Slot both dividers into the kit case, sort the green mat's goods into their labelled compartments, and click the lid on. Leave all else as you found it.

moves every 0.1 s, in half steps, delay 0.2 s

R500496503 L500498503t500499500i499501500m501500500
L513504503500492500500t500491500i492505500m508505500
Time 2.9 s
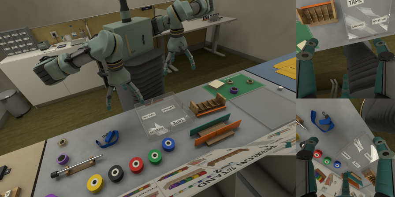C538 R463589371500600500579500561142t500418647i571541647m429541647e395550377 L527581416500600500421500439142t500582647i571459647m429459647e571526472

L532512503500478500500t500488500i490506500m510506500
R500498503 L561526501500460500500t500489500i490505500m510506500
L588538500500442500500t500492500i491505500m509505500
L608546498500430500500t500494500i490505500m510506500
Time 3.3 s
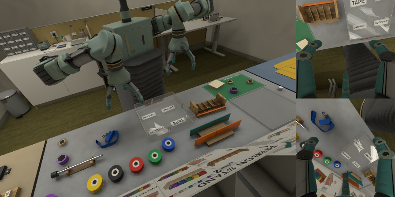C538 R462589371500600500579500561142t500418647i571541647m429541647e395549377 L530582416500600500426500433128t500572647i562464647m438464647e571527472

L615550496500424500500t500495500i490506500m510506500
L617552493498422499500t500495500i491506500m510505500
L617556490498422499500t500493500i490506500m510506500
L618558488498420499500t500492500i490506500m510506500
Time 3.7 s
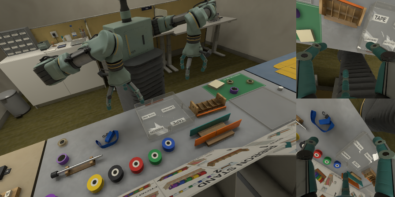C538 R463589371500600500579500561142t500418647i571541647m429541647e395550377 L548590415500600501458500409105t500564647i551470647m449471647e578533478

L620558490500420500500t500492500i490506500m510506500
L619556491500420500500t500492500i490506500m510506500
L620554492498422499500t500491500i489506500m510506500
L614550493500424497500t500491500i489506500m511506500
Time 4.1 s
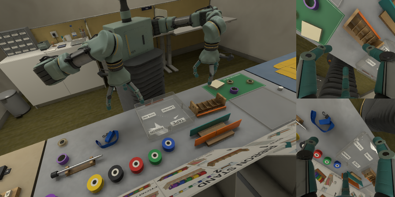C538 R463589371500600500579500561142t500418647i571541647m429541647e395550377 L568600412499600500504500400081t500555647i540477647m461477647e583541481

L609544494500428497500t500489500i489506500m511506500
L590536494498440499500t500488500i489506500m511506500
L569528497498456499500t500487500i490506500m510506500
L544516500498472499500t500487500i495503500m505503500
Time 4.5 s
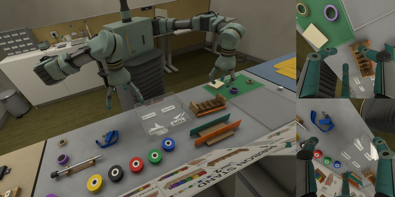C538 R463589371500600500579500561142t500418647i571541647m429541647e395550377 L588609411500600501547501412054t500542647i527484647m473484647e584548482

Lt500487499i496502499m504502499
L507500501t500498499i497502499m503502499
Lt500493497i488507495m512507495
Lt500496500i499500500m501501500
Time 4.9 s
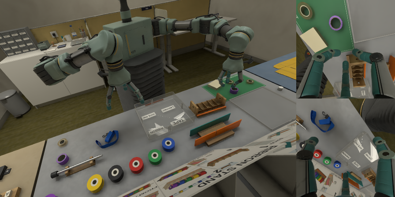C538 R463589371500600500579500561142t500418647i571541647m429541647e395550377 L595612410500600500561500421033t500528647i520488647m480488647e583551480

Lt500497501i502499501m498499501
Lt500498501 B501499498
L499496504t500497499i496502498m504502498 B507496488
Lt500491496i487507494m513507494 B516490472
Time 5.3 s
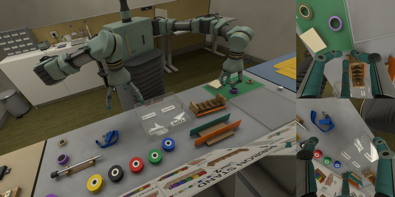C538 R463589371500600500579500561142t500418647i571541647m429541647e395550377 L595612410500600500561500421025t500523646i517490646m483490646e583551480

Lt500499501i501499501m499499501 B527484453
Lt500502502 B534478440
B537476434
Li504498501m496498501 B536476436
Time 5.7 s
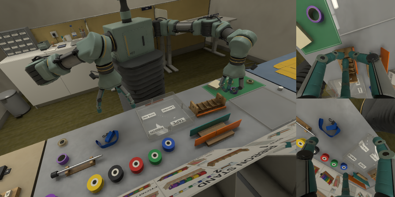C538 R452589364500600500584500554142t500418647i571541647m429541647e387550375 L587612390500600499553500415015t500518645i512493645m488493645e581551464

B531480444
B522486459
B511493479
hold
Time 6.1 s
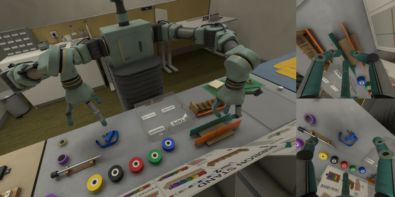C538 R427590349500600501592499538142t500418647i571541647m429541647e366550373 L566612352500600501538500408026t500521647i518489647m482490647e573551427

hold
hold
hold
hold
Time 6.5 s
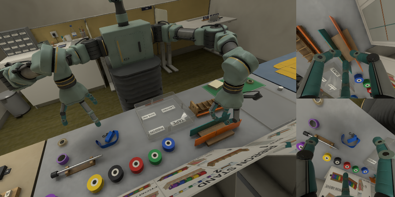C538 R425589350500600500593500537142t500418647i571541647m429541647e362549373 L564612349500600500537500407026t500521647i518489647m482490647e571550420

hold
hold
hold
hold
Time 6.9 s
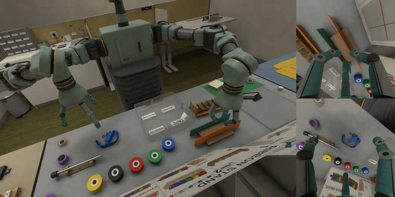C538 R425590348500600501593500537142t500418647i571541647m429541647e362550373 L563612348500600500536500407026t500521647i518489647m482490647e570551419

hold
hold
L495518496
L495538491500502500500
L493556489
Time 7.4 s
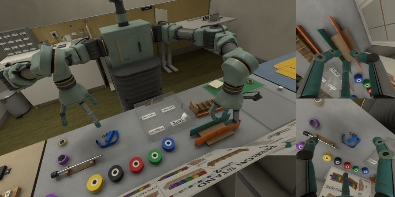C538 R425589349500600500593500537142t500418647i571541647m429541647e362550373 L563612349500600500536500407026t500521647i518489647m482490647e571551419

L495558491
L497554495
L499546502
L499530504
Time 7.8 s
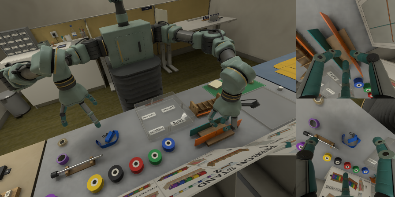C538 R425590349500600500593500537142t500418647i571541647m429541647e362550373 L562620346500600500536500407026t500521647i518489647m482490647e568555417

hold
hold
hold
hold
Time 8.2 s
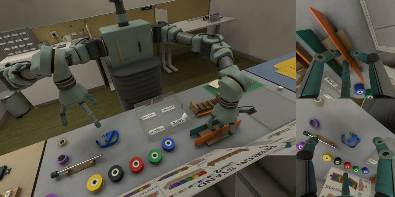C538 R425589349500600500593500537142t500418647i571541647m429541647e362550373 L562626346500600500536500407026t500521647i518489647m482490647e567560417

hold
L501496506
L499494507
hold
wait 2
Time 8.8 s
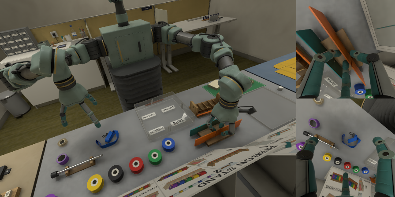C538 R425589349500600500593500537142t500418647i571541647m429541647e362550373 L562626346500600500536500407026t500521647i518489647m482490647e567559417

L503498503t500496500i497502500m503502500
Lt500494500i496503500m504503500
Li496503500m504503500
Lt500494500i495503500m505503500
Lt500494500i495502500m505502500
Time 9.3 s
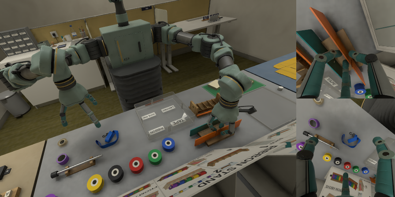C538 R425589349500600500593500537142t500418647i571541647m429541647e362550373 L562626346500600500536500407019t500517647i516491647m484491647e568559417

Lt500494500i495502500m505502500
L500498503t500494500i495503500m505503500
Lt500499500i495503500m505503500
Lt500500499i495504499m500501499
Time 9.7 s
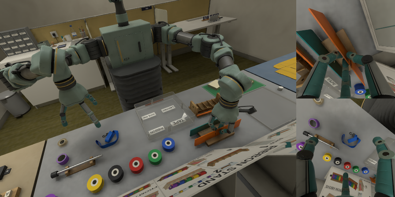C538 R425589349500600500593500537142t500418647i571541647m429541647e362550373 L562626346500600500536500407008t500510647i511493647m490493647e568559417

L500496503t500496498i498502498m502502498
L499484504t500485493i488508491m513508491
L499466504t500476486i478514482m524515482
L496440505t500472481i471519474m530519474
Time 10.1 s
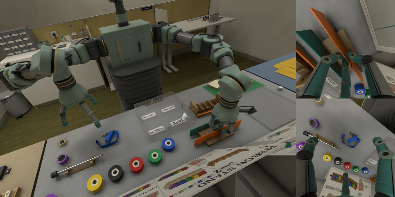C538 R425589349500600500593500537142t500418647i571541647m429541647e362550373 L562626346500600500536500407003t500510647i507495647m492494646e567559417

L496420505i472519475m527519476
L495398506i472518474m528518475
L491388511t500474482
L462396531
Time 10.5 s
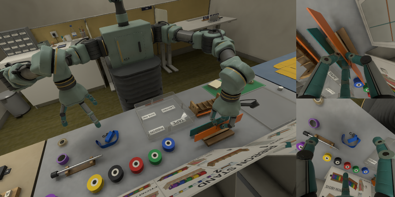C538 R425589349500600500593500537142t500418647i571541647m429541647e362550373 L562616346500600500536500407000t500508646i505495645m495495645e568554417

L427420551
L393460570
L379496582
L368522588
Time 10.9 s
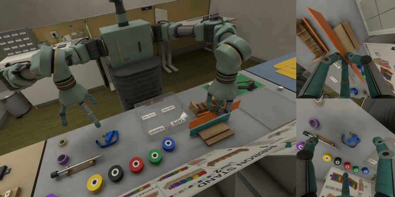C538 R425589349500600500593500537142t500418647i571541647m429541647e362550373 L554600352500600500536500407000t500508646i505495645m495495645e571544420

L364532593e506542499
L360534595
L362530596
L374526588
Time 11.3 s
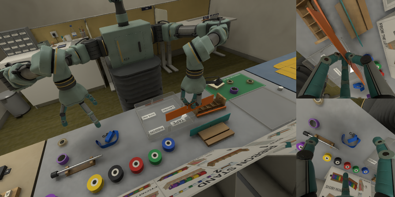C538 R425590349500600500593500537142t500418647i571541647m429541647e362550373 L532603366501600500536499407000t500508646i505495645m495495645e574545423

L390522578
L416516561t500478484i472516475
L439510543
L467502525
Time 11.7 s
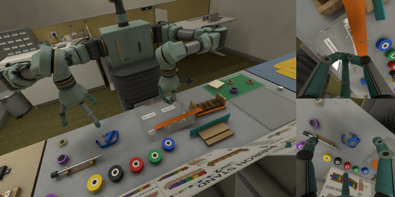C538 R425589349500600500593500537142t500418647i571541647m429541647e362550373 L511608381501600500536499407000t500504645i505497645m495497645e571552419

L484500513
hold
hold
hold
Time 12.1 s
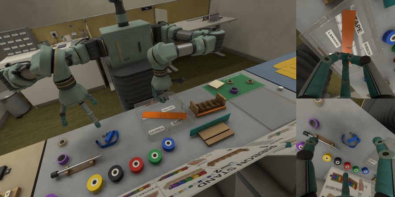C538 R425589349500600500593500537142t500418647i571541647m429541647e362550373 L505609385500600500536500407000t500504645i505497645m495497645e567554417

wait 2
Lt500481487i475514479m524514479
Lt500490494i483509488m516510488
Lt500520507i511493505m488493505
Lt500555508i541476508m458476508
Lt500568503i560465504m440465504
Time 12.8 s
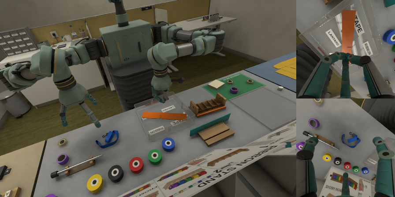C538 R425589349500600500593500537142t500418647i571541647m429541647e362550373 L505609385500600500536500407000t500505645i506497645m495497645e567554417

Lt500555495i552470498m448470498
Lt500528493i532481493m467481493
Li514491494
hold
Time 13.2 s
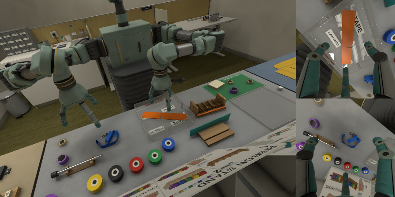C538 R425589349500600500593500537142t500418647i571541647m429541647e362550373 L505609385500600500536500407117t500570651i557468652m444468652e567554417

hold
L506506502499510502500t500489500i495503500m506503500
L509514502499522502500t500485500i490506500m510506500
L517524501502540501500t500489499i490506500m509505499
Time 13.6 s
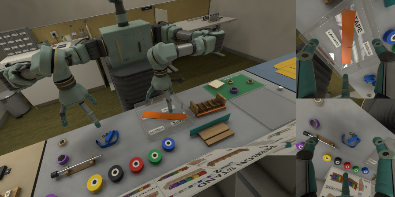C538 R425589349500600500593500537142t500418647i571541647m429541647e362550373 L505609385500600500536500407142t500580647i570459647m429459647e567554417

L523530501500550500500t500494499i491506499m508505499
L525538498500558500500t500497499i491506499m509505499
L525542498499560502500t500496500i490506500m510506500
L523546498499552502500t500495500i489506500m511506500
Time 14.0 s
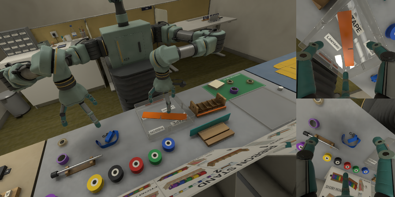C538 R425589349500600500593500537142t500418647i571541647m429541647e362550373 L507613385500600501518501402119t500566647i559466647m441466647e569554418

L520544501499540502500t500493500i489506500m511506500
L513544503500524500500t500492500i495502500m510505500
L507540501500514500500t500492500i495503500m505503500
L503536503t500492500m503502500
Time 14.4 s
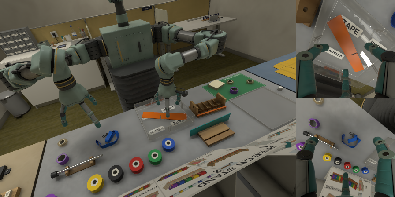C538 R425589349500600500593500537142t500418647i571541647m429541647e362550373 L511621384499600500486500401095t500560647i546473646m453473646e571557420

L502530504t500492500i497502500
L501518506t500497500i490506499m510506499
L502508504t500498500i499501500m501500500
Lt500499500
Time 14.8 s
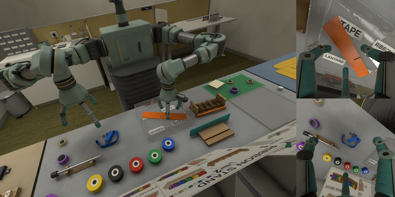C538 R425590349500600500593500537142t500418647i571541647m429541647e362550373 L511628384499600501480500402081t500550647i542476646m458476646e572561420

hold
Lm498499500
Li501499500
hold
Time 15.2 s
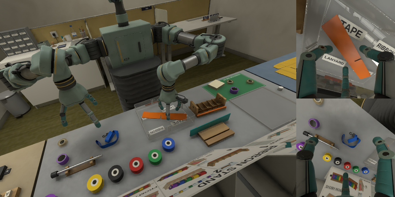C538 R425589349500600500593500537142t500418647i571541647m429541647e362550373 L512629384499600501480500402077t500547647i540477646m460476646e572562420

L502498501
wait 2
L502506501
L502512501498500499500
L500518503
L500516503
L500512503
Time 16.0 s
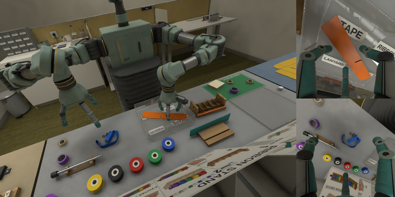C538 R425589349500600500593500537142t500418647i571541647m429541647e362550373 L512630384499600500480500402078t500547647i540477646m460476646e572562420

L500510503
hold
hold
L500504503t500496499i496502499m503502498
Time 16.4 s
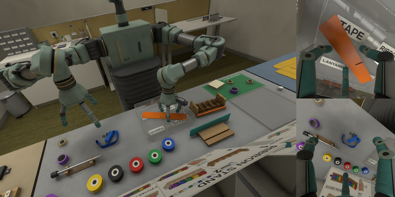C538 R425589349500600500593500537142t500418647i571541647m429541647e362550373 L512633384500600500480500402078t500547647i541477646m460476646e571564420

Lt500495498i496502498m504503497
Lt500495498m505503496
Lt500494494i493504494m505503494
Lt500495494m505503494
Lt500495494i495503494m504502494
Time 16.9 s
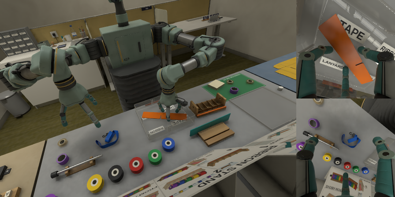C538 R425590349500600500593500537142t500418647i571541647m429541647e362550373 L512633384500600500480500402068t500542644i538478644m465480643e571564420

Lt500496495i496502494m504502494
Li496502494m504502495
Lt500498498i496502496m504502497
Lt500498498i496502498m504502499
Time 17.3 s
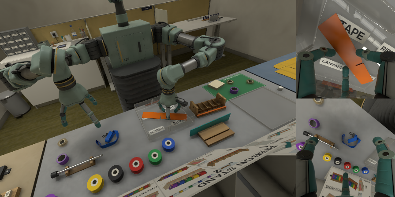C538 R425590349500600500593500537142t500418647i571541647m429541647e362550373 L512634384500600500480500402055t500536638i531482637m470483636e571564420

Lt500497497i496502499m504502500
Lt500497497i497502499m505503499
Lt500496498i495503499m505503499
Li495503500m505503500
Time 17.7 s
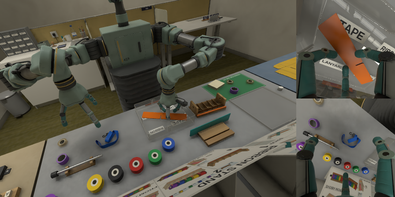C538 R425589349500600500593500537142t500418647i571541647m429541647e362550373 L512634384500600500480500402044t500532634i526485633m475485633e571565420

Lt500497500m504503500
Li496503500m504503500
Lt500494500i495503500m504503500
Lm504502500
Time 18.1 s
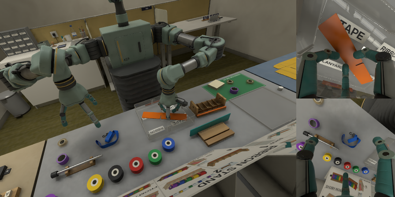C538 R425589349500600500593500537142t500418647i571541647m429541647e362550373 L512634384500600500480500402034t500529632i521488633m481489633e571564420

Lt500495500i495503500m504502500
Lt500496500i495503500m505502500
Lt500496500i495503500m504502500
Lt500496500i495503500m504503500
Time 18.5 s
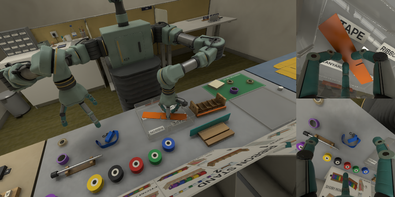C538 R425589349500600500593500537142t500418647i571541647m429541647e362550373 L512633384500600500480500402024t500523632i516491633m485491633e571564420

Lt500495500i495503500m504503500
Lt500495500i495503500m504503500
Lt500495500i495503500m505502500
Lt500495500i495503500m505502500
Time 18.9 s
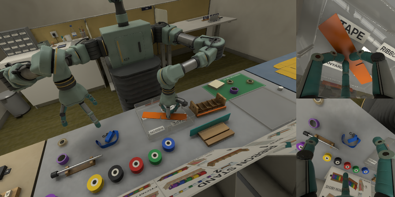C538 R425589349500600500593500537142t500418647i571541647m429541647e362550373 L512633384500600500480500402012t500518633i510494633m489494633e571564420

Lt500495500i496502499m505502500
L502494501t500495500
L502478501t500495500
L502458501t500495500
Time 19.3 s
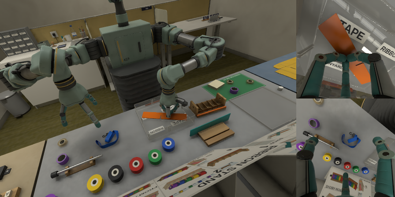C538 R425589349500600500593500537142t500418647i571541647m429541647e362550373 L512633384500600500480500402001t500511633i507497634m494497634e571564420

L500434503t500495499
L500424503t500498498i494503496m506503496
L500428503t500496496i491505493m508505493
L502446501
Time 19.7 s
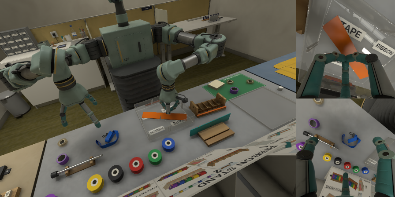C538 R425590349500600500593500537142t500418647i571541647m429541647e362550373 L512626384500600500480500402000t500507634i507496634m494496635e572561420

L502470501i491504494
hold
L502496504
hold
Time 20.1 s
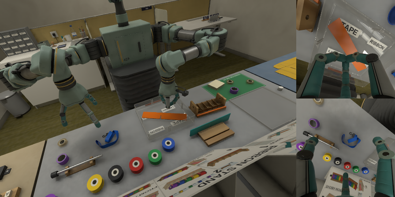C538 R425589349500600500593500537142t500418647i571541647m429541647e362550373 L512618384500600500480500402000t500508633i507498634m494497634e572554420

hold
Lt500496498i492503495m508504495
Lt500505505i501498504m498499504
Lt500528516i525484516m475485516
Lt500556517i547472517m452472517
Lt500557510i557467508m443467508
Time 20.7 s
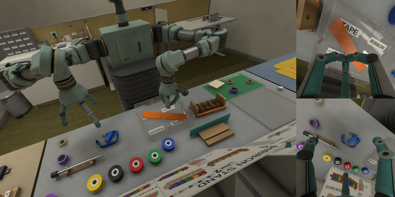C538 R425589349500600500593500537142t500418647i571541647m429541647e362550373 L512618384500600500480500402000t500509634i507497635m494497635e572554420

Lt500541500i537478499m463478499
Lt500523496i524486494m476486494
Lt500513496
hold
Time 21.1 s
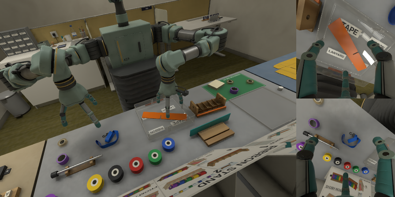C538 R425589349500600500593500537142t500418647i571541647m429541647e362550373 L512618384500600500480500402128t500573650i562464650m438464650e572554420

Li502499499m498499499
Lt500486500i493504500m507504500
Lt500485500i490506500m510506500
Li491505499m509505499
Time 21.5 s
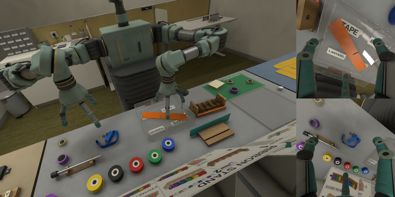C538 R425589349500600500593500537142t500418647i571541647m429541647e362550373 L512618384500600500480500402142t500582647i571459647m429459647e572554420

Lt500494499i492505499m508505499
Lt500496500i491505500m509505500
Lt500496500i490506500m510506500
Lt500495500i490506500m510506500
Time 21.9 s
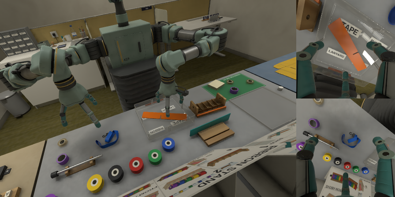C538 R425589349500600500593500537142t500418647i571541647m429541647e362550373 L512618384500600500480500402116t500565647i558467647m442467647e572554420

Lt500493500i490506500m510506500
Lt500493500i490506500m510506500
Lt500492500i496502500m504502500
Lt500492500i496502500m504502500
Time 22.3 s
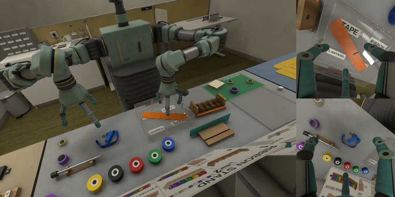C538 R425589349500600500593500537142t500418647i571541647m429541647e362550373 L512618384500600500480500402093t500558647i546474647m454474647e572554420

Lt500492500
Lt500501500i495503499m505503499
Lt500491499i483510497m517510497
Lt500496500i496502500m504502500
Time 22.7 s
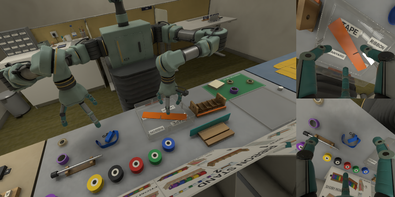C538 R425589349500600500593500537142t500418647i571541647m429541647e362550373 L512618384500600500480500402080t500549647i541476647m459476647e572554420

Lt500486498i490506498m510506498
Lt500501500i509495501m491495501
hold
L502508501
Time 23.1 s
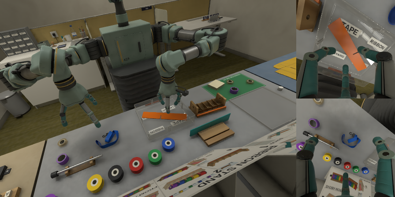C538 R425589349500600500593500537142t500418647i571541647m429541647e362550373 L512618384500600500480500402058t500540646i531482645m469482645e572554420

L502524501
L502540501
L500548503
L500548503
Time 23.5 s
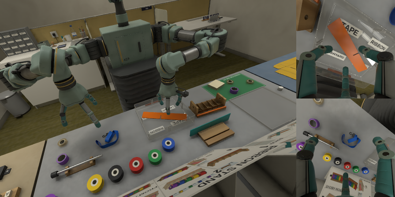C538 R425589349500600500593500537142t500418647i571541647m429541647e362550373 L512620384500600500480500402075t500545646i540477646m460477646e572555420

L500546503
L500540503
L499532502
L500522503
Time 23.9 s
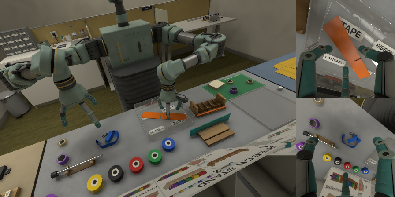C538 R425590349500600500593500537142t500418647i571541647m429541647e362550373 L512628384500600500480500402076t500546646i540477646m460477646e572561420

L500514500
L502508501
hold
hold
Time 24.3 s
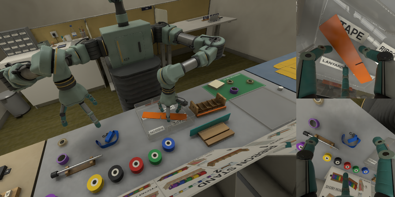C538 R425589349500600500593500537142t500418647i571541647m429541647e362550373 L512633384500600500480500402076t500546646i540477646m460477646e571564420

Lt500499501i500501501m501501501
Lt500491501i492505501m508505501
Lt500488500i490506500m510506500
Lt500494499i490506500m510506500
Lt500495500i496503500m505503500
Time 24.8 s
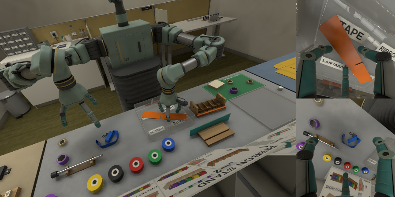C538 R425589349500600500593500537142t500418647i571541647m429541647e362550373 L512633384500600500480500402074t500544647i540477646m460477647e571564420

Lt500499500i500501500m500501500
Lt500495499i495503499m505503499
Lt500494498i493504498m507504498
Lt500493498m507505498
Lt500494499i494505499m506505499
Li495505499m505505499
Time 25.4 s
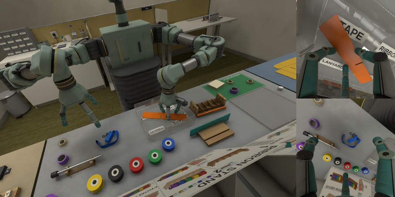C538 R425589349500600500593500537142t500418647i571541647m429541647e362550373 L512633383500600500480500402054t500534646i530482646m470481646e571564420

Lt500495499i494505498m506506498
Li496505498m504505498
Lt500497499i499503499m501503499
Lt500499500i503502500m498502500
L500502503t500500501i504501501m496501501
L500500503t500501501i505501501
L499496504i503501501
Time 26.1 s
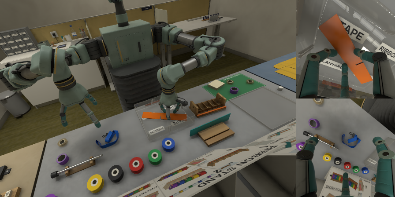C538 R425589349500600500593500537142t500418647i571541647m429541647e362550373 L512633383499600499480499402047t500532645i526482645m474482645e571564420

L499490504
L499486502
L500482500t500499500i498502500m501502500
L502480501
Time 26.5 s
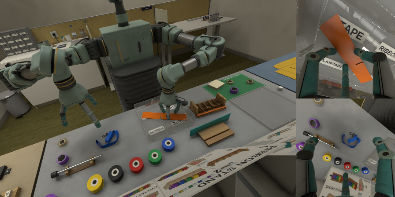C538 R425590349500600500593500537142t500418647i571541647m429541647e362550373 L512633384500600500480500402051t500532646i529482646m471483646e571564420

L502478504t500502501i500500501m499500501
L502482504
Lt500502500
hold
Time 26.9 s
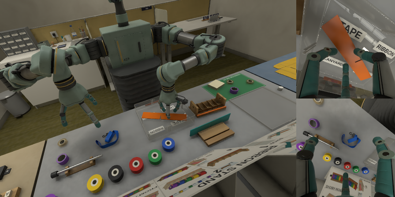C538 R425589349500600500593500537142t500418647i571541647m429541647e362550373 L512629384500600500480500402050t500533647i529484646m471484646e571562420

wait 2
Lt500505501i504498500m496497500
Lt500513501i511493500m489493500
Lt500512500i511494500
hold
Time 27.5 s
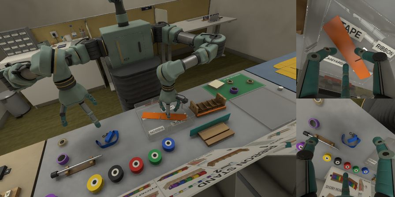C538 R425589349500600500593500537142t500418647i571541647m429541647e362550373 L512629384500600500480500402052t500534646i529483647m470483647e571561420

hold
hold
L500500503
L499506504
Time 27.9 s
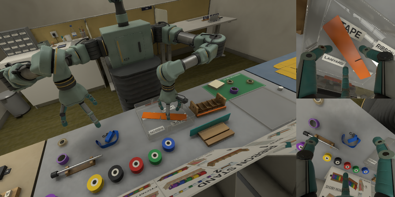C538 R425589349500600500593500537142t500418647i571541647m429541647e362550373 L512629384500600500480500402077t500547647i540477647m460477647e571561420

L499514504
L498518506
L499516504
L499512504
L500508503
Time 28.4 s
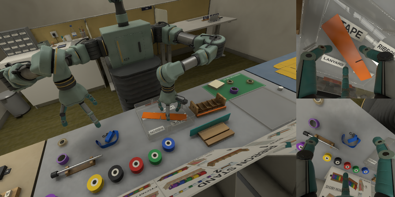C538 R425589349500600500593500537142t500418647i571541647m429541647e362550373 L511631384500600500480500402077t500547647i540477647m460477647e571562420

L502506501
L502506501
hold
L502506501500500500500
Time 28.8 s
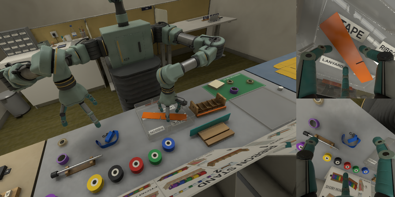C538 R425589349500600500593500537142t500418647i571541647m429541647e362550373 L511633384500600500480500402077t500547647i540477647m460477647e571564420

hold
Lm499500500
hold
Lt500495500i496503500m504503500
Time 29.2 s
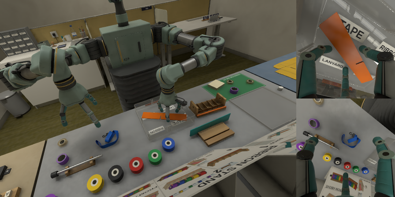C538 R425589349500600500593500537142t500418647i571541647m429541647e362550373 L511633384500600500480500402078t500547647i540476647m460476647e571564420

L502502501
L503500500t500495500
Lt500495500i496503500m504503500
Lt500495500i496503500m504503500
L502500501498498499500t500495500i496503500m504503500
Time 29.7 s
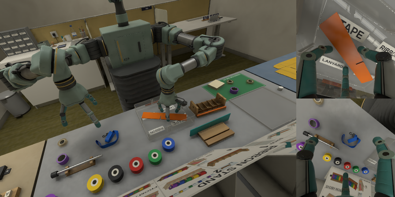C538 R425589349500600500593500537142t500418647i571541647m429541647e362550373 L511633384500600501480501402073t500543647i539477646m461477646e571564420

Lt500495500i496502500m504502500
Lt500495500i496502500m504502500
L502500501t500498500i496502500m504502500
Lt500501500i496503500m504502500
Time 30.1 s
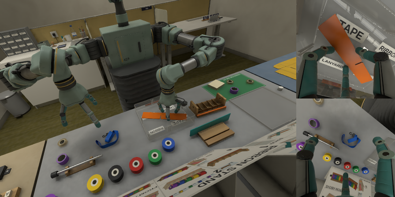C538 R425589349500600500593500537142t500418647i571541647m429541647e362550373 L511633384500600500481500402062t500536647i535480646m465480646e571563420

Li496503500m504503500
Li496503500m504503500
Li501500500m504503500
Lm504503500
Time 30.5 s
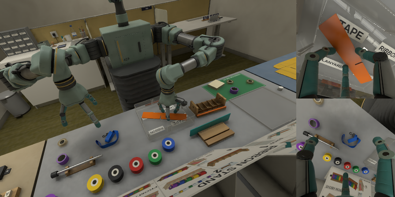C538 R425589349500600500593500537142t500418647i571541647m429541647e362550373 L511633384500600500481500402057t500536647i531481647m468481646e571563420

Lm504503500
Lm504503500
Lt500495499i494504499m505503499
L502498501t500490497i488508496m510507496
L502494501t500485496i482511494m516510494
L502492501m513509494
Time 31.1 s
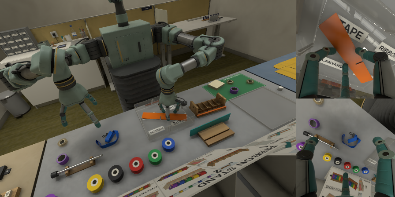C538 R425589349500600500593500537142t500418647i571541647m429541647e362550373 L511633384500600500481500402053t500536647i531482647m472483647e571563420

L502488501i491508496
L502486501m505508497
L502484501
L502482501
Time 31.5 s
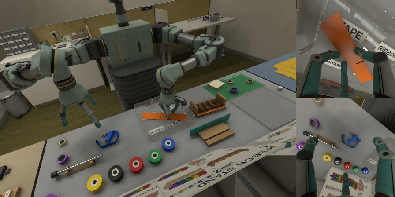C538 R425590349500600500593500537142t500418647i571541647m429541647e362550373 L511632383501600500481500402035t500534646i517485643m485487642e570563420

L502482501
hold
hold
hold
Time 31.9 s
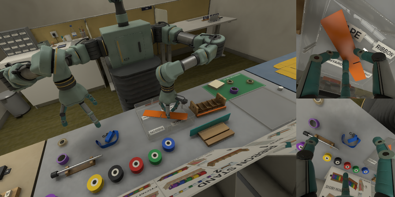C538 R425589349500600500593500537142t500418647i571541647m429541647e362550373 L511629383501600500481500402031t500531646i517483644m487493641e571561419

hold
L500504503
L502510501
L502516501
L503516503
hold
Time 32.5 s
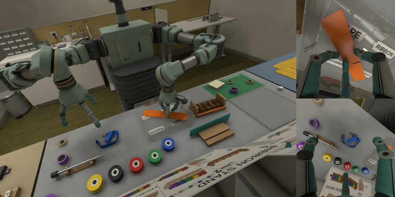C538 R425589349500600500593500537142t500418647i571541647m429541647e362550373 L511629383501600500481500402031t500531646i518483644m487493641e571561419

hold
hold
hold
Lt500493497i497505498m497498501
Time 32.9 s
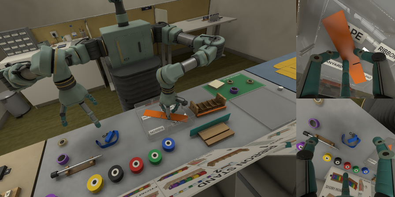C538 R425589349500600500593500537142t500418647i571541647m429541647e362550373 L512632383501600500481500402031t500531646i518483644m487493641e571563420

Lt500502499i507499501m487492504
Lt500513501i518493503m476486506
Lt500517502i522491503m475485505
Lt500514501i518494502m482490502
Lm489494500
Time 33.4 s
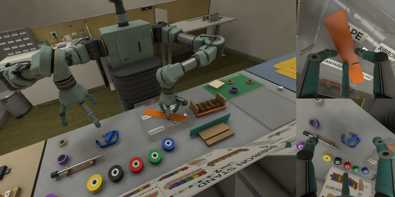C538 R425589349500600500593500537142t500418647i571541647m429541647e362550373 L512632383501600500481500402045t500534646i524482645m476486645e571563420

Lm493496500
L502500501m495497500
hold
hold
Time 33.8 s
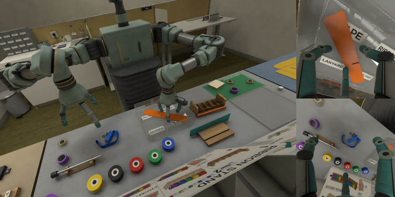C538 R425589349500600500593500537142t500418647i571541647m429541647e362550373 L512632383500600500481500402080t500548647i541476647m457475646e571563420

L500496503500502500500m499499500
L500488503
L497484503500508500500m501500500
L495484503500516500500m502501500
L492488506500520500500
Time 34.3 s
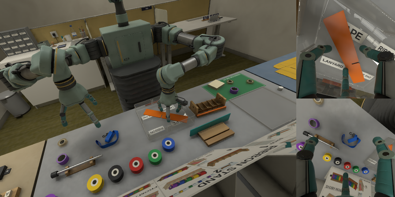C538 R425590349500600500593500537142t500418647i571541647m429541647e362550373 L512631383500600500480500402082t500548647i541476647m456474646e571563420

L492494506500520500500m502501500
L495496506499514502500m501501500
hold
hold
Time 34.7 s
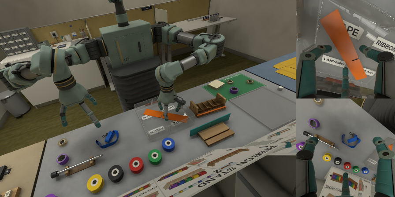C538 R425589349500600500593500537142t500418647i571541647m429541647e362550373 L511630384500600500471501404080t500548647i541476647m458475646e570561419

hold
L505502507500506500500
L508506506500510500500
L509512508500510500500
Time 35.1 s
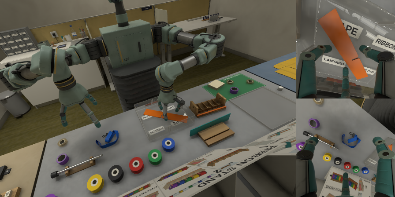C538 R425589349500600500593500537142t500418647i571541647m429541647e362550373 L510630384500600500468500405080t500548647i541476647m458476646e570560419

L506512505500506500500
L502514504
L499512502
L499508502
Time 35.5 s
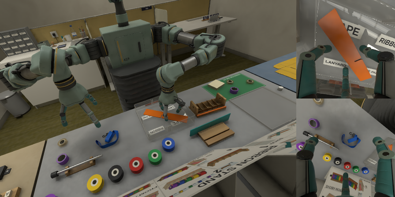C538 R425589349500600500593500537142t500418647i571541647m429541647e362550373 L511632385500600500463500407080t500548647i541476647m458476646e571561420

hold
hold
Lt500496500i496502500m504502500
Lt500495500i496503500m504503500
Lt500495500
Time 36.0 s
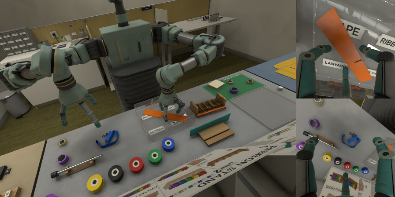C538 R425589349500600500593500537142t500418647i571541647m429541647e362550373 L511633384500600500463500407080t500548647i542476646m458476646e571562420

Lt500495500i496503500m504503500
Lt500495500i496502500m504502500
Lt500495500i496502500
Lt500495500i496502500m504502500
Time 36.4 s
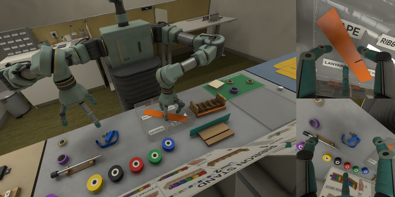C538 R425589349500600500593500537142t500418647i571541647m429541647e362550373 L511633384500600501463501407072t500541647i540477646m461478646e571562420

Lt500495500
Lt500495500i496502501m504502501
Lt500495500m504502501
Lt500501500i500500501
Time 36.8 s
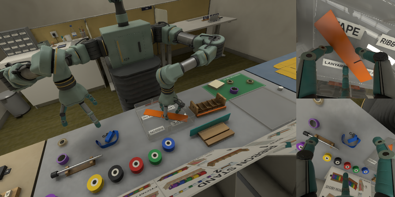C538 R425589349500600500593500537142t500418647i571541647m429541647e362550373 L511633384500600500463500407065t500535647i538478646m464479646e571562420

Lm504503500
Lt500502500m505503500
hold
Lm505503500
hold
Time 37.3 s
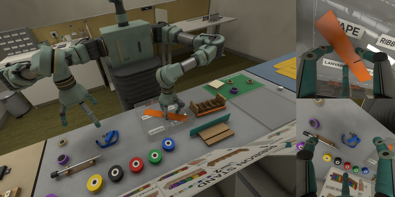C538 R425589349500600500593500537142t500418647i571541647m429541647e362550373 L511633384500600500463500407062t500536647i538478647m467481647e571562420

Lm504503500
Lt500495499i494503499m505503499
Lt500493498i492505498m507505498
Li492505498
L503502503t500495499i494504499m507505498
Lt500496499i495504499m506505498
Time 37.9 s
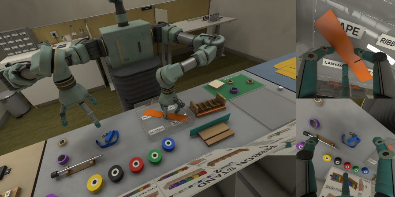C538 R425589349500600500593500537142t500418647i571541647m429541647e362550373 L511633384500600500462500407055t500533646i534480646m471482646e571562420

Lt500495499i494505499m507506498
Lt500494498i494505498m507506497
Lt500493498i494506498m507507497
Lt500492498i494506498m507508497
Lt500491498i494507498m507508497
Lt500490497i494507497m507509496
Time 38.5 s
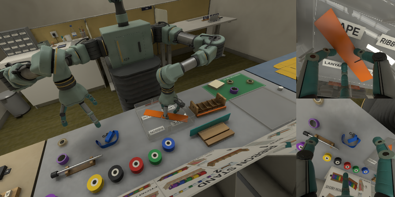C538 R425589349500600500593500537142t500418647i571541647m429541647e362550373 L511633384500600500463500407045t500532645i527481645m478483645e571562420

Lt500489497i494508497m507509496
Lt500488496i494508497m507510495
Lt500487495i494508497m507510495
Lt500486495i493509497m508511495
hold
L500498503t500484494i493510496m508512495
L500494503
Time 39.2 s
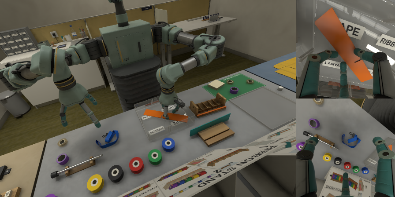C538 R425589349500600500593500537142t500418647i571541647m429541647e362550373 L511633384500600500463500407039t500532645i521482643m483483643e571562420

L500490503t500485495i493512496m506507497
L500484503t500485495i491513495
L500482503t500485494i490514494m503502499
L500480503t500485494i489515493
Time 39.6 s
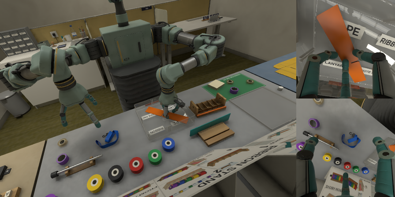C538 R425590349500600500593500537142t500418647i571541647m429541647e362550373 L511632384500600500463500407028t500528644i520480644m492495638e571562420

L503478503
L503474503
L503472503
L500474503
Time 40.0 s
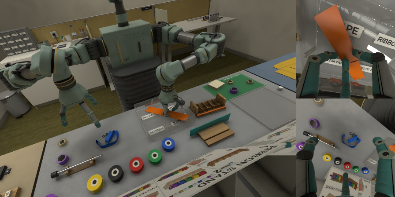C538 R425589349500600500593500537142t500418647i571541647m429541647e362550373 L511630385500600500463500407026t500527644i518479643m494496637e571560420

L499482502
hold
hold
hold
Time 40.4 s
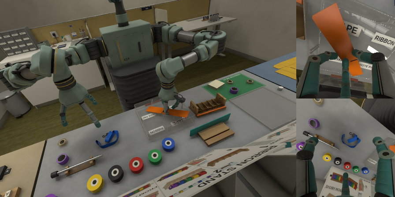C538 R425589349500600500593500537142t500418647i571541647m429541647e362550373 L511626385500600500463500407025t500527644i518479643m494496637e571557420

L503490500498500493500
L505484497495500488500
L505478494491504485500
L501480493493506486500
L495486491495512491500
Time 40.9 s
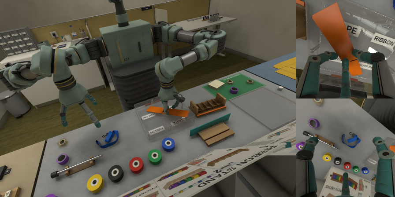C538 R425589349500600500593500537142t500418647i571541647m429541647e362550373 L512625384503600499463500407025t500527644i518479643m494496637e570555419

L489492488498518496500
L487496487498522499500
L487496487500524500500
L487498487500524500500
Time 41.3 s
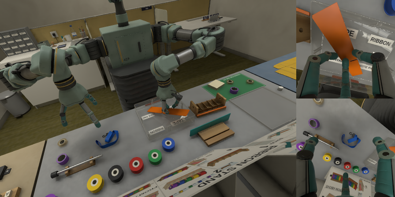C538 R425589349500600500593500537142t500418647i571541647m429541647e362550373 L511622382509599495457500410025t500527644i518479643m494496637e567552417

L486498489500522500500
L488498490500522500500
L486498489500522500500
L487498487500524500500
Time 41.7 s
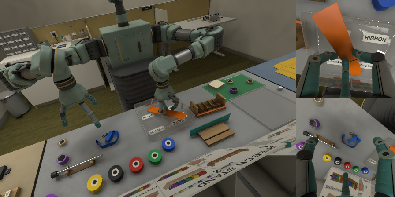C538 R425589349500600500593500537142t500418647i571541647m429541647e362550373 L509622379508599494445500416025t500527644i518479643m494496637e565551415

L486498486500524500500
L486498486499524502500
L486498486499522502500
L487498487499522502500
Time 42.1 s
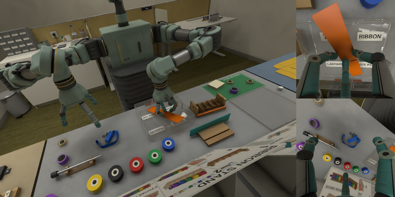C538 R425589349500600500593500537142t500418647i571541647m429541647e362550373 L506622377508599494434500425025t500527644i518479643m494496637e563550413

L489500488502520501500
L492504491505514504500
L498506493506508505500
L501506498
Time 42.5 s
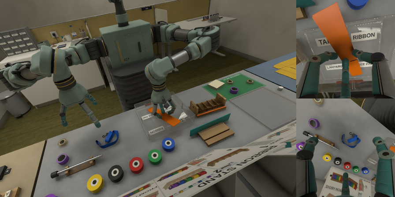C538 R425589349500600500593500537142t500418647i571541647m429541647e362550373 L504622374506600492426500433025t500527644i518479643m494496637e560550412

L504502501503500503500
hold
hold
L500498503
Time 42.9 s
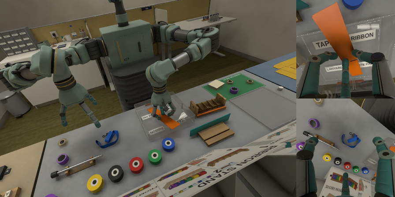C538 R425590349500600500593500537142t500418647i571541647m429541647e362550373 L503624373504600495422500437025t500527644i518479643m494496637e560551412

Lt500486494i491514494m499500500
Lt500495498i498510498m491495504
Lt500511501i512501502m475486508
Lt500523502i523495503m465480508
Lt500524502i526492503m471483505
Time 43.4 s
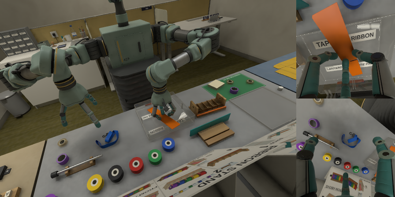C538 R425589349500600500593500537142t500418647i571541647m429541647e362550373 L503624373504600496423500436028t500527645i518479643m489494639e560551412

Lt500515501i518494502m482490502
Lt500505500i508498500
hold
hold
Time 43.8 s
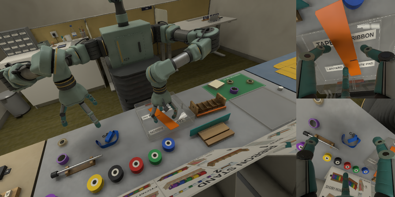C538 R425590349500600500593500537142t500418647i571541647m429541647e362550373 L503624373504600496423500436084t500551647i543474647m457476647e560551412

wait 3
L500496503498502499500
L503492503495506496500
L503486503491510492500e500492500
L506484502483516489500
L507488504479520485500
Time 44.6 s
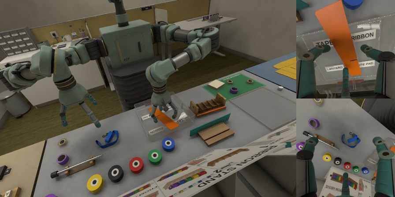C538 R425589349500600500593500537142t500418647i571541647m429541647e362550373 L503624373504600495422500437086t500551647i544474646m456475647e560550412

L510492503479520485500
L509494502482516488500
L506496502488510493500
hold
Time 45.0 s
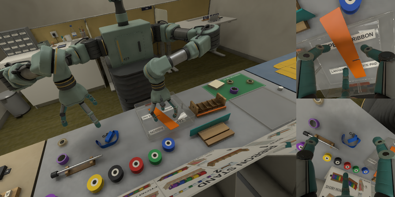C538 R425590349500600500593500537142t500418647i571541647m429541647e362549373 L505622373511598484416500446086t500551647i544474646m456475647e560548412

L503498503
hold
hold
L501502498500506503500
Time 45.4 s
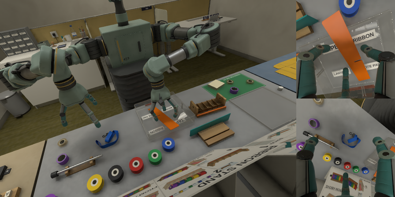C538 R425590349500600500593500537142t500418647i571541647m429541647e362549373 L505622373513597478414500449086t500551647i544474646m456475647e560546412

L503506497499510504500
L503512497499512504500
L504516498
L503520500499504502500
L503520500
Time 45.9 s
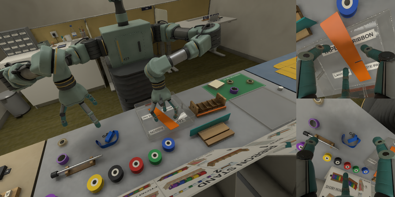C538 R425589349500600500593500537142t500418647i571541647m429541647e362549373 L505622372511597478412499452086t500551647i544474646m456475647e562547413

hold
L502506501
L502500501
hold
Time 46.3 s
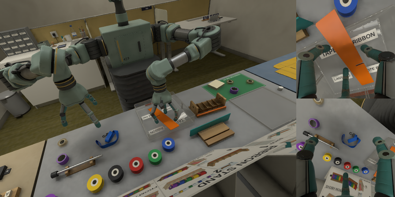C538 R425590349500600500593500537142t500418647i571541647m429541647e362549373 L506626371509597477411498455086t500551647i544474646m456475647e562550413

hold
Lt500496500i496503500m504502500
Lt500495500
Lt500495500i496503500m504502500
Lt500495500i496503500m504502500
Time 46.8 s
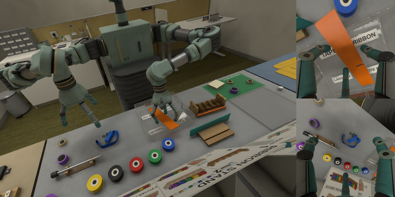C538 R425589349500600500593500537142t500418647i571541647m429541647e362549373 L506626371509597477411498455082t500549647i543475646m457476647e562550413

Lt500495500i496502500m504502500
Lt500495500i496502500m505502500
Lt500495500i496502500m504503500
Lt500495500i496502500m505503500
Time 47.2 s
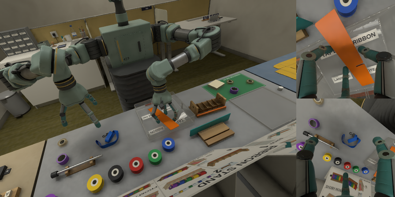C538 R425589349500600500593500537142t500418647i571541647m429541647e362549373 L506626371509597477411498455072t500544647i539478646m461478647e562550413

Lt500495500i496502500m505503500
Lt500501500i496503500m505503500
Lt500501500i496503500m505503500
Li496503500m505503500
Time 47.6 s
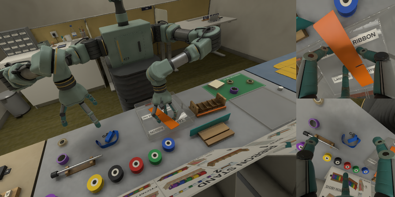C538 R425589349500600500593500537142t500418647i571541647m429541647e362549373 L506626371509597477411498455061t500538647i534480646m467481647e562550413

Li496502500m505503500
Li496502500m505503500
Li496502500m505503500
Li496503500m505503500
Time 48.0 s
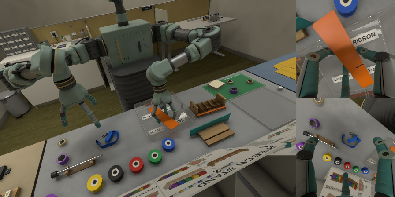C538 R425589349500600500593500537142t500418647i571541647m429541647e362549373 L506626371509597477411498455055t500540647i530482646m472483647e562550413

Li496503500m505503500
Lm505503500
Li496502501m505503500
Li496502501m505503500
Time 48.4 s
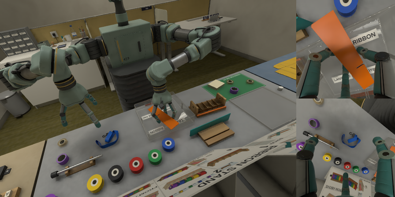C538 R425589349500600500593500537142t500418647i571541647m429541647e362549373 L506626371509597477411498455047t500540647i525485646m478487647e562550413

Li496503500m505504500
Li495504499m506504499
Li494504499m500501499
hold
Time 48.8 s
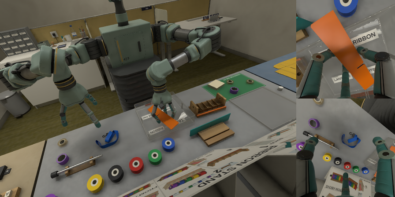C538 R425589349500600500593500537142t500418647i571541647m429541647e362549373 L506626371509597477411498455040t500540647i521488647m484490647e562550413

Li496502500
Li496502500
Rt500504500i497498500m503498500 L500496503i496502500
Rt500512500i490494500m510494500 L500490503i496503500
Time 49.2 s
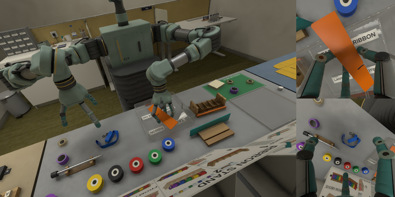C538 R425589349500600500593500537142t500418647i571541647m429541647e362549373 L506626371509597477411498455036t500540647i516491647m483491646e562550413

Ri490494500m510494500 L500480503i496503500
Rt500510499i491495499m509495499 L502468501i496503500
Rt500506500i491495500m509495500 L502456501i495503500
Rt500505500i490495500m510495500 L502444501i495503500
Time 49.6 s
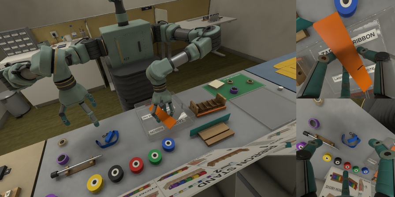C538 R425590349500600500593500537127t500428647i562536647m438536647e362549373 L506625371509597477411498455033t500540647i512493647m483491646e562550413

R500498503t500505500i490494500m510494500 L500434503499500504500i495503500
Rt500506500i490494500m510494500 L500434500496500515500t500497499i497502498m503501499
Rt500508500i490494500m510494500 L503440497491502526500t500490498i490506493m511506495
Rt500508500i490494500m510494500 L504456493488502537500t500495500i498501500m504502500
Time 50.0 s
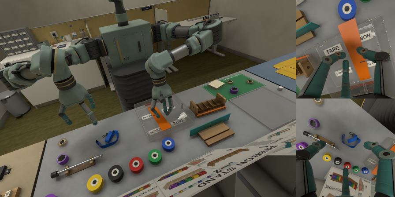C538 R425590349500600500593500537102t500437647i550529647m450529647e362549373 L506616371508597477411497455028t500540647i506497647m483491646e563544414

R506496505501500498500t500509500i490494500m510494500 L505470491486502543500t500497501
R524496509506498489500t500509500i490494500m510494500 L502484491486500545500t500497501m500500502
R546496517511494478500t500509500i489494500m511494500 L500492490486502545500t500496500m503501501
R572498528519490464500t500510500i489494500m511494500 L500498490484502544500t500495500m504502500
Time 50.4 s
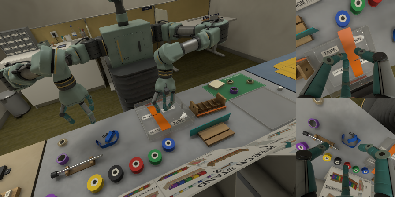C538 R425590349501600501593499537078t500447647i538522647m462522647e362550373 L506609369488595470413475457018t500534647i503498646m487493646e572546421

R592498539525488453500t500512500i489494500m511494500 L500500487484502544500t500495500m504502500
R604498544530488444500t500512500i489494500m511494500 L500498490484500544500t500495500m504503500
R609496543531488443500t500512500i495497500m505497500 L500498490484500544500t500495500m505503500
R612496540531486440500t500512500i495497500m505497500 L502498491484502544500t500495500m505503500
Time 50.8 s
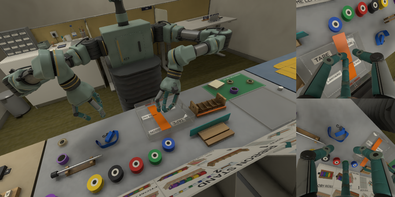C538 R438590354521597513588476540050t500460647i525515647m475515647e364555371 L505608367464586463423450461013t500527647i504498647m490494647e581558430

R618498540530486442500t500512500 L500498490484502544500t500495500m505503499
R620502539530486442500t500506498i490494496m510494496 L500498490484502544500t500495500
R618506540529488446500t500503500i499499500m501499500 L499498492487502541500t500495500
R606512541524490455500t500502500 L501498493489500535500t500495500
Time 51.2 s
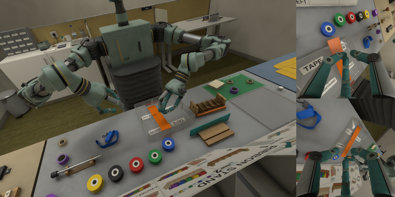C538 R458589361550580532570441539030t500475647i519511647m481511647e370569369 L504608365443570457438429466007t500521647i506499647m493496648e587570439

R592520542518494466500 L501498496491500526500t500495500
R574526540511496478500 Lt500495500
R557528534506498487500i501501500m499501500 Lt500495500
R536520522 Lt500495500
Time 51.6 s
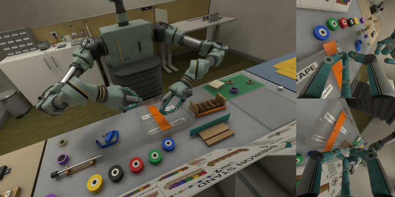C538 R477591367566560545551420533027t500478646i518510647m482510647e380584369 L504607363431555453454416471003t500515647i506499647m493496648e588580445

Lt500495500
Lt500494500
R500498503500500500500 Lt500494500
Lt500495497i492504495m509505495
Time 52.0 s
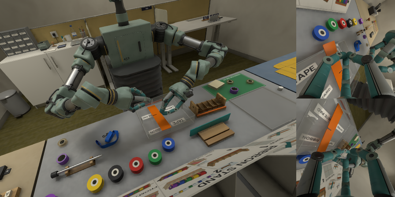C538 R483595371568557546547418532028t500478646i519511647m481511647e385590370 L504607363430553453455415472000t500510647i506498648m493496648e588581446

Lt500489494i485508491m516509491
R499498502 Lt500485491i480511486m521512486
Lt500484490i479512484m522512484
R497496503 L497498500
hold
Lt500485491
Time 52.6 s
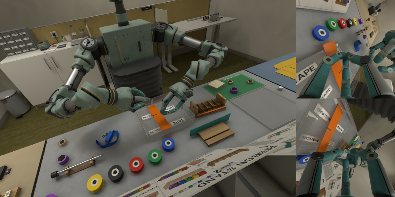C538 R483595371568557546547418532028t500478646i519511647m481511647e385590370 L504607363430553453455416472000t500507646i505497647m494497648e588582446

hold
L499496504
hold
R494492498 L498498506501500496500t500490494i484509488m516509488
R483480489 L495500506504502485500t500512500i506496498m495496498
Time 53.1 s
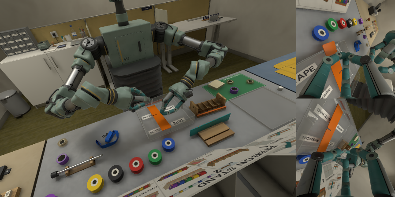C538 R483595371568557546547418532028t500478646i519511647m481511647e385590370 L504607363430553453455416472000t500507646i505497647m495497647e588582446

R468468479 L491504511510504472500t500535502i530482501m471482501
R456460472 L487506515516506456500t500539501i535479501m465479501
R453462472 L486508517520506447500t500529500i533480500m467481500
R461466475 L485508519521506442500t500516498m481489498
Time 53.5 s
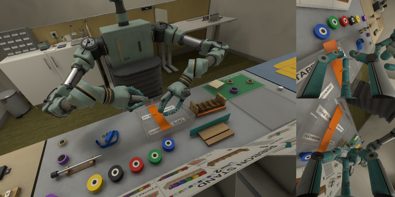C538 R480591369568557546547418532028t500478646i519511647m481511647e383588370 L503608364435561456446421470032t500529648i519489647m481489648e588579444

R473474483 L488508518521506440500
L488510518521508440500i504498500
L486510517521508440500
L485512519521508440500
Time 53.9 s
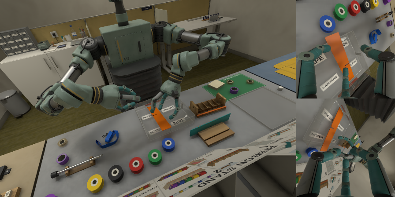C538 R474586364568557546547418532028t500478646i519511647m481511647e379584369 L501611367458584467423447464086t500551647i544474646m456474647e583565432

L485514519521508440500
L486516520521508440500
L490522515519506446500
L495532512516504456500
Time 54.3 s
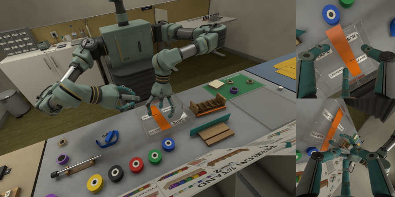C538 R473586364568557546547418532028t500478646i519511647m481511647e379583369 L500614370489597479408482464088t500552646i545474647m455474646e569550418

L499532507508502471500
L501522506504502485500
hold
hold
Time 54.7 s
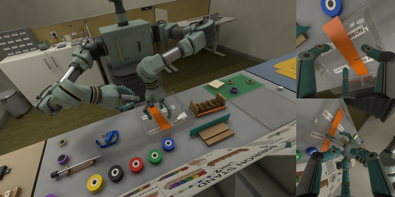C538 R473586364568557546547418532028t500478646i519511647m481511647e379583369 L499619372513598487406508466088t500552646i545474647m455474646e554542409

L500498503500500500500
hold
hold
hold
hold
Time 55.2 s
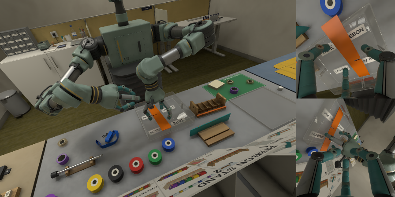C538 R473586364568557546547418532028t500478646i519511647m481511647e379583369 L499620372514598488406509467088t500552646i545474647m455474646e552543408

L502498504
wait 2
L502498501
hold
L502500501
L510508498501500498500
L516518493
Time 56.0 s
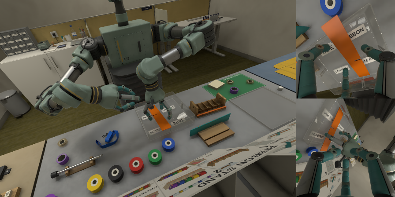C538 R473586364568557546547418532028t500478646i519511647m481511647e379583369 L499620372514598488406509467088t500552646i545474647m455474646e552543408

L516524493501498498500
L510526498
L503526503
R502496504 L502528504
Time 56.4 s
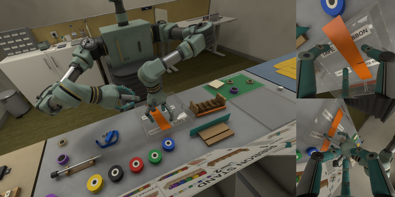C538 R473586364568557546547418532028t500478646i519511647m481511647e379583369 L501623371515598488406511466088t500552646i545474647m455474646e553544408

L503528503
L503526503
L502518501
hold
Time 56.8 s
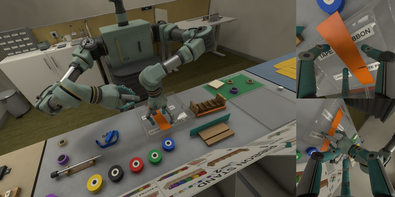C538 R473586364568557546547418532028t500478646i519511647m481511647e379583369 L502628371515598489407511466088t500552646i545474647m455474646e553548408

hold
L500498503
hold
Lt500496500i497502500m504502500
Lt500495500i496502500m504503500
Lt500495500i496502500m504503500
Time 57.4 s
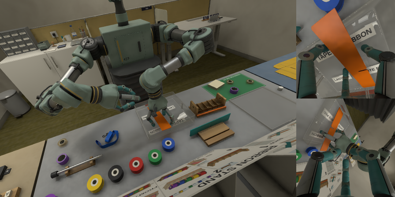C538 R473586364568557546547418532028t500478646i519511647m481511647e379583369 L502630371515598489407511466088t500552646i545474647m455474646e552549408

Lt500495500i496502500m504503500
Lt500495500i496503500m504502500
Lt500495500i496503500m504502500
Lt500495500i496503500m504502500
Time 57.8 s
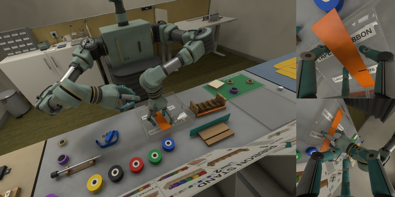C538 R473586364568557546547418532028t500478646i519511647m481511647e379583369 L502630371515598489407511466076t500546646i541476647m460477646e552550408

Lt500495500i495502500m504502500
Lt500495500i495502500m504502500
Lt500495500i495502500m504502500
Lt500495500i495503500m504502500
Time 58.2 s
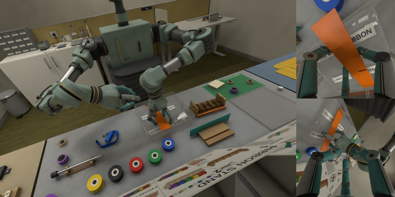C538 R473586364568557546547418532028t500478646i519511647m481511647e379583369 L502630371515598489407511466066t500540646i537479647m464479646e552549408

Lt500495500i495503500m504502500
Lt500495500i495503500m504503500
Lt500495500i495503500m504503500
Lt500495500i495503500m504503500
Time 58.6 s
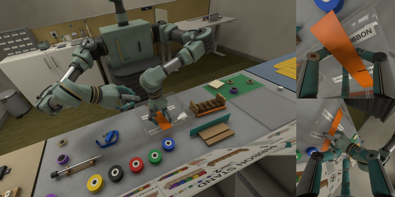C538 R473586364568557546547418532028t500478646i519511647m481511647e379583369 L502630371515598489407511466053t500533646i530482647m469482647e552549408

Lt500495500i495503500m504502500
Lt500501500i495503500m504502500
Li495504500m504503500
Li498502500m504503500
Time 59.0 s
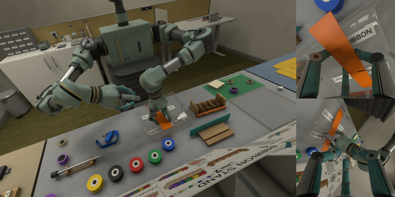C538 R473586364568557546547418532028t500478646i519511647m481511647e379583369 L502630371515598489407511466044t500529647i525485647m473484647e552549408

Li500501500m504503500
Lm505503500
Lm505503500
Lm505504500
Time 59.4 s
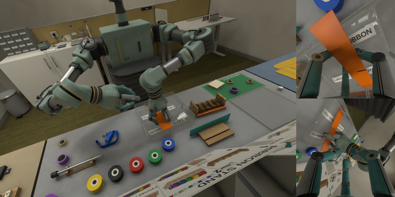C538 R473586364568557546547418532028t500478646i519511647m481511647e379583369 L502630371515598489407511466041t500532647i523486647m477486647e552550408

Li501500499m505504499
Lt500496499i495504498m504503498
Lt500490497i487508495m509507495
Lt500484494i481512491m515510491
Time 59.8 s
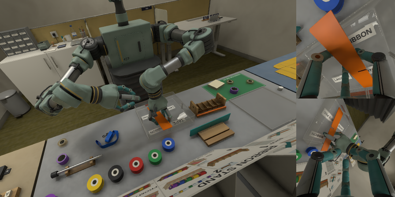C538 R473586364568557546547418532028t500478646i519511647m481511647e379583369 L502630371515598489407511466038t500532647i523486647m481488647e552550408

Lt500485495i482510491m516510491
Lt500490497i488507494m512507493
Lt500494499m508504497
Li493503498m508503497
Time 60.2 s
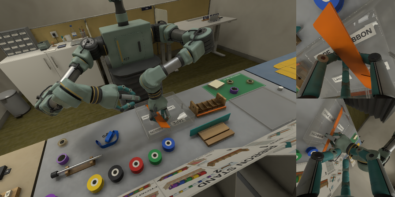C538 R473586364568557546547418532028t500478646i519511647m481511647e379583369 L502630371515598489407511466003t500516641i506497639m494498640e552549408

Lt500497499i492502497m509503496
Lt500496499i491503496m510503495
Li490503495m510504495
Lt500496499m511504495
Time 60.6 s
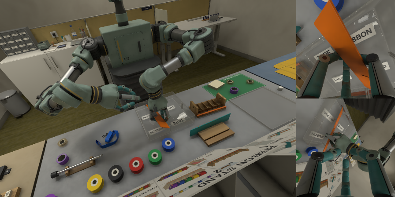C538 R473586364568557546547418532028t500478646i519511647m481511647e379583369 L502630371515598489407511466000t500513641i506499641m495499641e552549408

Lt500496499
Li489503495
L502494501t500495498m512504493
L502490501t500494498i488504494
L503486500m513505493
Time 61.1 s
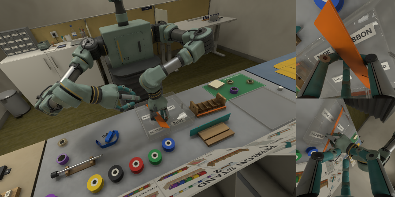C538 R473586364568557546547418532028t500478646i519511647m481511647e379583369 L502630371515598489407511466000t500512642i506499641m495500642e552549408

L501482498i488504493
L501478498t500505504i503495504m497496504
L501474498t500502504i501496505m499497504
L501472498m500498503
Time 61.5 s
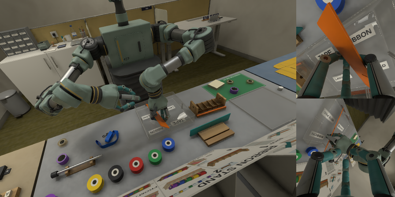C538 R473586364568557546547418532028t500478646i519511647m481511647e379583369 L502629370515598488407511466000t500511643i506500642m495500643e552548408

L503472500t500496501i497500501m503501501
Lt500494500i495502500
L502488501t500494499
Lt500494500i496502499
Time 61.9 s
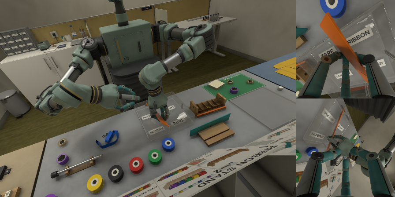C538 R473586364568557546547418532028t500478646i519511647m481511647e379583369 L502625370515598488407511466004t500514647i508496647m493497647e552545408

Lt500495497i493504495m508504495
Lt500490494i486508490m515508490
Lt500486491i479512485m521512485
L503500503496500505500t500486491i479511485m521511485
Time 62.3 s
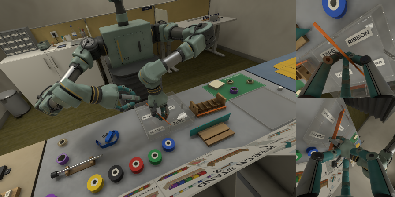C538 R473586364568557546547418532028t500478646i519511647m481511647e379583369 L502624370515598489407511466000t500508648i506496648m494497648e552545408

L504502501492502509500
L504504501489502514500t500487492
L503504500489502517500
L503504500488500518500
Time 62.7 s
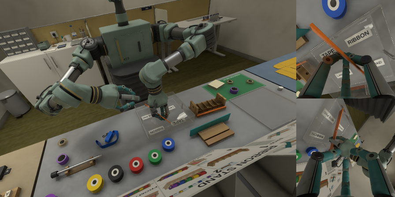C538 R473586364568557546547418532028t500478646i519511647m481511647e379583369 L502624369514598488406509466000t500507646i506497647m495499647e554545409

L503506500489500517500
L503504500489500517500
L503504500489502517500
L504504501489500517500
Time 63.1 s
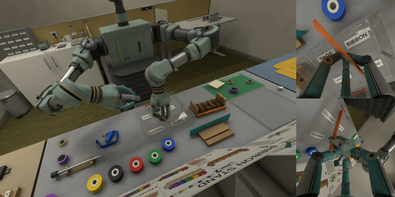C538 R473586364568557546547418532028t500478646i519511647m481511647e379583369 L502625369504598480406497466000t500507646i505497647m495499647e561549412

L503502500486500517500
L503502500487500515500
L504502498489500514500
L503506500494502511500
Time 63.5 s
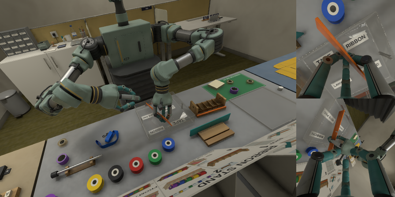C538 R473586364568557546547418532028t500478646i519511647m481511647e379583369 L502626368494596474407485467000t500507646i505497647m495499647e567554416

L502508501
hold
hold
hold
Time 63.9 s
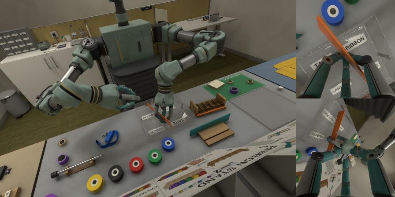C538 R473586364568557546547418532028t500478646i519511647m481511647e379583369 L503627368487594470408478469000t500507646i505497647m495499647e570558419

L500498503
hold
L500498503500498500500i480511486m520510486
L500498503497496500500t500493495i487507490m513506490
L502498501497492500500t500503499i500499497m500498497
L503498503497488500500t500510501i509494500m490493500
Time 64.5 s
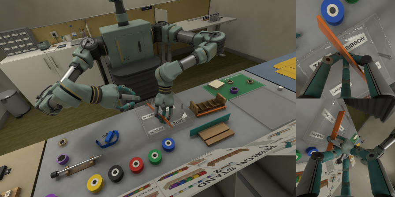C538 R473586364568557546547418532028t500478646i519511647m481511647e379583369 L503628368487594470408477468000t500507646i506497647m495499647e570558419

L505498504498488499500t500510502i510493501m490492501
L502492507498490499500
L502486510
L501480508501498498500t500501500m498499500
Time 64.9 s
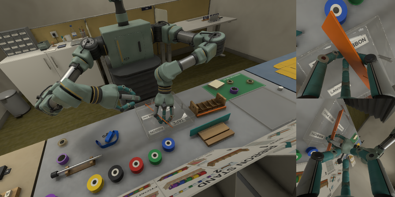C538 R473586364568557546547418532028t500478646i519511647m481511647e379583369 L503628368489594468410477463015t500517647i513492646m487492646e570558419

L502480507
L502480507501500498500
L502480507500500497500
L502480507502498494500
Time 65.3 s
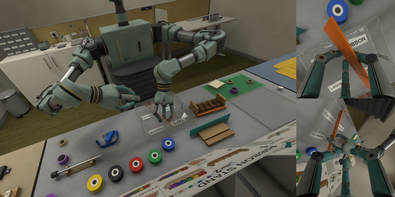C538 R473586364568557546547418532028t500478646i519511647m481511647e379583369 L503626369491594468410478461021t500518647i516490647m484491647e570557419

L501480508504498493500
L499478507505496491500
L498478506505498491500
L498478506505498491500
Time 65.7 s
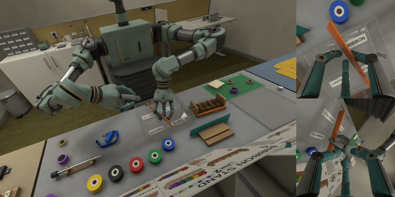C538 R473586364568557546547418532028t500478646i519511647m481511647e379583369 L504622369494595469410481460021t500518647i516490647m484491646e569553418

L501480506505498491500
L501484506
hold
hold
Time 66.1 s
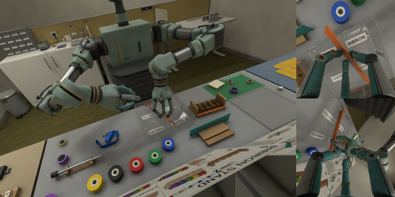C538 R473586364568557546547418532028t500478646i519511647m481511647e379583369 L504619370500596472410487459021t500518647i516490647m484491646e567549416

hold
L499498502504496493500
L497498503507492488500
L496496502510490482500
L497496503511490483500
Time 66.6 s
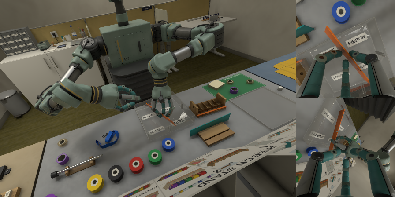C538 R473586364568557546547418532028t500478646i519511647m481511647e379583369 L504619370500596472410488458021t500518647i516490647m484491646e565547416

L496496502510490482500
L497496500511490483500
L496496502511490480500
L497494500512490482500
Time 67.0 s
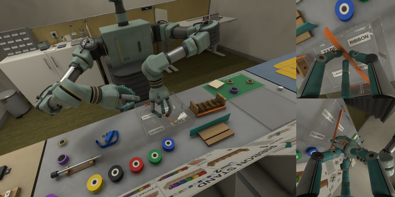C538 R473586364568557546547418532028t500478646i519511647m481511647e379583369 L503618370512597479412501452021t500518647i516490647m484491646e558544411

L496496502510490482500
L497496503511490483500
L497496503508492484500
L497494503509492486500
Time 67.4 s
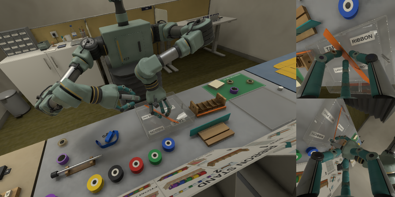C538 R473586364568557546547418532028t500478646i519511647m481511647e379583369 L503618370524596486416514448021t500518647i516490647m484491646e549540407

hold
hold
hold
hold
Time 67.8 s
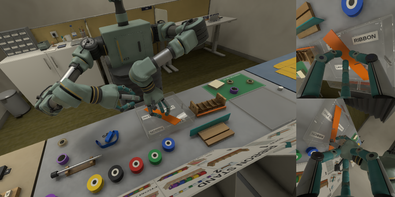C538 R473586364568557546547418532028t500478646i519511647m481511647e379583369 L502618371532594492420523445021t500518647i516490647m484491646e543539405

hold
Lt500494500i495503500m504502500
hold
Lt500494499i495503499m504503500
Lt500494500i494504499m504503500
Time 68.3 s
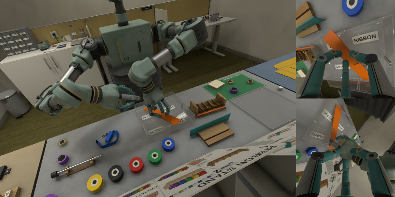C538 R473586364568557546547418532028t500478646i519511647m481511647e379583369 L502618371533594493420523445019t500517647i515491647m484491647e543539405

Lt500495500m504503500
Lt500495500i496503500m504502500
Lt500495500i496503500m505502500
Li496503500m505502500
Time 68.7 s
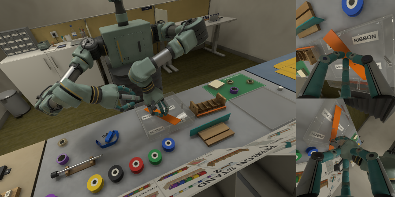C538 R473586364568557546547418532028t500478646i519511647m481511647e379583369 L502618371533594493420523445007t500510647i509494647m489494647e543539405

Lm505503500
Lt500492495i490506494m509506494
Lt500484491i480511487m518511487
Lt500476484i471517476m527516476
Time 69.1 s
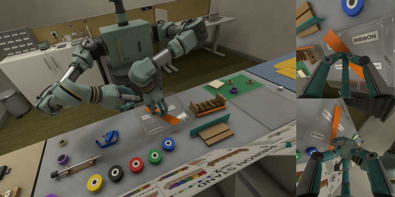C538 R473586364568557546547418532028t500478646i519511647m481511647e379583369 L502618371533594493420523445000t500507648i507496648m493496648e543539405

Lt500472481i467519470m531518471
Lt500473481
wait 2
L500496503t500480486i473517476m526516478
L502494504t500505497i498503493m502502494
L507496511498494506500t500531501i523488500m476487501
L516500516495490512500t500542501i536479501m463478501
L522504521493484518500i534480503m464478503
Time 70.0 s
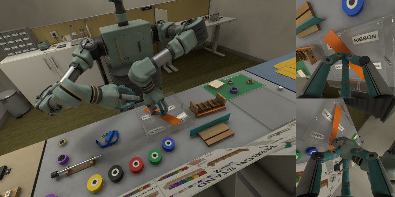C538 R473586364568557546547418532028t500478646i519511647m481511647e379583369 L502618371533594493420523445000t500507646i505497646m494497646e543538405

L523504522492484519500t500521499i524486500m477487500
L522504521493484518500
L518502520493486515500
hold
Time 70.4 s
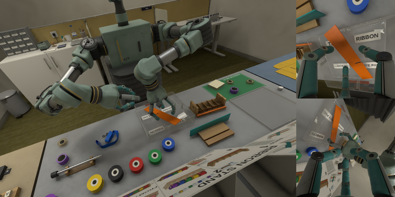C538 R473586364568557546547418532028t500478646i519511647m481511647e379583369 L505618373525596492423515438078t500548647i539477647m459476647e551541408

L505500507
L503508503
L502520501
L500528503
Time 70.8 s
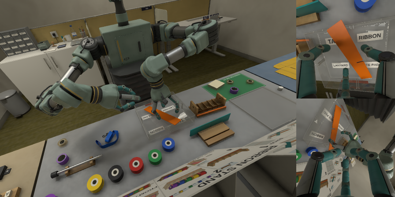C538 R473586364568557546547418532028t500478646i519511647m481511647e379583369 L507619375519598490426508433087t500552647i545474647m455474647e557543411

L499530504499500502500
L499532504
L500532503
L500532503500500500500
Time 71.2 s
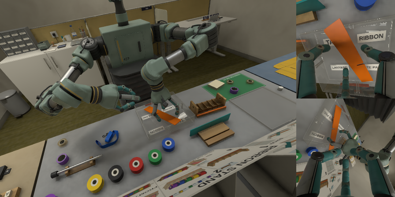C538 R473586364568557546547418532028t500478646i519511647m481511647e379583369 L507623375519598490426508433087t500552647i545474647m455474647e557546410

L499528502
L499518502
hold
hold
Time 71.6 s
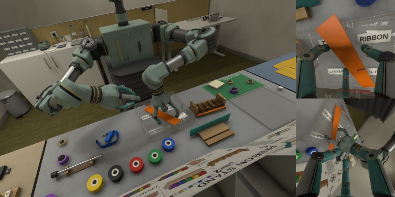C538 R473586364568557546547418532028t500478646i519511647m481511647e379583369 L507629375519598490426508433087t500552647i545474647m455474647e556550410

hold
Lt500496500i496502500m503502500
Lt500495500m504502500
Lt500495500i496502500m504502500
Lt500495500i496502500m504502500
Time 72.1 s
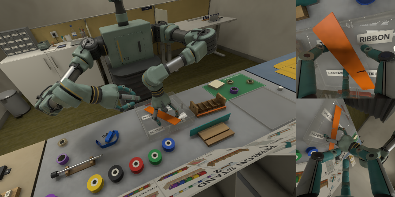C538 R473586364568557546547418532028t500478646i519511647m481511647e379583369 L507630375519598490426508433084t500550647i543475647m456475647e556551409

Lt500495500i496503500m504502500
Lt500495500i496503500m504502500
Lt500495500i496503500m505503500
Lt500495500i495502500m505503500
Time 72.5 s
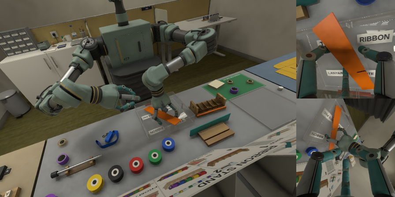C538 R473586364568557546547418532028t500478646i519511647m481511647e379583369 L507630375519598490426508433073t500544647i539478647m461477647e556551409

Lt500495500i495502500m505503500
Lt500495500i495502500m505503500
Lt500495500i495503500m505503500
Lt500495500i495503500m505503500
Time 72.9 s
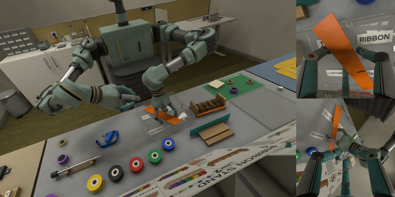C538 R473586364568557546547418532028t500478646i519511647m481511647e379583369 L507630375519598490426508433063t500538647i534480647m465480647e556551409

Lt500495500i495503500m505503500
Lt500495500i495503500m505503500
Lt500495500i495503500m505503500
Lt500500499i495503500m505503500
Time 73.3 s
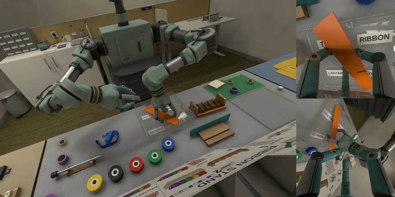C538 R473586364568557546547418532028t500478646i519511647m481511647e379583369 L507630375519598490426508433050t500532647i529483647m471483647e556551409

Lt500501500i495503500m505503500
Li495504500m506504500
Li495504499m506504499
Li495504499m506504499
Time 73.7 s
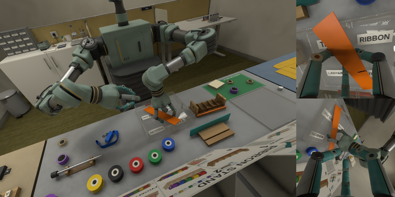C538 R473586364568557546547418532028t500478646i519511647m481511647e379583369 L507630375519598490426508433041t500532647i523486647m477486647e556551409

Li495504499m506504499
Lm500501500
Li496503500
Li496503500
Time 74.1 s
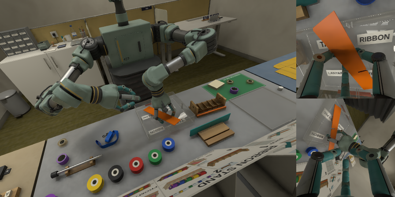C538 R473586364568557546547418532028t500478646i519511647m481511647e379583369 L507630375519598490426508433035t500533647i518489647m482488647e556551409

Li500502499m502503499
Lt500492498i493506496m509507496
Lt500486495i486510492m516510492
Lt500482493i482512489m519512489
Lt500487495i486508492m514509492
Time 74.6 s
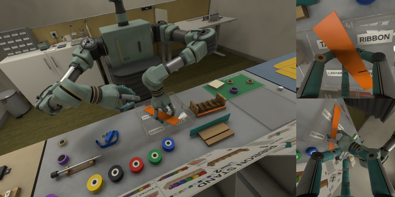C538 R473586364568557546547418532028t500478646i519511647m481511647e379583369 L507630375519598490426508433026t500530646i514491645m485491645e556551409

Lt500492498
Lm509503496
Lt500507506i505494507m496495506
Lt500506505
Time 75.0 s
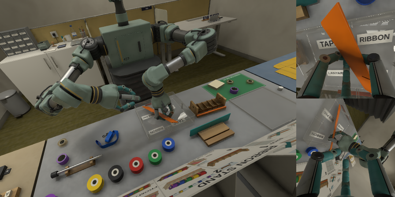C538 R473586364568557546547418532028t500478646i519511647m481511647e379583369 L507630375519598490426508433001t500514641i505500640m494500640e556551409

Lt500503504i503496505m498496505
Lt500498502i498500502m501500502
Lt500496500i496502500m504502500
Lt500495500i495502500m505503500
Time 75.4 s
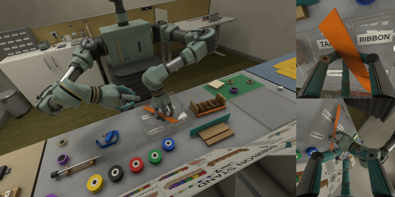C538 R473586364568557546547418532028t500478646i519511647m481511647e379583369 L507630375519598490426508433011t500519646i510495647m491495647e556551409

L503492500t500494500i496502500m505503500
L503488497t500495500
L504482495t500495500
L505482497t500495500
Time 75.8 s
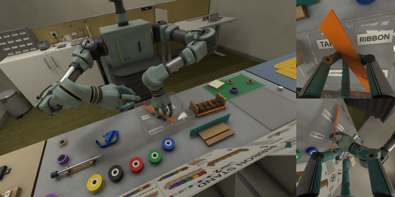C538 R473586364568557546547418532028t500478646i519511647m481511647e379583369 L507630375519598490426508433002t500513647i507497648m493497648e556551409

L505480497t500495500
L505480497t500495499i496502498m504501498
L501480496499504502500t500493496i488506493m511506493
L499482494496506505500t500488493i482510488m517510488
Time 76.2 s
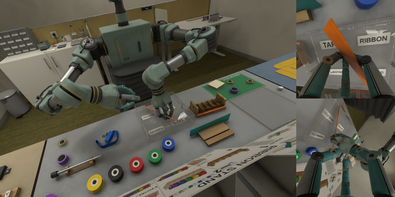C538 R473586364568557546547418532028t500478646i519511647m481511647e379583369 L508627374519598490426508433000t500509648i507496648m494496648e557549410

L495488496492512506500t500484490i477513483m522513483
L493492496491516508500i478512484m521512484
L490496497491518508500
L489496494490518510500
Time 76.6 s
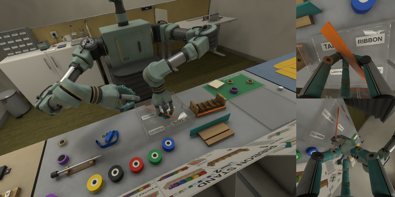C538 R473586364568557546547418532028t500478646i519511647m481511647e379583369 L507625373516598487423504436000t500507646i506497648m495497647e558548411

L491496495490518510500
L489496494488520508500
L488496495488520508500
L489498494490518510500
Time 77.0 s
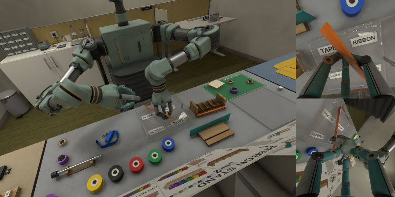C538 R473586364568557546547418532028t500478646i519511647m481511647e379583369 L505625371509598480417497445000t500507646i506497648m495497647e561549412

L489498494488518511500
L489500494490518510500
L489498494490518510500
L488496493490520510500
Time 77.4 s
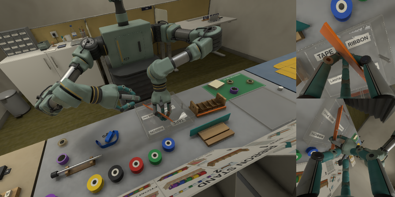C538 R473586364568557546547418532028t500478646i519511647m481511647e379583369 L503624370502597474412490454000t500507646i506497648m495497647e563550414

L488496493490520510500
L488496495490520510500
L490500497490518510500i477513484m523513484
L491502495492516509500
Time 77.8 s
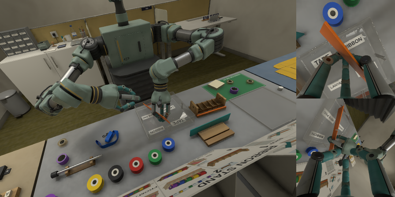C538 R473586364568557546547418532028t500478646i519511647m481511647e379583369 L500624368493594468408482466000t500507646i506497648m495497647e566553416

L494506495496512507500
L499508494502506507500
L501510496506502505500
L501508496507500504500
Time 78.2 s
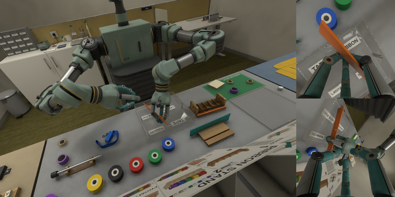C538 R473586364568557546547418532028t500478646i519511647m481511647e379583369 L499625367485593465406476476000t500507646i506498648m495497648e569556418

L501506498506500502500i478511484m521512484
L500502500
hold
hold
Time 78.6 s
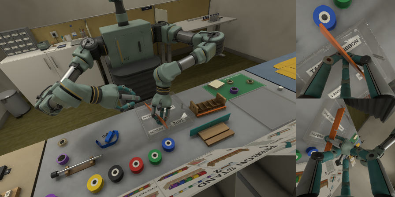C538 R473586364568557546547418532028t500478646i519511647m481511647e379583369 L499627366483594469406475475000t500507646i506498648m495497648e569557418

L500498503499498504500i479511484m520512484
L503498503497494510500t500491494i485508489m514508489
L503500503496492515500t500501498i498500495m501500495
L506500502493492515500t500508500i508495499m492495499
L504500501494492513500t500509501i508494500m491495500
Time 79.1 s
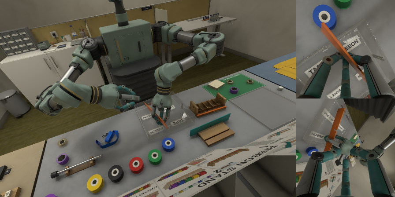C538 R473586364568557546547418532028t500478646i519511647m481511647e379583369 L499627366481593468408472473000t500508646i506498647m495497647e569559418

L503500503495494512500
L502494504
L502488507499498504500
L504484508500498500500
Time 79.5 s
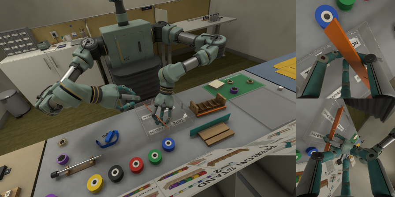C538 R473586364568557546547418532028t500478646i519511647m481511647e379583369 L499628365475590465411465470014t500516647i513493647m487493646e573563422

L504484508
L504482508501498496500
L504480508502498494500
L502478510503498490500
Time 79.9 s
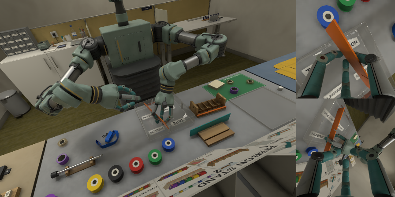C538 R473586364568557546547418532028t500478646i519511647m481511647e379583369 L500626366475590465412463469017t500517647i514492647m485492647e574562423

L501480508505498488500
L498480509507496485500
L498482506507496485500
hold
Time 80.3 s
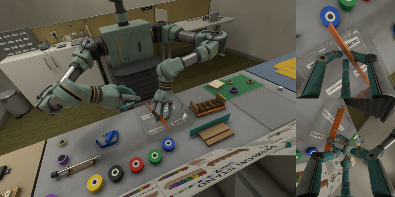C538 R473586364568557546547418532028t500478646i519511647m481511647e379583369 L500623367480592466411469468017t500517647i514492647m485492647e573558421

hold
hold
hold
Lt500495500i495503500m505502500
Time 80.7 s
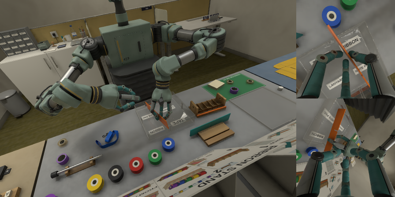C538 R473586364568557546547418532028t500478646i519511647m481511647e379583369 L500621368486594468410475465017t500517647i514492647m485492647e570554418

L500496503
Lt500494500i495503500m505502500
Lt500494500i495503500m505503500
Lt500494500i495503500m505503500
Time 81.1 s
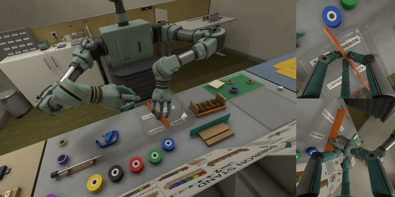C538 R473586364568557546547418532028t500478646i519511647m481511647e379583369 L500621368486594468410475465009t500513647i510494647m489493647e570554418

Lt500500499i499501499m505503499
Lt500497498i497503498m502502498
Lt500487493i486510490m513509491
Lt500477487i475516481m523515482
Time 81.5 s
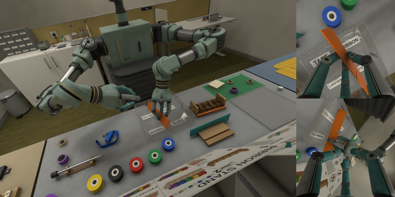C538 R473586364568557546547418532028t500478646i519511647m481511647e379583369 L500621368486594468410475465004t500510648i508494648m492494648e570554418

Lt500472481i469519472m529519473
Lt500473482i471519473m529518473
Li471518472
Li471518473
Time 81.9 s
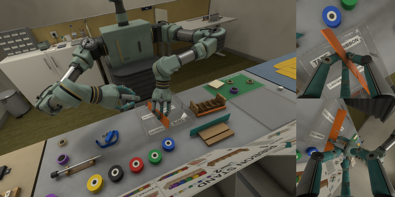C538 R473586364568557546547418532028t500478646i519511647m481511647e379583369 L500621368486594468410475465000t500509647i505496646m495496646e570554418

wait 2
R484500497493490502500 L503490497
R469502493487480503500 L502480491501500498500
R455502486481472505500 L503470487508500496500
R450502488478470505500 L502466488519502492500
R447502485475470505500 L504458493533504485500
R447502485475468505500 L503452497544502482500
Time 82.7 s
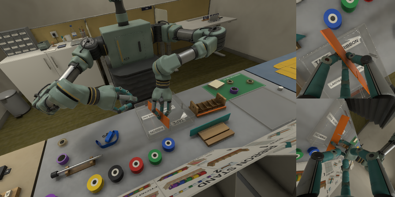C538 R469587363563560549545420541028t500478646i519511647m481511647e378580368 L500619366487594469409476465000t500508646i505496646m495495646e569552418

R447502482475468505500 L503454505542490483500
R447502482475468505500 L504464514536474488500
R449502484475468505500 L512480523524458493500
R452502486475468505500 L516490528513448497500
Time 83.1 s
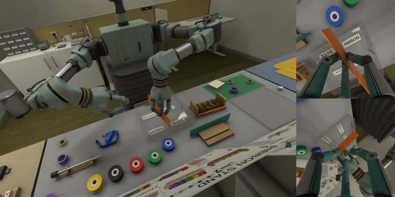C538 R461588360553568550539428557028t500478646i519511647m481511647e375572368 L501613366495599488408490463000t500508646i505496646m495495646e560542412

R450502485476468507500 L516496531504442498500
R449502484476468507500 L516498531500440500500
R447502485476468507500 L514500530498440499500
R449504484475468505500 L513502529500442500500
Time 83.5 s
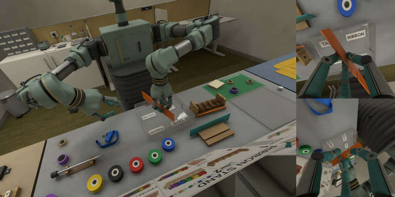C538 R450589357541578548527439575028t500478646i519511647m481511647e372565368 L503610370500600501422500438000t500508646i505496646m495495646e559540412

R450504485475468505500 L514502530500442500500
R450504485475468505500 L514502530500442500500
R449502487475468505500 L516500531500440500500e526524516
R449502487475468505500 L515498533500440500500
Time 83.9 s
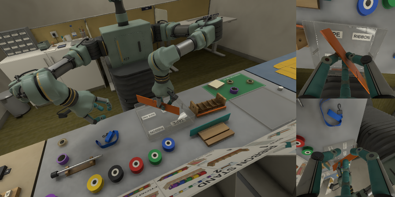C538 R442590354531584544515450585028t500478646i519511647m481511647e369559369 L505610374500600500444500417000t500508646i505496646m495495646e563542414

R449502487476468507500 L515498533499440502500
R450500485476468507500 L513498531500442500500
R450502485476468507500 L513500531500442500500
R447504485475468505500 L514502530500442500500
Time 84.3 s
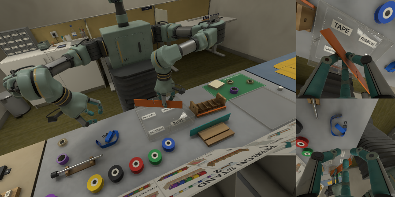C538 R432591350519592535497465594028t500478646i519511647m481511647e365554371 L508611380500600500481500402000t500508646i505496646m495495646e567545417

R447506485475468505500 L513500529500444500500
R447506485475468505500 L512500526500450500500
R450506485476468507500 L511498522500460500500
R450506485476468507500 L509498515500472500500
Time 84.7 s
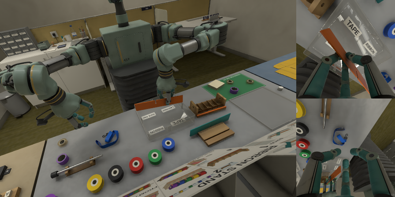C538 R422593347510596524480478596028t500478646i519511647m481511647e361551374 L510611384500600499515499401000t500508646i505496646m495495646e571548420

R452504486475468505500 L505498509500484500500
R449504489476470504500
R454500490479472503500
R459500493483478504500
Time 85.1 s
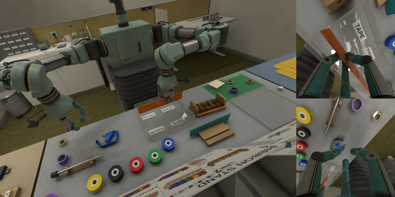C538 R413594344503599512463490592028t500478646i519511647m481511647e355549378 L511611387500600499534500406000t500508646i505495646m495495646e573549422

R474498494487486503500
L500498503499500502500
R499496502497498500500
L500496503
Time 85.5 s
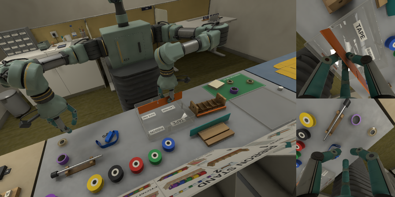C538 R406595341500600501450499587028t500478646i519511647m481511647e350549382 L511611387500600500535500406000t500508646i505495646m495495646e573549422

hold
R500498503
hold
L503504503
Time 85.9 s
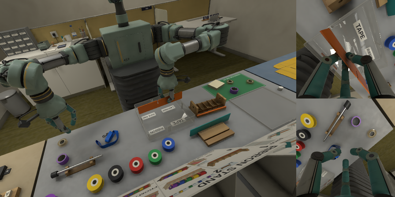C538 R406595341500600500449500586028t500478646i519511647m481511647e350549382 L511611387499600499535499406000t500508646i505495646m495495646e573549422

L506514502
L506524502497500500500
L506528502496500502500
L504524501
hold
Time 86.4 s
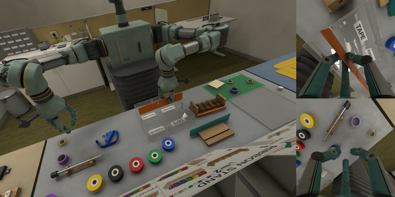C538 R405595341500600500449500586028t500478646i519511647m481511647e350549383 L512613387499600499535499406000t500508646i505495646m495495646e574551422

hold
hold
hold
L499506504499500502500
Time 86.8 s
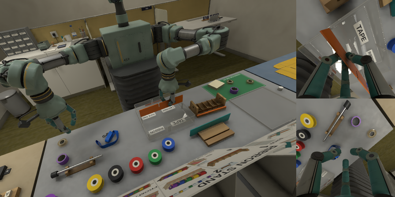C538 R406595341500600500449500586028t500478646i519511647m481511647e350549383 L512617387499600498535498406000t500508646i505495646m495495646e574553423

L499514504
L499520504
L502522504
L500526503
L499532504
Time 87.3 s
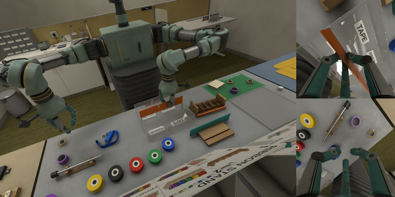C538 R406595341500600500449500586028t500478646i519511647m481511647e350549383 L512619387498600497535498406000t500508646i505495646m495495646e575555423

L499534504
L499536504
L501538506
L502536507
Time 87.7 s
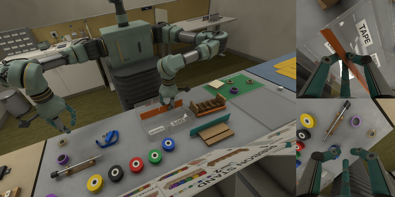C538 R406595341500600500449500586028t500478646i519511647m481511647e350549383 L512625387498600497535498406000t500508646i505496646m495496646e574559423

L502524507
L502510504
hold
hold
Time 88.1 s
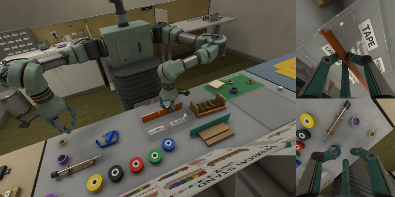C538 R406595341500600500449500586028t500478646i519511647m481511647e350549383 L512631388498600497535498406000t500508646i505495646m495495646e574563423

Lt500486493i484510489m516510489
L502498501t500499500i499500500m501500500
Lt500501500i501499500m499499500
L502496501t500502499i502499499m498499499
L500490503t500503499i503499499m497499499
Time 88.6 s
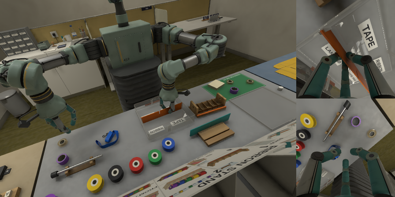C538 R405595341500600500449500586028t500478646i519511647m481511647e350549382 L512630388498600497535498406000t500509647i505495646m494495646e574563423

L500480503t500508500i507497500m494497500
L500462503t500513500i511495501m490495501
L503446503t500509500m491496501
L502428501t500504500
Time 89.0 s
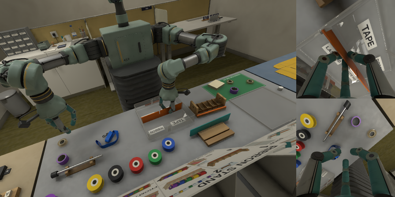C538 R406595341500600500449500586028t500478646i519511647m481511647e350549382 L512629388498600497535498406012t500516647i510492646m489492646e575562423

L504414498i503499500m497499500
L516402484
L536402465m499500500
L566432435503498500500
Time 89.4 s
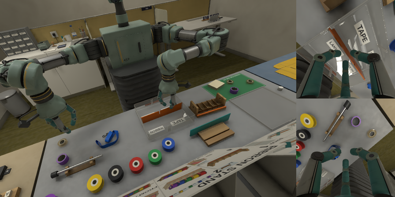C538 R406595341500600500449500586028t500478646i519511647m481511647e350549382 L512617387498600497535498406027t500522647i518489647m482489647e575555423

L593474408
L612512392
L617526389501500498500
L609528396
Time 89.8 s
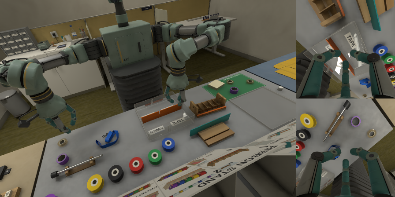C538 R405595341500600500449500586028t500478646i519511647m481511647e350549382 L524607376498600499536500407028t500522647i519489647m481489647e576546425

L595522407503500497500
L572516428
L552510449
L529506474
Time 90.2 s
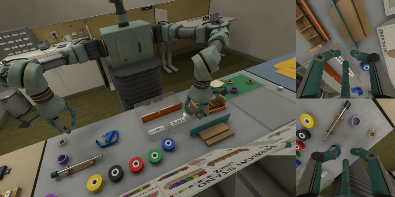C538 R406595341500600500449500586028t500478646i519511647m481511647e350549383 L542611358498600501536501407028t500522647i519489647m481489647e573547422

L513502490
hold
hold
hold
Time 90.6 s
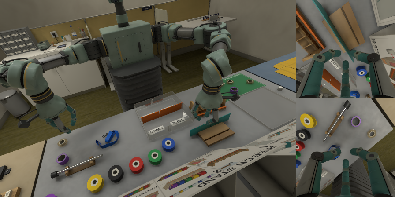C538 R406595341500600500449500586028t500478646i519511647m481511647e349549383 L547613352499600501536501407028t500522647i519489647m481489647e570548419

L496518505498500499500
L492536506
L492552506498500499500
L496552505
L499548504
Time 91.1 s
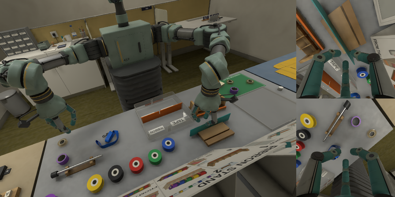C538 R405595341500600500449500586028t500478646i519511647m481511647e349549383 L546615353500600500536500407028t500522647i519489647m481489647e570550419

L499540504
L499524504
L500510503
hold
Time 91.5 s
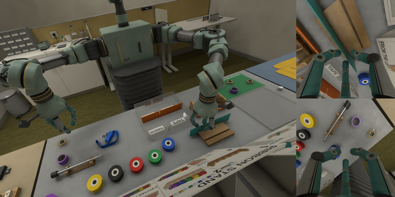C538 R406595341500600500449500586028t500478646i519511647m481511647e349549383 L545625353500600500536500407028t500522647i519489647m481489647e570555419

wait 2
Lt500495500i496503500m504503500
L502498504
Lt500495500i495503500m504503500
Lt500495500i495503500m505502500
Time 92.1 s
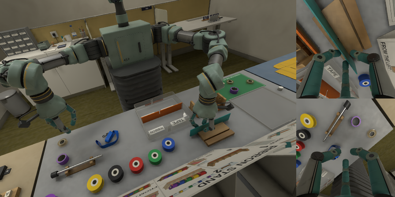C538 R406595341500600500449500586028t500478646i519511647m481511647e349549383 L545626353500600500536500407026t500521647i518489647m482489647e570556419

Lt500495500i495503500m505502500
Lt500495500i495503500m505502500
Lt500495500i495503500m505503500
Lt500495500i495503500m505503500
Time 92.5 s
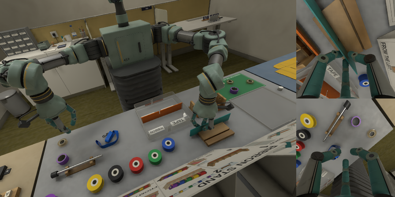C538 R406595341500600500449500586028t500478646i519511647m481511647e349549383 L545626353500600500536500407014t500515647i513492647m487492647e570556419

Lt500499500i499501500m505503500
L502496501i500501499m505504499
L500486500t500489494i487508491m511508492
L500470500t500479488i475515482m522514482
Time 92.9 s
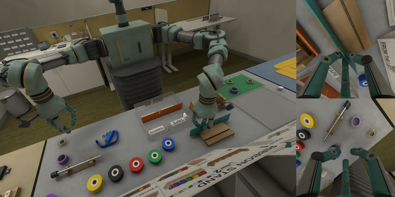C538 R406595341500600500449500586028t500478646i519511647m481511647e349549383 L545626353500600500536500407004t500511648i508494648m492494648e570556419

L499444502t500472481i468519472m529518472
L500422503t500473482i470518473
L502400504
L499388507500502500500t500474483m528517474
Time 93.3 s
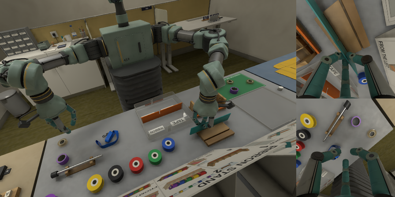C538 R406595341500600500449500586028t500478646i519511647m481511647e349549383 L545622353500600500536500407000t500509647i505496646m495496646e570554419

L485384519500514500500
L468392533500528500500
L444424550500550500500
L428462560501566498500
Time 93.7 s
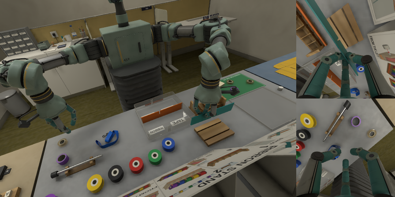C538 R406595341500600500449500586028t500478646i519511647m481511647e349549383 L545605353500600500534500406000t500509646i505496645m495496646e570543420

L415498565501576498500
L411516567503578500500
L413522571502578501500
L415522575502580501500
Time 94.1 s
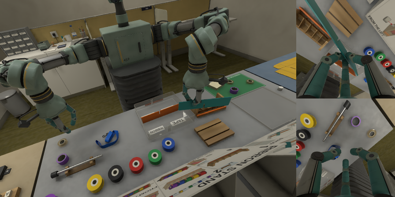C538 R405595341500600500449500586028t500478646i519511647m481511647e349549383 L534596362501600499501499400000t500509646i505496645m495496646e571535423

L415518575500580500500
L415518572503580500500
L412518570503578500500e473508473
L411518567503578500500
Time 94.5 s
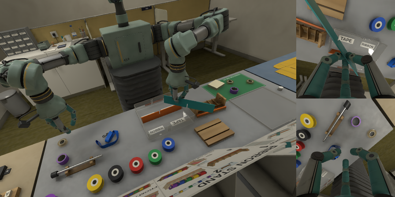C538 R406595341500600500449500586028t500478646i519511647m481511647e350549383 L519600374501600500455500411000t500509646i505496645m495496646e570536422

L414518564502574501500
L422520563502568501500
L440514551502552501500
L460508537500538500500
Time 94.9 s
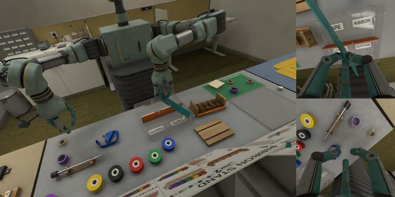C538 R406595341500600500449500586028t500478646i519511647m481511647e349548383 L504603386502600500420502440000t500509646i505496645m495496646e565536417

L481502520500520500500
hold
hold
hold
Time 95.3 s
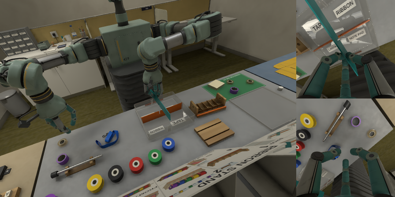C538 R405595341500600500449500586028t500478646i519511647m481511647e350548383 L495605393502600500407502463000t500509646i505496645m495496646e560536414

L500506503496500502500
L502516504
L502524504493502502500
L503526505492502501500
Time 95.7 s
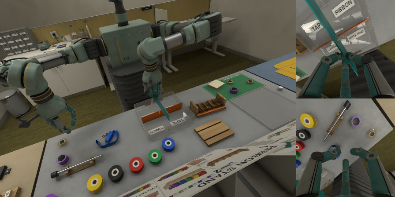C538 R406595341500600500449500586028t500478646i519511647m481511647e350548382 L495606393501600500407501464000t500509646i505496645m495496646e560537414

L502526504490502502500
L502522504
L500514503493500502500
hold
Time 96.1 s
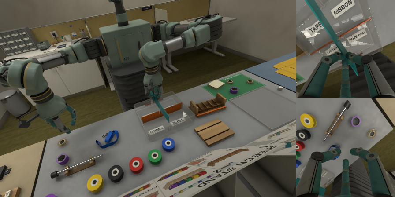C538 R406595341500600500449500586028t500478646i519511647m481511647e350548383 L495611393500600495406499465000t500509646i505496645m495496646e562540414

hold
L502498501500500500500
hold
hold
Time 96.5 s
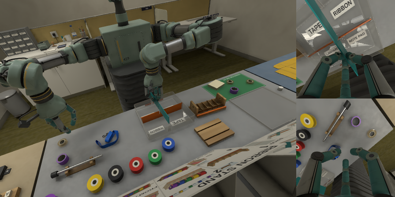C538 R406595341500600500449500586028t500478646i519511647m481511647e349548383 L495612393500600493406497465000t500509646i505496645m495496646e562541414

L500506503
L500512503
L500520503
L500522503
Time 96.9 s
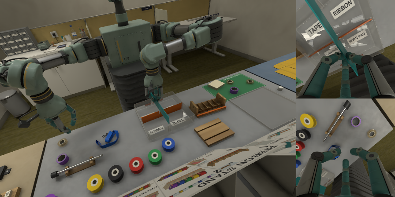C538 R406595341500600500449500586028t500478646i519511647m481511647e349548383 L495613393500600493406498465000t500509646i505496645m495496646e562541414

L502528501
L500532503
L500538503
L502538504
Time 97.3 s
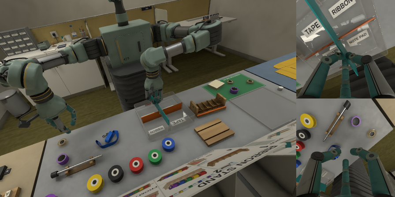C538 R406595341500600500449500586028t500478646i519511647m481511647e349548383 L495618393500600493406498465000t500509646i505496645m495496646e562544414

L503538503
L504534501498500499500
L504524501
hold
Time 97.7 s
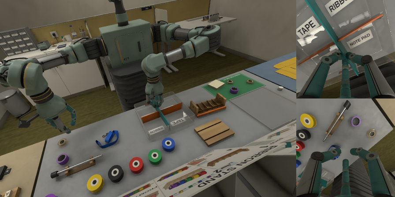C538 R406595341500600500449500586028t500478646i519511647m481511647e349548383 L495624393500600493406498465000t500509646i505496645m495496646e562549413

L503502503500500500500
hold
hold
L500498503t500480488i477514482m522514482
Lt500493497i492505495m508505495
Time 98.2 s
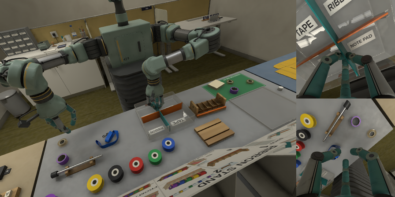C538 R405595341500600500449500586028t500478646i519511647m481511647e350548383 L496627393500600493406498465000t500509646i505496645m495496646e562551413

Lt500501500i501500500m499500500
L500496503t500502500i502499500m498499500
L500490503t500503499i502499499m498499499
L500476503t500503499i503499499m497499499
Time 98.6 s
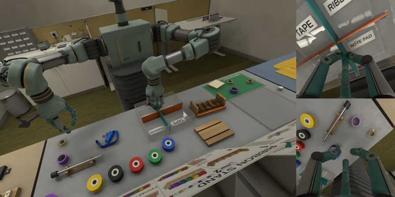C538 R406595341500600500449500586028t500478646i519511647m481511647e350548382 L496627393500600493406498465002t500511647i506495646m494495646e562551413

L500448503t500507499i506497500m493497500
L503420505500498500500t500505500i507497501
L520396514500490500500t500503500
L544394528502476501500
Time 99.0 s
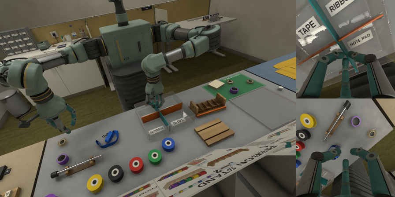C538 R406595341500600500449500586028t500478646i519511647m481511647e350548383 L496622393500600493406498465012t500517646i511493645m489493646e562549413

L583424553502456501500
L618462574503436503500m499499500
R503496503 L639496586503424503500
L646510587503420503500
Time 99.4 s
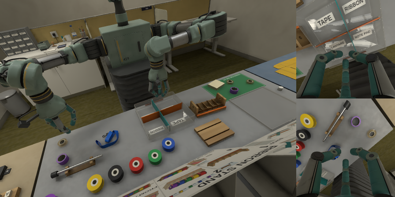C538 R405595341500600500449500586028t500478646i519511647m481511647e349548383 L502607396501600493411498454018t500518646i515491646m486492646e568538419

L647518589503418503500
L647522589502418501500
L644522590502418501500
L645518588502418501500
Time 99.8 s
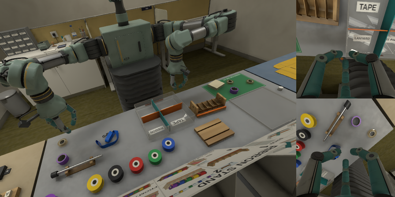C538 R406595341500600500449500586028t500478646i519511647m481511647e350548382 L529608412501600496446497416019t500518646i515491646m485491646e589541442

L646514587503418503500
L651514588504418501500
L649516589504420501500
L647520589504420501500
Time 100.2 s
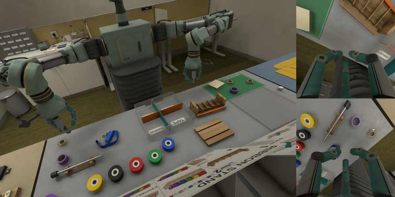C538 R406595341500600500449500586028t500478646i519511647m481511647e349548383 L551611425501600497486497401019t500518646i515491646m485491646e602547474

L636520583502426501500
L624516573502434501500
L596510556503450500500
L569504539501464498500
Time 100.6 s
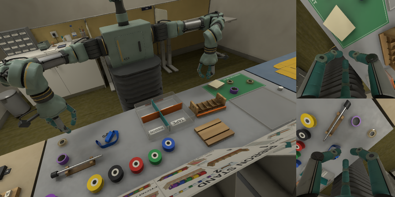C538 R406595341500600500449500586028t500478646i519511647m481511647e350548382 L579615441500600500537500407019t500518646i515491646m485491646e602553505

L536500522501480498500
L515498510
hold
L499498502
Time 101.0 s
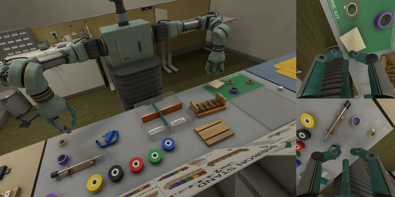C538 R406595341500600500449500586028t500478646i519511647m481511647e350548382 L591616448500600500556501417019t500518646i515491646m485491646e599555517

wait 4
L497498500
hold
hold
hold
L499500502t500505500i505497500m495498500
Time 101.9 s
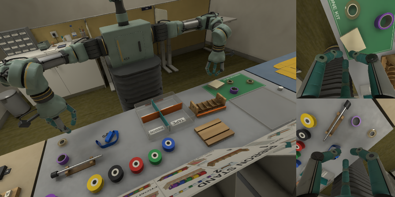C538 R406595341500600500449500586028t500478646i519511647m481511647e350548382 L591616448500600501556501417019t500518646i515491646m485491646e599555517

L499504504t500513500i512493500m488493500
L499508504t500521500i519489500m481490500
L499510504t500525500i523487500m478487500
L499512502t500526500i524486500m476486500
L499512502t500526500i524486500m476486500
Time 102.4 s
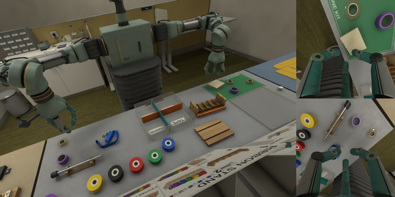C538 R406595341500600500449500586028t500478646i519511647m481511647e350548382 L591617448500600501556501417042t500530646i525486646m475486646e599555517

L499514502t500523500i524486500m475486500
L499516502497500500500t500527500i524486500m476486500
L497522503i517490499m483490499
L497526503t500510500m491495499
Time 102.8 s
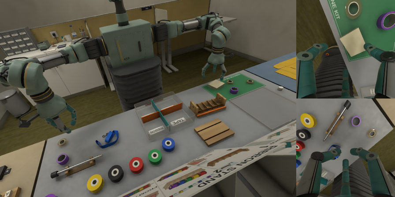C538 R406595341500600500449500586028t500478646i519511647m481511647e350548382 L591620448500600501556501417109t500563647i554469647m446469647e599555517

L500536503t500503500
L502542501
L502544501
L502536501
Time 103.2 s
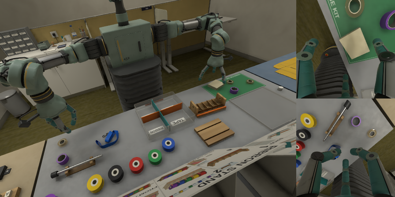C538 R406595341500600500449500586028t500478646i519511647m481511647e350548382 L590624448500600500556500417142t500581647i570459647m429459646e599556518

L500522500
hold
hold
L499498502
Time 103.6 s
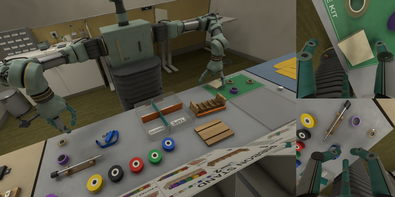C538 R406595341500600500449500586028t500478646i519511647m481511647e350548382 L591631448500600500556500417142t500583647i571459646m429459646e600556516

hold
Lt500500499i498501500m503501500
Lt500503498i489506504m511506504
Lt500502498i483510505m517510505
Lt500499499i483510504m517510504
Li483510503m517510503
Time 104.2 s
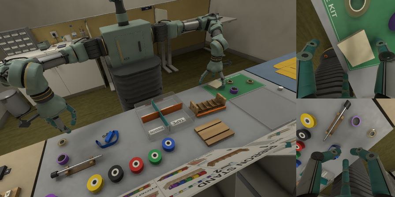C538 R406595341500600500449500586028t500478646i519511647m481511647e350548382 L591632448500600500556500417140t500584646i565462648m435462648e600556516

Lt500496501i483510502m517510502
Lt500494501i483510500m517510500
Lt500493501i483510499m517510499
Lt500492501i483510498m517510498
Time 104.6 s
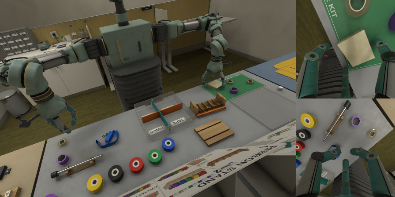C538 R406595341500600500449500586028t500478646i519511647m481511647e350548382 L591632448500600500556500417106t500581646i544474652m456475652e600556516

Lt500490501i484510497m516509497
Lt500489500i485509497m515508497
Lt500490499i486508496m513508496
Li487507496m510506497
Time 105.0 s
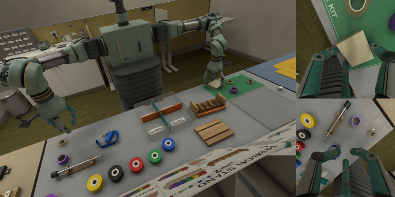C538 R406595341500600500449500586028t500478646i519511647m481511647e350548382 L591632448500600500556500417067t500570647i524486650m476486650e600556516

Lt500495500i487509494m512509496
L499494502t500495502i487511493m511509496
L497474500t500494503i488514492m510510495
L496446499t500491504i491515493m510512494
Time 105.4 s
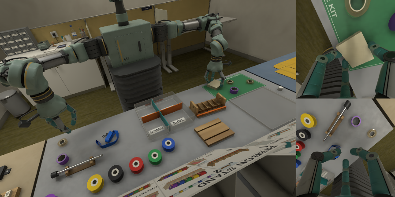C538 R406595341500600500449500586028t500478646i519511647m481511647e350548382 L591632448500600500556500417050t500568645i512490647m487491647e600556516

L497414500t500486504i496514495m507511494
L496390499t500481504i501512497m503509496
L482378493503500500500
L457382483507502501500
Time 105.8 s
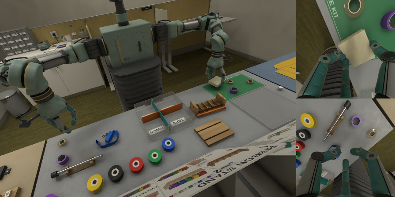C538 R406595341500600500449500586028t500478646i519511647m481511647e350548382 L591623448500600499556500417044t500573647i507496645m492496645e599556517

L417412466513504503500t500489499i505497502m494497502
L381446449517506504500t500489498i508495503m490495503e524464370
L355476438522508505500t500490498i510495504m487495503
L346488433522510505500t500487498i510499503m487499502
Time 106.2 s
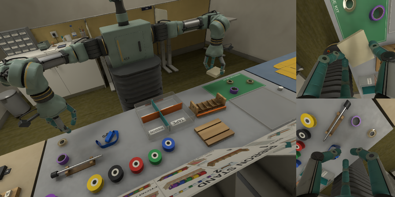C538 R406595341500600500449500586028t500478646i519511647m481511647e350548382 L582605444499600504555504416047t500570646i510492646m491492646e601553512

L338494432523510506500t500488500i506505501m492505500
L334500434523508506500t500491503i500511498m501511498
L334504431523508506500
L335506429522508508500
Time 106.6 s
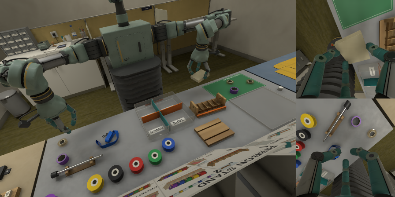C538 R406595341500600500449500586028t500478646i519511647m481511647e350549382 L556603433498599517550516415058t500563644i519487650m479488649e603547482

L338504426522508508500
L342504425522508508500
L344506426521508507500t500496501
L345508427521508507500
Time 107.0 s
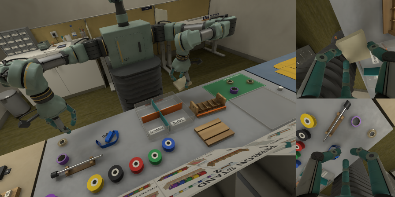C538 R406595341500600500449500586028t500478646i519511647m481511647e350549382 L528604421496595531545529416058t500567646i519491649m480491649e592548445

L344508429521508507500t500495502
L346506426521508507500t500493502
L356506433519508508500t500490502
L372504444516506506500t500487502
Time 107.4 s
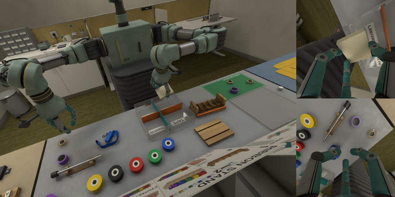C538 R406595341500600500449500586028t500478646i519511647m481511647e350549382 L501605409495590544540542418058t500570646i519493649m480493648e570552419

L402502461512504505500
L433500474507504504500
L465500486
hold
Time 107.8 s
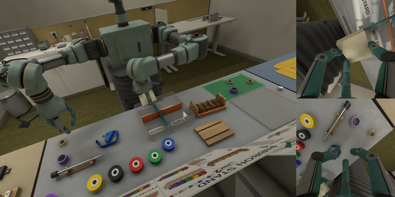C538 R405595341500600500449500586028t500478646i519511647m481511647e350549382 L480606400495585553536551422057t500569647i519492649m480492649e546553405

hold
L502498501
hold
L502500501
L503514503
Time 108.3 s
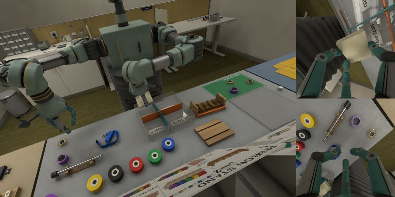C538 R406595341500600500449500586028t500478646i519511647m481511647e350549382 L477606399495584554534552422057t500569647i519492649m480492649e541554403

L505530504
L506542505
L505544504
L502542501
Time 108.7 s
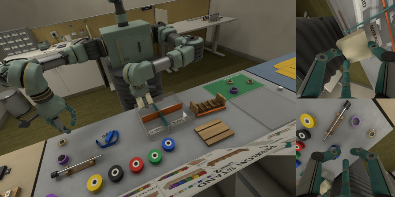C538 R406595341500600500449500586028t500478646i519511647m481511647e350549382 L477608399495584554534552422057t500569647i519492649m480492649e541555403

L500540503500498500500
L500538503
L500536503t500494499m500507499
L499524504m502507498
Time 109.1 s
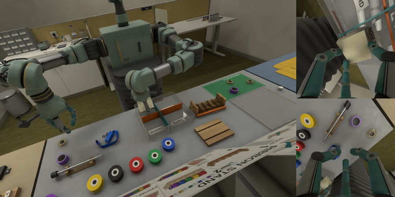C538 R406595341500600500449500586028t500478646i519511647m481511647e350549382 L478616399494584554534552422057t500568647i519492649m482491648e541560403

Lt500498498i499502500
Lt500498499
Lt500497501m503506498
Lt500496503
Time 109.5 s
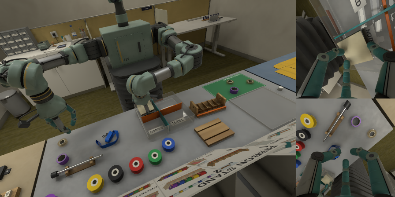C538 R406595341500600500449500586028t500478646i519511647m481511647e350549382 L477621399494584554535552422055t500567645i517498647m480492649e541563403

hold
hold
L503498503
hold
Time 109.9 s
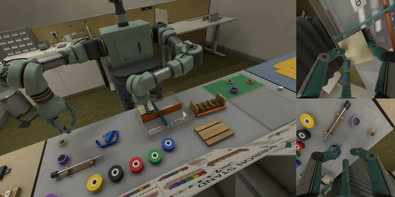C538 R406595341500600500449500586028t500478646i519511647m481511647e350549382 L477621399494584554535552422055t500569647i516499647m480493648e541563403

hold
L502496504t500505500i503489499m492495500
Lt500504501
Li504491499m492495499
Lt500506500i507494500m492495500
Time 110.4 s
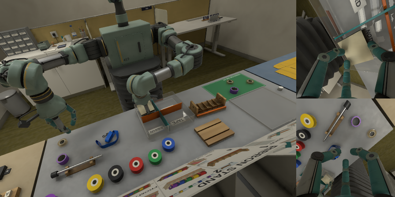C538 R406595341500600500449500586028t500478646i519511647m481511647e350549382 L478621399494584554535552422055t500569647i516499647m480493649e541563403

Lt500506499m494495501
Lt500504499m497496503
Lm504500502
Lm508503502
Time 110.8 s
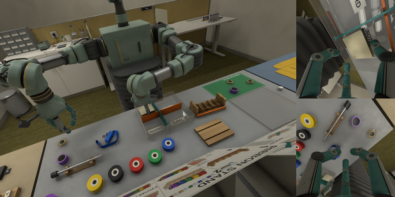C538 R406595341500600500449500586028t500478646i519511647m481511647e350549382 L478621399494584554535552422071t500576648i522488646m472489647e541563403

Lm507504501
Lm508507500
Lm503504499
Lm498498498
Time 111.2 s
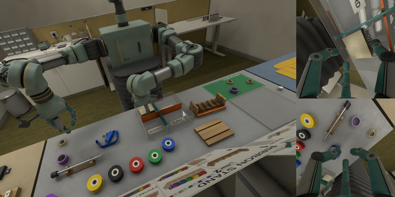C538 R406595341500600500449500586028t500478646i519511647m481511647e350549382 L478621399494584554535552422072t500578647i524486647m477490650e541563403

Lm495493499
L502496501m495493499
L503488500m498496498
L504474498
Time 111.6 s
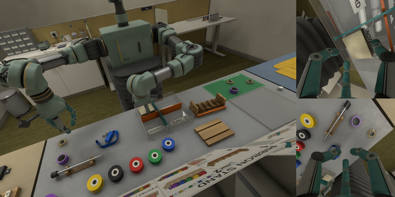C538 R406595341500600500449500586028t500478646i519511647m481511647e350549382 L478621399494584554535552422071t500578647i524486647m478490648e541563403

L503452500
L503430500
L509408502
L523396503498496499500
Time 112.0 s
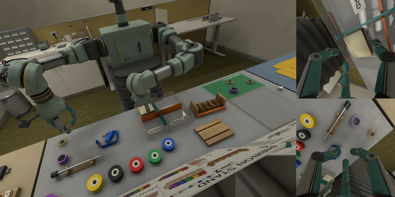C538 R406595341500600500449500586028t500478646i519511647m481511647e350549382 L478619398494584554535552422073t500578647i524486647m476487647e542561403

L559410510495488496500
L597434517491480492500e595462545
Re503502497 L632472525488472490500
L650498532485468490500
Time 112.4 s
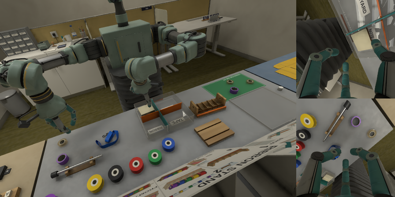C538 R406595341500600500449500586028t500478646i519511647m481511647e350549382 L480604398494585553536551422073t500578647i524486647m476486646e545550404

L655516534486466489500
L657518533485466487500
L655516529485466487500
L655516529485466487500
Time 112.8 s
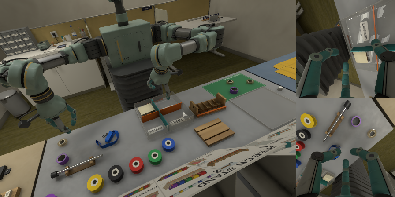C538 R406595341500600500449500586028t500478646i519511647m481511647e350549382 L505600402490589544553542426073t500578647i524486647m476486646e568549418

L658520531485466487500
L661524534485466487500
L664528536483466486500
L664528539485466487500
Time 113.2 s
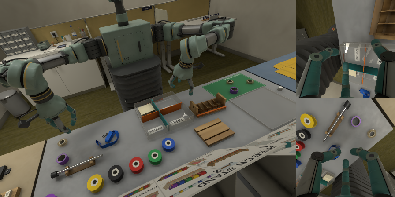C538 R406595341500600500449500586028t500478646i519511647m481511647e349549382 L532603406488594533570531436073t500578647i524486647m476486646e587548438

L662528542483466486500
L659526543485466487500
L660524538483466486500
L662522532485466487500
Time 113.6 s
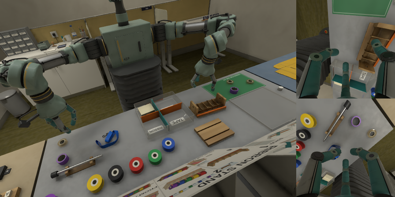C538 R406595341500600500449500586028t500478646i519511647m481511647e350549382 L560609412489597522584520449073t500578647i524486647m476486646e599549462

L665520532485466487500
L661520531485466487500
L645520531486470486500
L621518527487474487500
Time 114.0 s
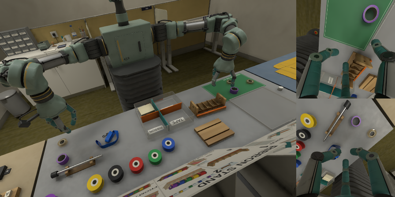C538 R406595341500600500449500586028t500478646i519511647m481511647e350549382 L584612417492599512593511464073t500578647i524486647m476486646e603551481

L589512521490480490500
L560506515492486494500
L532502508495492496500
hold
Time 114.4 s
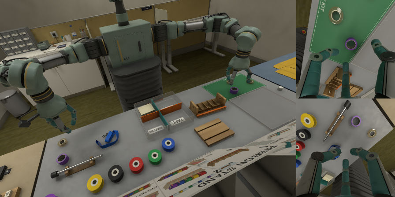C538 R406595341500600500449500586028t500478646i519511647m481511647e350549382 L610617421498600502598502482073t500578647i524486647m476486646e604553490

L502498501
hold
hold
hold
hold
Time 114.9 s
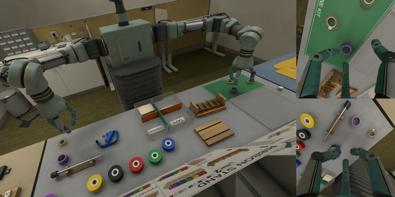C538 R406595341500600500449500586028t500478646i519511647m481511647e350549382 L615617422500600500599500485073t500578647i524486647m476486646e604554492

L497498500
hold
hold
L497496500
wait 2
L497502500t500490500i512493500m488493500
L497508497t500477500
L498514496t500478500
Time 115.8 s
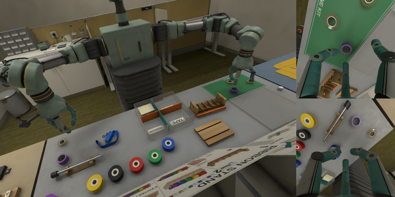C538 R406595341500600500449500586028t500478646i519511647m481511647e350549382 L614617422500600500599500485073t500578647i524486647m476486646e604554492

L499516494t500482499
L497520495t500487500
L497524495t500488500m499499500
L497534497t500498500i496503499m504502499
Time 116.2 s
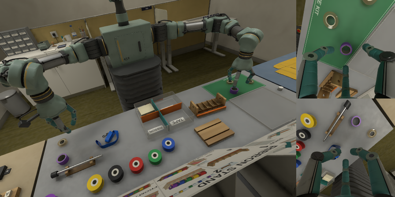C538 R406595341500600500449500586028t500478646i519511647m481511647e350549382 L614619421500600500599500485075t500554647i536479647m464480647e604555491

L500542497t500493498i487508497m513507497
L501546498t500497500i501500500m499499500
L501542498t500497500
L500528500
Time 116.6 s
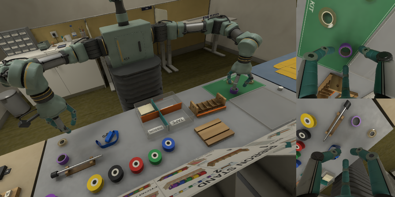C538 R406595341500600500449500586028t500478646i519511647m481511647e350549382 L614625420500600500599500485063t500545646i532482646m468482646e604556489

hold
hold
hold
L498496506t500496500i496502500m503502500
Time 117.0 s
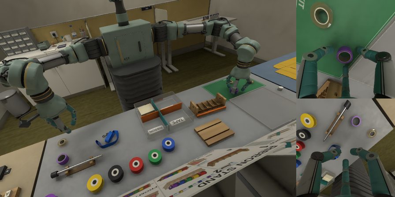C538 R406595341500600500449500586028t500478646i519511647m481511647e350549382 L614631420500600500599500485067t500542646i536480646m464479646e604559488

Lt500488500i490506500m510506500
L498498506t500488500i490506500
L499498504t500488500i490506500m510506500
Lt500489500i490506500m510506500
L499494502t500495500i496502500m509505500
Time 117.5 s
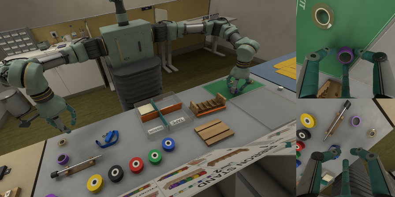C538 R406595341500600500449500586028t500478646i519511647m481511647e350549382 L614631420500600500599500485054t500534647i531483647m469482646e604559489

L499472502t500496498i494503498m505503498
L499448502t500486493i481510490m518510490
L500416503t500477488i471516482m528516482
L496396502498502499500t500474487i469518480m531518480
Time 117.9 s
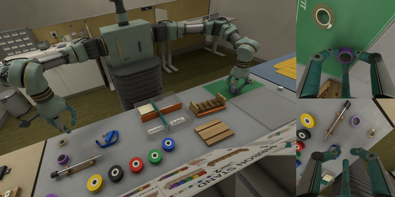C538 R406595341500600500449500586028t500478646i519511647m481511647e350549382 L614630421500600500599500485039t500527647i525486647m476486648e604558489

L478386492e498456493
L454388478500506500500
L415418461502510501500
L384454449502516501500
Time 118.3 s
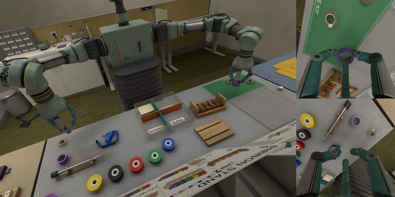C538 R406595341500600500449500586028t500478646i519511647m481511647e350549382 L614617421500600499599500485036t500525646i523487646m477486646e604553491

L359486439500518500500
L351504432500518500500
L348512432500518500500
L347520434500520500500
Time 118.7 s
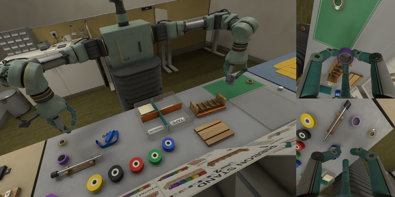C538 R406595341500600500449500586028t500478646i519511647m481511647e350549382 L596605413500600500597500477036t500525646i523487646m477486646e603549483

L349520435499520502500
L347518434499520502500
L348512432499518502500
L347508431499518502500
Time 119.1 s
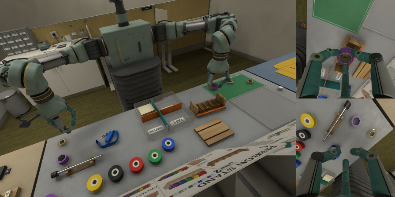C538 R406595341500600500449500586028t500478646i519511647m481511647e350549382 L570608401501600500594499466036t500525646i523487646m477486646e600550465

L347510431499518502500
L348510432499520502500
L351512432500520500500
L357510432500520500500
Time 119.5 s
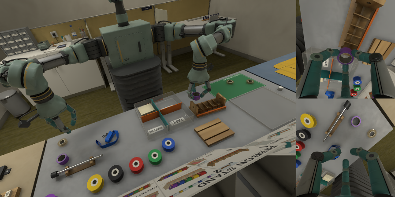C538 R406595341500600500449500586028t500478646i519511647m481511647e350549382 L544610389500600500590499456036t500525646i523487646m477486646e590552442

L357512432499518502500
L360512434499518502500m530519481
L371514440499518502500
L387514449497516500500
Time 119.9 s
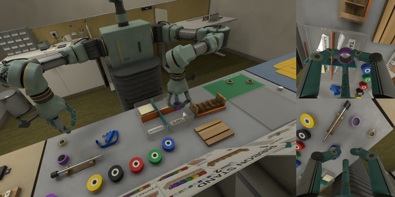C538 R406595341500600500449500586028t500478646i519511647m481511647e350549382 L522612378501600500585500447036t500525646i523487646m477486646e573553421

L414510463497512500500
L437504476497508500500
L465500489
hold
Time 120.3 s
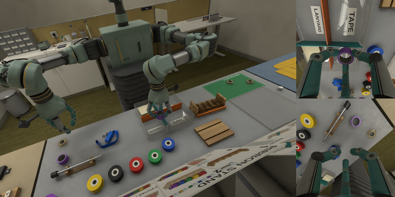C538 R405595341500600500449500586028t500478646i519511647m481511647e350549382 L498615367500600500579500438036t500525646i523487646m477486646e555555409

hold
hold
hold
hold
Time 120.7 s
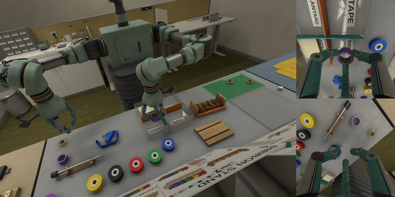C538 R406595341500600500449500586028t500478646i519511647m481511647e350549382 L494615366500600499577499437036t500525646i523487646m477486646e551555407

L503496503
L505496504
hold
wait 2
L497512503502502501500
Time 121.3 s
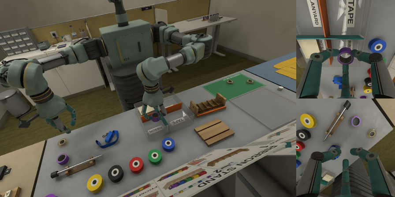C538 R406595341500600500449500586028t500478646i519511647m481511647e350549382 L494615366500600499577499437036t500525646i523487646m477486646e551555407

L495528503m530520480
L495542503
L496542502
L497540503
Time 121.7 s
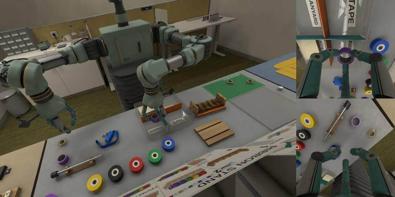C538 R406595341500600500449500586028t500478646i519511647m481511647e350549382 L493618366500600500577500436036t500525646i522487646m477487646e551556407

L499536504500500500500
L501532506
L500528503
L500518503
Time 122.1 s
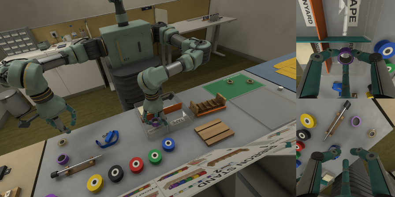C538 R406595341500600500449500586028t500478646i519511647m481511647e350549382 L493625366500600500577500436036t500525646i522487646m476487646e550561407

hold
hold
hold
Lt500481491i477514487m524515486
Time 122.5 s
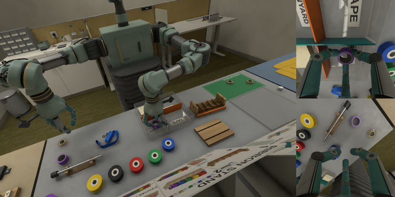C538 R406595341500600500449500586028t500478646i519511647m481511647e350549382 L493629366500600500577500436036t500525646i522487646m476487646e550564407

L502494501t500493498i492505497m509506497
Lt500501500i501500500m499500500
Lt500502500i502499500m498499500
L500488503t500503500i502499500m498499500
L500476503t500503500i503498500m497498500
L500450503t500506500i504497500m496498500
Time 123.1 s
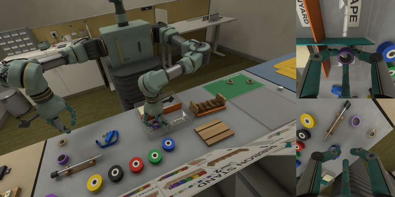C538 R406595341500600500449500586028t500478646i519511647m481511647e350549382 L493628366500600500577500436040t500528646i524486646m474486646e550564407

L503428503m497498500
L511402506t500503500
L524390515
L561404532500498500500i501500500
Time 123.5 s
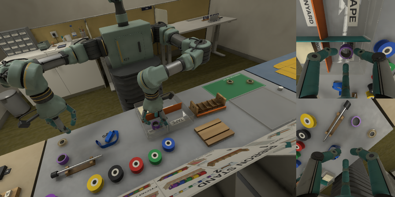C538 R406595341500600500449500586028t500478646i519511647m481511647e350549382 L493622366500600500577500436050t500533646i528484646m471484646e551559407

L599432553
L635468569500496500500
L648488578502496501500
L650500576502494501500
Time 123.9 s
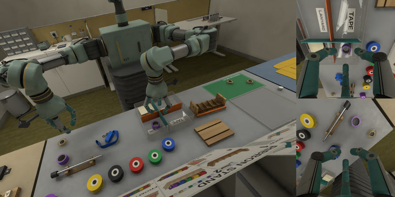C538 R405595341500600500449500586028t500478646i519511647m481511647e350549382 L499607369500600500577500436052t500534646i529483646m470483646e559548411

L648504572503494500500
L646506568501494498500
L646506568501494498500
L651508572
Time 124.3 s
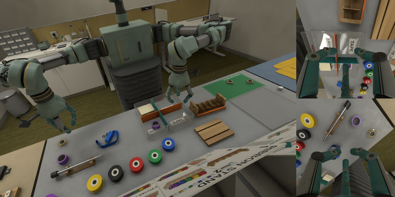C538 R406595341500600500449500586028t500478646i519511647m481511647e350549382 L526605382499600500579501439052t500534646i529483646m470483646e580547429

L654508577500494500500
L654510580
L653510579500494500500
L652512576501494498500
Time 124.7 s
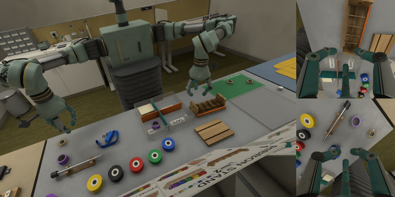C538 R406595341500600500449500586028t500478646i519511647m481511647e350549382 L552607394499600500581501441052t500534646i529483646m470483646e594548450

L651512575501494498500
L651514575
L650514576501496498500
L648514578500494497500
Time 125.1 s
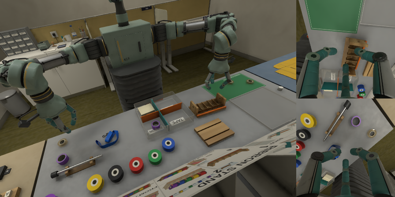C538 R406595341500600500449500586028t500478646i519511647m481511647e350549382 L578609406499600500583501444052t500534646i529483646m470483646e602549473

L644514577
L642516576498494499500
L641518571500494500500
L643516571
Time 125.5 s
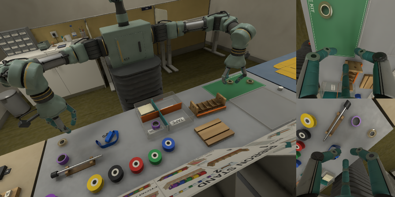C538 R406595341500600500449500586028t500478646i519511647m481511647e350549382 L604612419500600500585500447052t500534646i529483646m470483646e604551490

L645514570501494498500
L634512564
L618510555500496497500
L588506541500498497500
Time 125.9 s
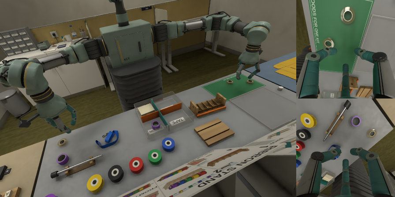C538 R406595341500600500449500586028t500478646i519511647m481511647e350549382 L629615431499600500586501449052t500534646i529483646m470483646e603553496

L560502531500498497500
L532498518
hold
hold
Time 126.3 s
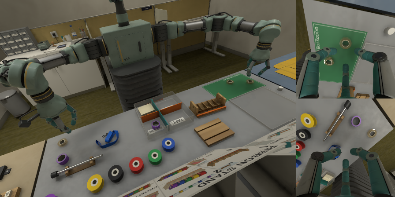C538 R406595341500600500449500586028t500478646i519511647m481511647e350549382 L647617439499600500587501451052t500534646i529483646m470483646e603553494

hold
hold
hold
hold
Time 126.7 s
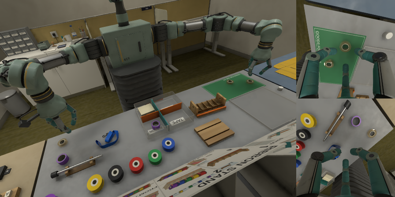C538 R406595341500600500449500586028t500478646i519511647m481511647e350549382 L648617440500600500587500451052t500534646i529483646m470483646e603554494

L496496499
hold
hold
hold
L497520503t500505500i504497500m496498500
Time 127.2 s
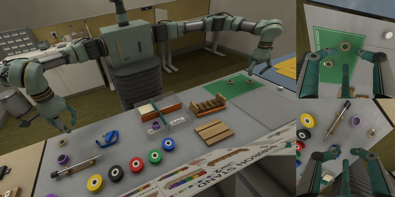C538 R406595341500600500449500586028t500478646i519511647m481511647e350549382 L648617439500600500587500452052t500534646i529483646m470483646e603553494

L498542506t500508500i507496500m493496500e501510493
L499564507
L499568507499498502500
L497562503
L499548502
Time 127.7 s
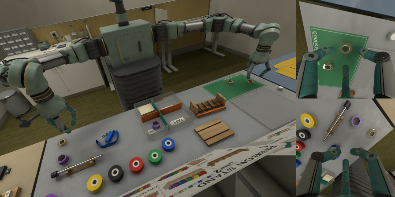C538 R406595341500600500449500586028t500478646i519511647m481511647e350549382 L648623440500600500587500451064t500541646i535480646m465480647e604555494

L498526499
hold
hold
hold
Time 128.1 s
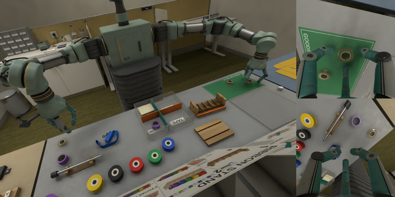C538 R406595341500600500449500586028t500478646i519511647m481511647e350549382 L648632440499600500588501452067t500542646i536479646m464479646e604558492

L499500502t500496500i497502500m504502500
L497504500t500488500i490506500m510506500
L497504500t500488500m510506500
Lt500488500i490505500m510506500
Lt500489500i490505500m510506500
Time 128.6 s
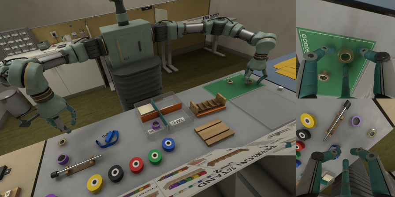C538 R406595341500600500449500586028t500478646i519511647m481511647e350549382 L648633440499600500588501452059t500537647i533481646m467481647e603558492

L499494502t500498499i497501499m504502499
L499476502t500489495i486509493m515508493
L497452500t500479490i474516485m526515485
L497418500t500474487i469518480m531517480
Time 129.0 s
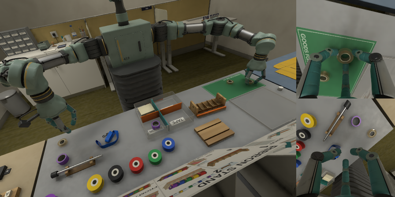C538 R406595341500600500449500586028t500478646i519511647m481511647e350549382 L648633440499600500588501452040t500527647i525485647m475486647e603558492

L497392500i469518481m530517481
L487376497t500476488m529516482
L472378490500498500500
L435408472500496500500
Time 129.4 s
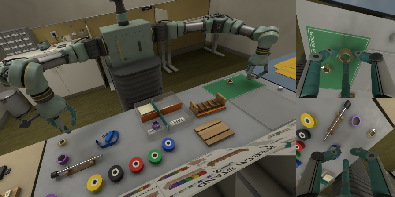C538 R406595341500600500449500586028t500478646i519511647m481511647e350549382 L648625440499600500588500452037t500526646i524486645m477487645e604555494

L399444453501492498500
L367476435501490498500
L355492425500490500500e501492477
L350504421500490503500
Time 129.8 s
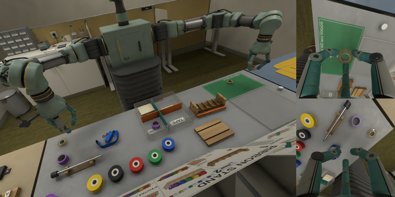C538 R406595341500600500449500586028t500478646i519511647m481511647e350549382 L642607437500600499588500453037t500525646i524486645m477487645e603550497

L349510420500490503500
L351514419499488502500
L354516419500488500500
L352518422500488500500
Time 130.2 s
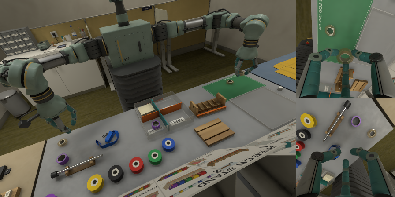C538 R406595341500600500449500586028t500478646i519511647m481511647e350549382 L615606423500600500591500460037t500525645i524486645m478487645e603549493

L349518422499490502500
L349518422499490502500
L352516422499490502500e475508379
L352514422499488502500
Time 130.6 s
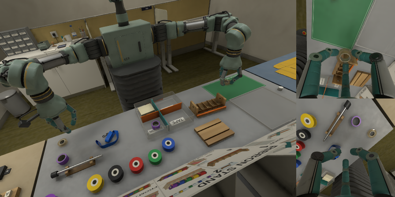C538 R406595341500600500449500586028t500478646i519511647m481511647e350549382 L589609409501600500594499466037t500525645i524486645m478487645e603550478

L352512422499488502500
L352512422499488502500
L352510422500490500500
L352510425500490500500
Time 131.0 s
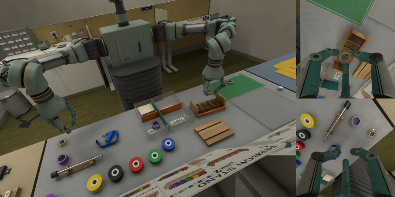C538 R406595341500600500449500586028t500478646i519511647m481511647e350549382 L564612395501600500596499472037t500525645i524486645m478487645e598552457

L355506425500490500500
L367506432499490502500
L385506442499490502500
L412506459
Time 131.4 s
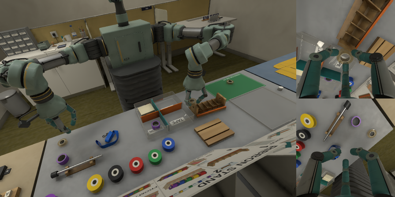C538 R406595341500600500449500586028t500478646i519511647m481511647e350549382 L541614384501600500597499477036t500525645i524486645m478487645e585555434

L438502472
L466500488499498502500
hold
hold
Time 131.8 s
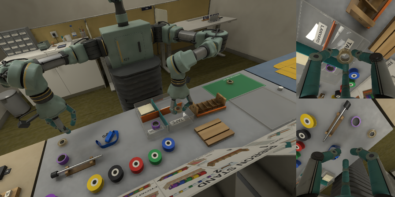C538 R405595341500600500449500586028t500478646i519511647m481511647e350549382 L522616374501600500598499482036t500525645i524486645m478487645e573557421

hold
hold
hold
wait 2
L505498504
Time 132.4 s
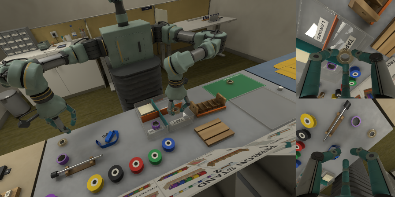C538 R406595341500600500449500586028t500478646i519511647m481511647e350549382 L519616373500600500599500483036t500525645i524486645m478487645e571557420

hold
hold
L500498503
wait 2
L506516502
L510534503
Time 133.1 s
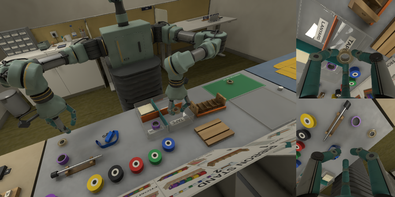C538 R406595341500600500449500586028t500478646i519511647m481511647e350549382 L519616373500600500598500483036t500525645i524486645m478487645e572557420

L513548503
L509546502
L504544501498500499500
L502540501
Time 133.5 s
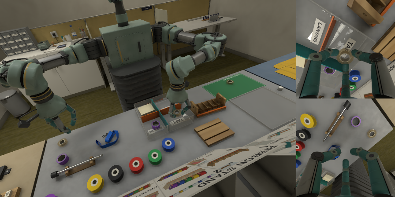C538 R406595341500600500449500586028t500478646i519511647m481511647e350549382 L521622373500600500598500483036t500525645i524486645m478487645e572560421

L500538503
L502532504
L502522504
hold
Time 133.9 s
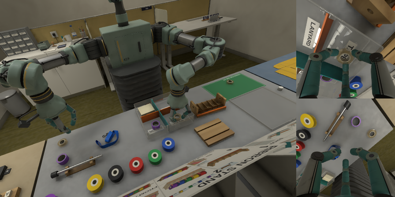C538 R406595341500600500449500586028t500478646i519511647m481511647e350549382 L521628373501600500598499483036t500525645i524486645m478487645e572565421

hold
hold
Lt500482492i476515487m523512488
L502496501t500494498i491505497m508504497
Lt500501500i501500500m499500500
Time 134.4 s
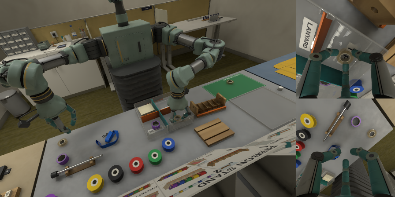C538 R406595341500600500449500586028t500478646i519511647m481511647e350549382 L521631373501600500598499483036t500525645i524486645m478487645e572567421

L502494501t500502500i501499500m498499500
L500486503t500503500i502498500m498499500
L499474504t500503500i503498500m497498500
L499448504t500505500i504498500m496497500
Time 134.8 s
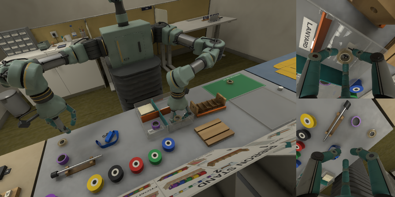C538 R406595341500600500449500586028t500478646i519511647m481511647e350549382 L521631373501600500598499483042t500528646i526485646m475486646e572567421

L501424506i503499500
L503400505t500503501m497499501
L510392510t500502501
L536400529
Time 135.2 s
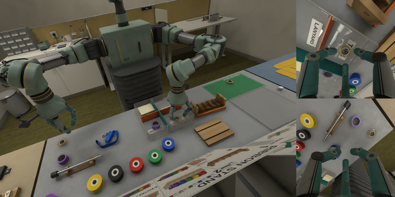C538 R406595341500600500449500586028t500478646i519511647m481511647e350549382 L521622373501600499598499483051t500533646i530483646m472483646e572562421

L568420553i500500501
L601454575
L622482587
L632502595502498501500
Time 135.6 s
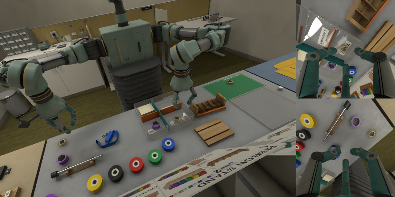C538 R405595341500600500449500586028t500478646i519511647m481511647e350549382 L528607378501600499598499483053t500534647i530483646m470483647e577551425

L635510600
L634514602
L632516601
L632514601
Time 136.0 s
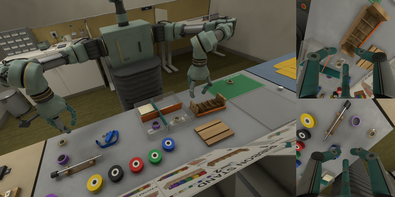C538 R406595341500600500449500586028t500478646i519511647m481511647e350549382 L547606392500600499599500484053t500534647i530483647m470483647e592550446

L631514602
L632514601
L631518599
L630520597
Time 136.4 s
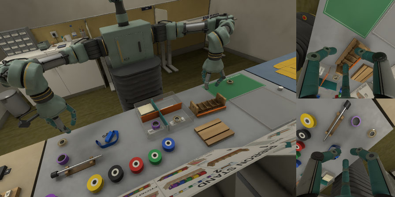C538 R406595341500600500449500586028t500478646i519511647m481511647e350549382 L573609411500600500599500484053t500534647i530483647m470483647e602552472

L627520597501498498500
L629514595
L627510594
L619508588
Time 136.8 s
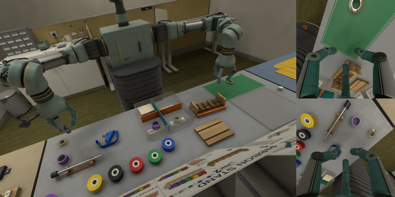C538 R406595341500600500449500586028t500478646i519511647m481511647e350549382 L595613427500600500599500484053t500534647i530483647m470483647e603553495

L605508581
L579506562
L553504543
L528500523
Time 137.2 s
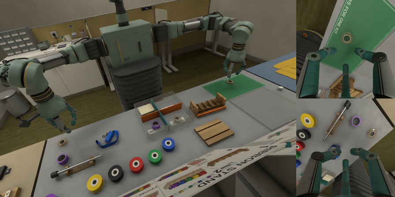C538 R406595341500600500449500586028t500478646i519511647m481511647e350549382 L616615441500600500599500484053t500534647i530483647m470483647e601555509

hold
hold
hold
hold
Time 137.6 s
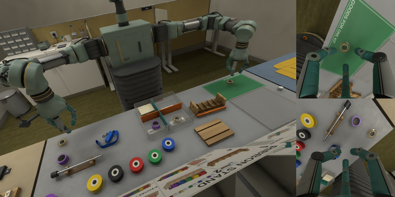C538 R406595341500600500449500586028t500478646i519511647m481511647e350549382 L621616445500600500599500484053t500534647i530483647m470483647e601555513

hold
L497498500
L496498499
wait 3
L493514502t500504500i503498500m497498500
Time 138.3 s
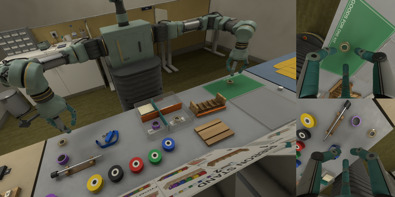C538 R406595341500600500449500586028t500478646i519511647m481511647e350549382 L621616445500600500599500484053t500534647i530483647m470483647e601555513

L489532504t500508500i506496500m493496500
L488552505499500502500m494496500
L489560504
L493562502497498500500
L493556502
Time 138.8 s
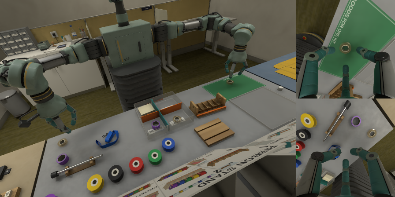C538 R406595341500600500449500586028t500478646i519511647m481511647e350549382 L620619445500600500599500484062t500540647i534481647m466481647e601555513

L496546502
L496534502
L497520500
hold
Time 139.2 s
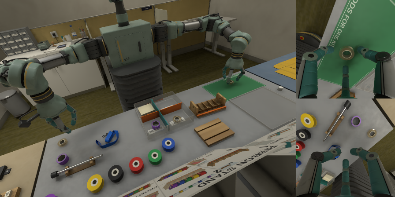C538 R406595341500600500449500586028t500478646i519511647m481511647e350549382 L619631445500600499599500485067t500542647i536479647m464479647e601557513

hold
hold
L504498501t500491500i492504500m507504500
L507496501t500488500i489506500m511506500
L508496499t500487500i489506500m511506500
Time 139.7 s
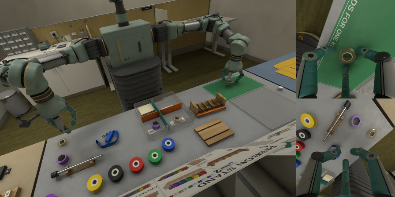C538 R406595341500600500449500586028t500478646i519511647m481511647e350549382 L618633445500600499599500485067t500542647i536479647m464479647e601557512

Lt500487500i489506500m511506500
Lt500496499i496503499m504502499
L499494502t500489495i485509493m515509493
L497474500t500480490i474516485m526516485
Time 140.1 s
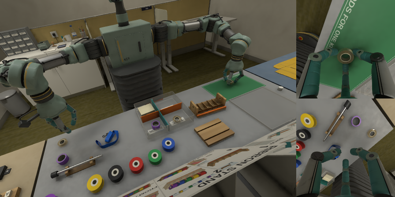C538 R406595341500600500449500586028t500478646i519511647m481511647e350549382 L620633445500600499599500485044t500529647i526485647m474485647e601557512

L494446501t500473486i468519479m532519479
L494410498t500474487i469518480m531518480
L491384498i469518481m530518481
L482372493
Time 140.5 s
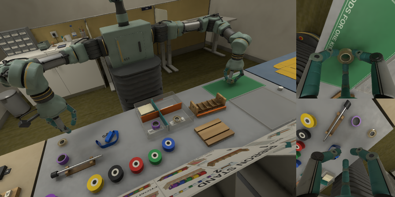C538 R406595341500600500449500586028t500478646i519511647m481511647e350549382 L620632445500600499599500485037t500527646i523487646m477486646e601557512

L466380482
Re504500498 L430418456e510482459
L398460429502502501500
L375492410
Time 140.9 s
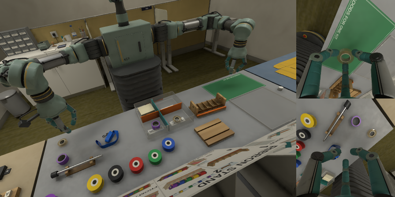C538 R406595341500600500449500586028t500478646i519511647m481511647e350549382 L617610444500600498599499485037t500526646i523486646m477486646e600554513

L365504402e514490395
L364506401
L365506400
L361506399500502500500
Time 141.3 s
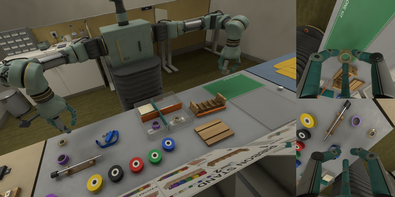C538 R406595341500600500449500586028t500478646i519511647m481511647e350549382 L598606430500600499599500484037t500526646i523486646m477486646e603552501

L359508397e485500342
L359514397
L361520399
L364522401
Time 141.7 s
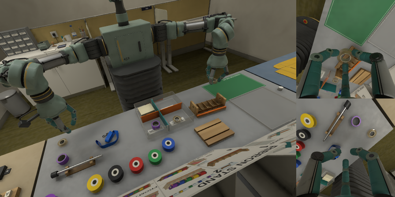C538 R406595341500600500449500586028t500478646i519511647m481511647e350549382 L575608413501600500599499484037t500526646i523486646m477486646e603552477

L365520402
L364516404499502502500i470519481m529520481
L362514407
L371512412
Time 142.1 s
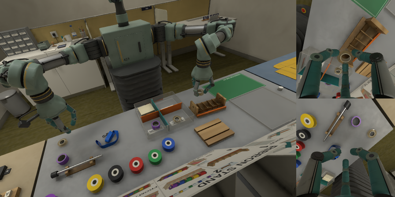C538 R406595341500600500449500586028t500478646i519511647m481511647e350549382 L551611395501600500599499484037t500526646i523486646m477486646e595554450

L388510419
L416508436
L440506456
L468504479
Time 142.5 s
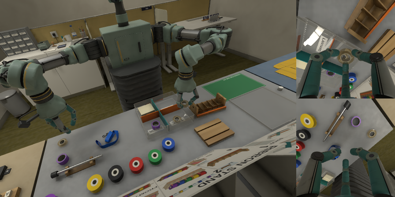C538 R406595341500600500449500586028t500478646i519511647m481511647e350549382 L528614380500600500598500483037t500526646i522486646m477487646e580556428

L488500493
hold
hold
hold
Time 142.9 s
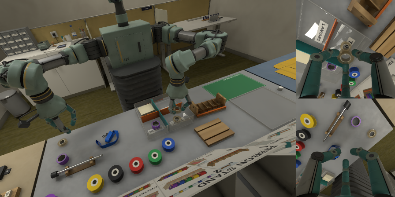C538 R406595341500600500449500586028t500478646i519511647m481511647e350549382 L520615374500600500598500483037t500526646i522486646m477487646e573557421

Li471520481m530519481
hold
L502498504
L503498505
hold
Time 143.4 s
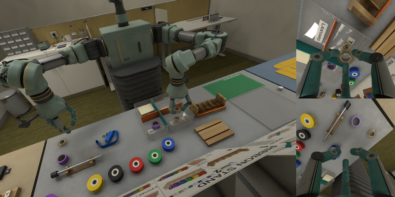C538 R406595341500600500449500586028t500478646i519511647m481511647e350549382 L520615373500600500598500483037t500526646i523487646m477486646e573557421

hold
hold
L502514501
L501532498
L501544498
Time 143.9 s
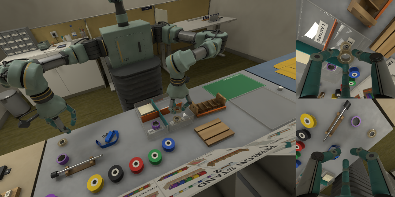C538 R406595341500600500449500586028t500478646i519511647m481511647e350549382 L521615374500600500598500483037t500526646i523487646m477486646e573558421

L501544498
L500542500
L500540500
L499536502
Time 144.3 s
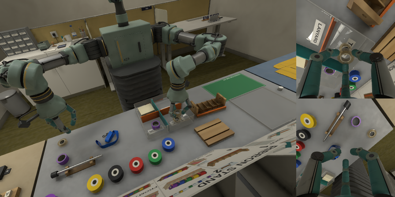C538 R406595341500600500449500586028t500478646i519511647m481511647e350549382 L521622373500600500598500483037t500526646i523487646m477486646e573562421

L499530502
L499518502
Li471520481m529520481
hold
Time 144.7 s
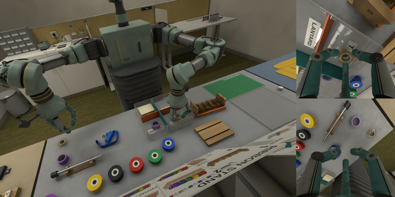C538 R406595341500600500449500586028t500478646i519511647m481511647e350549382 L521628373500600500598500483037t500526646i523487646m477486646e572566421

L500498503
hold
R505500504500498500500t500496500i504502500m496502500 Lt500480491i478515487m523516487
R520512511500492500500t500487500i511506500m489506500 L500496503t500493498i492506497m508506497
R542532521500484500500t500480500i518510500m482510500 L500494503t500501500i501500500m499500500
R570554537500472500500t500475500i522513500m478513500 Lt500502500i502499500m498499500
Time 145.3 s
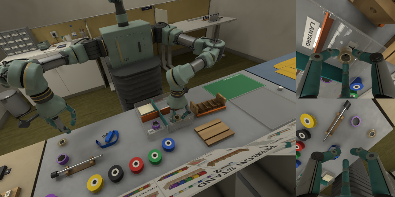C538 R406595341500600500449500586029t500477646i520511647m480511647e350549382 L520629373500600500598500483037t500526646i523487646m477487646e572567421

R590572551500464500500t500474500i524514500m476514500 Lt500502500i502498500m498498500
R598578554500460500500t500474500i524514500m476514500 L500488503t500503500i503498500m497498500
R592576552500462500500t500477500i523513499m477513499 L500478503t500505500i504497500m496498500
R572560541500468500500 L502456501t500504500i504498500
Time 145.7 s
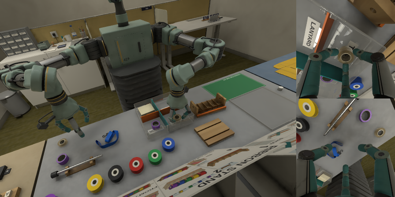C538 R415603346500600500438500578082t500450647i542524647m458524647e354553379 L520629373500600500598500483043t500530646i525485646m475485646e572567421

R551544532500478500500t500490500 L502434501
R529522518500488500500t500494500 L506406502
L514390509500502500500
Rt500500499 L541402529500510500500
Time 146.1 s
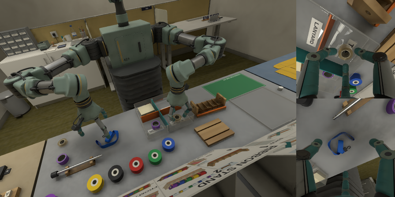C538 R429615353499600500424499564132t500426647i564537647m436537647e362559373 L521623373500600500598500483051t500534646i529483646m471483646e572563421

L573428550502518501500
Rt500501500 L603462569502526501500
L619484579502528501500
L611498579500526500500
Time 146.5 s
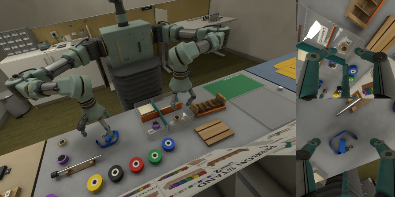C538 R430616354500600501422499563134t500424646i565537646m435537646e363560372 L526607376500600499598500478052t500534646i529483646m471483646e577552425

L595500570500524500500
L569500554501518498500
L548498537501512498500
L526498522501506498500
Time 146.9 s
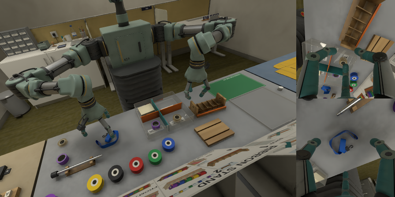C538 R431616354500600501422499563134t500424647i565537646m435537646e363560372 L543606387499600500594500465052t500534646i529483646m471483646e590549443

hold
hold
R500498503
hold
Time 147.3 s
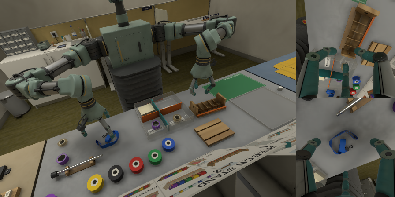C538 R430616354500600501422499563134t500424647i565537646m435537646e363560372 L552606393500600500591500458052t500534646i529483646m471483646e594549449

hold
hold
L500498500
L497498500
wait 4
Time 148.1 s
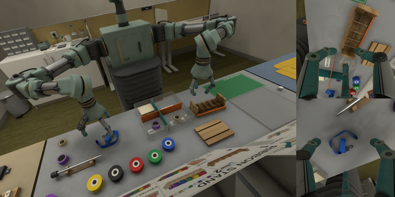C538 R431616354500600501422499563134t500424647i565537646m435537646e363560372 L551606393500600500591500458052t500534646i529483646m471483646e594549449

R500514500498500499500
R501532498
R503552500
R503560500
R502558501
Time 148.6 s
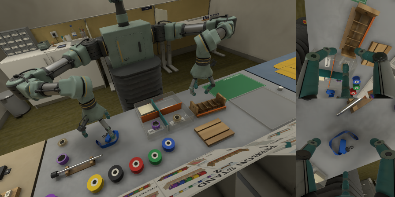C538 R431618354500600500422500563134t500424647i565537646m435537646e363561372 L551606393500600500591500458052t500534646i529483646m471483646e594549449

R499552502
R500542503
R500532503
R500520503
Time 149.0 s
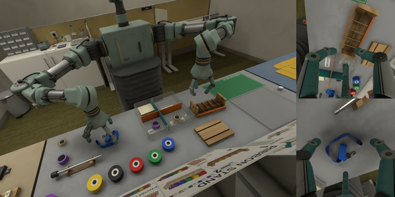C538 R431628353500600500422500563134t500424647i565537646m435537646e363566373 L551606393500600500591500458052t500534646i529483646m471483646e594549449

hold
hold
hold
hold
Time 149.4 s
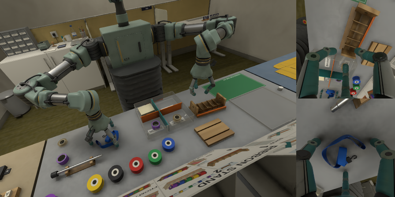C538 R431633354500600500422500563134t500424647i565537646m435537646e363569373 L551606393500600500591500458052t500534646i529483646m471483646e594549449

R502496501t500508500i492496500m508496500
Rt500512500i489494500m511494500
Rt500511500i489494500m511494500
R500496503t500507500i490494500m510494500
Rt500505500i489494500m511494500
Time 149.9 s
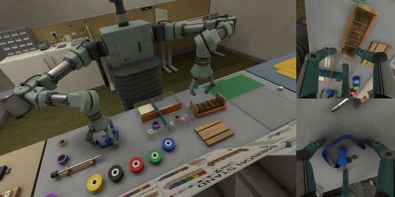C538 R431633354500600500422500563120t500431647i559534647m441534647e363568373 L551606393500600500591500458052t500534646i529483646m471483646e594549449

Rt500505500i489494500m511494500
Rt500506499i489494500m511494500
Rt500508500i490494500m510494500
Rt500509500i490494500m510494500
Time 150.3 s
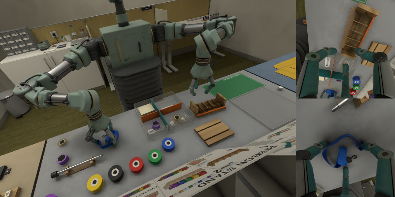C538 R431633354500600500422500563092t500440647i544526646m456526646e363568373 L551606393500600500591500458052t500534646i529483646m471483646e594549449

Rt500509500i490494500m510494500
Rt500509500i490494500m510494500
Rt500512500i490494500m510494500
Rt500512500i490494500m510494500
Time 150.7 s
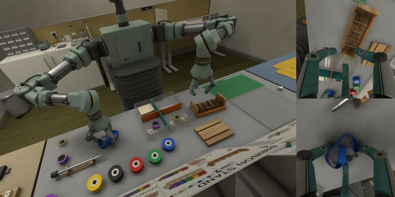C538 R431633354500600500422500563067t500451647i533519647m467519647e363568373 L551606393500600500591500458052t500534646i529483646m471483646e594549449

Rt500512500i490494500m510494500
Rt500512500i490494500m510494500
Rt500512500i489494500m511494500
Rt500512500i491494500m509494500
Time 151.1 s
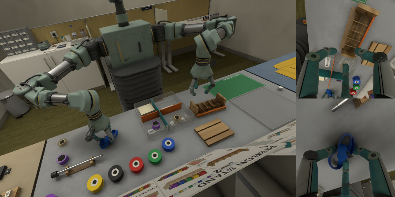C538 R431633354500600500422500563043t500464647i522513647m478513647e363568373 L551606393500600500591500458052t500534646i529483646m471483646e594549449

Rt500513500i495497500m505497500
Rt500506500i495497500m505497500
R500500500t500506499i494497499m506497499
Rt500506499i498499499m504498499
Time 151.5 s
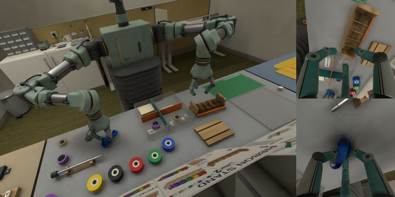C538 R431633354500600500422500563018t500479647i513507647m487507647e363568373 L551606393500600500591500458052t500534646i529483646m471483646e594549449

Rm502499499
Rt500505500m502499498
Rt500505500
Rt500505500
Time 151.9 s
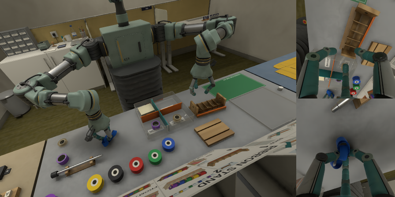C538 R431633354500600500422500563012t500486646i512506647m488507648e363568373 L551606393500600500591500458052t500534646i529483646m471483646e594549449

R500502503t500505500
R500494503t500506499m502499499
R500480503t500506499
R500456503t500506499
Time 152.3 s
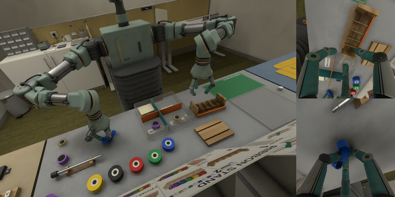C538 R431633353500600500422500563010t500490647i512507647m487508647e364568373 L551606393500600500591500458052t500534646i529483646m471483646e594549449

R499432502t500505500
R499408502t500505500
R496394502t500503498i495497498m505497498
R497388503t500507496i490493495m510494495
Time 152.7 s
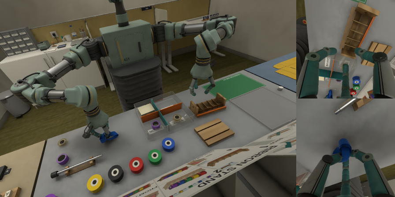C538 R431626354500600500422500563005t500496647i511507647m488507647e363566373 L551606393500600500591500458052t500534646i529483646m471483646e594549449

R497392503t500509494i486491493m513491493
R500410503
R500430503
R502456501
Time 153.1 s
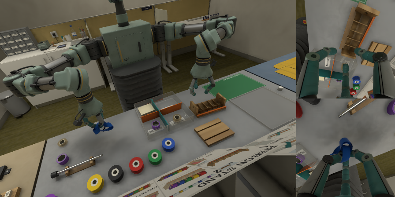C538 R431610354500600500422500563003t500496647i511507647m489506647e363556372 L551606393500600500591500458052t500534646i529483646m471483646e594549449

R502476501m512493493
hold
hold
hold
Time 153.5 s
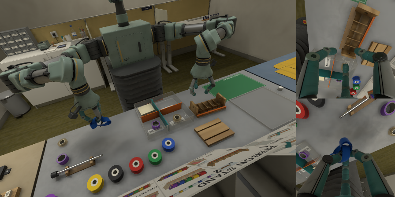C538 R431600354500600500422500563003t500495647i510506647m490506647e363551372 L551606393500600500591500458052t500534646i529483646m471483646e594549449

hold
hold
hold
R499476502
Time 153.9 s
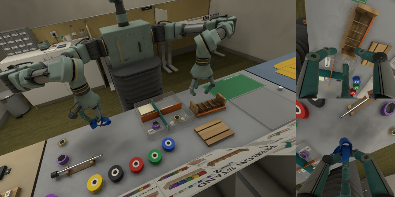C538 R431600354500600500422500563003t500495647i510506647m490506647e364551372 L551606393500600500591500458052t500534646i529483646m471483646e594549449

R500454500
R500424500
R499410502
R497402503
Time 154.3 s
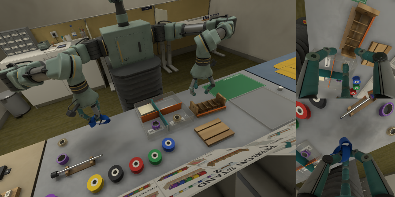C538 R431596353500600500422500563003t500496647i510506647m490506647e364550372 L551606393500600500591500458052t500534646i529483646m471483646e594549449

R499404504
R500420503
R500442503
R500466503
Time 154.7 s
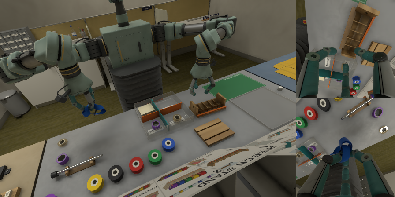C538 R431580353500600500422500563003t500496647i510506647m490506647e365541372 L551606393500600500591500458052t500534646i529483646m471483646e594549449

hold
hold
hold
hold
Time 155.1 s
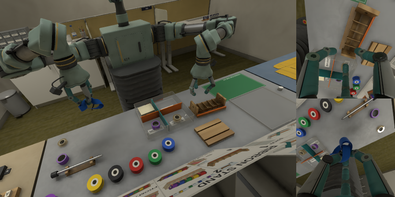C538 R431575354500600500422500563003t500496647i510506647m490506647e366536372 L551606393500600500591500458052t500534646i529483646m471483646e594549449

hold
hold
hold
hold
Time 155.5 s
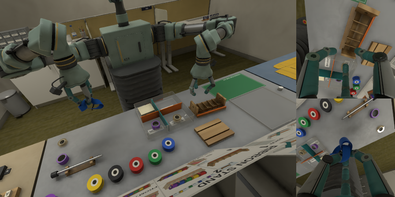C538 R431575353500600500422500563003t500496647i510506647m490506647e366536372 L551606393500600500591500458052t500534646i529483646m471483646e594549449

hold
hold
hold
hold
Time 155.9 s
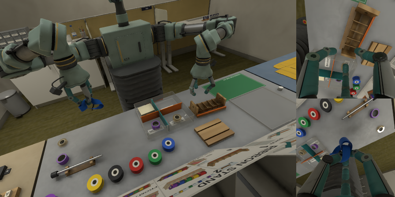C538 R431575353500600500422500563003t500496647i510506647m490506647e366536372 L551606393500600500591500458052t500534646i529483646m471483646e594549449

hold
R522500518500504500500
R547502534500508500500
R584508556500514500500
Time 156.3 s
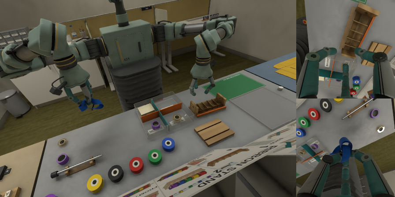C538 R431575353500600500422500563003t500496647i510506647m490506647e366536372 L551606393500600500591500458052t500534646i529483646m471483646e594549449

R608512573498520499500
R625514587500526500500
R634512595500528500500
R640512597500528500500
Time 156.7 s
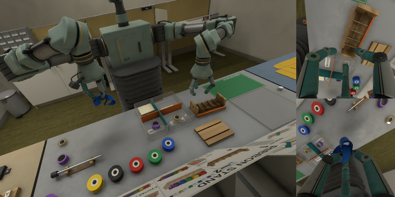C538 R445576362500600500428500570003t500496647i510506647m490506647e375537368 L551606393500600500591500458052t500534646i529483646m471483646e594549449

R643512597501528498500
R643510594501530498500
R640504594501530498500
R640506597500530500500e679518515
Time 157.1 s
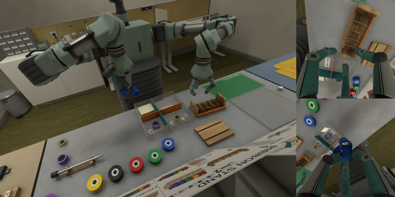C538 R469579378500600500441500580003t500496647i510506647m490506647e401540360 L551606393500600500591500458052t500534646i529483646m471483646e594549449

R641510600500528497500
R633516594500526497500 L499498502
R619518582500522497500
R590512561500518500500
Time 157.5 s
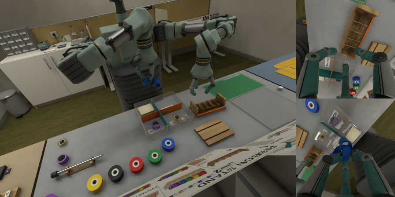C538 R494580394500600500455500589003t500496647i510506647m490506647e432542362 L551606393500600500591500458052t500534646i529483646m471483646e594548449

R563506544501512498500
R532502524500508497500
R512500510
hold
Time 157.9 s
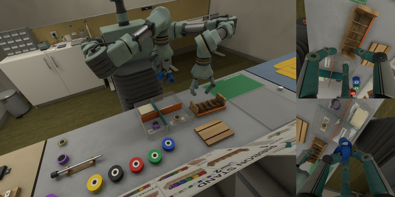C538 R510583404499600500465500594003t500496647i510506647m490506647e452544369 L552606393500600500591500458052t500534646i529483646m471483646e594549449

hold
hold
hold
hold
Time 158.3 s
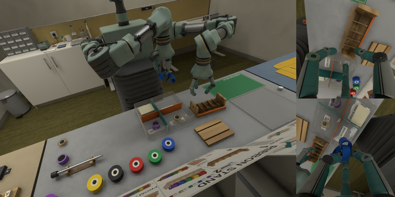C538 R511583405500600500466501594003t500496647i510506647m490506647e454544369 L551606393500600500591500458052t500534646i529483646m471483646e594549449

R494498501
hold
R494496501
hold
hold
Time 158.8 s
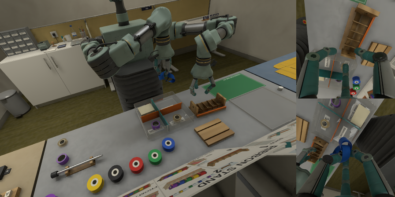C538 R510583405501600500466501594003t500496647i510506647m490506647e454544369 L552606393500600500591500458052t500534646i529483646m471483646e594549449

hold
hold
R497502500
R497516500502500501500
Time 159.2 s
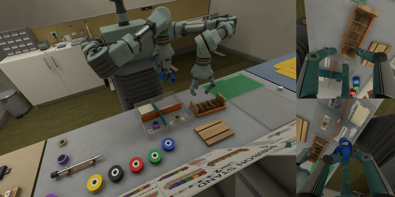C538 R510583405501600500466501594003t500496647i510506647m490506647e454544369 L552606393500600500591500458052t500534646i529483646m471483646e594549449

R496536499
R496548499
R497554500e498550496
R499552502
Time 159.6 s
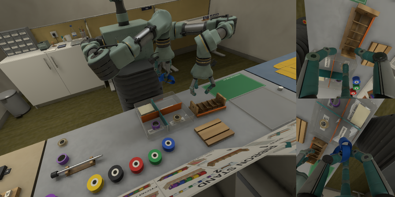C538 R510587405500600500466500594003t500496647i510506647m490506647e453546369 L552606393500600500591500458052t500534646i529483646m471483646e594549449

R497550503
R497550503
R495550503
R496552502
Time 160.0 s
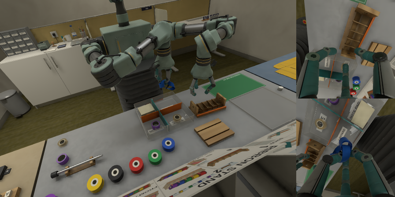C538 R510596405500600500466500594003t500496647i510506647m490506647e453554368 L552606393500600500591500458052t500534646i529483646m471483646e594549449

R497552500
R499552502
R499550502
R497548503
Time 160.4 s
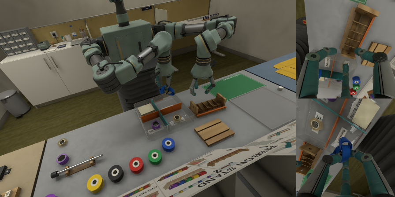C538 R510605405500600500466500594003t500496647i510506647m490506647e453561368 L552606393500600500591500458052t500534646i529483646m471483646e594549449

R499548502
R499546502
R502546501e498540506
R499544502
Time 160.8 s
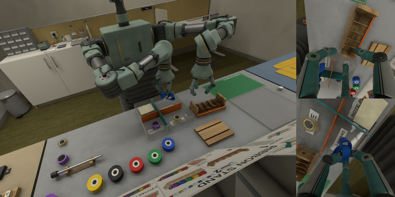C538 R510614405500600500466500594003t500496647i510506647m490506647e452567369 L552606393500600500591500458052t500534646i529483646m471483646e594549449

R499544502
R496542502
R496540502
R496540502e494516501
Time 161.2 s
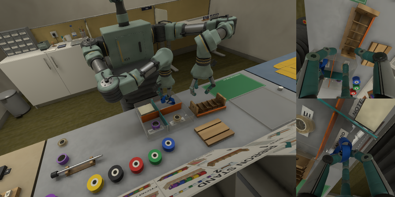C538 R511622405500600500466500594003t500496647i510506647m490506647e451573369 L552606393500600500591500458052t500534646i529483646m471483646e594549449

R496536502
R497524500
hold
hold
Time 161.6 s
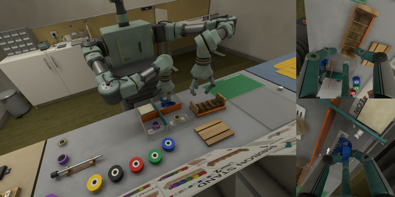C538 R510629405500600500466500594003t500496647i510506647m490506647e450577370 L552606393500600500591500458052t500534646i529483646m471483646e594549449

hold
hold
Rt500506496i491494494m509494495
R497496503t500493499i501500498m499500498
Rt500483499i511506499m489506499
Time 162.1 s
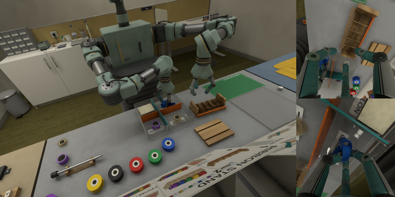C538 R510630405500600500466500594003t500496647i510506647m490506647e450577370 L552606393500600500591500458052t500534646i529483646m471483646e594549449

Rt500482499i514508500m486508500
R497496500t500482500m487508501
R497494500t500490500m493504501
R497484500
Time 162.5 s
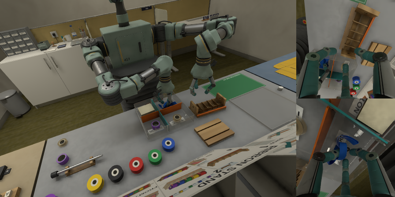C538 R510630405500600500466500594028t500479646i520511646m480511646e450577370 L552606393500600500591500458052t500534646i529483646m471483646e594549449

R499470502
R499442502
R499418502
R499410502
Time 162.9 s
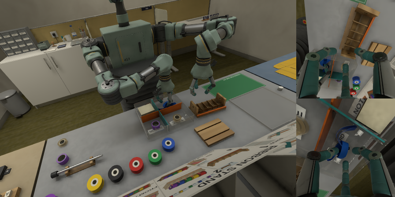C538 R510627405500600500466500594040t500472646i524514646m476514646e450576370 L552606393500600500591500458052t500534646i529483646m471483646e594549449

R500420500
R500448500
hold
hold
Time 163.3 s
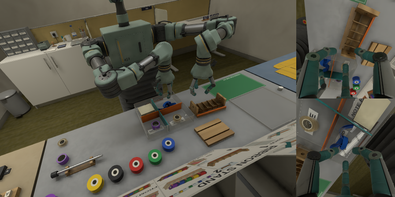C538 R510614405500600500466500594040t500471646i524514646m476514646e452566368 L552606393500600500591500458052t500534646i529483646m471483646e594549449

hold
R478496489500502500500t500495500i505503500m495503500
R453496475500506500500t500487500i512507500m488507500
R420498452500512500500
R396500435500516500500
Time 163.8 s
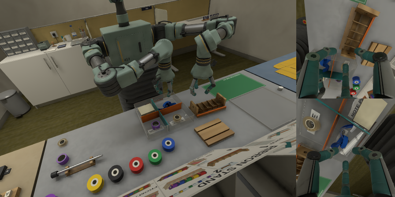C538 R510612405500600500466500594042t500470646i525514646m475514646e452564368 L552606393500600500591500458052t500534646i529483646m471483646e594549449

R377504423500520500500
R368506418500522500500e346512467
R362504413500522500500
R358500412499522502500
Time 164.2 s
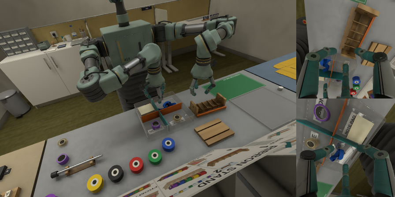C538 R495612395500600500474500596066t500459646i536521647m464520646e434565362 L551606393500600500591500458052t500534646i529483646m471483646e594549449

R358500412499522502500
R359500413499522502500
R358502417502522501500
R356502420502522501500
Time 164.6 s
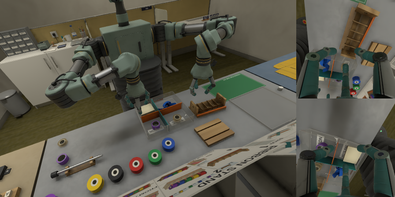C538 R471613380500600500487500599067t500459646i536521647m464521646e405565359 L551606393500600500591500458052t500534646i529483646m471483646e594549449

R350502421500522500500
R347504418499522502500
R350504415499522502500
R355506412499522502500
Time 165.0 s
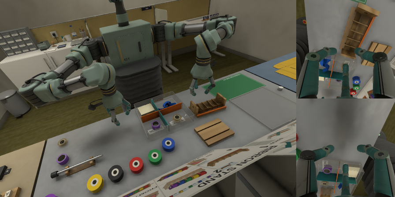C538 R446614366500600501500499600067t500459646i536521647m464521646e377563365 L551606393500600500591500458052t500534646i529483646m471483646e594549449

R362506415499522502500
R365506418499522502500
R365504418499522502500
R365502415499522502500
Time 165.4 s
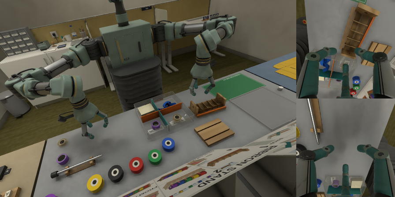C538 R421615351500600501513499599067t500459646i536521647m464521646e356561377 L551606393500600500591500458052t500534646i529483646m471483646e594549449

R371498420499520502500
R385496432499518502500
R413496449497514500500
R440498466497510500500
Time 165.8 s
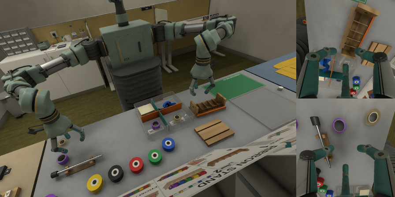C538 R398616337500600501526499597067t500459646i536521647m464521646e347559385 L551606393500600500591500458052t500534646i529483646m471483646e594549449

R468498482
hold
hold
hold
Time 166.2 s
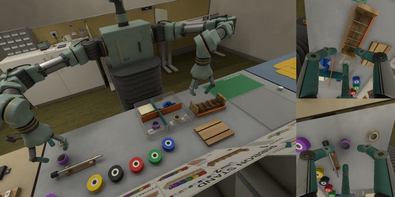C538 R385616329500600500532500595067t500459646i536521647m464521646e345559387 L551606393500600500591500458052t500534646i529483646m471483646e594549449

hold
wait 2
R505496504
hold
hold
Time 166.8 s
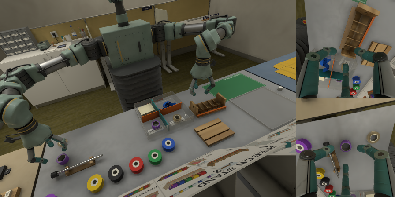C538 R385616329500600500532500595067t500459646i536521647m464521646e345559387 L551606393500600500591500458052t500534646i529483646m471483646e594549449

R503496503
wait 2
R502518504
R502540504501502498500
R501558506
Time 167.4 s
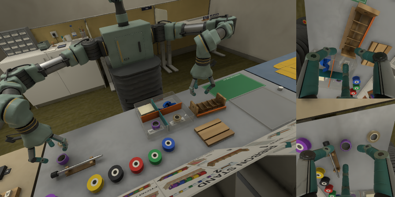C538 R385616329500600500532500595067t500459646i536521647m464521646e345559387 L551606393500600500591500458052t500534646i529483646m471483646e594549449

R500560503
R500554503
R502546501
R502528501
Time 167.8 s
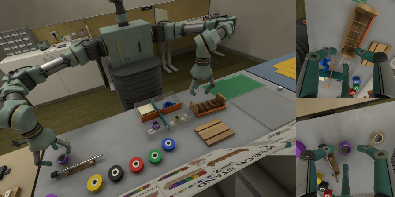C538 R385624329500600501533499594067t500459646i536521647m464521646e345562387 L551606393500600500591500458052t500534646i529483646m471483646e594549449

hold
hold
hold
R500498503t500504500i496498500m503498500
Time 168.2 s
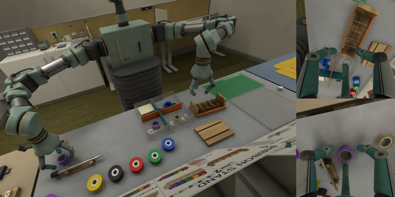C538 R386631329500600501533499594067t500459646i536521646m464521646e345564387 L551606393500600500591500458052t500534646i529483646m471483646e594549449

R502500501t500511500i490494500m510494500
Rt500511500i490494500m510494500
Rt500511500i490494500m510494500
Rt500511500i490494500m510494500
R500492503t500502500i496498499m504498499
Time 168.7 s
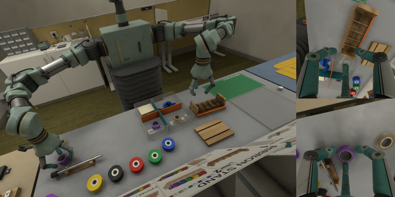C538 R386631329501600501533499594050t500467646i529517647m471516647e346564387 L551606393500600500591500458052t500534646i529483646m471483646e594549449

R502472504t500511496i484491493m516491493
R502444504t500521490i473484484m527485484
R502410504t500525487i469482480m531482480
R505388507m530483481
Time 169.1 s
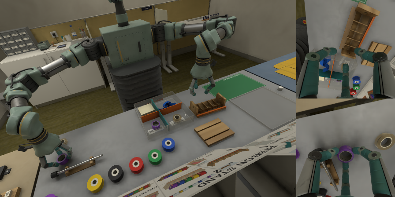C538 R386630329500600501533499594038t500473647i524513647m476513646e345564387 L551606393500600500591500458052t500534646i529483646m471483646e594549449

R529380516500504500500
R559390525502510501500
R602428540502516501500
R634470548502522501500
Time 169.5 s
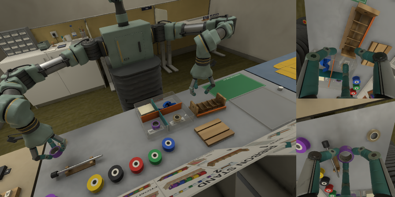C538 R387614330501600500533500594036t500474645i523513646m478513646e345558387 L551606393500600500591500458052t500534646i529483646m471483646e594549449

R653504553500526500500
R660518554500528500500
R663520554500528500500
R663520556500528500500
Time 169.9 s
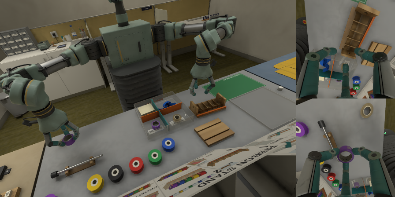C538 R407606337500600501544500590036t500474645i523513646m478514646e352557380 L551606393500600500591500458052t500534646i529483646m471483646e594549449

R664518559500528500500m529481482
R664518565500528500500
R664516568500528500500
R664514568498528499500
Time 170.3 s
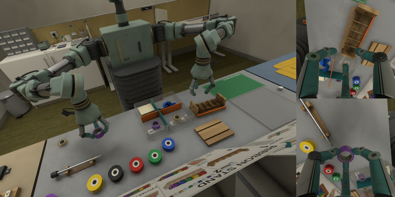C538 R435610345499600500558500581036t500474645i522513646m478514646e370563369 L551606393500600500591500458052t500534646i529483646m471483646e594549449

R666512566498528499500
R664510562500528497500e661516480
R652508558501526498500
R631508551498522499500e632496500
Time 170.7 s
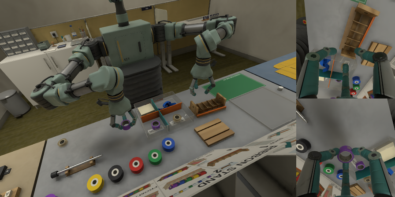C538 R463613356499600500571501571036t500474645i522513646m478513646e395568361 L551606393500600500591500458052t500534646i529483646m471483646e594549449

R599508540500518500500
R569508526498512499500
R537506512
R513502506
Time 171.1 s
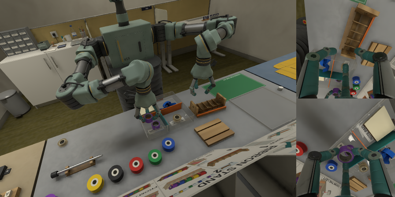C538 R487615365499600500580501560036t500474645i522513646m478513646e419568360 L552606393500600500591500458052t500534646i529483646m471483646e594548449

hold
Ri471481481m528481481
hold
hold
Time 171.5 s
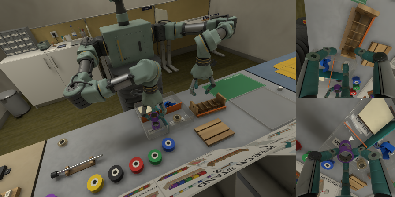C538 R492616366499600500582501558036t500474645i522513646m478513646e424569360 L552606393500600500591500458052t500534646i529483646m471483646e594549449

hold
R497498500
R494498501
hold
hold
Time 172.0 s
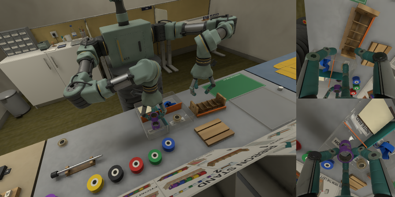C538 R492616366500600500582500558036t500474645i523513646m478513645e423569360 L552606393500600500591500458052t500534646i529483646m471483646e594549449

R497498500
hold
Rm527480482
R500508500
R501526498
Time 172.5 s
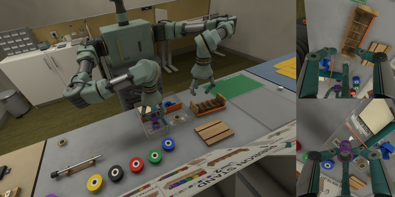C538 R492616366500600500582500558036t500474645i522513646m478513645e423569360 L552606393500600500591500458052t500534646i529483646m471483646e594549449

R503542497501500498500
R503548497
R500538497t500525488i472482482
hold
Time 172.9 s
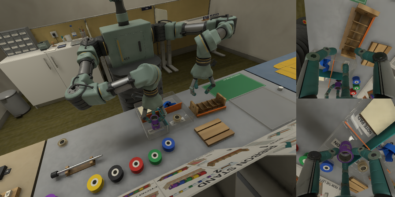C538 R492620366500600500582500558036t500473646i522512646m477512645e423571361 L552606393500600500591500458052t500534646i529483646m471483646e594549449

hold
hold
R499498502
hold
Rt500513495i485490493m515490493 L495498509
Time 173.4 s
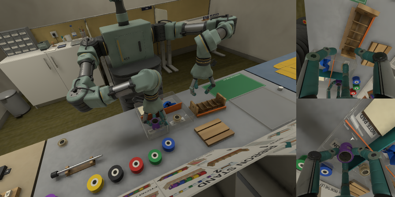C538 R492625365500600500582500558036t500473646i522512646m477512645e423575361 L552606393500600500591500458052t500534646i529483646m471483646e594549449

R498496499t500499500i499500500m501500500 L491498524
Rt500499500i501501500m499501500 L482500547
Rt500498500i502501500m498501500 L472500572
R497492503t500497500i503501500m497501500 L466500586
R497482503t500497500i503501500 L463498586
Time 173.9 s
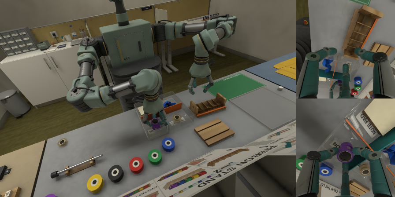C538 R492624365500600500582500558040t500471646i524514646m475513646e423575361 L550606398500600500591500458052t500534646i529483646m471483646e595549451

R496460502m498501500 L469498573
R496434502t500498500i503502500m498502500 L477500556
R481414498m498502500 L487500538
R455404492500502500500i502502500
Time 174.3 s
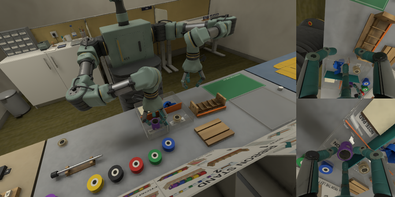C538 R492621365500600500582500558046t500468646i527515646m473514646e423573361 L545607411500600500591500458052t500534646i529483646m471483646e597550457

R412420484t500499500m499501500
R370454481500502500500
R342488481500502500500
R331508483500504500500m500501500
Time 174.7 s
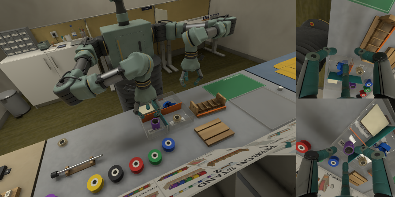C538 R486608364500600500582500557050t500467646i529517646m471516646e417563359 L544607415500600500591500458052t500534646i529483646m471483646e598551459

R332514484
R336518482
R338516480502502501500
R335514481502504501500
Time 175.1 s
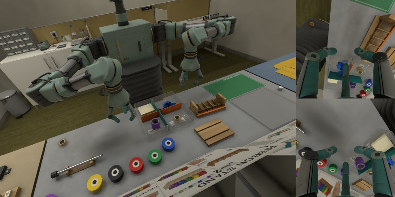C538 R456608360501600500583499556051t500466646i529517646m471517646e390563361 L544607415500600500591500458052t500534646i529483646m471483646e598551459

R335512484
R338512489
R343514490499502502500
R342514487499504502500
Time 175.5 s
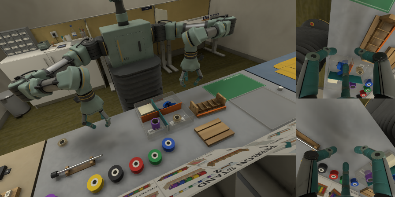C538 R427611357501600500584499554051t500466646i529517646m471517646e363563373 L544607415500600500591500458052t500534646i529483646m471483646e598551459

R339516485
R335520484
R342518484500502500500
R355514487
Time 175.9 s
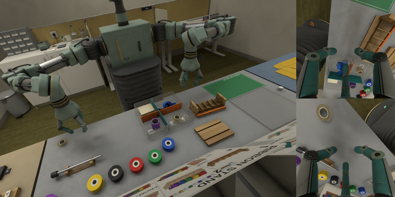C538 R400614355501600500585499553051t500466646i529517646m471517646e342560390 L543607415500600500591500458052t500534646i529483646m471483646e598551459

R387508490500502500500
R418504492499502502500
R451502496
hold
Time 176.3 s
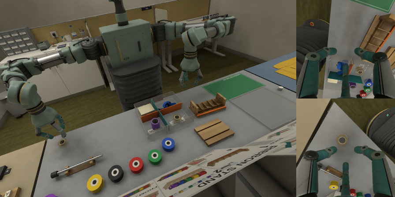C538 R377616352501600500585499552051t500466646i529517646m471517646e331556405 L543607415500600500591500458052t500534646i529483646m471483646e598551459

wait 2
R500498503
hold
R502510504t500492500i507504500m493504500
R505532507
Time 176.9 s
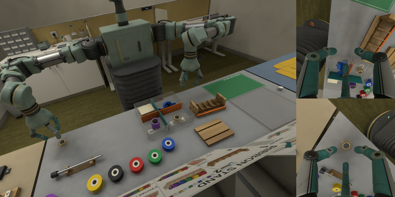C538 R372617352501600500586500552051t500466646i529517646m471517646e330555409 L543607415500600500591500458052t500534646i529483646m471483646e598551459

R505556507
R505570507
R502568504
R502560501
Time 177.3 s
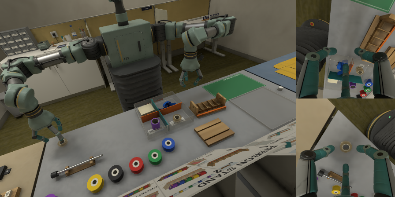C538 R372620352500600500586500552064t500459646i534520646m466520646e330555408 L543607415500600500591500458052t500534646i529483646m471483646e598551459

R502542501 L500498503
hold
hold
hold
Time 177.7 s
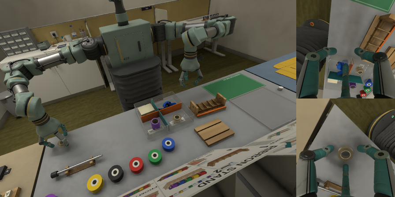C538 R373633352500600500586499552067t500458646i536521646m464521646e330558407 L543607415500600500591500458052t500534646i529483646m471483646e598551459

R500498503
hold
Rt500508500i493496500m507496500
R497496500t500511500i490494500m510494500
R498494499t500511500m510494500
Rt500511500i490494500m510494500
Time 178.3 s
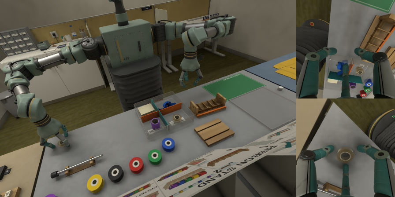C538 R373634353500600500586500552065t500460646i535520646m465520646e331558407 L543607415500600500591500458052t500534646i529483646m471483646e598551459

Rt500511500i490494500m510494500
Rt500502500i496498499m504498499
R500484503t500510495i484491492m515491492
R502462501t500520489i473485483m527484483
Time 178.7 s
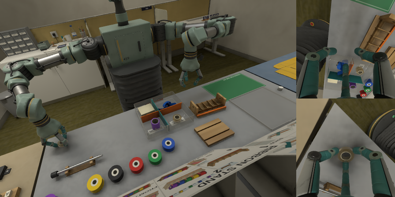C538 R372633352500600500586500552041t500472646i525515646m475514647e331558407 L543607415500600500591500458052t500534646i529483646m471483646e598551458

R502430501t500525487i469483480m531482480
R502400501i470484482m530483481
R509382502i471484483
R520372504t500523489m531483481
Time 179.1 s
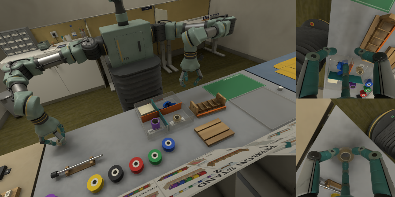C538 R372628352500600500586500552037t500474645i523513645m476513646e330557407 L543607415500600500591500458052t500534646i529483646m471483646e598551458

R556390510
R601426518
R641468527502498501500
R658496531e573526399
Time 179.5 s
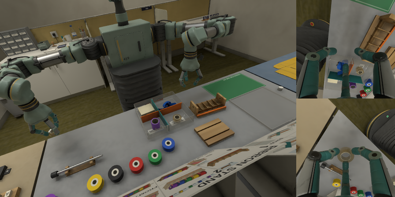C538 R376609352501600499586500551037t500474645i523513645m477513646e330555407 L543607415500600500591500458052t500534646i529483646m471483646e598551458

R662508530
R663512525500498500500
R664514524
R665512529500496500500
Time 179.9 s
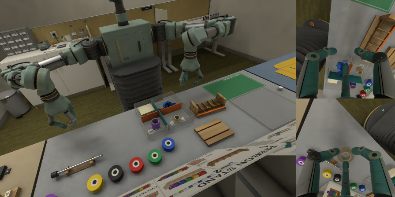C538 R400606356500600500585500552037t500474645i523513645m477513646e341559392 L543607415500600500591500458052t500534646i529483646m471483646e598551458

R666512531
R670512533
R672514533500498497500
R675514535500496497500
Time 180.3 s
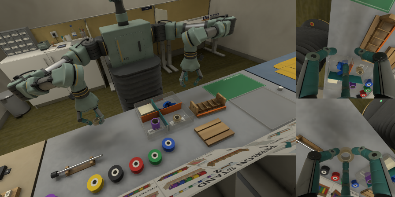C538 R429608360499600500584501554037t500474645i523513645m477514646e362564373 L543607415500600500591500458052t500534646i529483646m471483646e598551458

R674512534
R670508529i470485483m530482481
R668506522500498500500e669492481
R667506518
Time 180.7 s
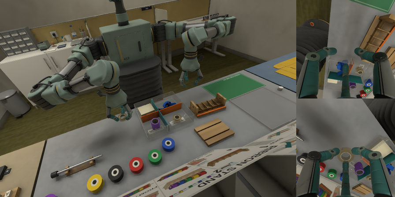C538 R455611365500600500584500555037t500474645i523513645m477514646e391569362 L544607415500600500591500458052t500534646i529483646m471483646e598551459

R669508517498498499500
R668508522
R662508524500496497500
R644508523
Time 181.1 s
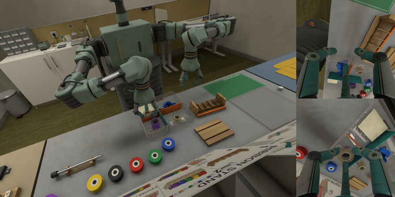C538 R488613368499600500583501556037t500474645i523513645m477513646e420567360 L544607415500600500591500458052t500534646i529483646m471483646e598551459

R615508517
R585508510
R550504505
R524500502
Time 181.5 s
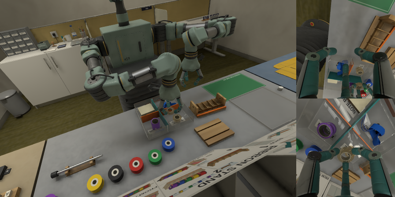C538 R514614372499600501582500557037t500474645i523513645m477513646e445566366 L544607415500600500591500458052t500534646i529483646m471483646e598551459

R507498501498500499500
hold
hold
hold
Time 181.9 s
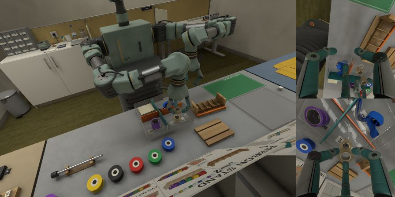C538 R521615372500600500582500557037t500474645i523513645m477513646e451566368 L544607415500600500591500458052t500534646i529483646m471483646e598551458

R492512504
R488528505500498497500e488518495
R486540504i471486483m530481480
R490540502
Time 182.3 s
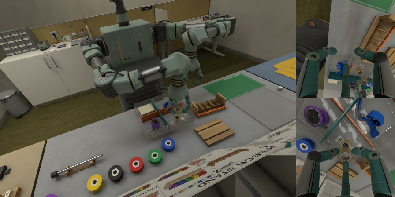C538 R521616373500600500582500557037t500474645i523513645m477513646e451566368 L544607415500600500591500458052t500534646i529483646m471483646e598551458

R494536501500500500500
R497530503
R499520502
hold
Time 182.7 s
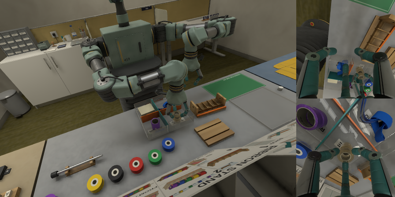C538 R519623373501600500582500558037t500474645i522513645m476513646e449570368 L544607415500600500591500458052t500534646i529483646m471483646e598551458

hold
hold
Rt500518493i477489489m524486487 L505500497497514500500t500505500i504498500m496497500
R497494503t500506498i492496497m509495497 L515502489497528500500t500513500i512493500m488493500
Rt500499500i501500500m499500500 L530504476494548501500t500521500i518490500m482489500
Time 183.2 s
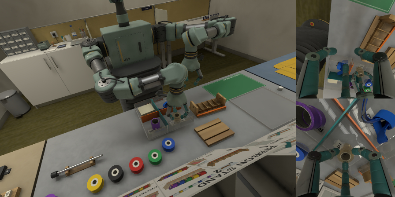C538 R520626373500600500582500558037t500474645i522513645m476513646e449572368 L544607415500600500591500458052t500534646i529483646m471483646e598551458

R499492502t500498500i502501500m499501500 L540506463493564499500t500521500i519489500m481489500
R497486500t500497500i502501500m498501500 L548506457493576499500
R497474500t500497500i503502500m497501500 L551506454490580500500t500506500e504488517
R497448503t500497500 L552508455490582500500
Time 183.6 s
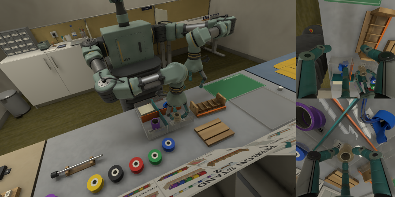C538 R520625373500600500582500558041t500472646i524514646m474514646e449572368 L548608411499600498579499438090t500554647i545474647m455474647e599551461

R500424503500494500500m498502500 L554508456490584500500
R503422497497472500500t500498500i502501500m498502500 L556508458490584500500
R503438490496448502500t500498501i502501501 L557504456490584500500
R506466484496430502500t500498501i502501501 L555504455490584500500
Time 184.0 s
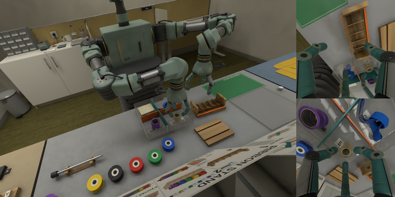C538 R520620373500600500582500558047t500469646i527516646m472515646e450567368 L556609404497600494547496412104t500560647i552470646m448470646e600549464

R508486484496422502500 L554506454490584500500
R510496485494420501500t500499500 L554506454490584500500
R510498485494418501500 L555506455491582498500
R510498485493418499500 L555504455491584498500
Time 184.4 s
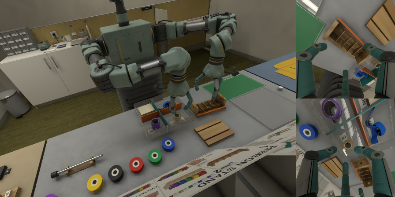C538 R521611371500600498561502579052t500466647i529517646m470517646e451558367 L566611396493599491499491400104t500560647i552470646m448470646e600549465

R509500486494418501500 L554504456490584500500
R510500485493418499500 L551506457490584500500
R510502485494418501500 L549506460490582500500
R510502485494418498500 L545506462490576500500
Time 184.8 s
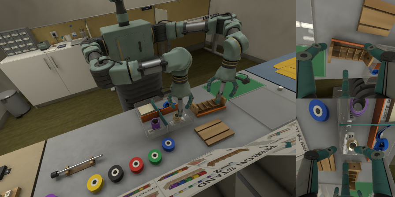C538 R523611368501600494511505599052t500466647i529517647m470517646e452554368 L576613387488599491447486417104t500560647i552470646m448470646e599548461

R507502485494420498500 L541506466491568498500
R507502485495420496500 L532504474493552499500
R510502485495420496500 L521502481496536499500
R510502485495418496500 L510500490
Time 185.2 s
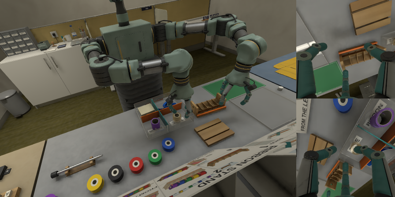C538 R526612365505600493464509593052t500466647i529517647m470517646e452552368 L585614380484598492416482449104t500560647i552470646m448470646e597549455

R510504485495418496500 L503498497498508499500
R510504485495418496500 L499498502
R510502485497420495500
R510502485497420495500
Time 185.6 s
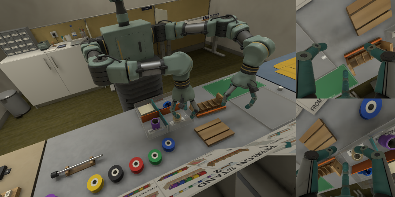C538 R528613362510599493429511570052t500466647i529517647m470517646e451551367 L588615377482598493409481464104t500560647i552470646m448470646e595549452

R508502484497418495500
R507502485497418495500e507510504
R507502485498420496500 Le496498492
R507502485498426496500
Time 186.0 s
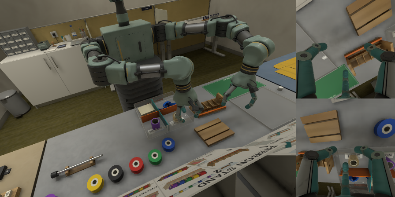C538 R530614359515599498404515523052t500466647i529517647m470517646e451551367 L588615377483598493408481464104t500560647i552470646m448470646e595549452

R507498485498434496500
R503500490498450496500
R502500494500466497500
R500498497500482497500
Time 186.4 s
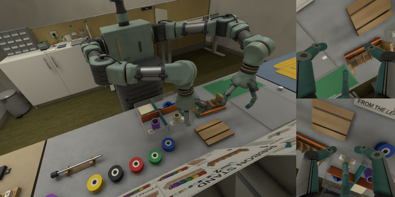C538 R532614357517599504404517479052t500466647i529517647m470517646e452551368 L588615377483598493409481464104t500560647i552470646m448470646e595548452

hold
hold
hold
hold
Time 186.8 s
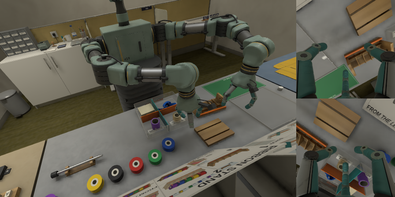C538 R533615356517598507408518464052t500466647i529517647m470517646e453552369 L588615377483598493409481464104t500560647i552470646m448470646e595548452

hold
L497496500
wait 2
L496496502 B500502500
B501509500
B503519499
B504530499
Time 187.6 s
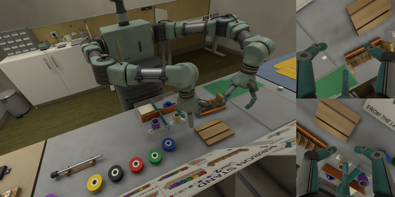C538 R533615356518598507409519464052t500466647i529517647m470517646e453552369 L588615377483598493408481464104t500560647i552470646m448470646e595548452

B505540499
B506548499
B507555498
B508560498
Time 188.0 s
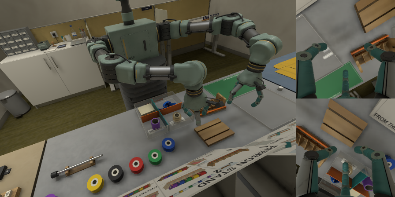C538 R542615358518598507409519464052t500466647i529517647m470517646e464552371 L598615379483598493408482464104t500560647i552470646m448470646e606548454

B508564498
B509566498
B509566498
B508564498
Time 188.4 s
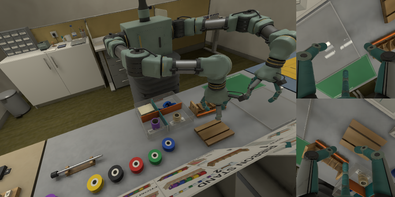C538 R565615364518598506408519465052t500466647i529517647m470517646e486552377 L621615385483598493408481465104t500560647i552470646m448470646e629548459

B507561498
B507556498
B507549499
B505540499
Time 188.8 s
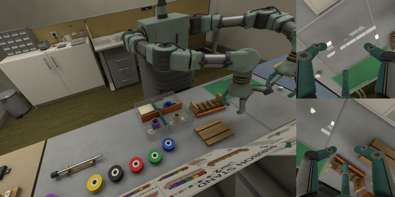C538 R588615369517598506408518465052t500466647i529517647m470517646e511552383 L643615390483598493408481465104t500560647i552470646m448470646e654548465

B504531499
B503521499
hold
hold
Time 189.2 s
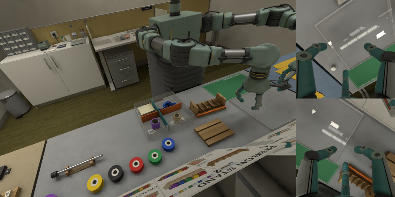C538 R606615373517598506408518466052t500466647i529517647m470517646e527552387 L661615393482598493408481466104t500560647i552470646m448470646e671548468

hold
hold
hold
hold
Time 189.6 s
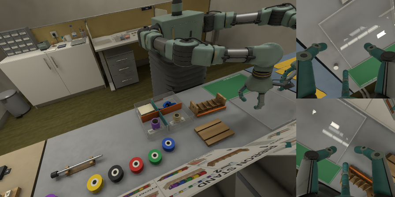C538 R609615373518598506408519466052t500466647i529517647m470517646e529552387 L664615394483598493408481466104t500560647i552470646m448470646e673548469

hold
hold
hold
R496498502t500493500i506504500m494504500 L496496502
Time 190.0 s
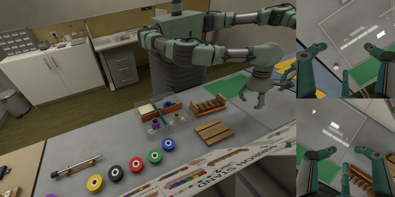C538 R609615374517598506408518466052t500466647i529517647m470517646e530552388 L665615394483598493408481466104t500560647i552470646m448470646e673548469

R499500502t500485500i514508500m487508500
Rt500478500i520511500m481512500
Rt500481500i518510500m483510500
R496498502
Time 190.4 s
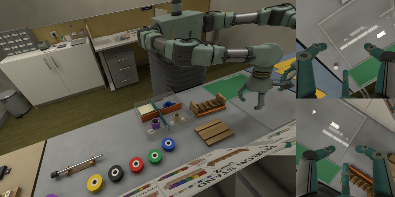C538 R609615373518598506408519466059t500462647i532519647m467518647e530552388 L664615394483598493408481466104t500560647i552470646m448470646e673548469

hold
hold
hold
R501518506 L503516505
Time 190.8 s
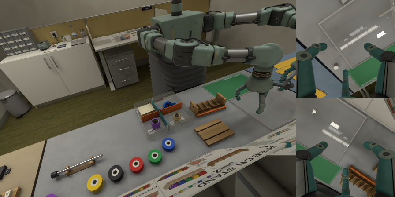C538 R609615373518598506408519466103t500440647i551530647m449530647e530552388 L664615394483598493408481466104t500560647i552470646m448470646e673548469

R504540508500498500500 L506536508500498500500
R508562512 L512560510
R511568512 L512568510501498498500
R510566510 L509566508
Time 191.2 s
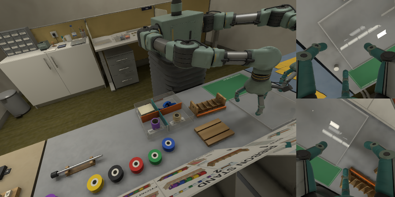C538 R609618374517598506408519466103t500440647i552530647m449530647e530554388 L665617395483598493408481466104t500560647i552470646m448470646e673550469

R506556508 L499556504
R508538506 L487536500
R512520510 L478518495
R518506512 L474504494
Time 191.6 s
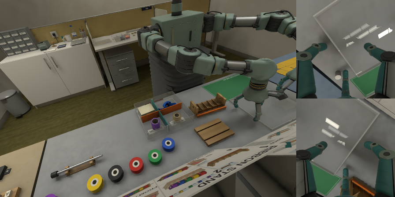C538 R611630375517598507408518465103t500440647i552530647m449530647e533561390 L667630396483598494408482465104t500560647i552470646m448470646e673556469

R518498512 L472498493
R514488509 L480486496
R506470505 L487470500
R502440504 L492442501i499503501m500503501
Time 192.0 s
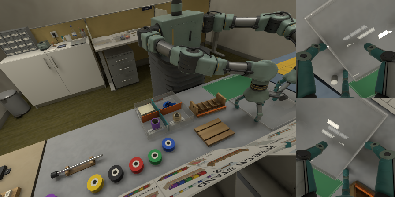C538 R614632377517598506408518465105t500440647i552532647m448532646e536563392 L663632395484598494408482465105t500560647i552468646m448468646e673557468

R497412503i499496500m500495500 L490416502i499505501m500505501
R483392504i499495500 L479394503i499506501
R464390506m500494500 L460390501i499507500m500506500
R425420503i500494500m500493501 L416418501m500506500
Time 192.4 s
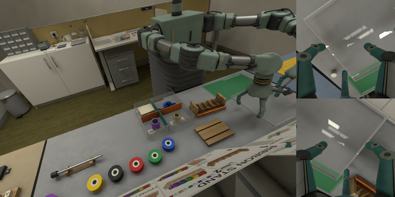C538 R615623376517598506408518465106t500440647i552533647m448534646e536558392 L663623395484598494408483464107t500560647i552466647m448467647e673553468

R388456501i500494500 L372454501i499507500m500507500
R359486498i500493500m501493501 L341486501i499507500
R347496501m502492500e352502453 L332496499m500507500
R345496502i501493500m502491500 L333498495i499509501m501508500
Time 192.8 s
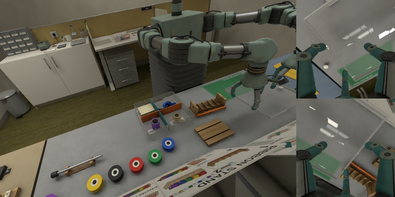C538 R605612377517598506408518465106t500440647i551532646m447533647e524549386 L653611395484598493408483464106t500560647i552467646m448468646e673546468

R347496504i501493500m502490500 L335496494
R351498505i501492500m502490500 L332498494i499510501m500508500
R353500506502500501500m502489500 L326498494i498510500m500509500
R351498505 L326498494i498511500
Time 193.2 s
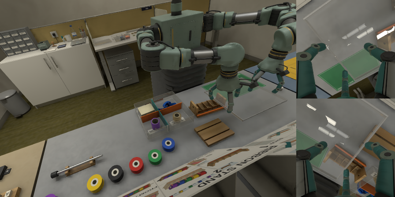C538 R575612376517598506408518465106t500440647i552532646m447533646e498548379 L623611394484599494408483464106t500560647i553467647m448468646e668546460

R350496503i500490501m502487501 L328496496m501511500
R347494504 L331496498i498513501m501512501
R345494502i499489501m502485501 L331498501
R348494502501500498500i499488500m502484500 L331498501i497514500m501513501
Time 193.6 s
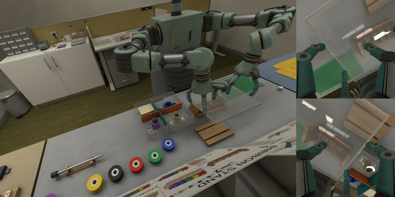C538 R548612376516598506408517465107t500440647i553533646m447534646e472548380 L596612394485599494408484464107t500560647i553467646m448467646e658547447

R352492497i499488500 L331498501497504503500i497514500m501513500
R354492499i499488500m503484500 L331496501i497515500m501514500
R352492500m503483500 L332494499i497515500
R351498505 L332494494
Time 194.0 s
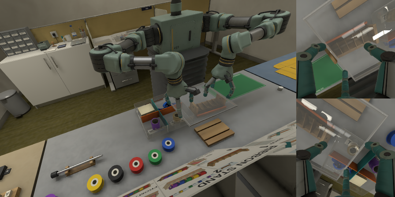C538 R525612375516598506408518466106t500440647i552531647m447533646e447548389 L572612394485599494408484464106t500560647i553467647m448468647e642548432

R354502504i500489500m504482500 L336494489i496516500
R367502505m504482500 L351498489i496517500m501513500
R385500504m504481500 L371500493
R414500507i499488500 L400502496i496517500
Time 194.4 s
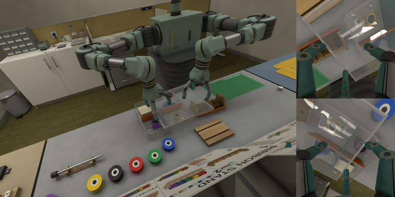C538 R495613374517598506408518466106t500440647i552531647m447533646e426549404 L543612393485599495408484465106t500560647i553467646m448469647e620548421

R440498507m504481499 L426502499i496517500
R471496507 L454500499
R492494506i499488500
Li496516499m502513500
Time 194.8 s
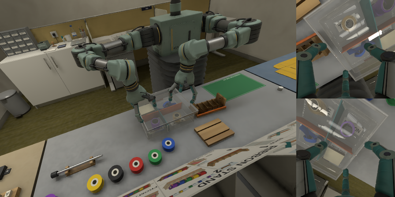C538 R479614374517598506408518466105t500440647i552530647m448530646e416551415 L528613393485599495408484465105t500560647i553470647m447470647e605549417

hold
R509496508500502497500
hold
Rm504483500 Li496516500
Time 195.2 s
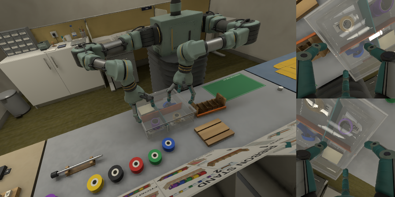C538 R477613374516599506408517466104t500440647i553529647m448530646e415551417 L527613393485599495408484465104t500560647i552470646m447470647e603549417

R512494507501500498500i498490500
hold
Li495515500
L490496500
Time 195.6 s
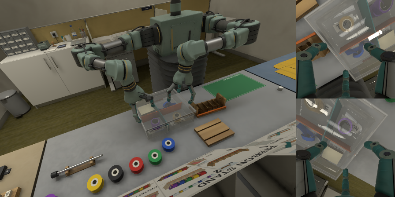C538 R477614374516598506408517466104t500440647i552529647m448530646e414552417 L526613393485599494408484465104t500560647i552470646m448470647e603549417

R515498507503500503500 L497506497501504506500m503512500
R519504508505502504500i498491500 L503516497502504510500
R521510509505502504500 L503522497502504510500
R518512510 L498520499
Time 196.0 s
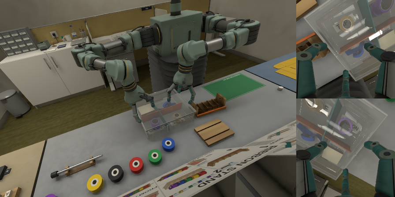C538 R477614374516599506407517466104t500440647i552529647m448530647e415551417 L527614393484599495408483465104t500560647i552470646m448470647e603550417

R514510509503500500500 L492512501
R509508508 L489506501i495514500
R505502509 L485502503
R503498513m505484500 L481498505
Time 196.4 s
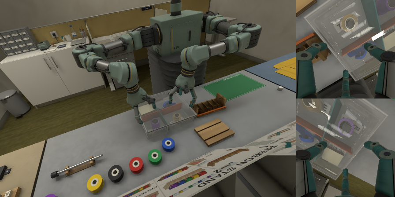C538 R479616375513599508407515467104t500440647i552529647m448529647e416552414 L528618392481598497408481466104t500560647i552471646m448470647e606554417

R500496513 L478496505
R497496513i498491501 L476494504
R500498510500500497500 L479496503
R504502511499500494500 L483498502497502500500
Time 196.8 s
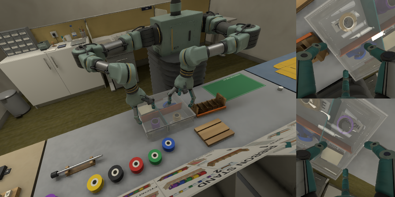C538 R477617375513599508407515467104t500440647i552530647m448530647e416552415 L527619393481598497408481466104t500560647i552470646m448470647e605554417

R508506509498500493500i497491500 L487500500496502499500
R509508508498502493500 L490500500494502498500i494514500
R511508506 L490500500
R511506506 L494502501
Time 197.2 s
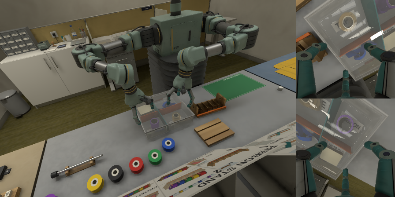C538 R476618376515599507407516467104t500440647i552530647m448530647e414553417 L526619393483598496408483466104t500560647i552470647m448470647e603554417

R505502504m505485499 L500500503i494513500
R496498502 L508500506m503511499
R488496498 L514498509499500502500
R487494497 L515498507i495510500
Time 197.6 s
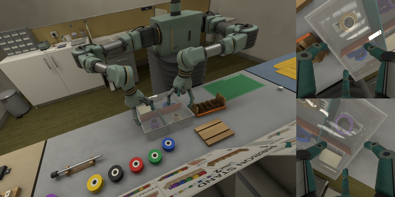C538 R476620376516599506407517467104t500440647i552530647m448529647e414553418 L526620393484599495407483467103t500560647i552471647m448471647e603554417

R491494498501500498500i498496500m504490500 Li496508500m502506500
Ri499501500m504494500 L505496504i498506500m502502501
Ri501506500m503498500 Li497501500m501499501
Ri502507500m502500500 Li498499500m501497501
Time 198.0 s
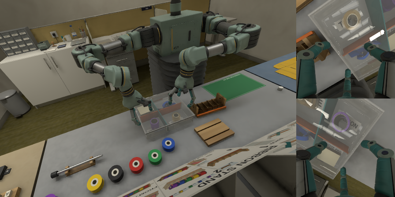C538 R474620375516598507407518467097t500440647i550522647m449520646e413553419 L528620394483598495407482466097t500560647i550479647m449479646e605554417

Ri502506500m501501501 Li498498500m499494500
R500496503m500502501 Li499497500m499493500
Rm499503501 Li501495500m498494500
R502496504m499506500 L503498503i503494500
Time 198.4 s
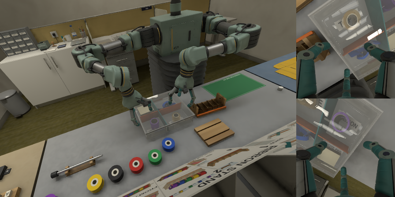C538 R474620375517598507407518467100t500440647i551529647m450521647e413553419 L528620394483598495407482467097t500560647i549478647m450475647e606554417

Rm498507500 L506498502i503495500
Rm498506499 Li502496500
R503496503
L503498503
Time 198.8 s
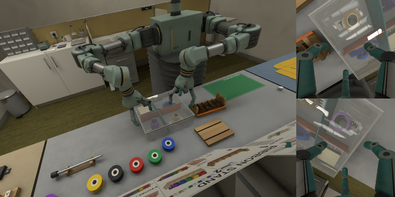C538 R474620375517598507407518467102t500440647i552530647m449528647e413553419 L529620394483598495407482467103t500560647i551472647m448471647e606554417

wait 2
R505506504 L496504502
R508514506 L489508501
R508520506 L487512500
R503518505 L493512499
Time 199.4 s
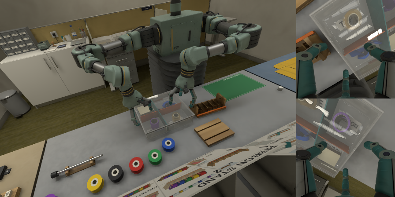C538 R474620375517598507407518467104t500440647i552530647m448530647e413553419 L529620394483598495407482467103t500560647i552470647m448471647e606554418

R502516504 L497514500
R500518503 L502518501
R500518503
R500514503 L500512503
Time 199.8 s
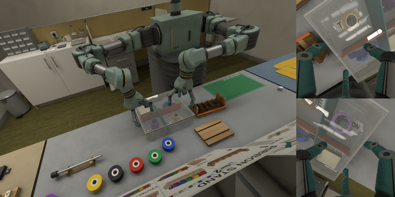C538 R475622375517598507407519467104t500440646i552530647m448530647e413554418 L527622394483598494408482467103t500559647i552470647m448471647e605556417

R500502503 L499500502t500501501
R502492501 L499490502
R507488504t500500501 L494490501
R515490507 L488492498
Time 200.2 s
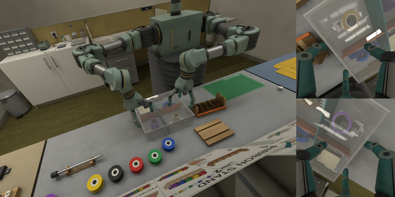C538 R475623375520598507408521467104t500440646i552530647m448530647e413554419 L527623394481598493408480467103t500560646i552470647m448471647e606557417

R518492510 L486494499
R516494508 L487494497
R512490507 L491492498
R508486506 L493488499i500503500
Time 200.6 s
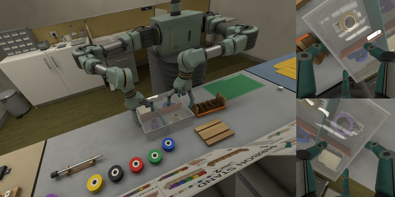C538 R476622376517598507407519467104t500440647i552530647m448531646e414554418 L526622393483598495408482467104t500560647i552469647m448470647e603555417

R505482504i500495500m500495501 L494482501t500497499i498505500m503505500
R505478504t500503500i498494500m503493501 L496480502t500493500i493508501m508508501
Rt500507500i493492501m508491501 Lt500490499i489511500m511511500
Rt500510499i489489500m513488500 L496488505t500493500i490510500
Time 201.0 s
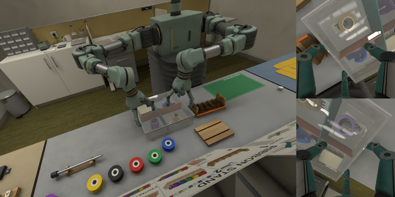C538 R477621376516598507407518467108t500440647i552534647m448535646e414554417 L525621393484599495407483466107t500560647i552466647m448466647e602555417

Rt500509499i488489500m513488500 Lm509510500
Rt500505500 Lt500499500i493508500m507508500
Rt500501500i492491500m509490500 L494494501t500501500i495507500m505507500
Rt500498500i496493500m505492500 Lt500503500i497507500m504506500
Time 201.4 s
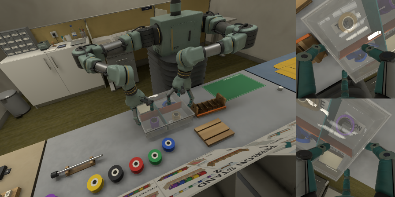C538 R477620376516598507407518467099t500448647i550533647m450534647e414553417 L525620393483598495407483466100t500553646i550467647m450467647e602554417

R506494505t500495500i499495500m502494500 L494496501t500504500i498506500m502506500
R505500504t500494500 L496500502t500504500i498506500m501505500
R505506504t500493500i501497500m499496500 L496506502t500503500i498505500
R505510504t500494500i502497500m498496500 L496508502i499505500m501505500
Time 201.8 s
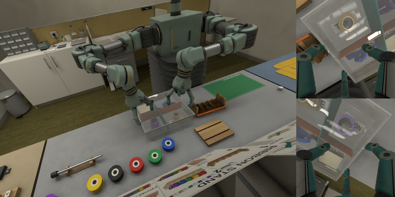C538 R477620376516598507407518467098t500448646i550533647m450534647e414553417 L525620393484598495407483466102t500555646i551466646m450466646e602554417

R502508504i503496500 L500506503t500502500
R494502501i502495500m498495500 L509500505m500505500
R484496497i502494500m499494500 L516496508t500502500i500504500m499504500
R478492492i503494500m498493500 L522492511i500505500m499504500
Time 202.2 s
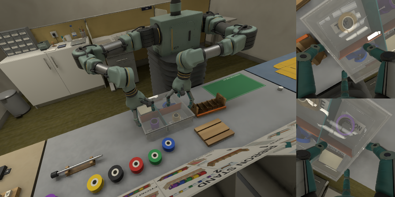C538 R477622376516598507407518467105t500441647i551534646m449534646e414554417 L525622393483598495407483466105t500558647i552466646m449466646e602555417

R478480492m498495500 L522482511
R487464494i500501500m500500501 L516464508i500501500m500501500
R490444502i499502500m501502500 L508442512
R487424510i499503500m501503500 L506420521i500499500m500499500e507456504
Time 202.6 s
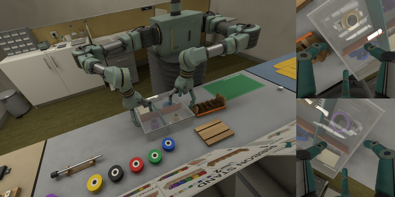C538 R474620375517598507407518467104t500440647i554527646m447527646e413554419 L528620394483598494407482467103t500560647i552471646m448471646e605554417

R474416522e483488527 L509410536
R456418541 L511412559
R446426554 L512422574
R441440560 L514438581
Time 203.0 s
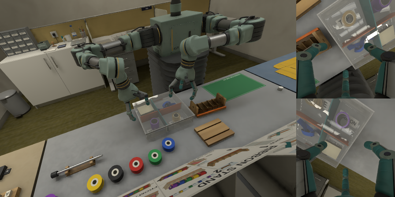C538 R470609376517598507407518467104t500440647i552530646m448530647e411553421 L530608398483598494407482467103t500560647i552470646m448470646e607547418

R447450552 L513452575
R457464540e481516542 L512468561
R471476526 L510480542
R486488514
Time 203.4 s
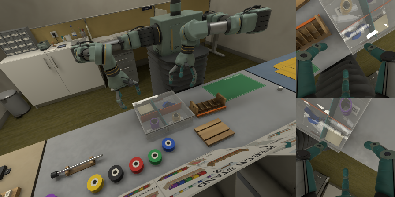C538 R461598385517598506407518467104t500440647i552530646m448530647e405553432 L532597410483598494407482467104t500560647i552470646m448470646e612539420

R496492507 L502494510
hold
hold
hold
hold
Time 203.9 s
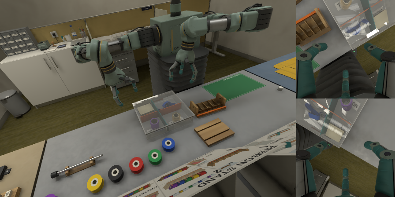C538 R458597388517598507407518467104t500440647i552530646m448530647e404555436 L533596414483598495407482467104t500560647i552470646m448470646e613538421

L502498501500516500500
L502496501500532500500
L500496500500544500500
L502496501500544500500
L502496501500532500500
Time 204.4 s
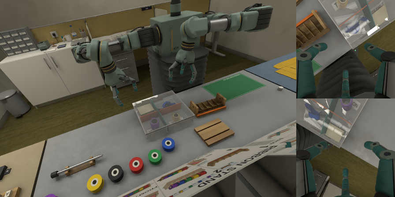C538 R458597388517598507407518467104t500440647i552530646m448530647e404555436 L532596414483598497404482477104t500560647i552470646m448470646e613538421

hold
L500498503
hold
hold
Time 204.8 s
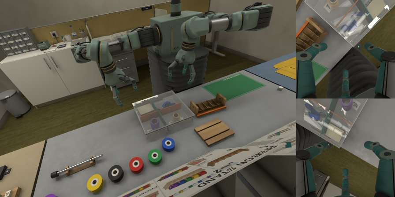C538 R458597388517598507407518467104t500440647i552530646m448530647e404555436 L532596414482598500402482494104t500560647i552470646m448470646e613537421

hold
hold
hold
hold
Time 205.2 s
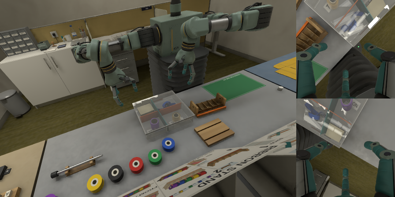C538 R458597388517598507407518467104t500440647i552530646m448530647e404555436 L532596414482598500402482494104t500560647i552470646m448470646e613537421

hold
hold
hold
hold
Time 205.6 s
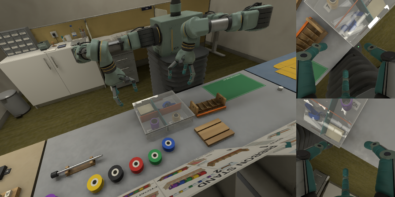C538 R458597388517598507407518467104t500440647i552530646m448530647e404555436 L532596414482598500402482494104t500560647i552470646m448470646e613537421

done
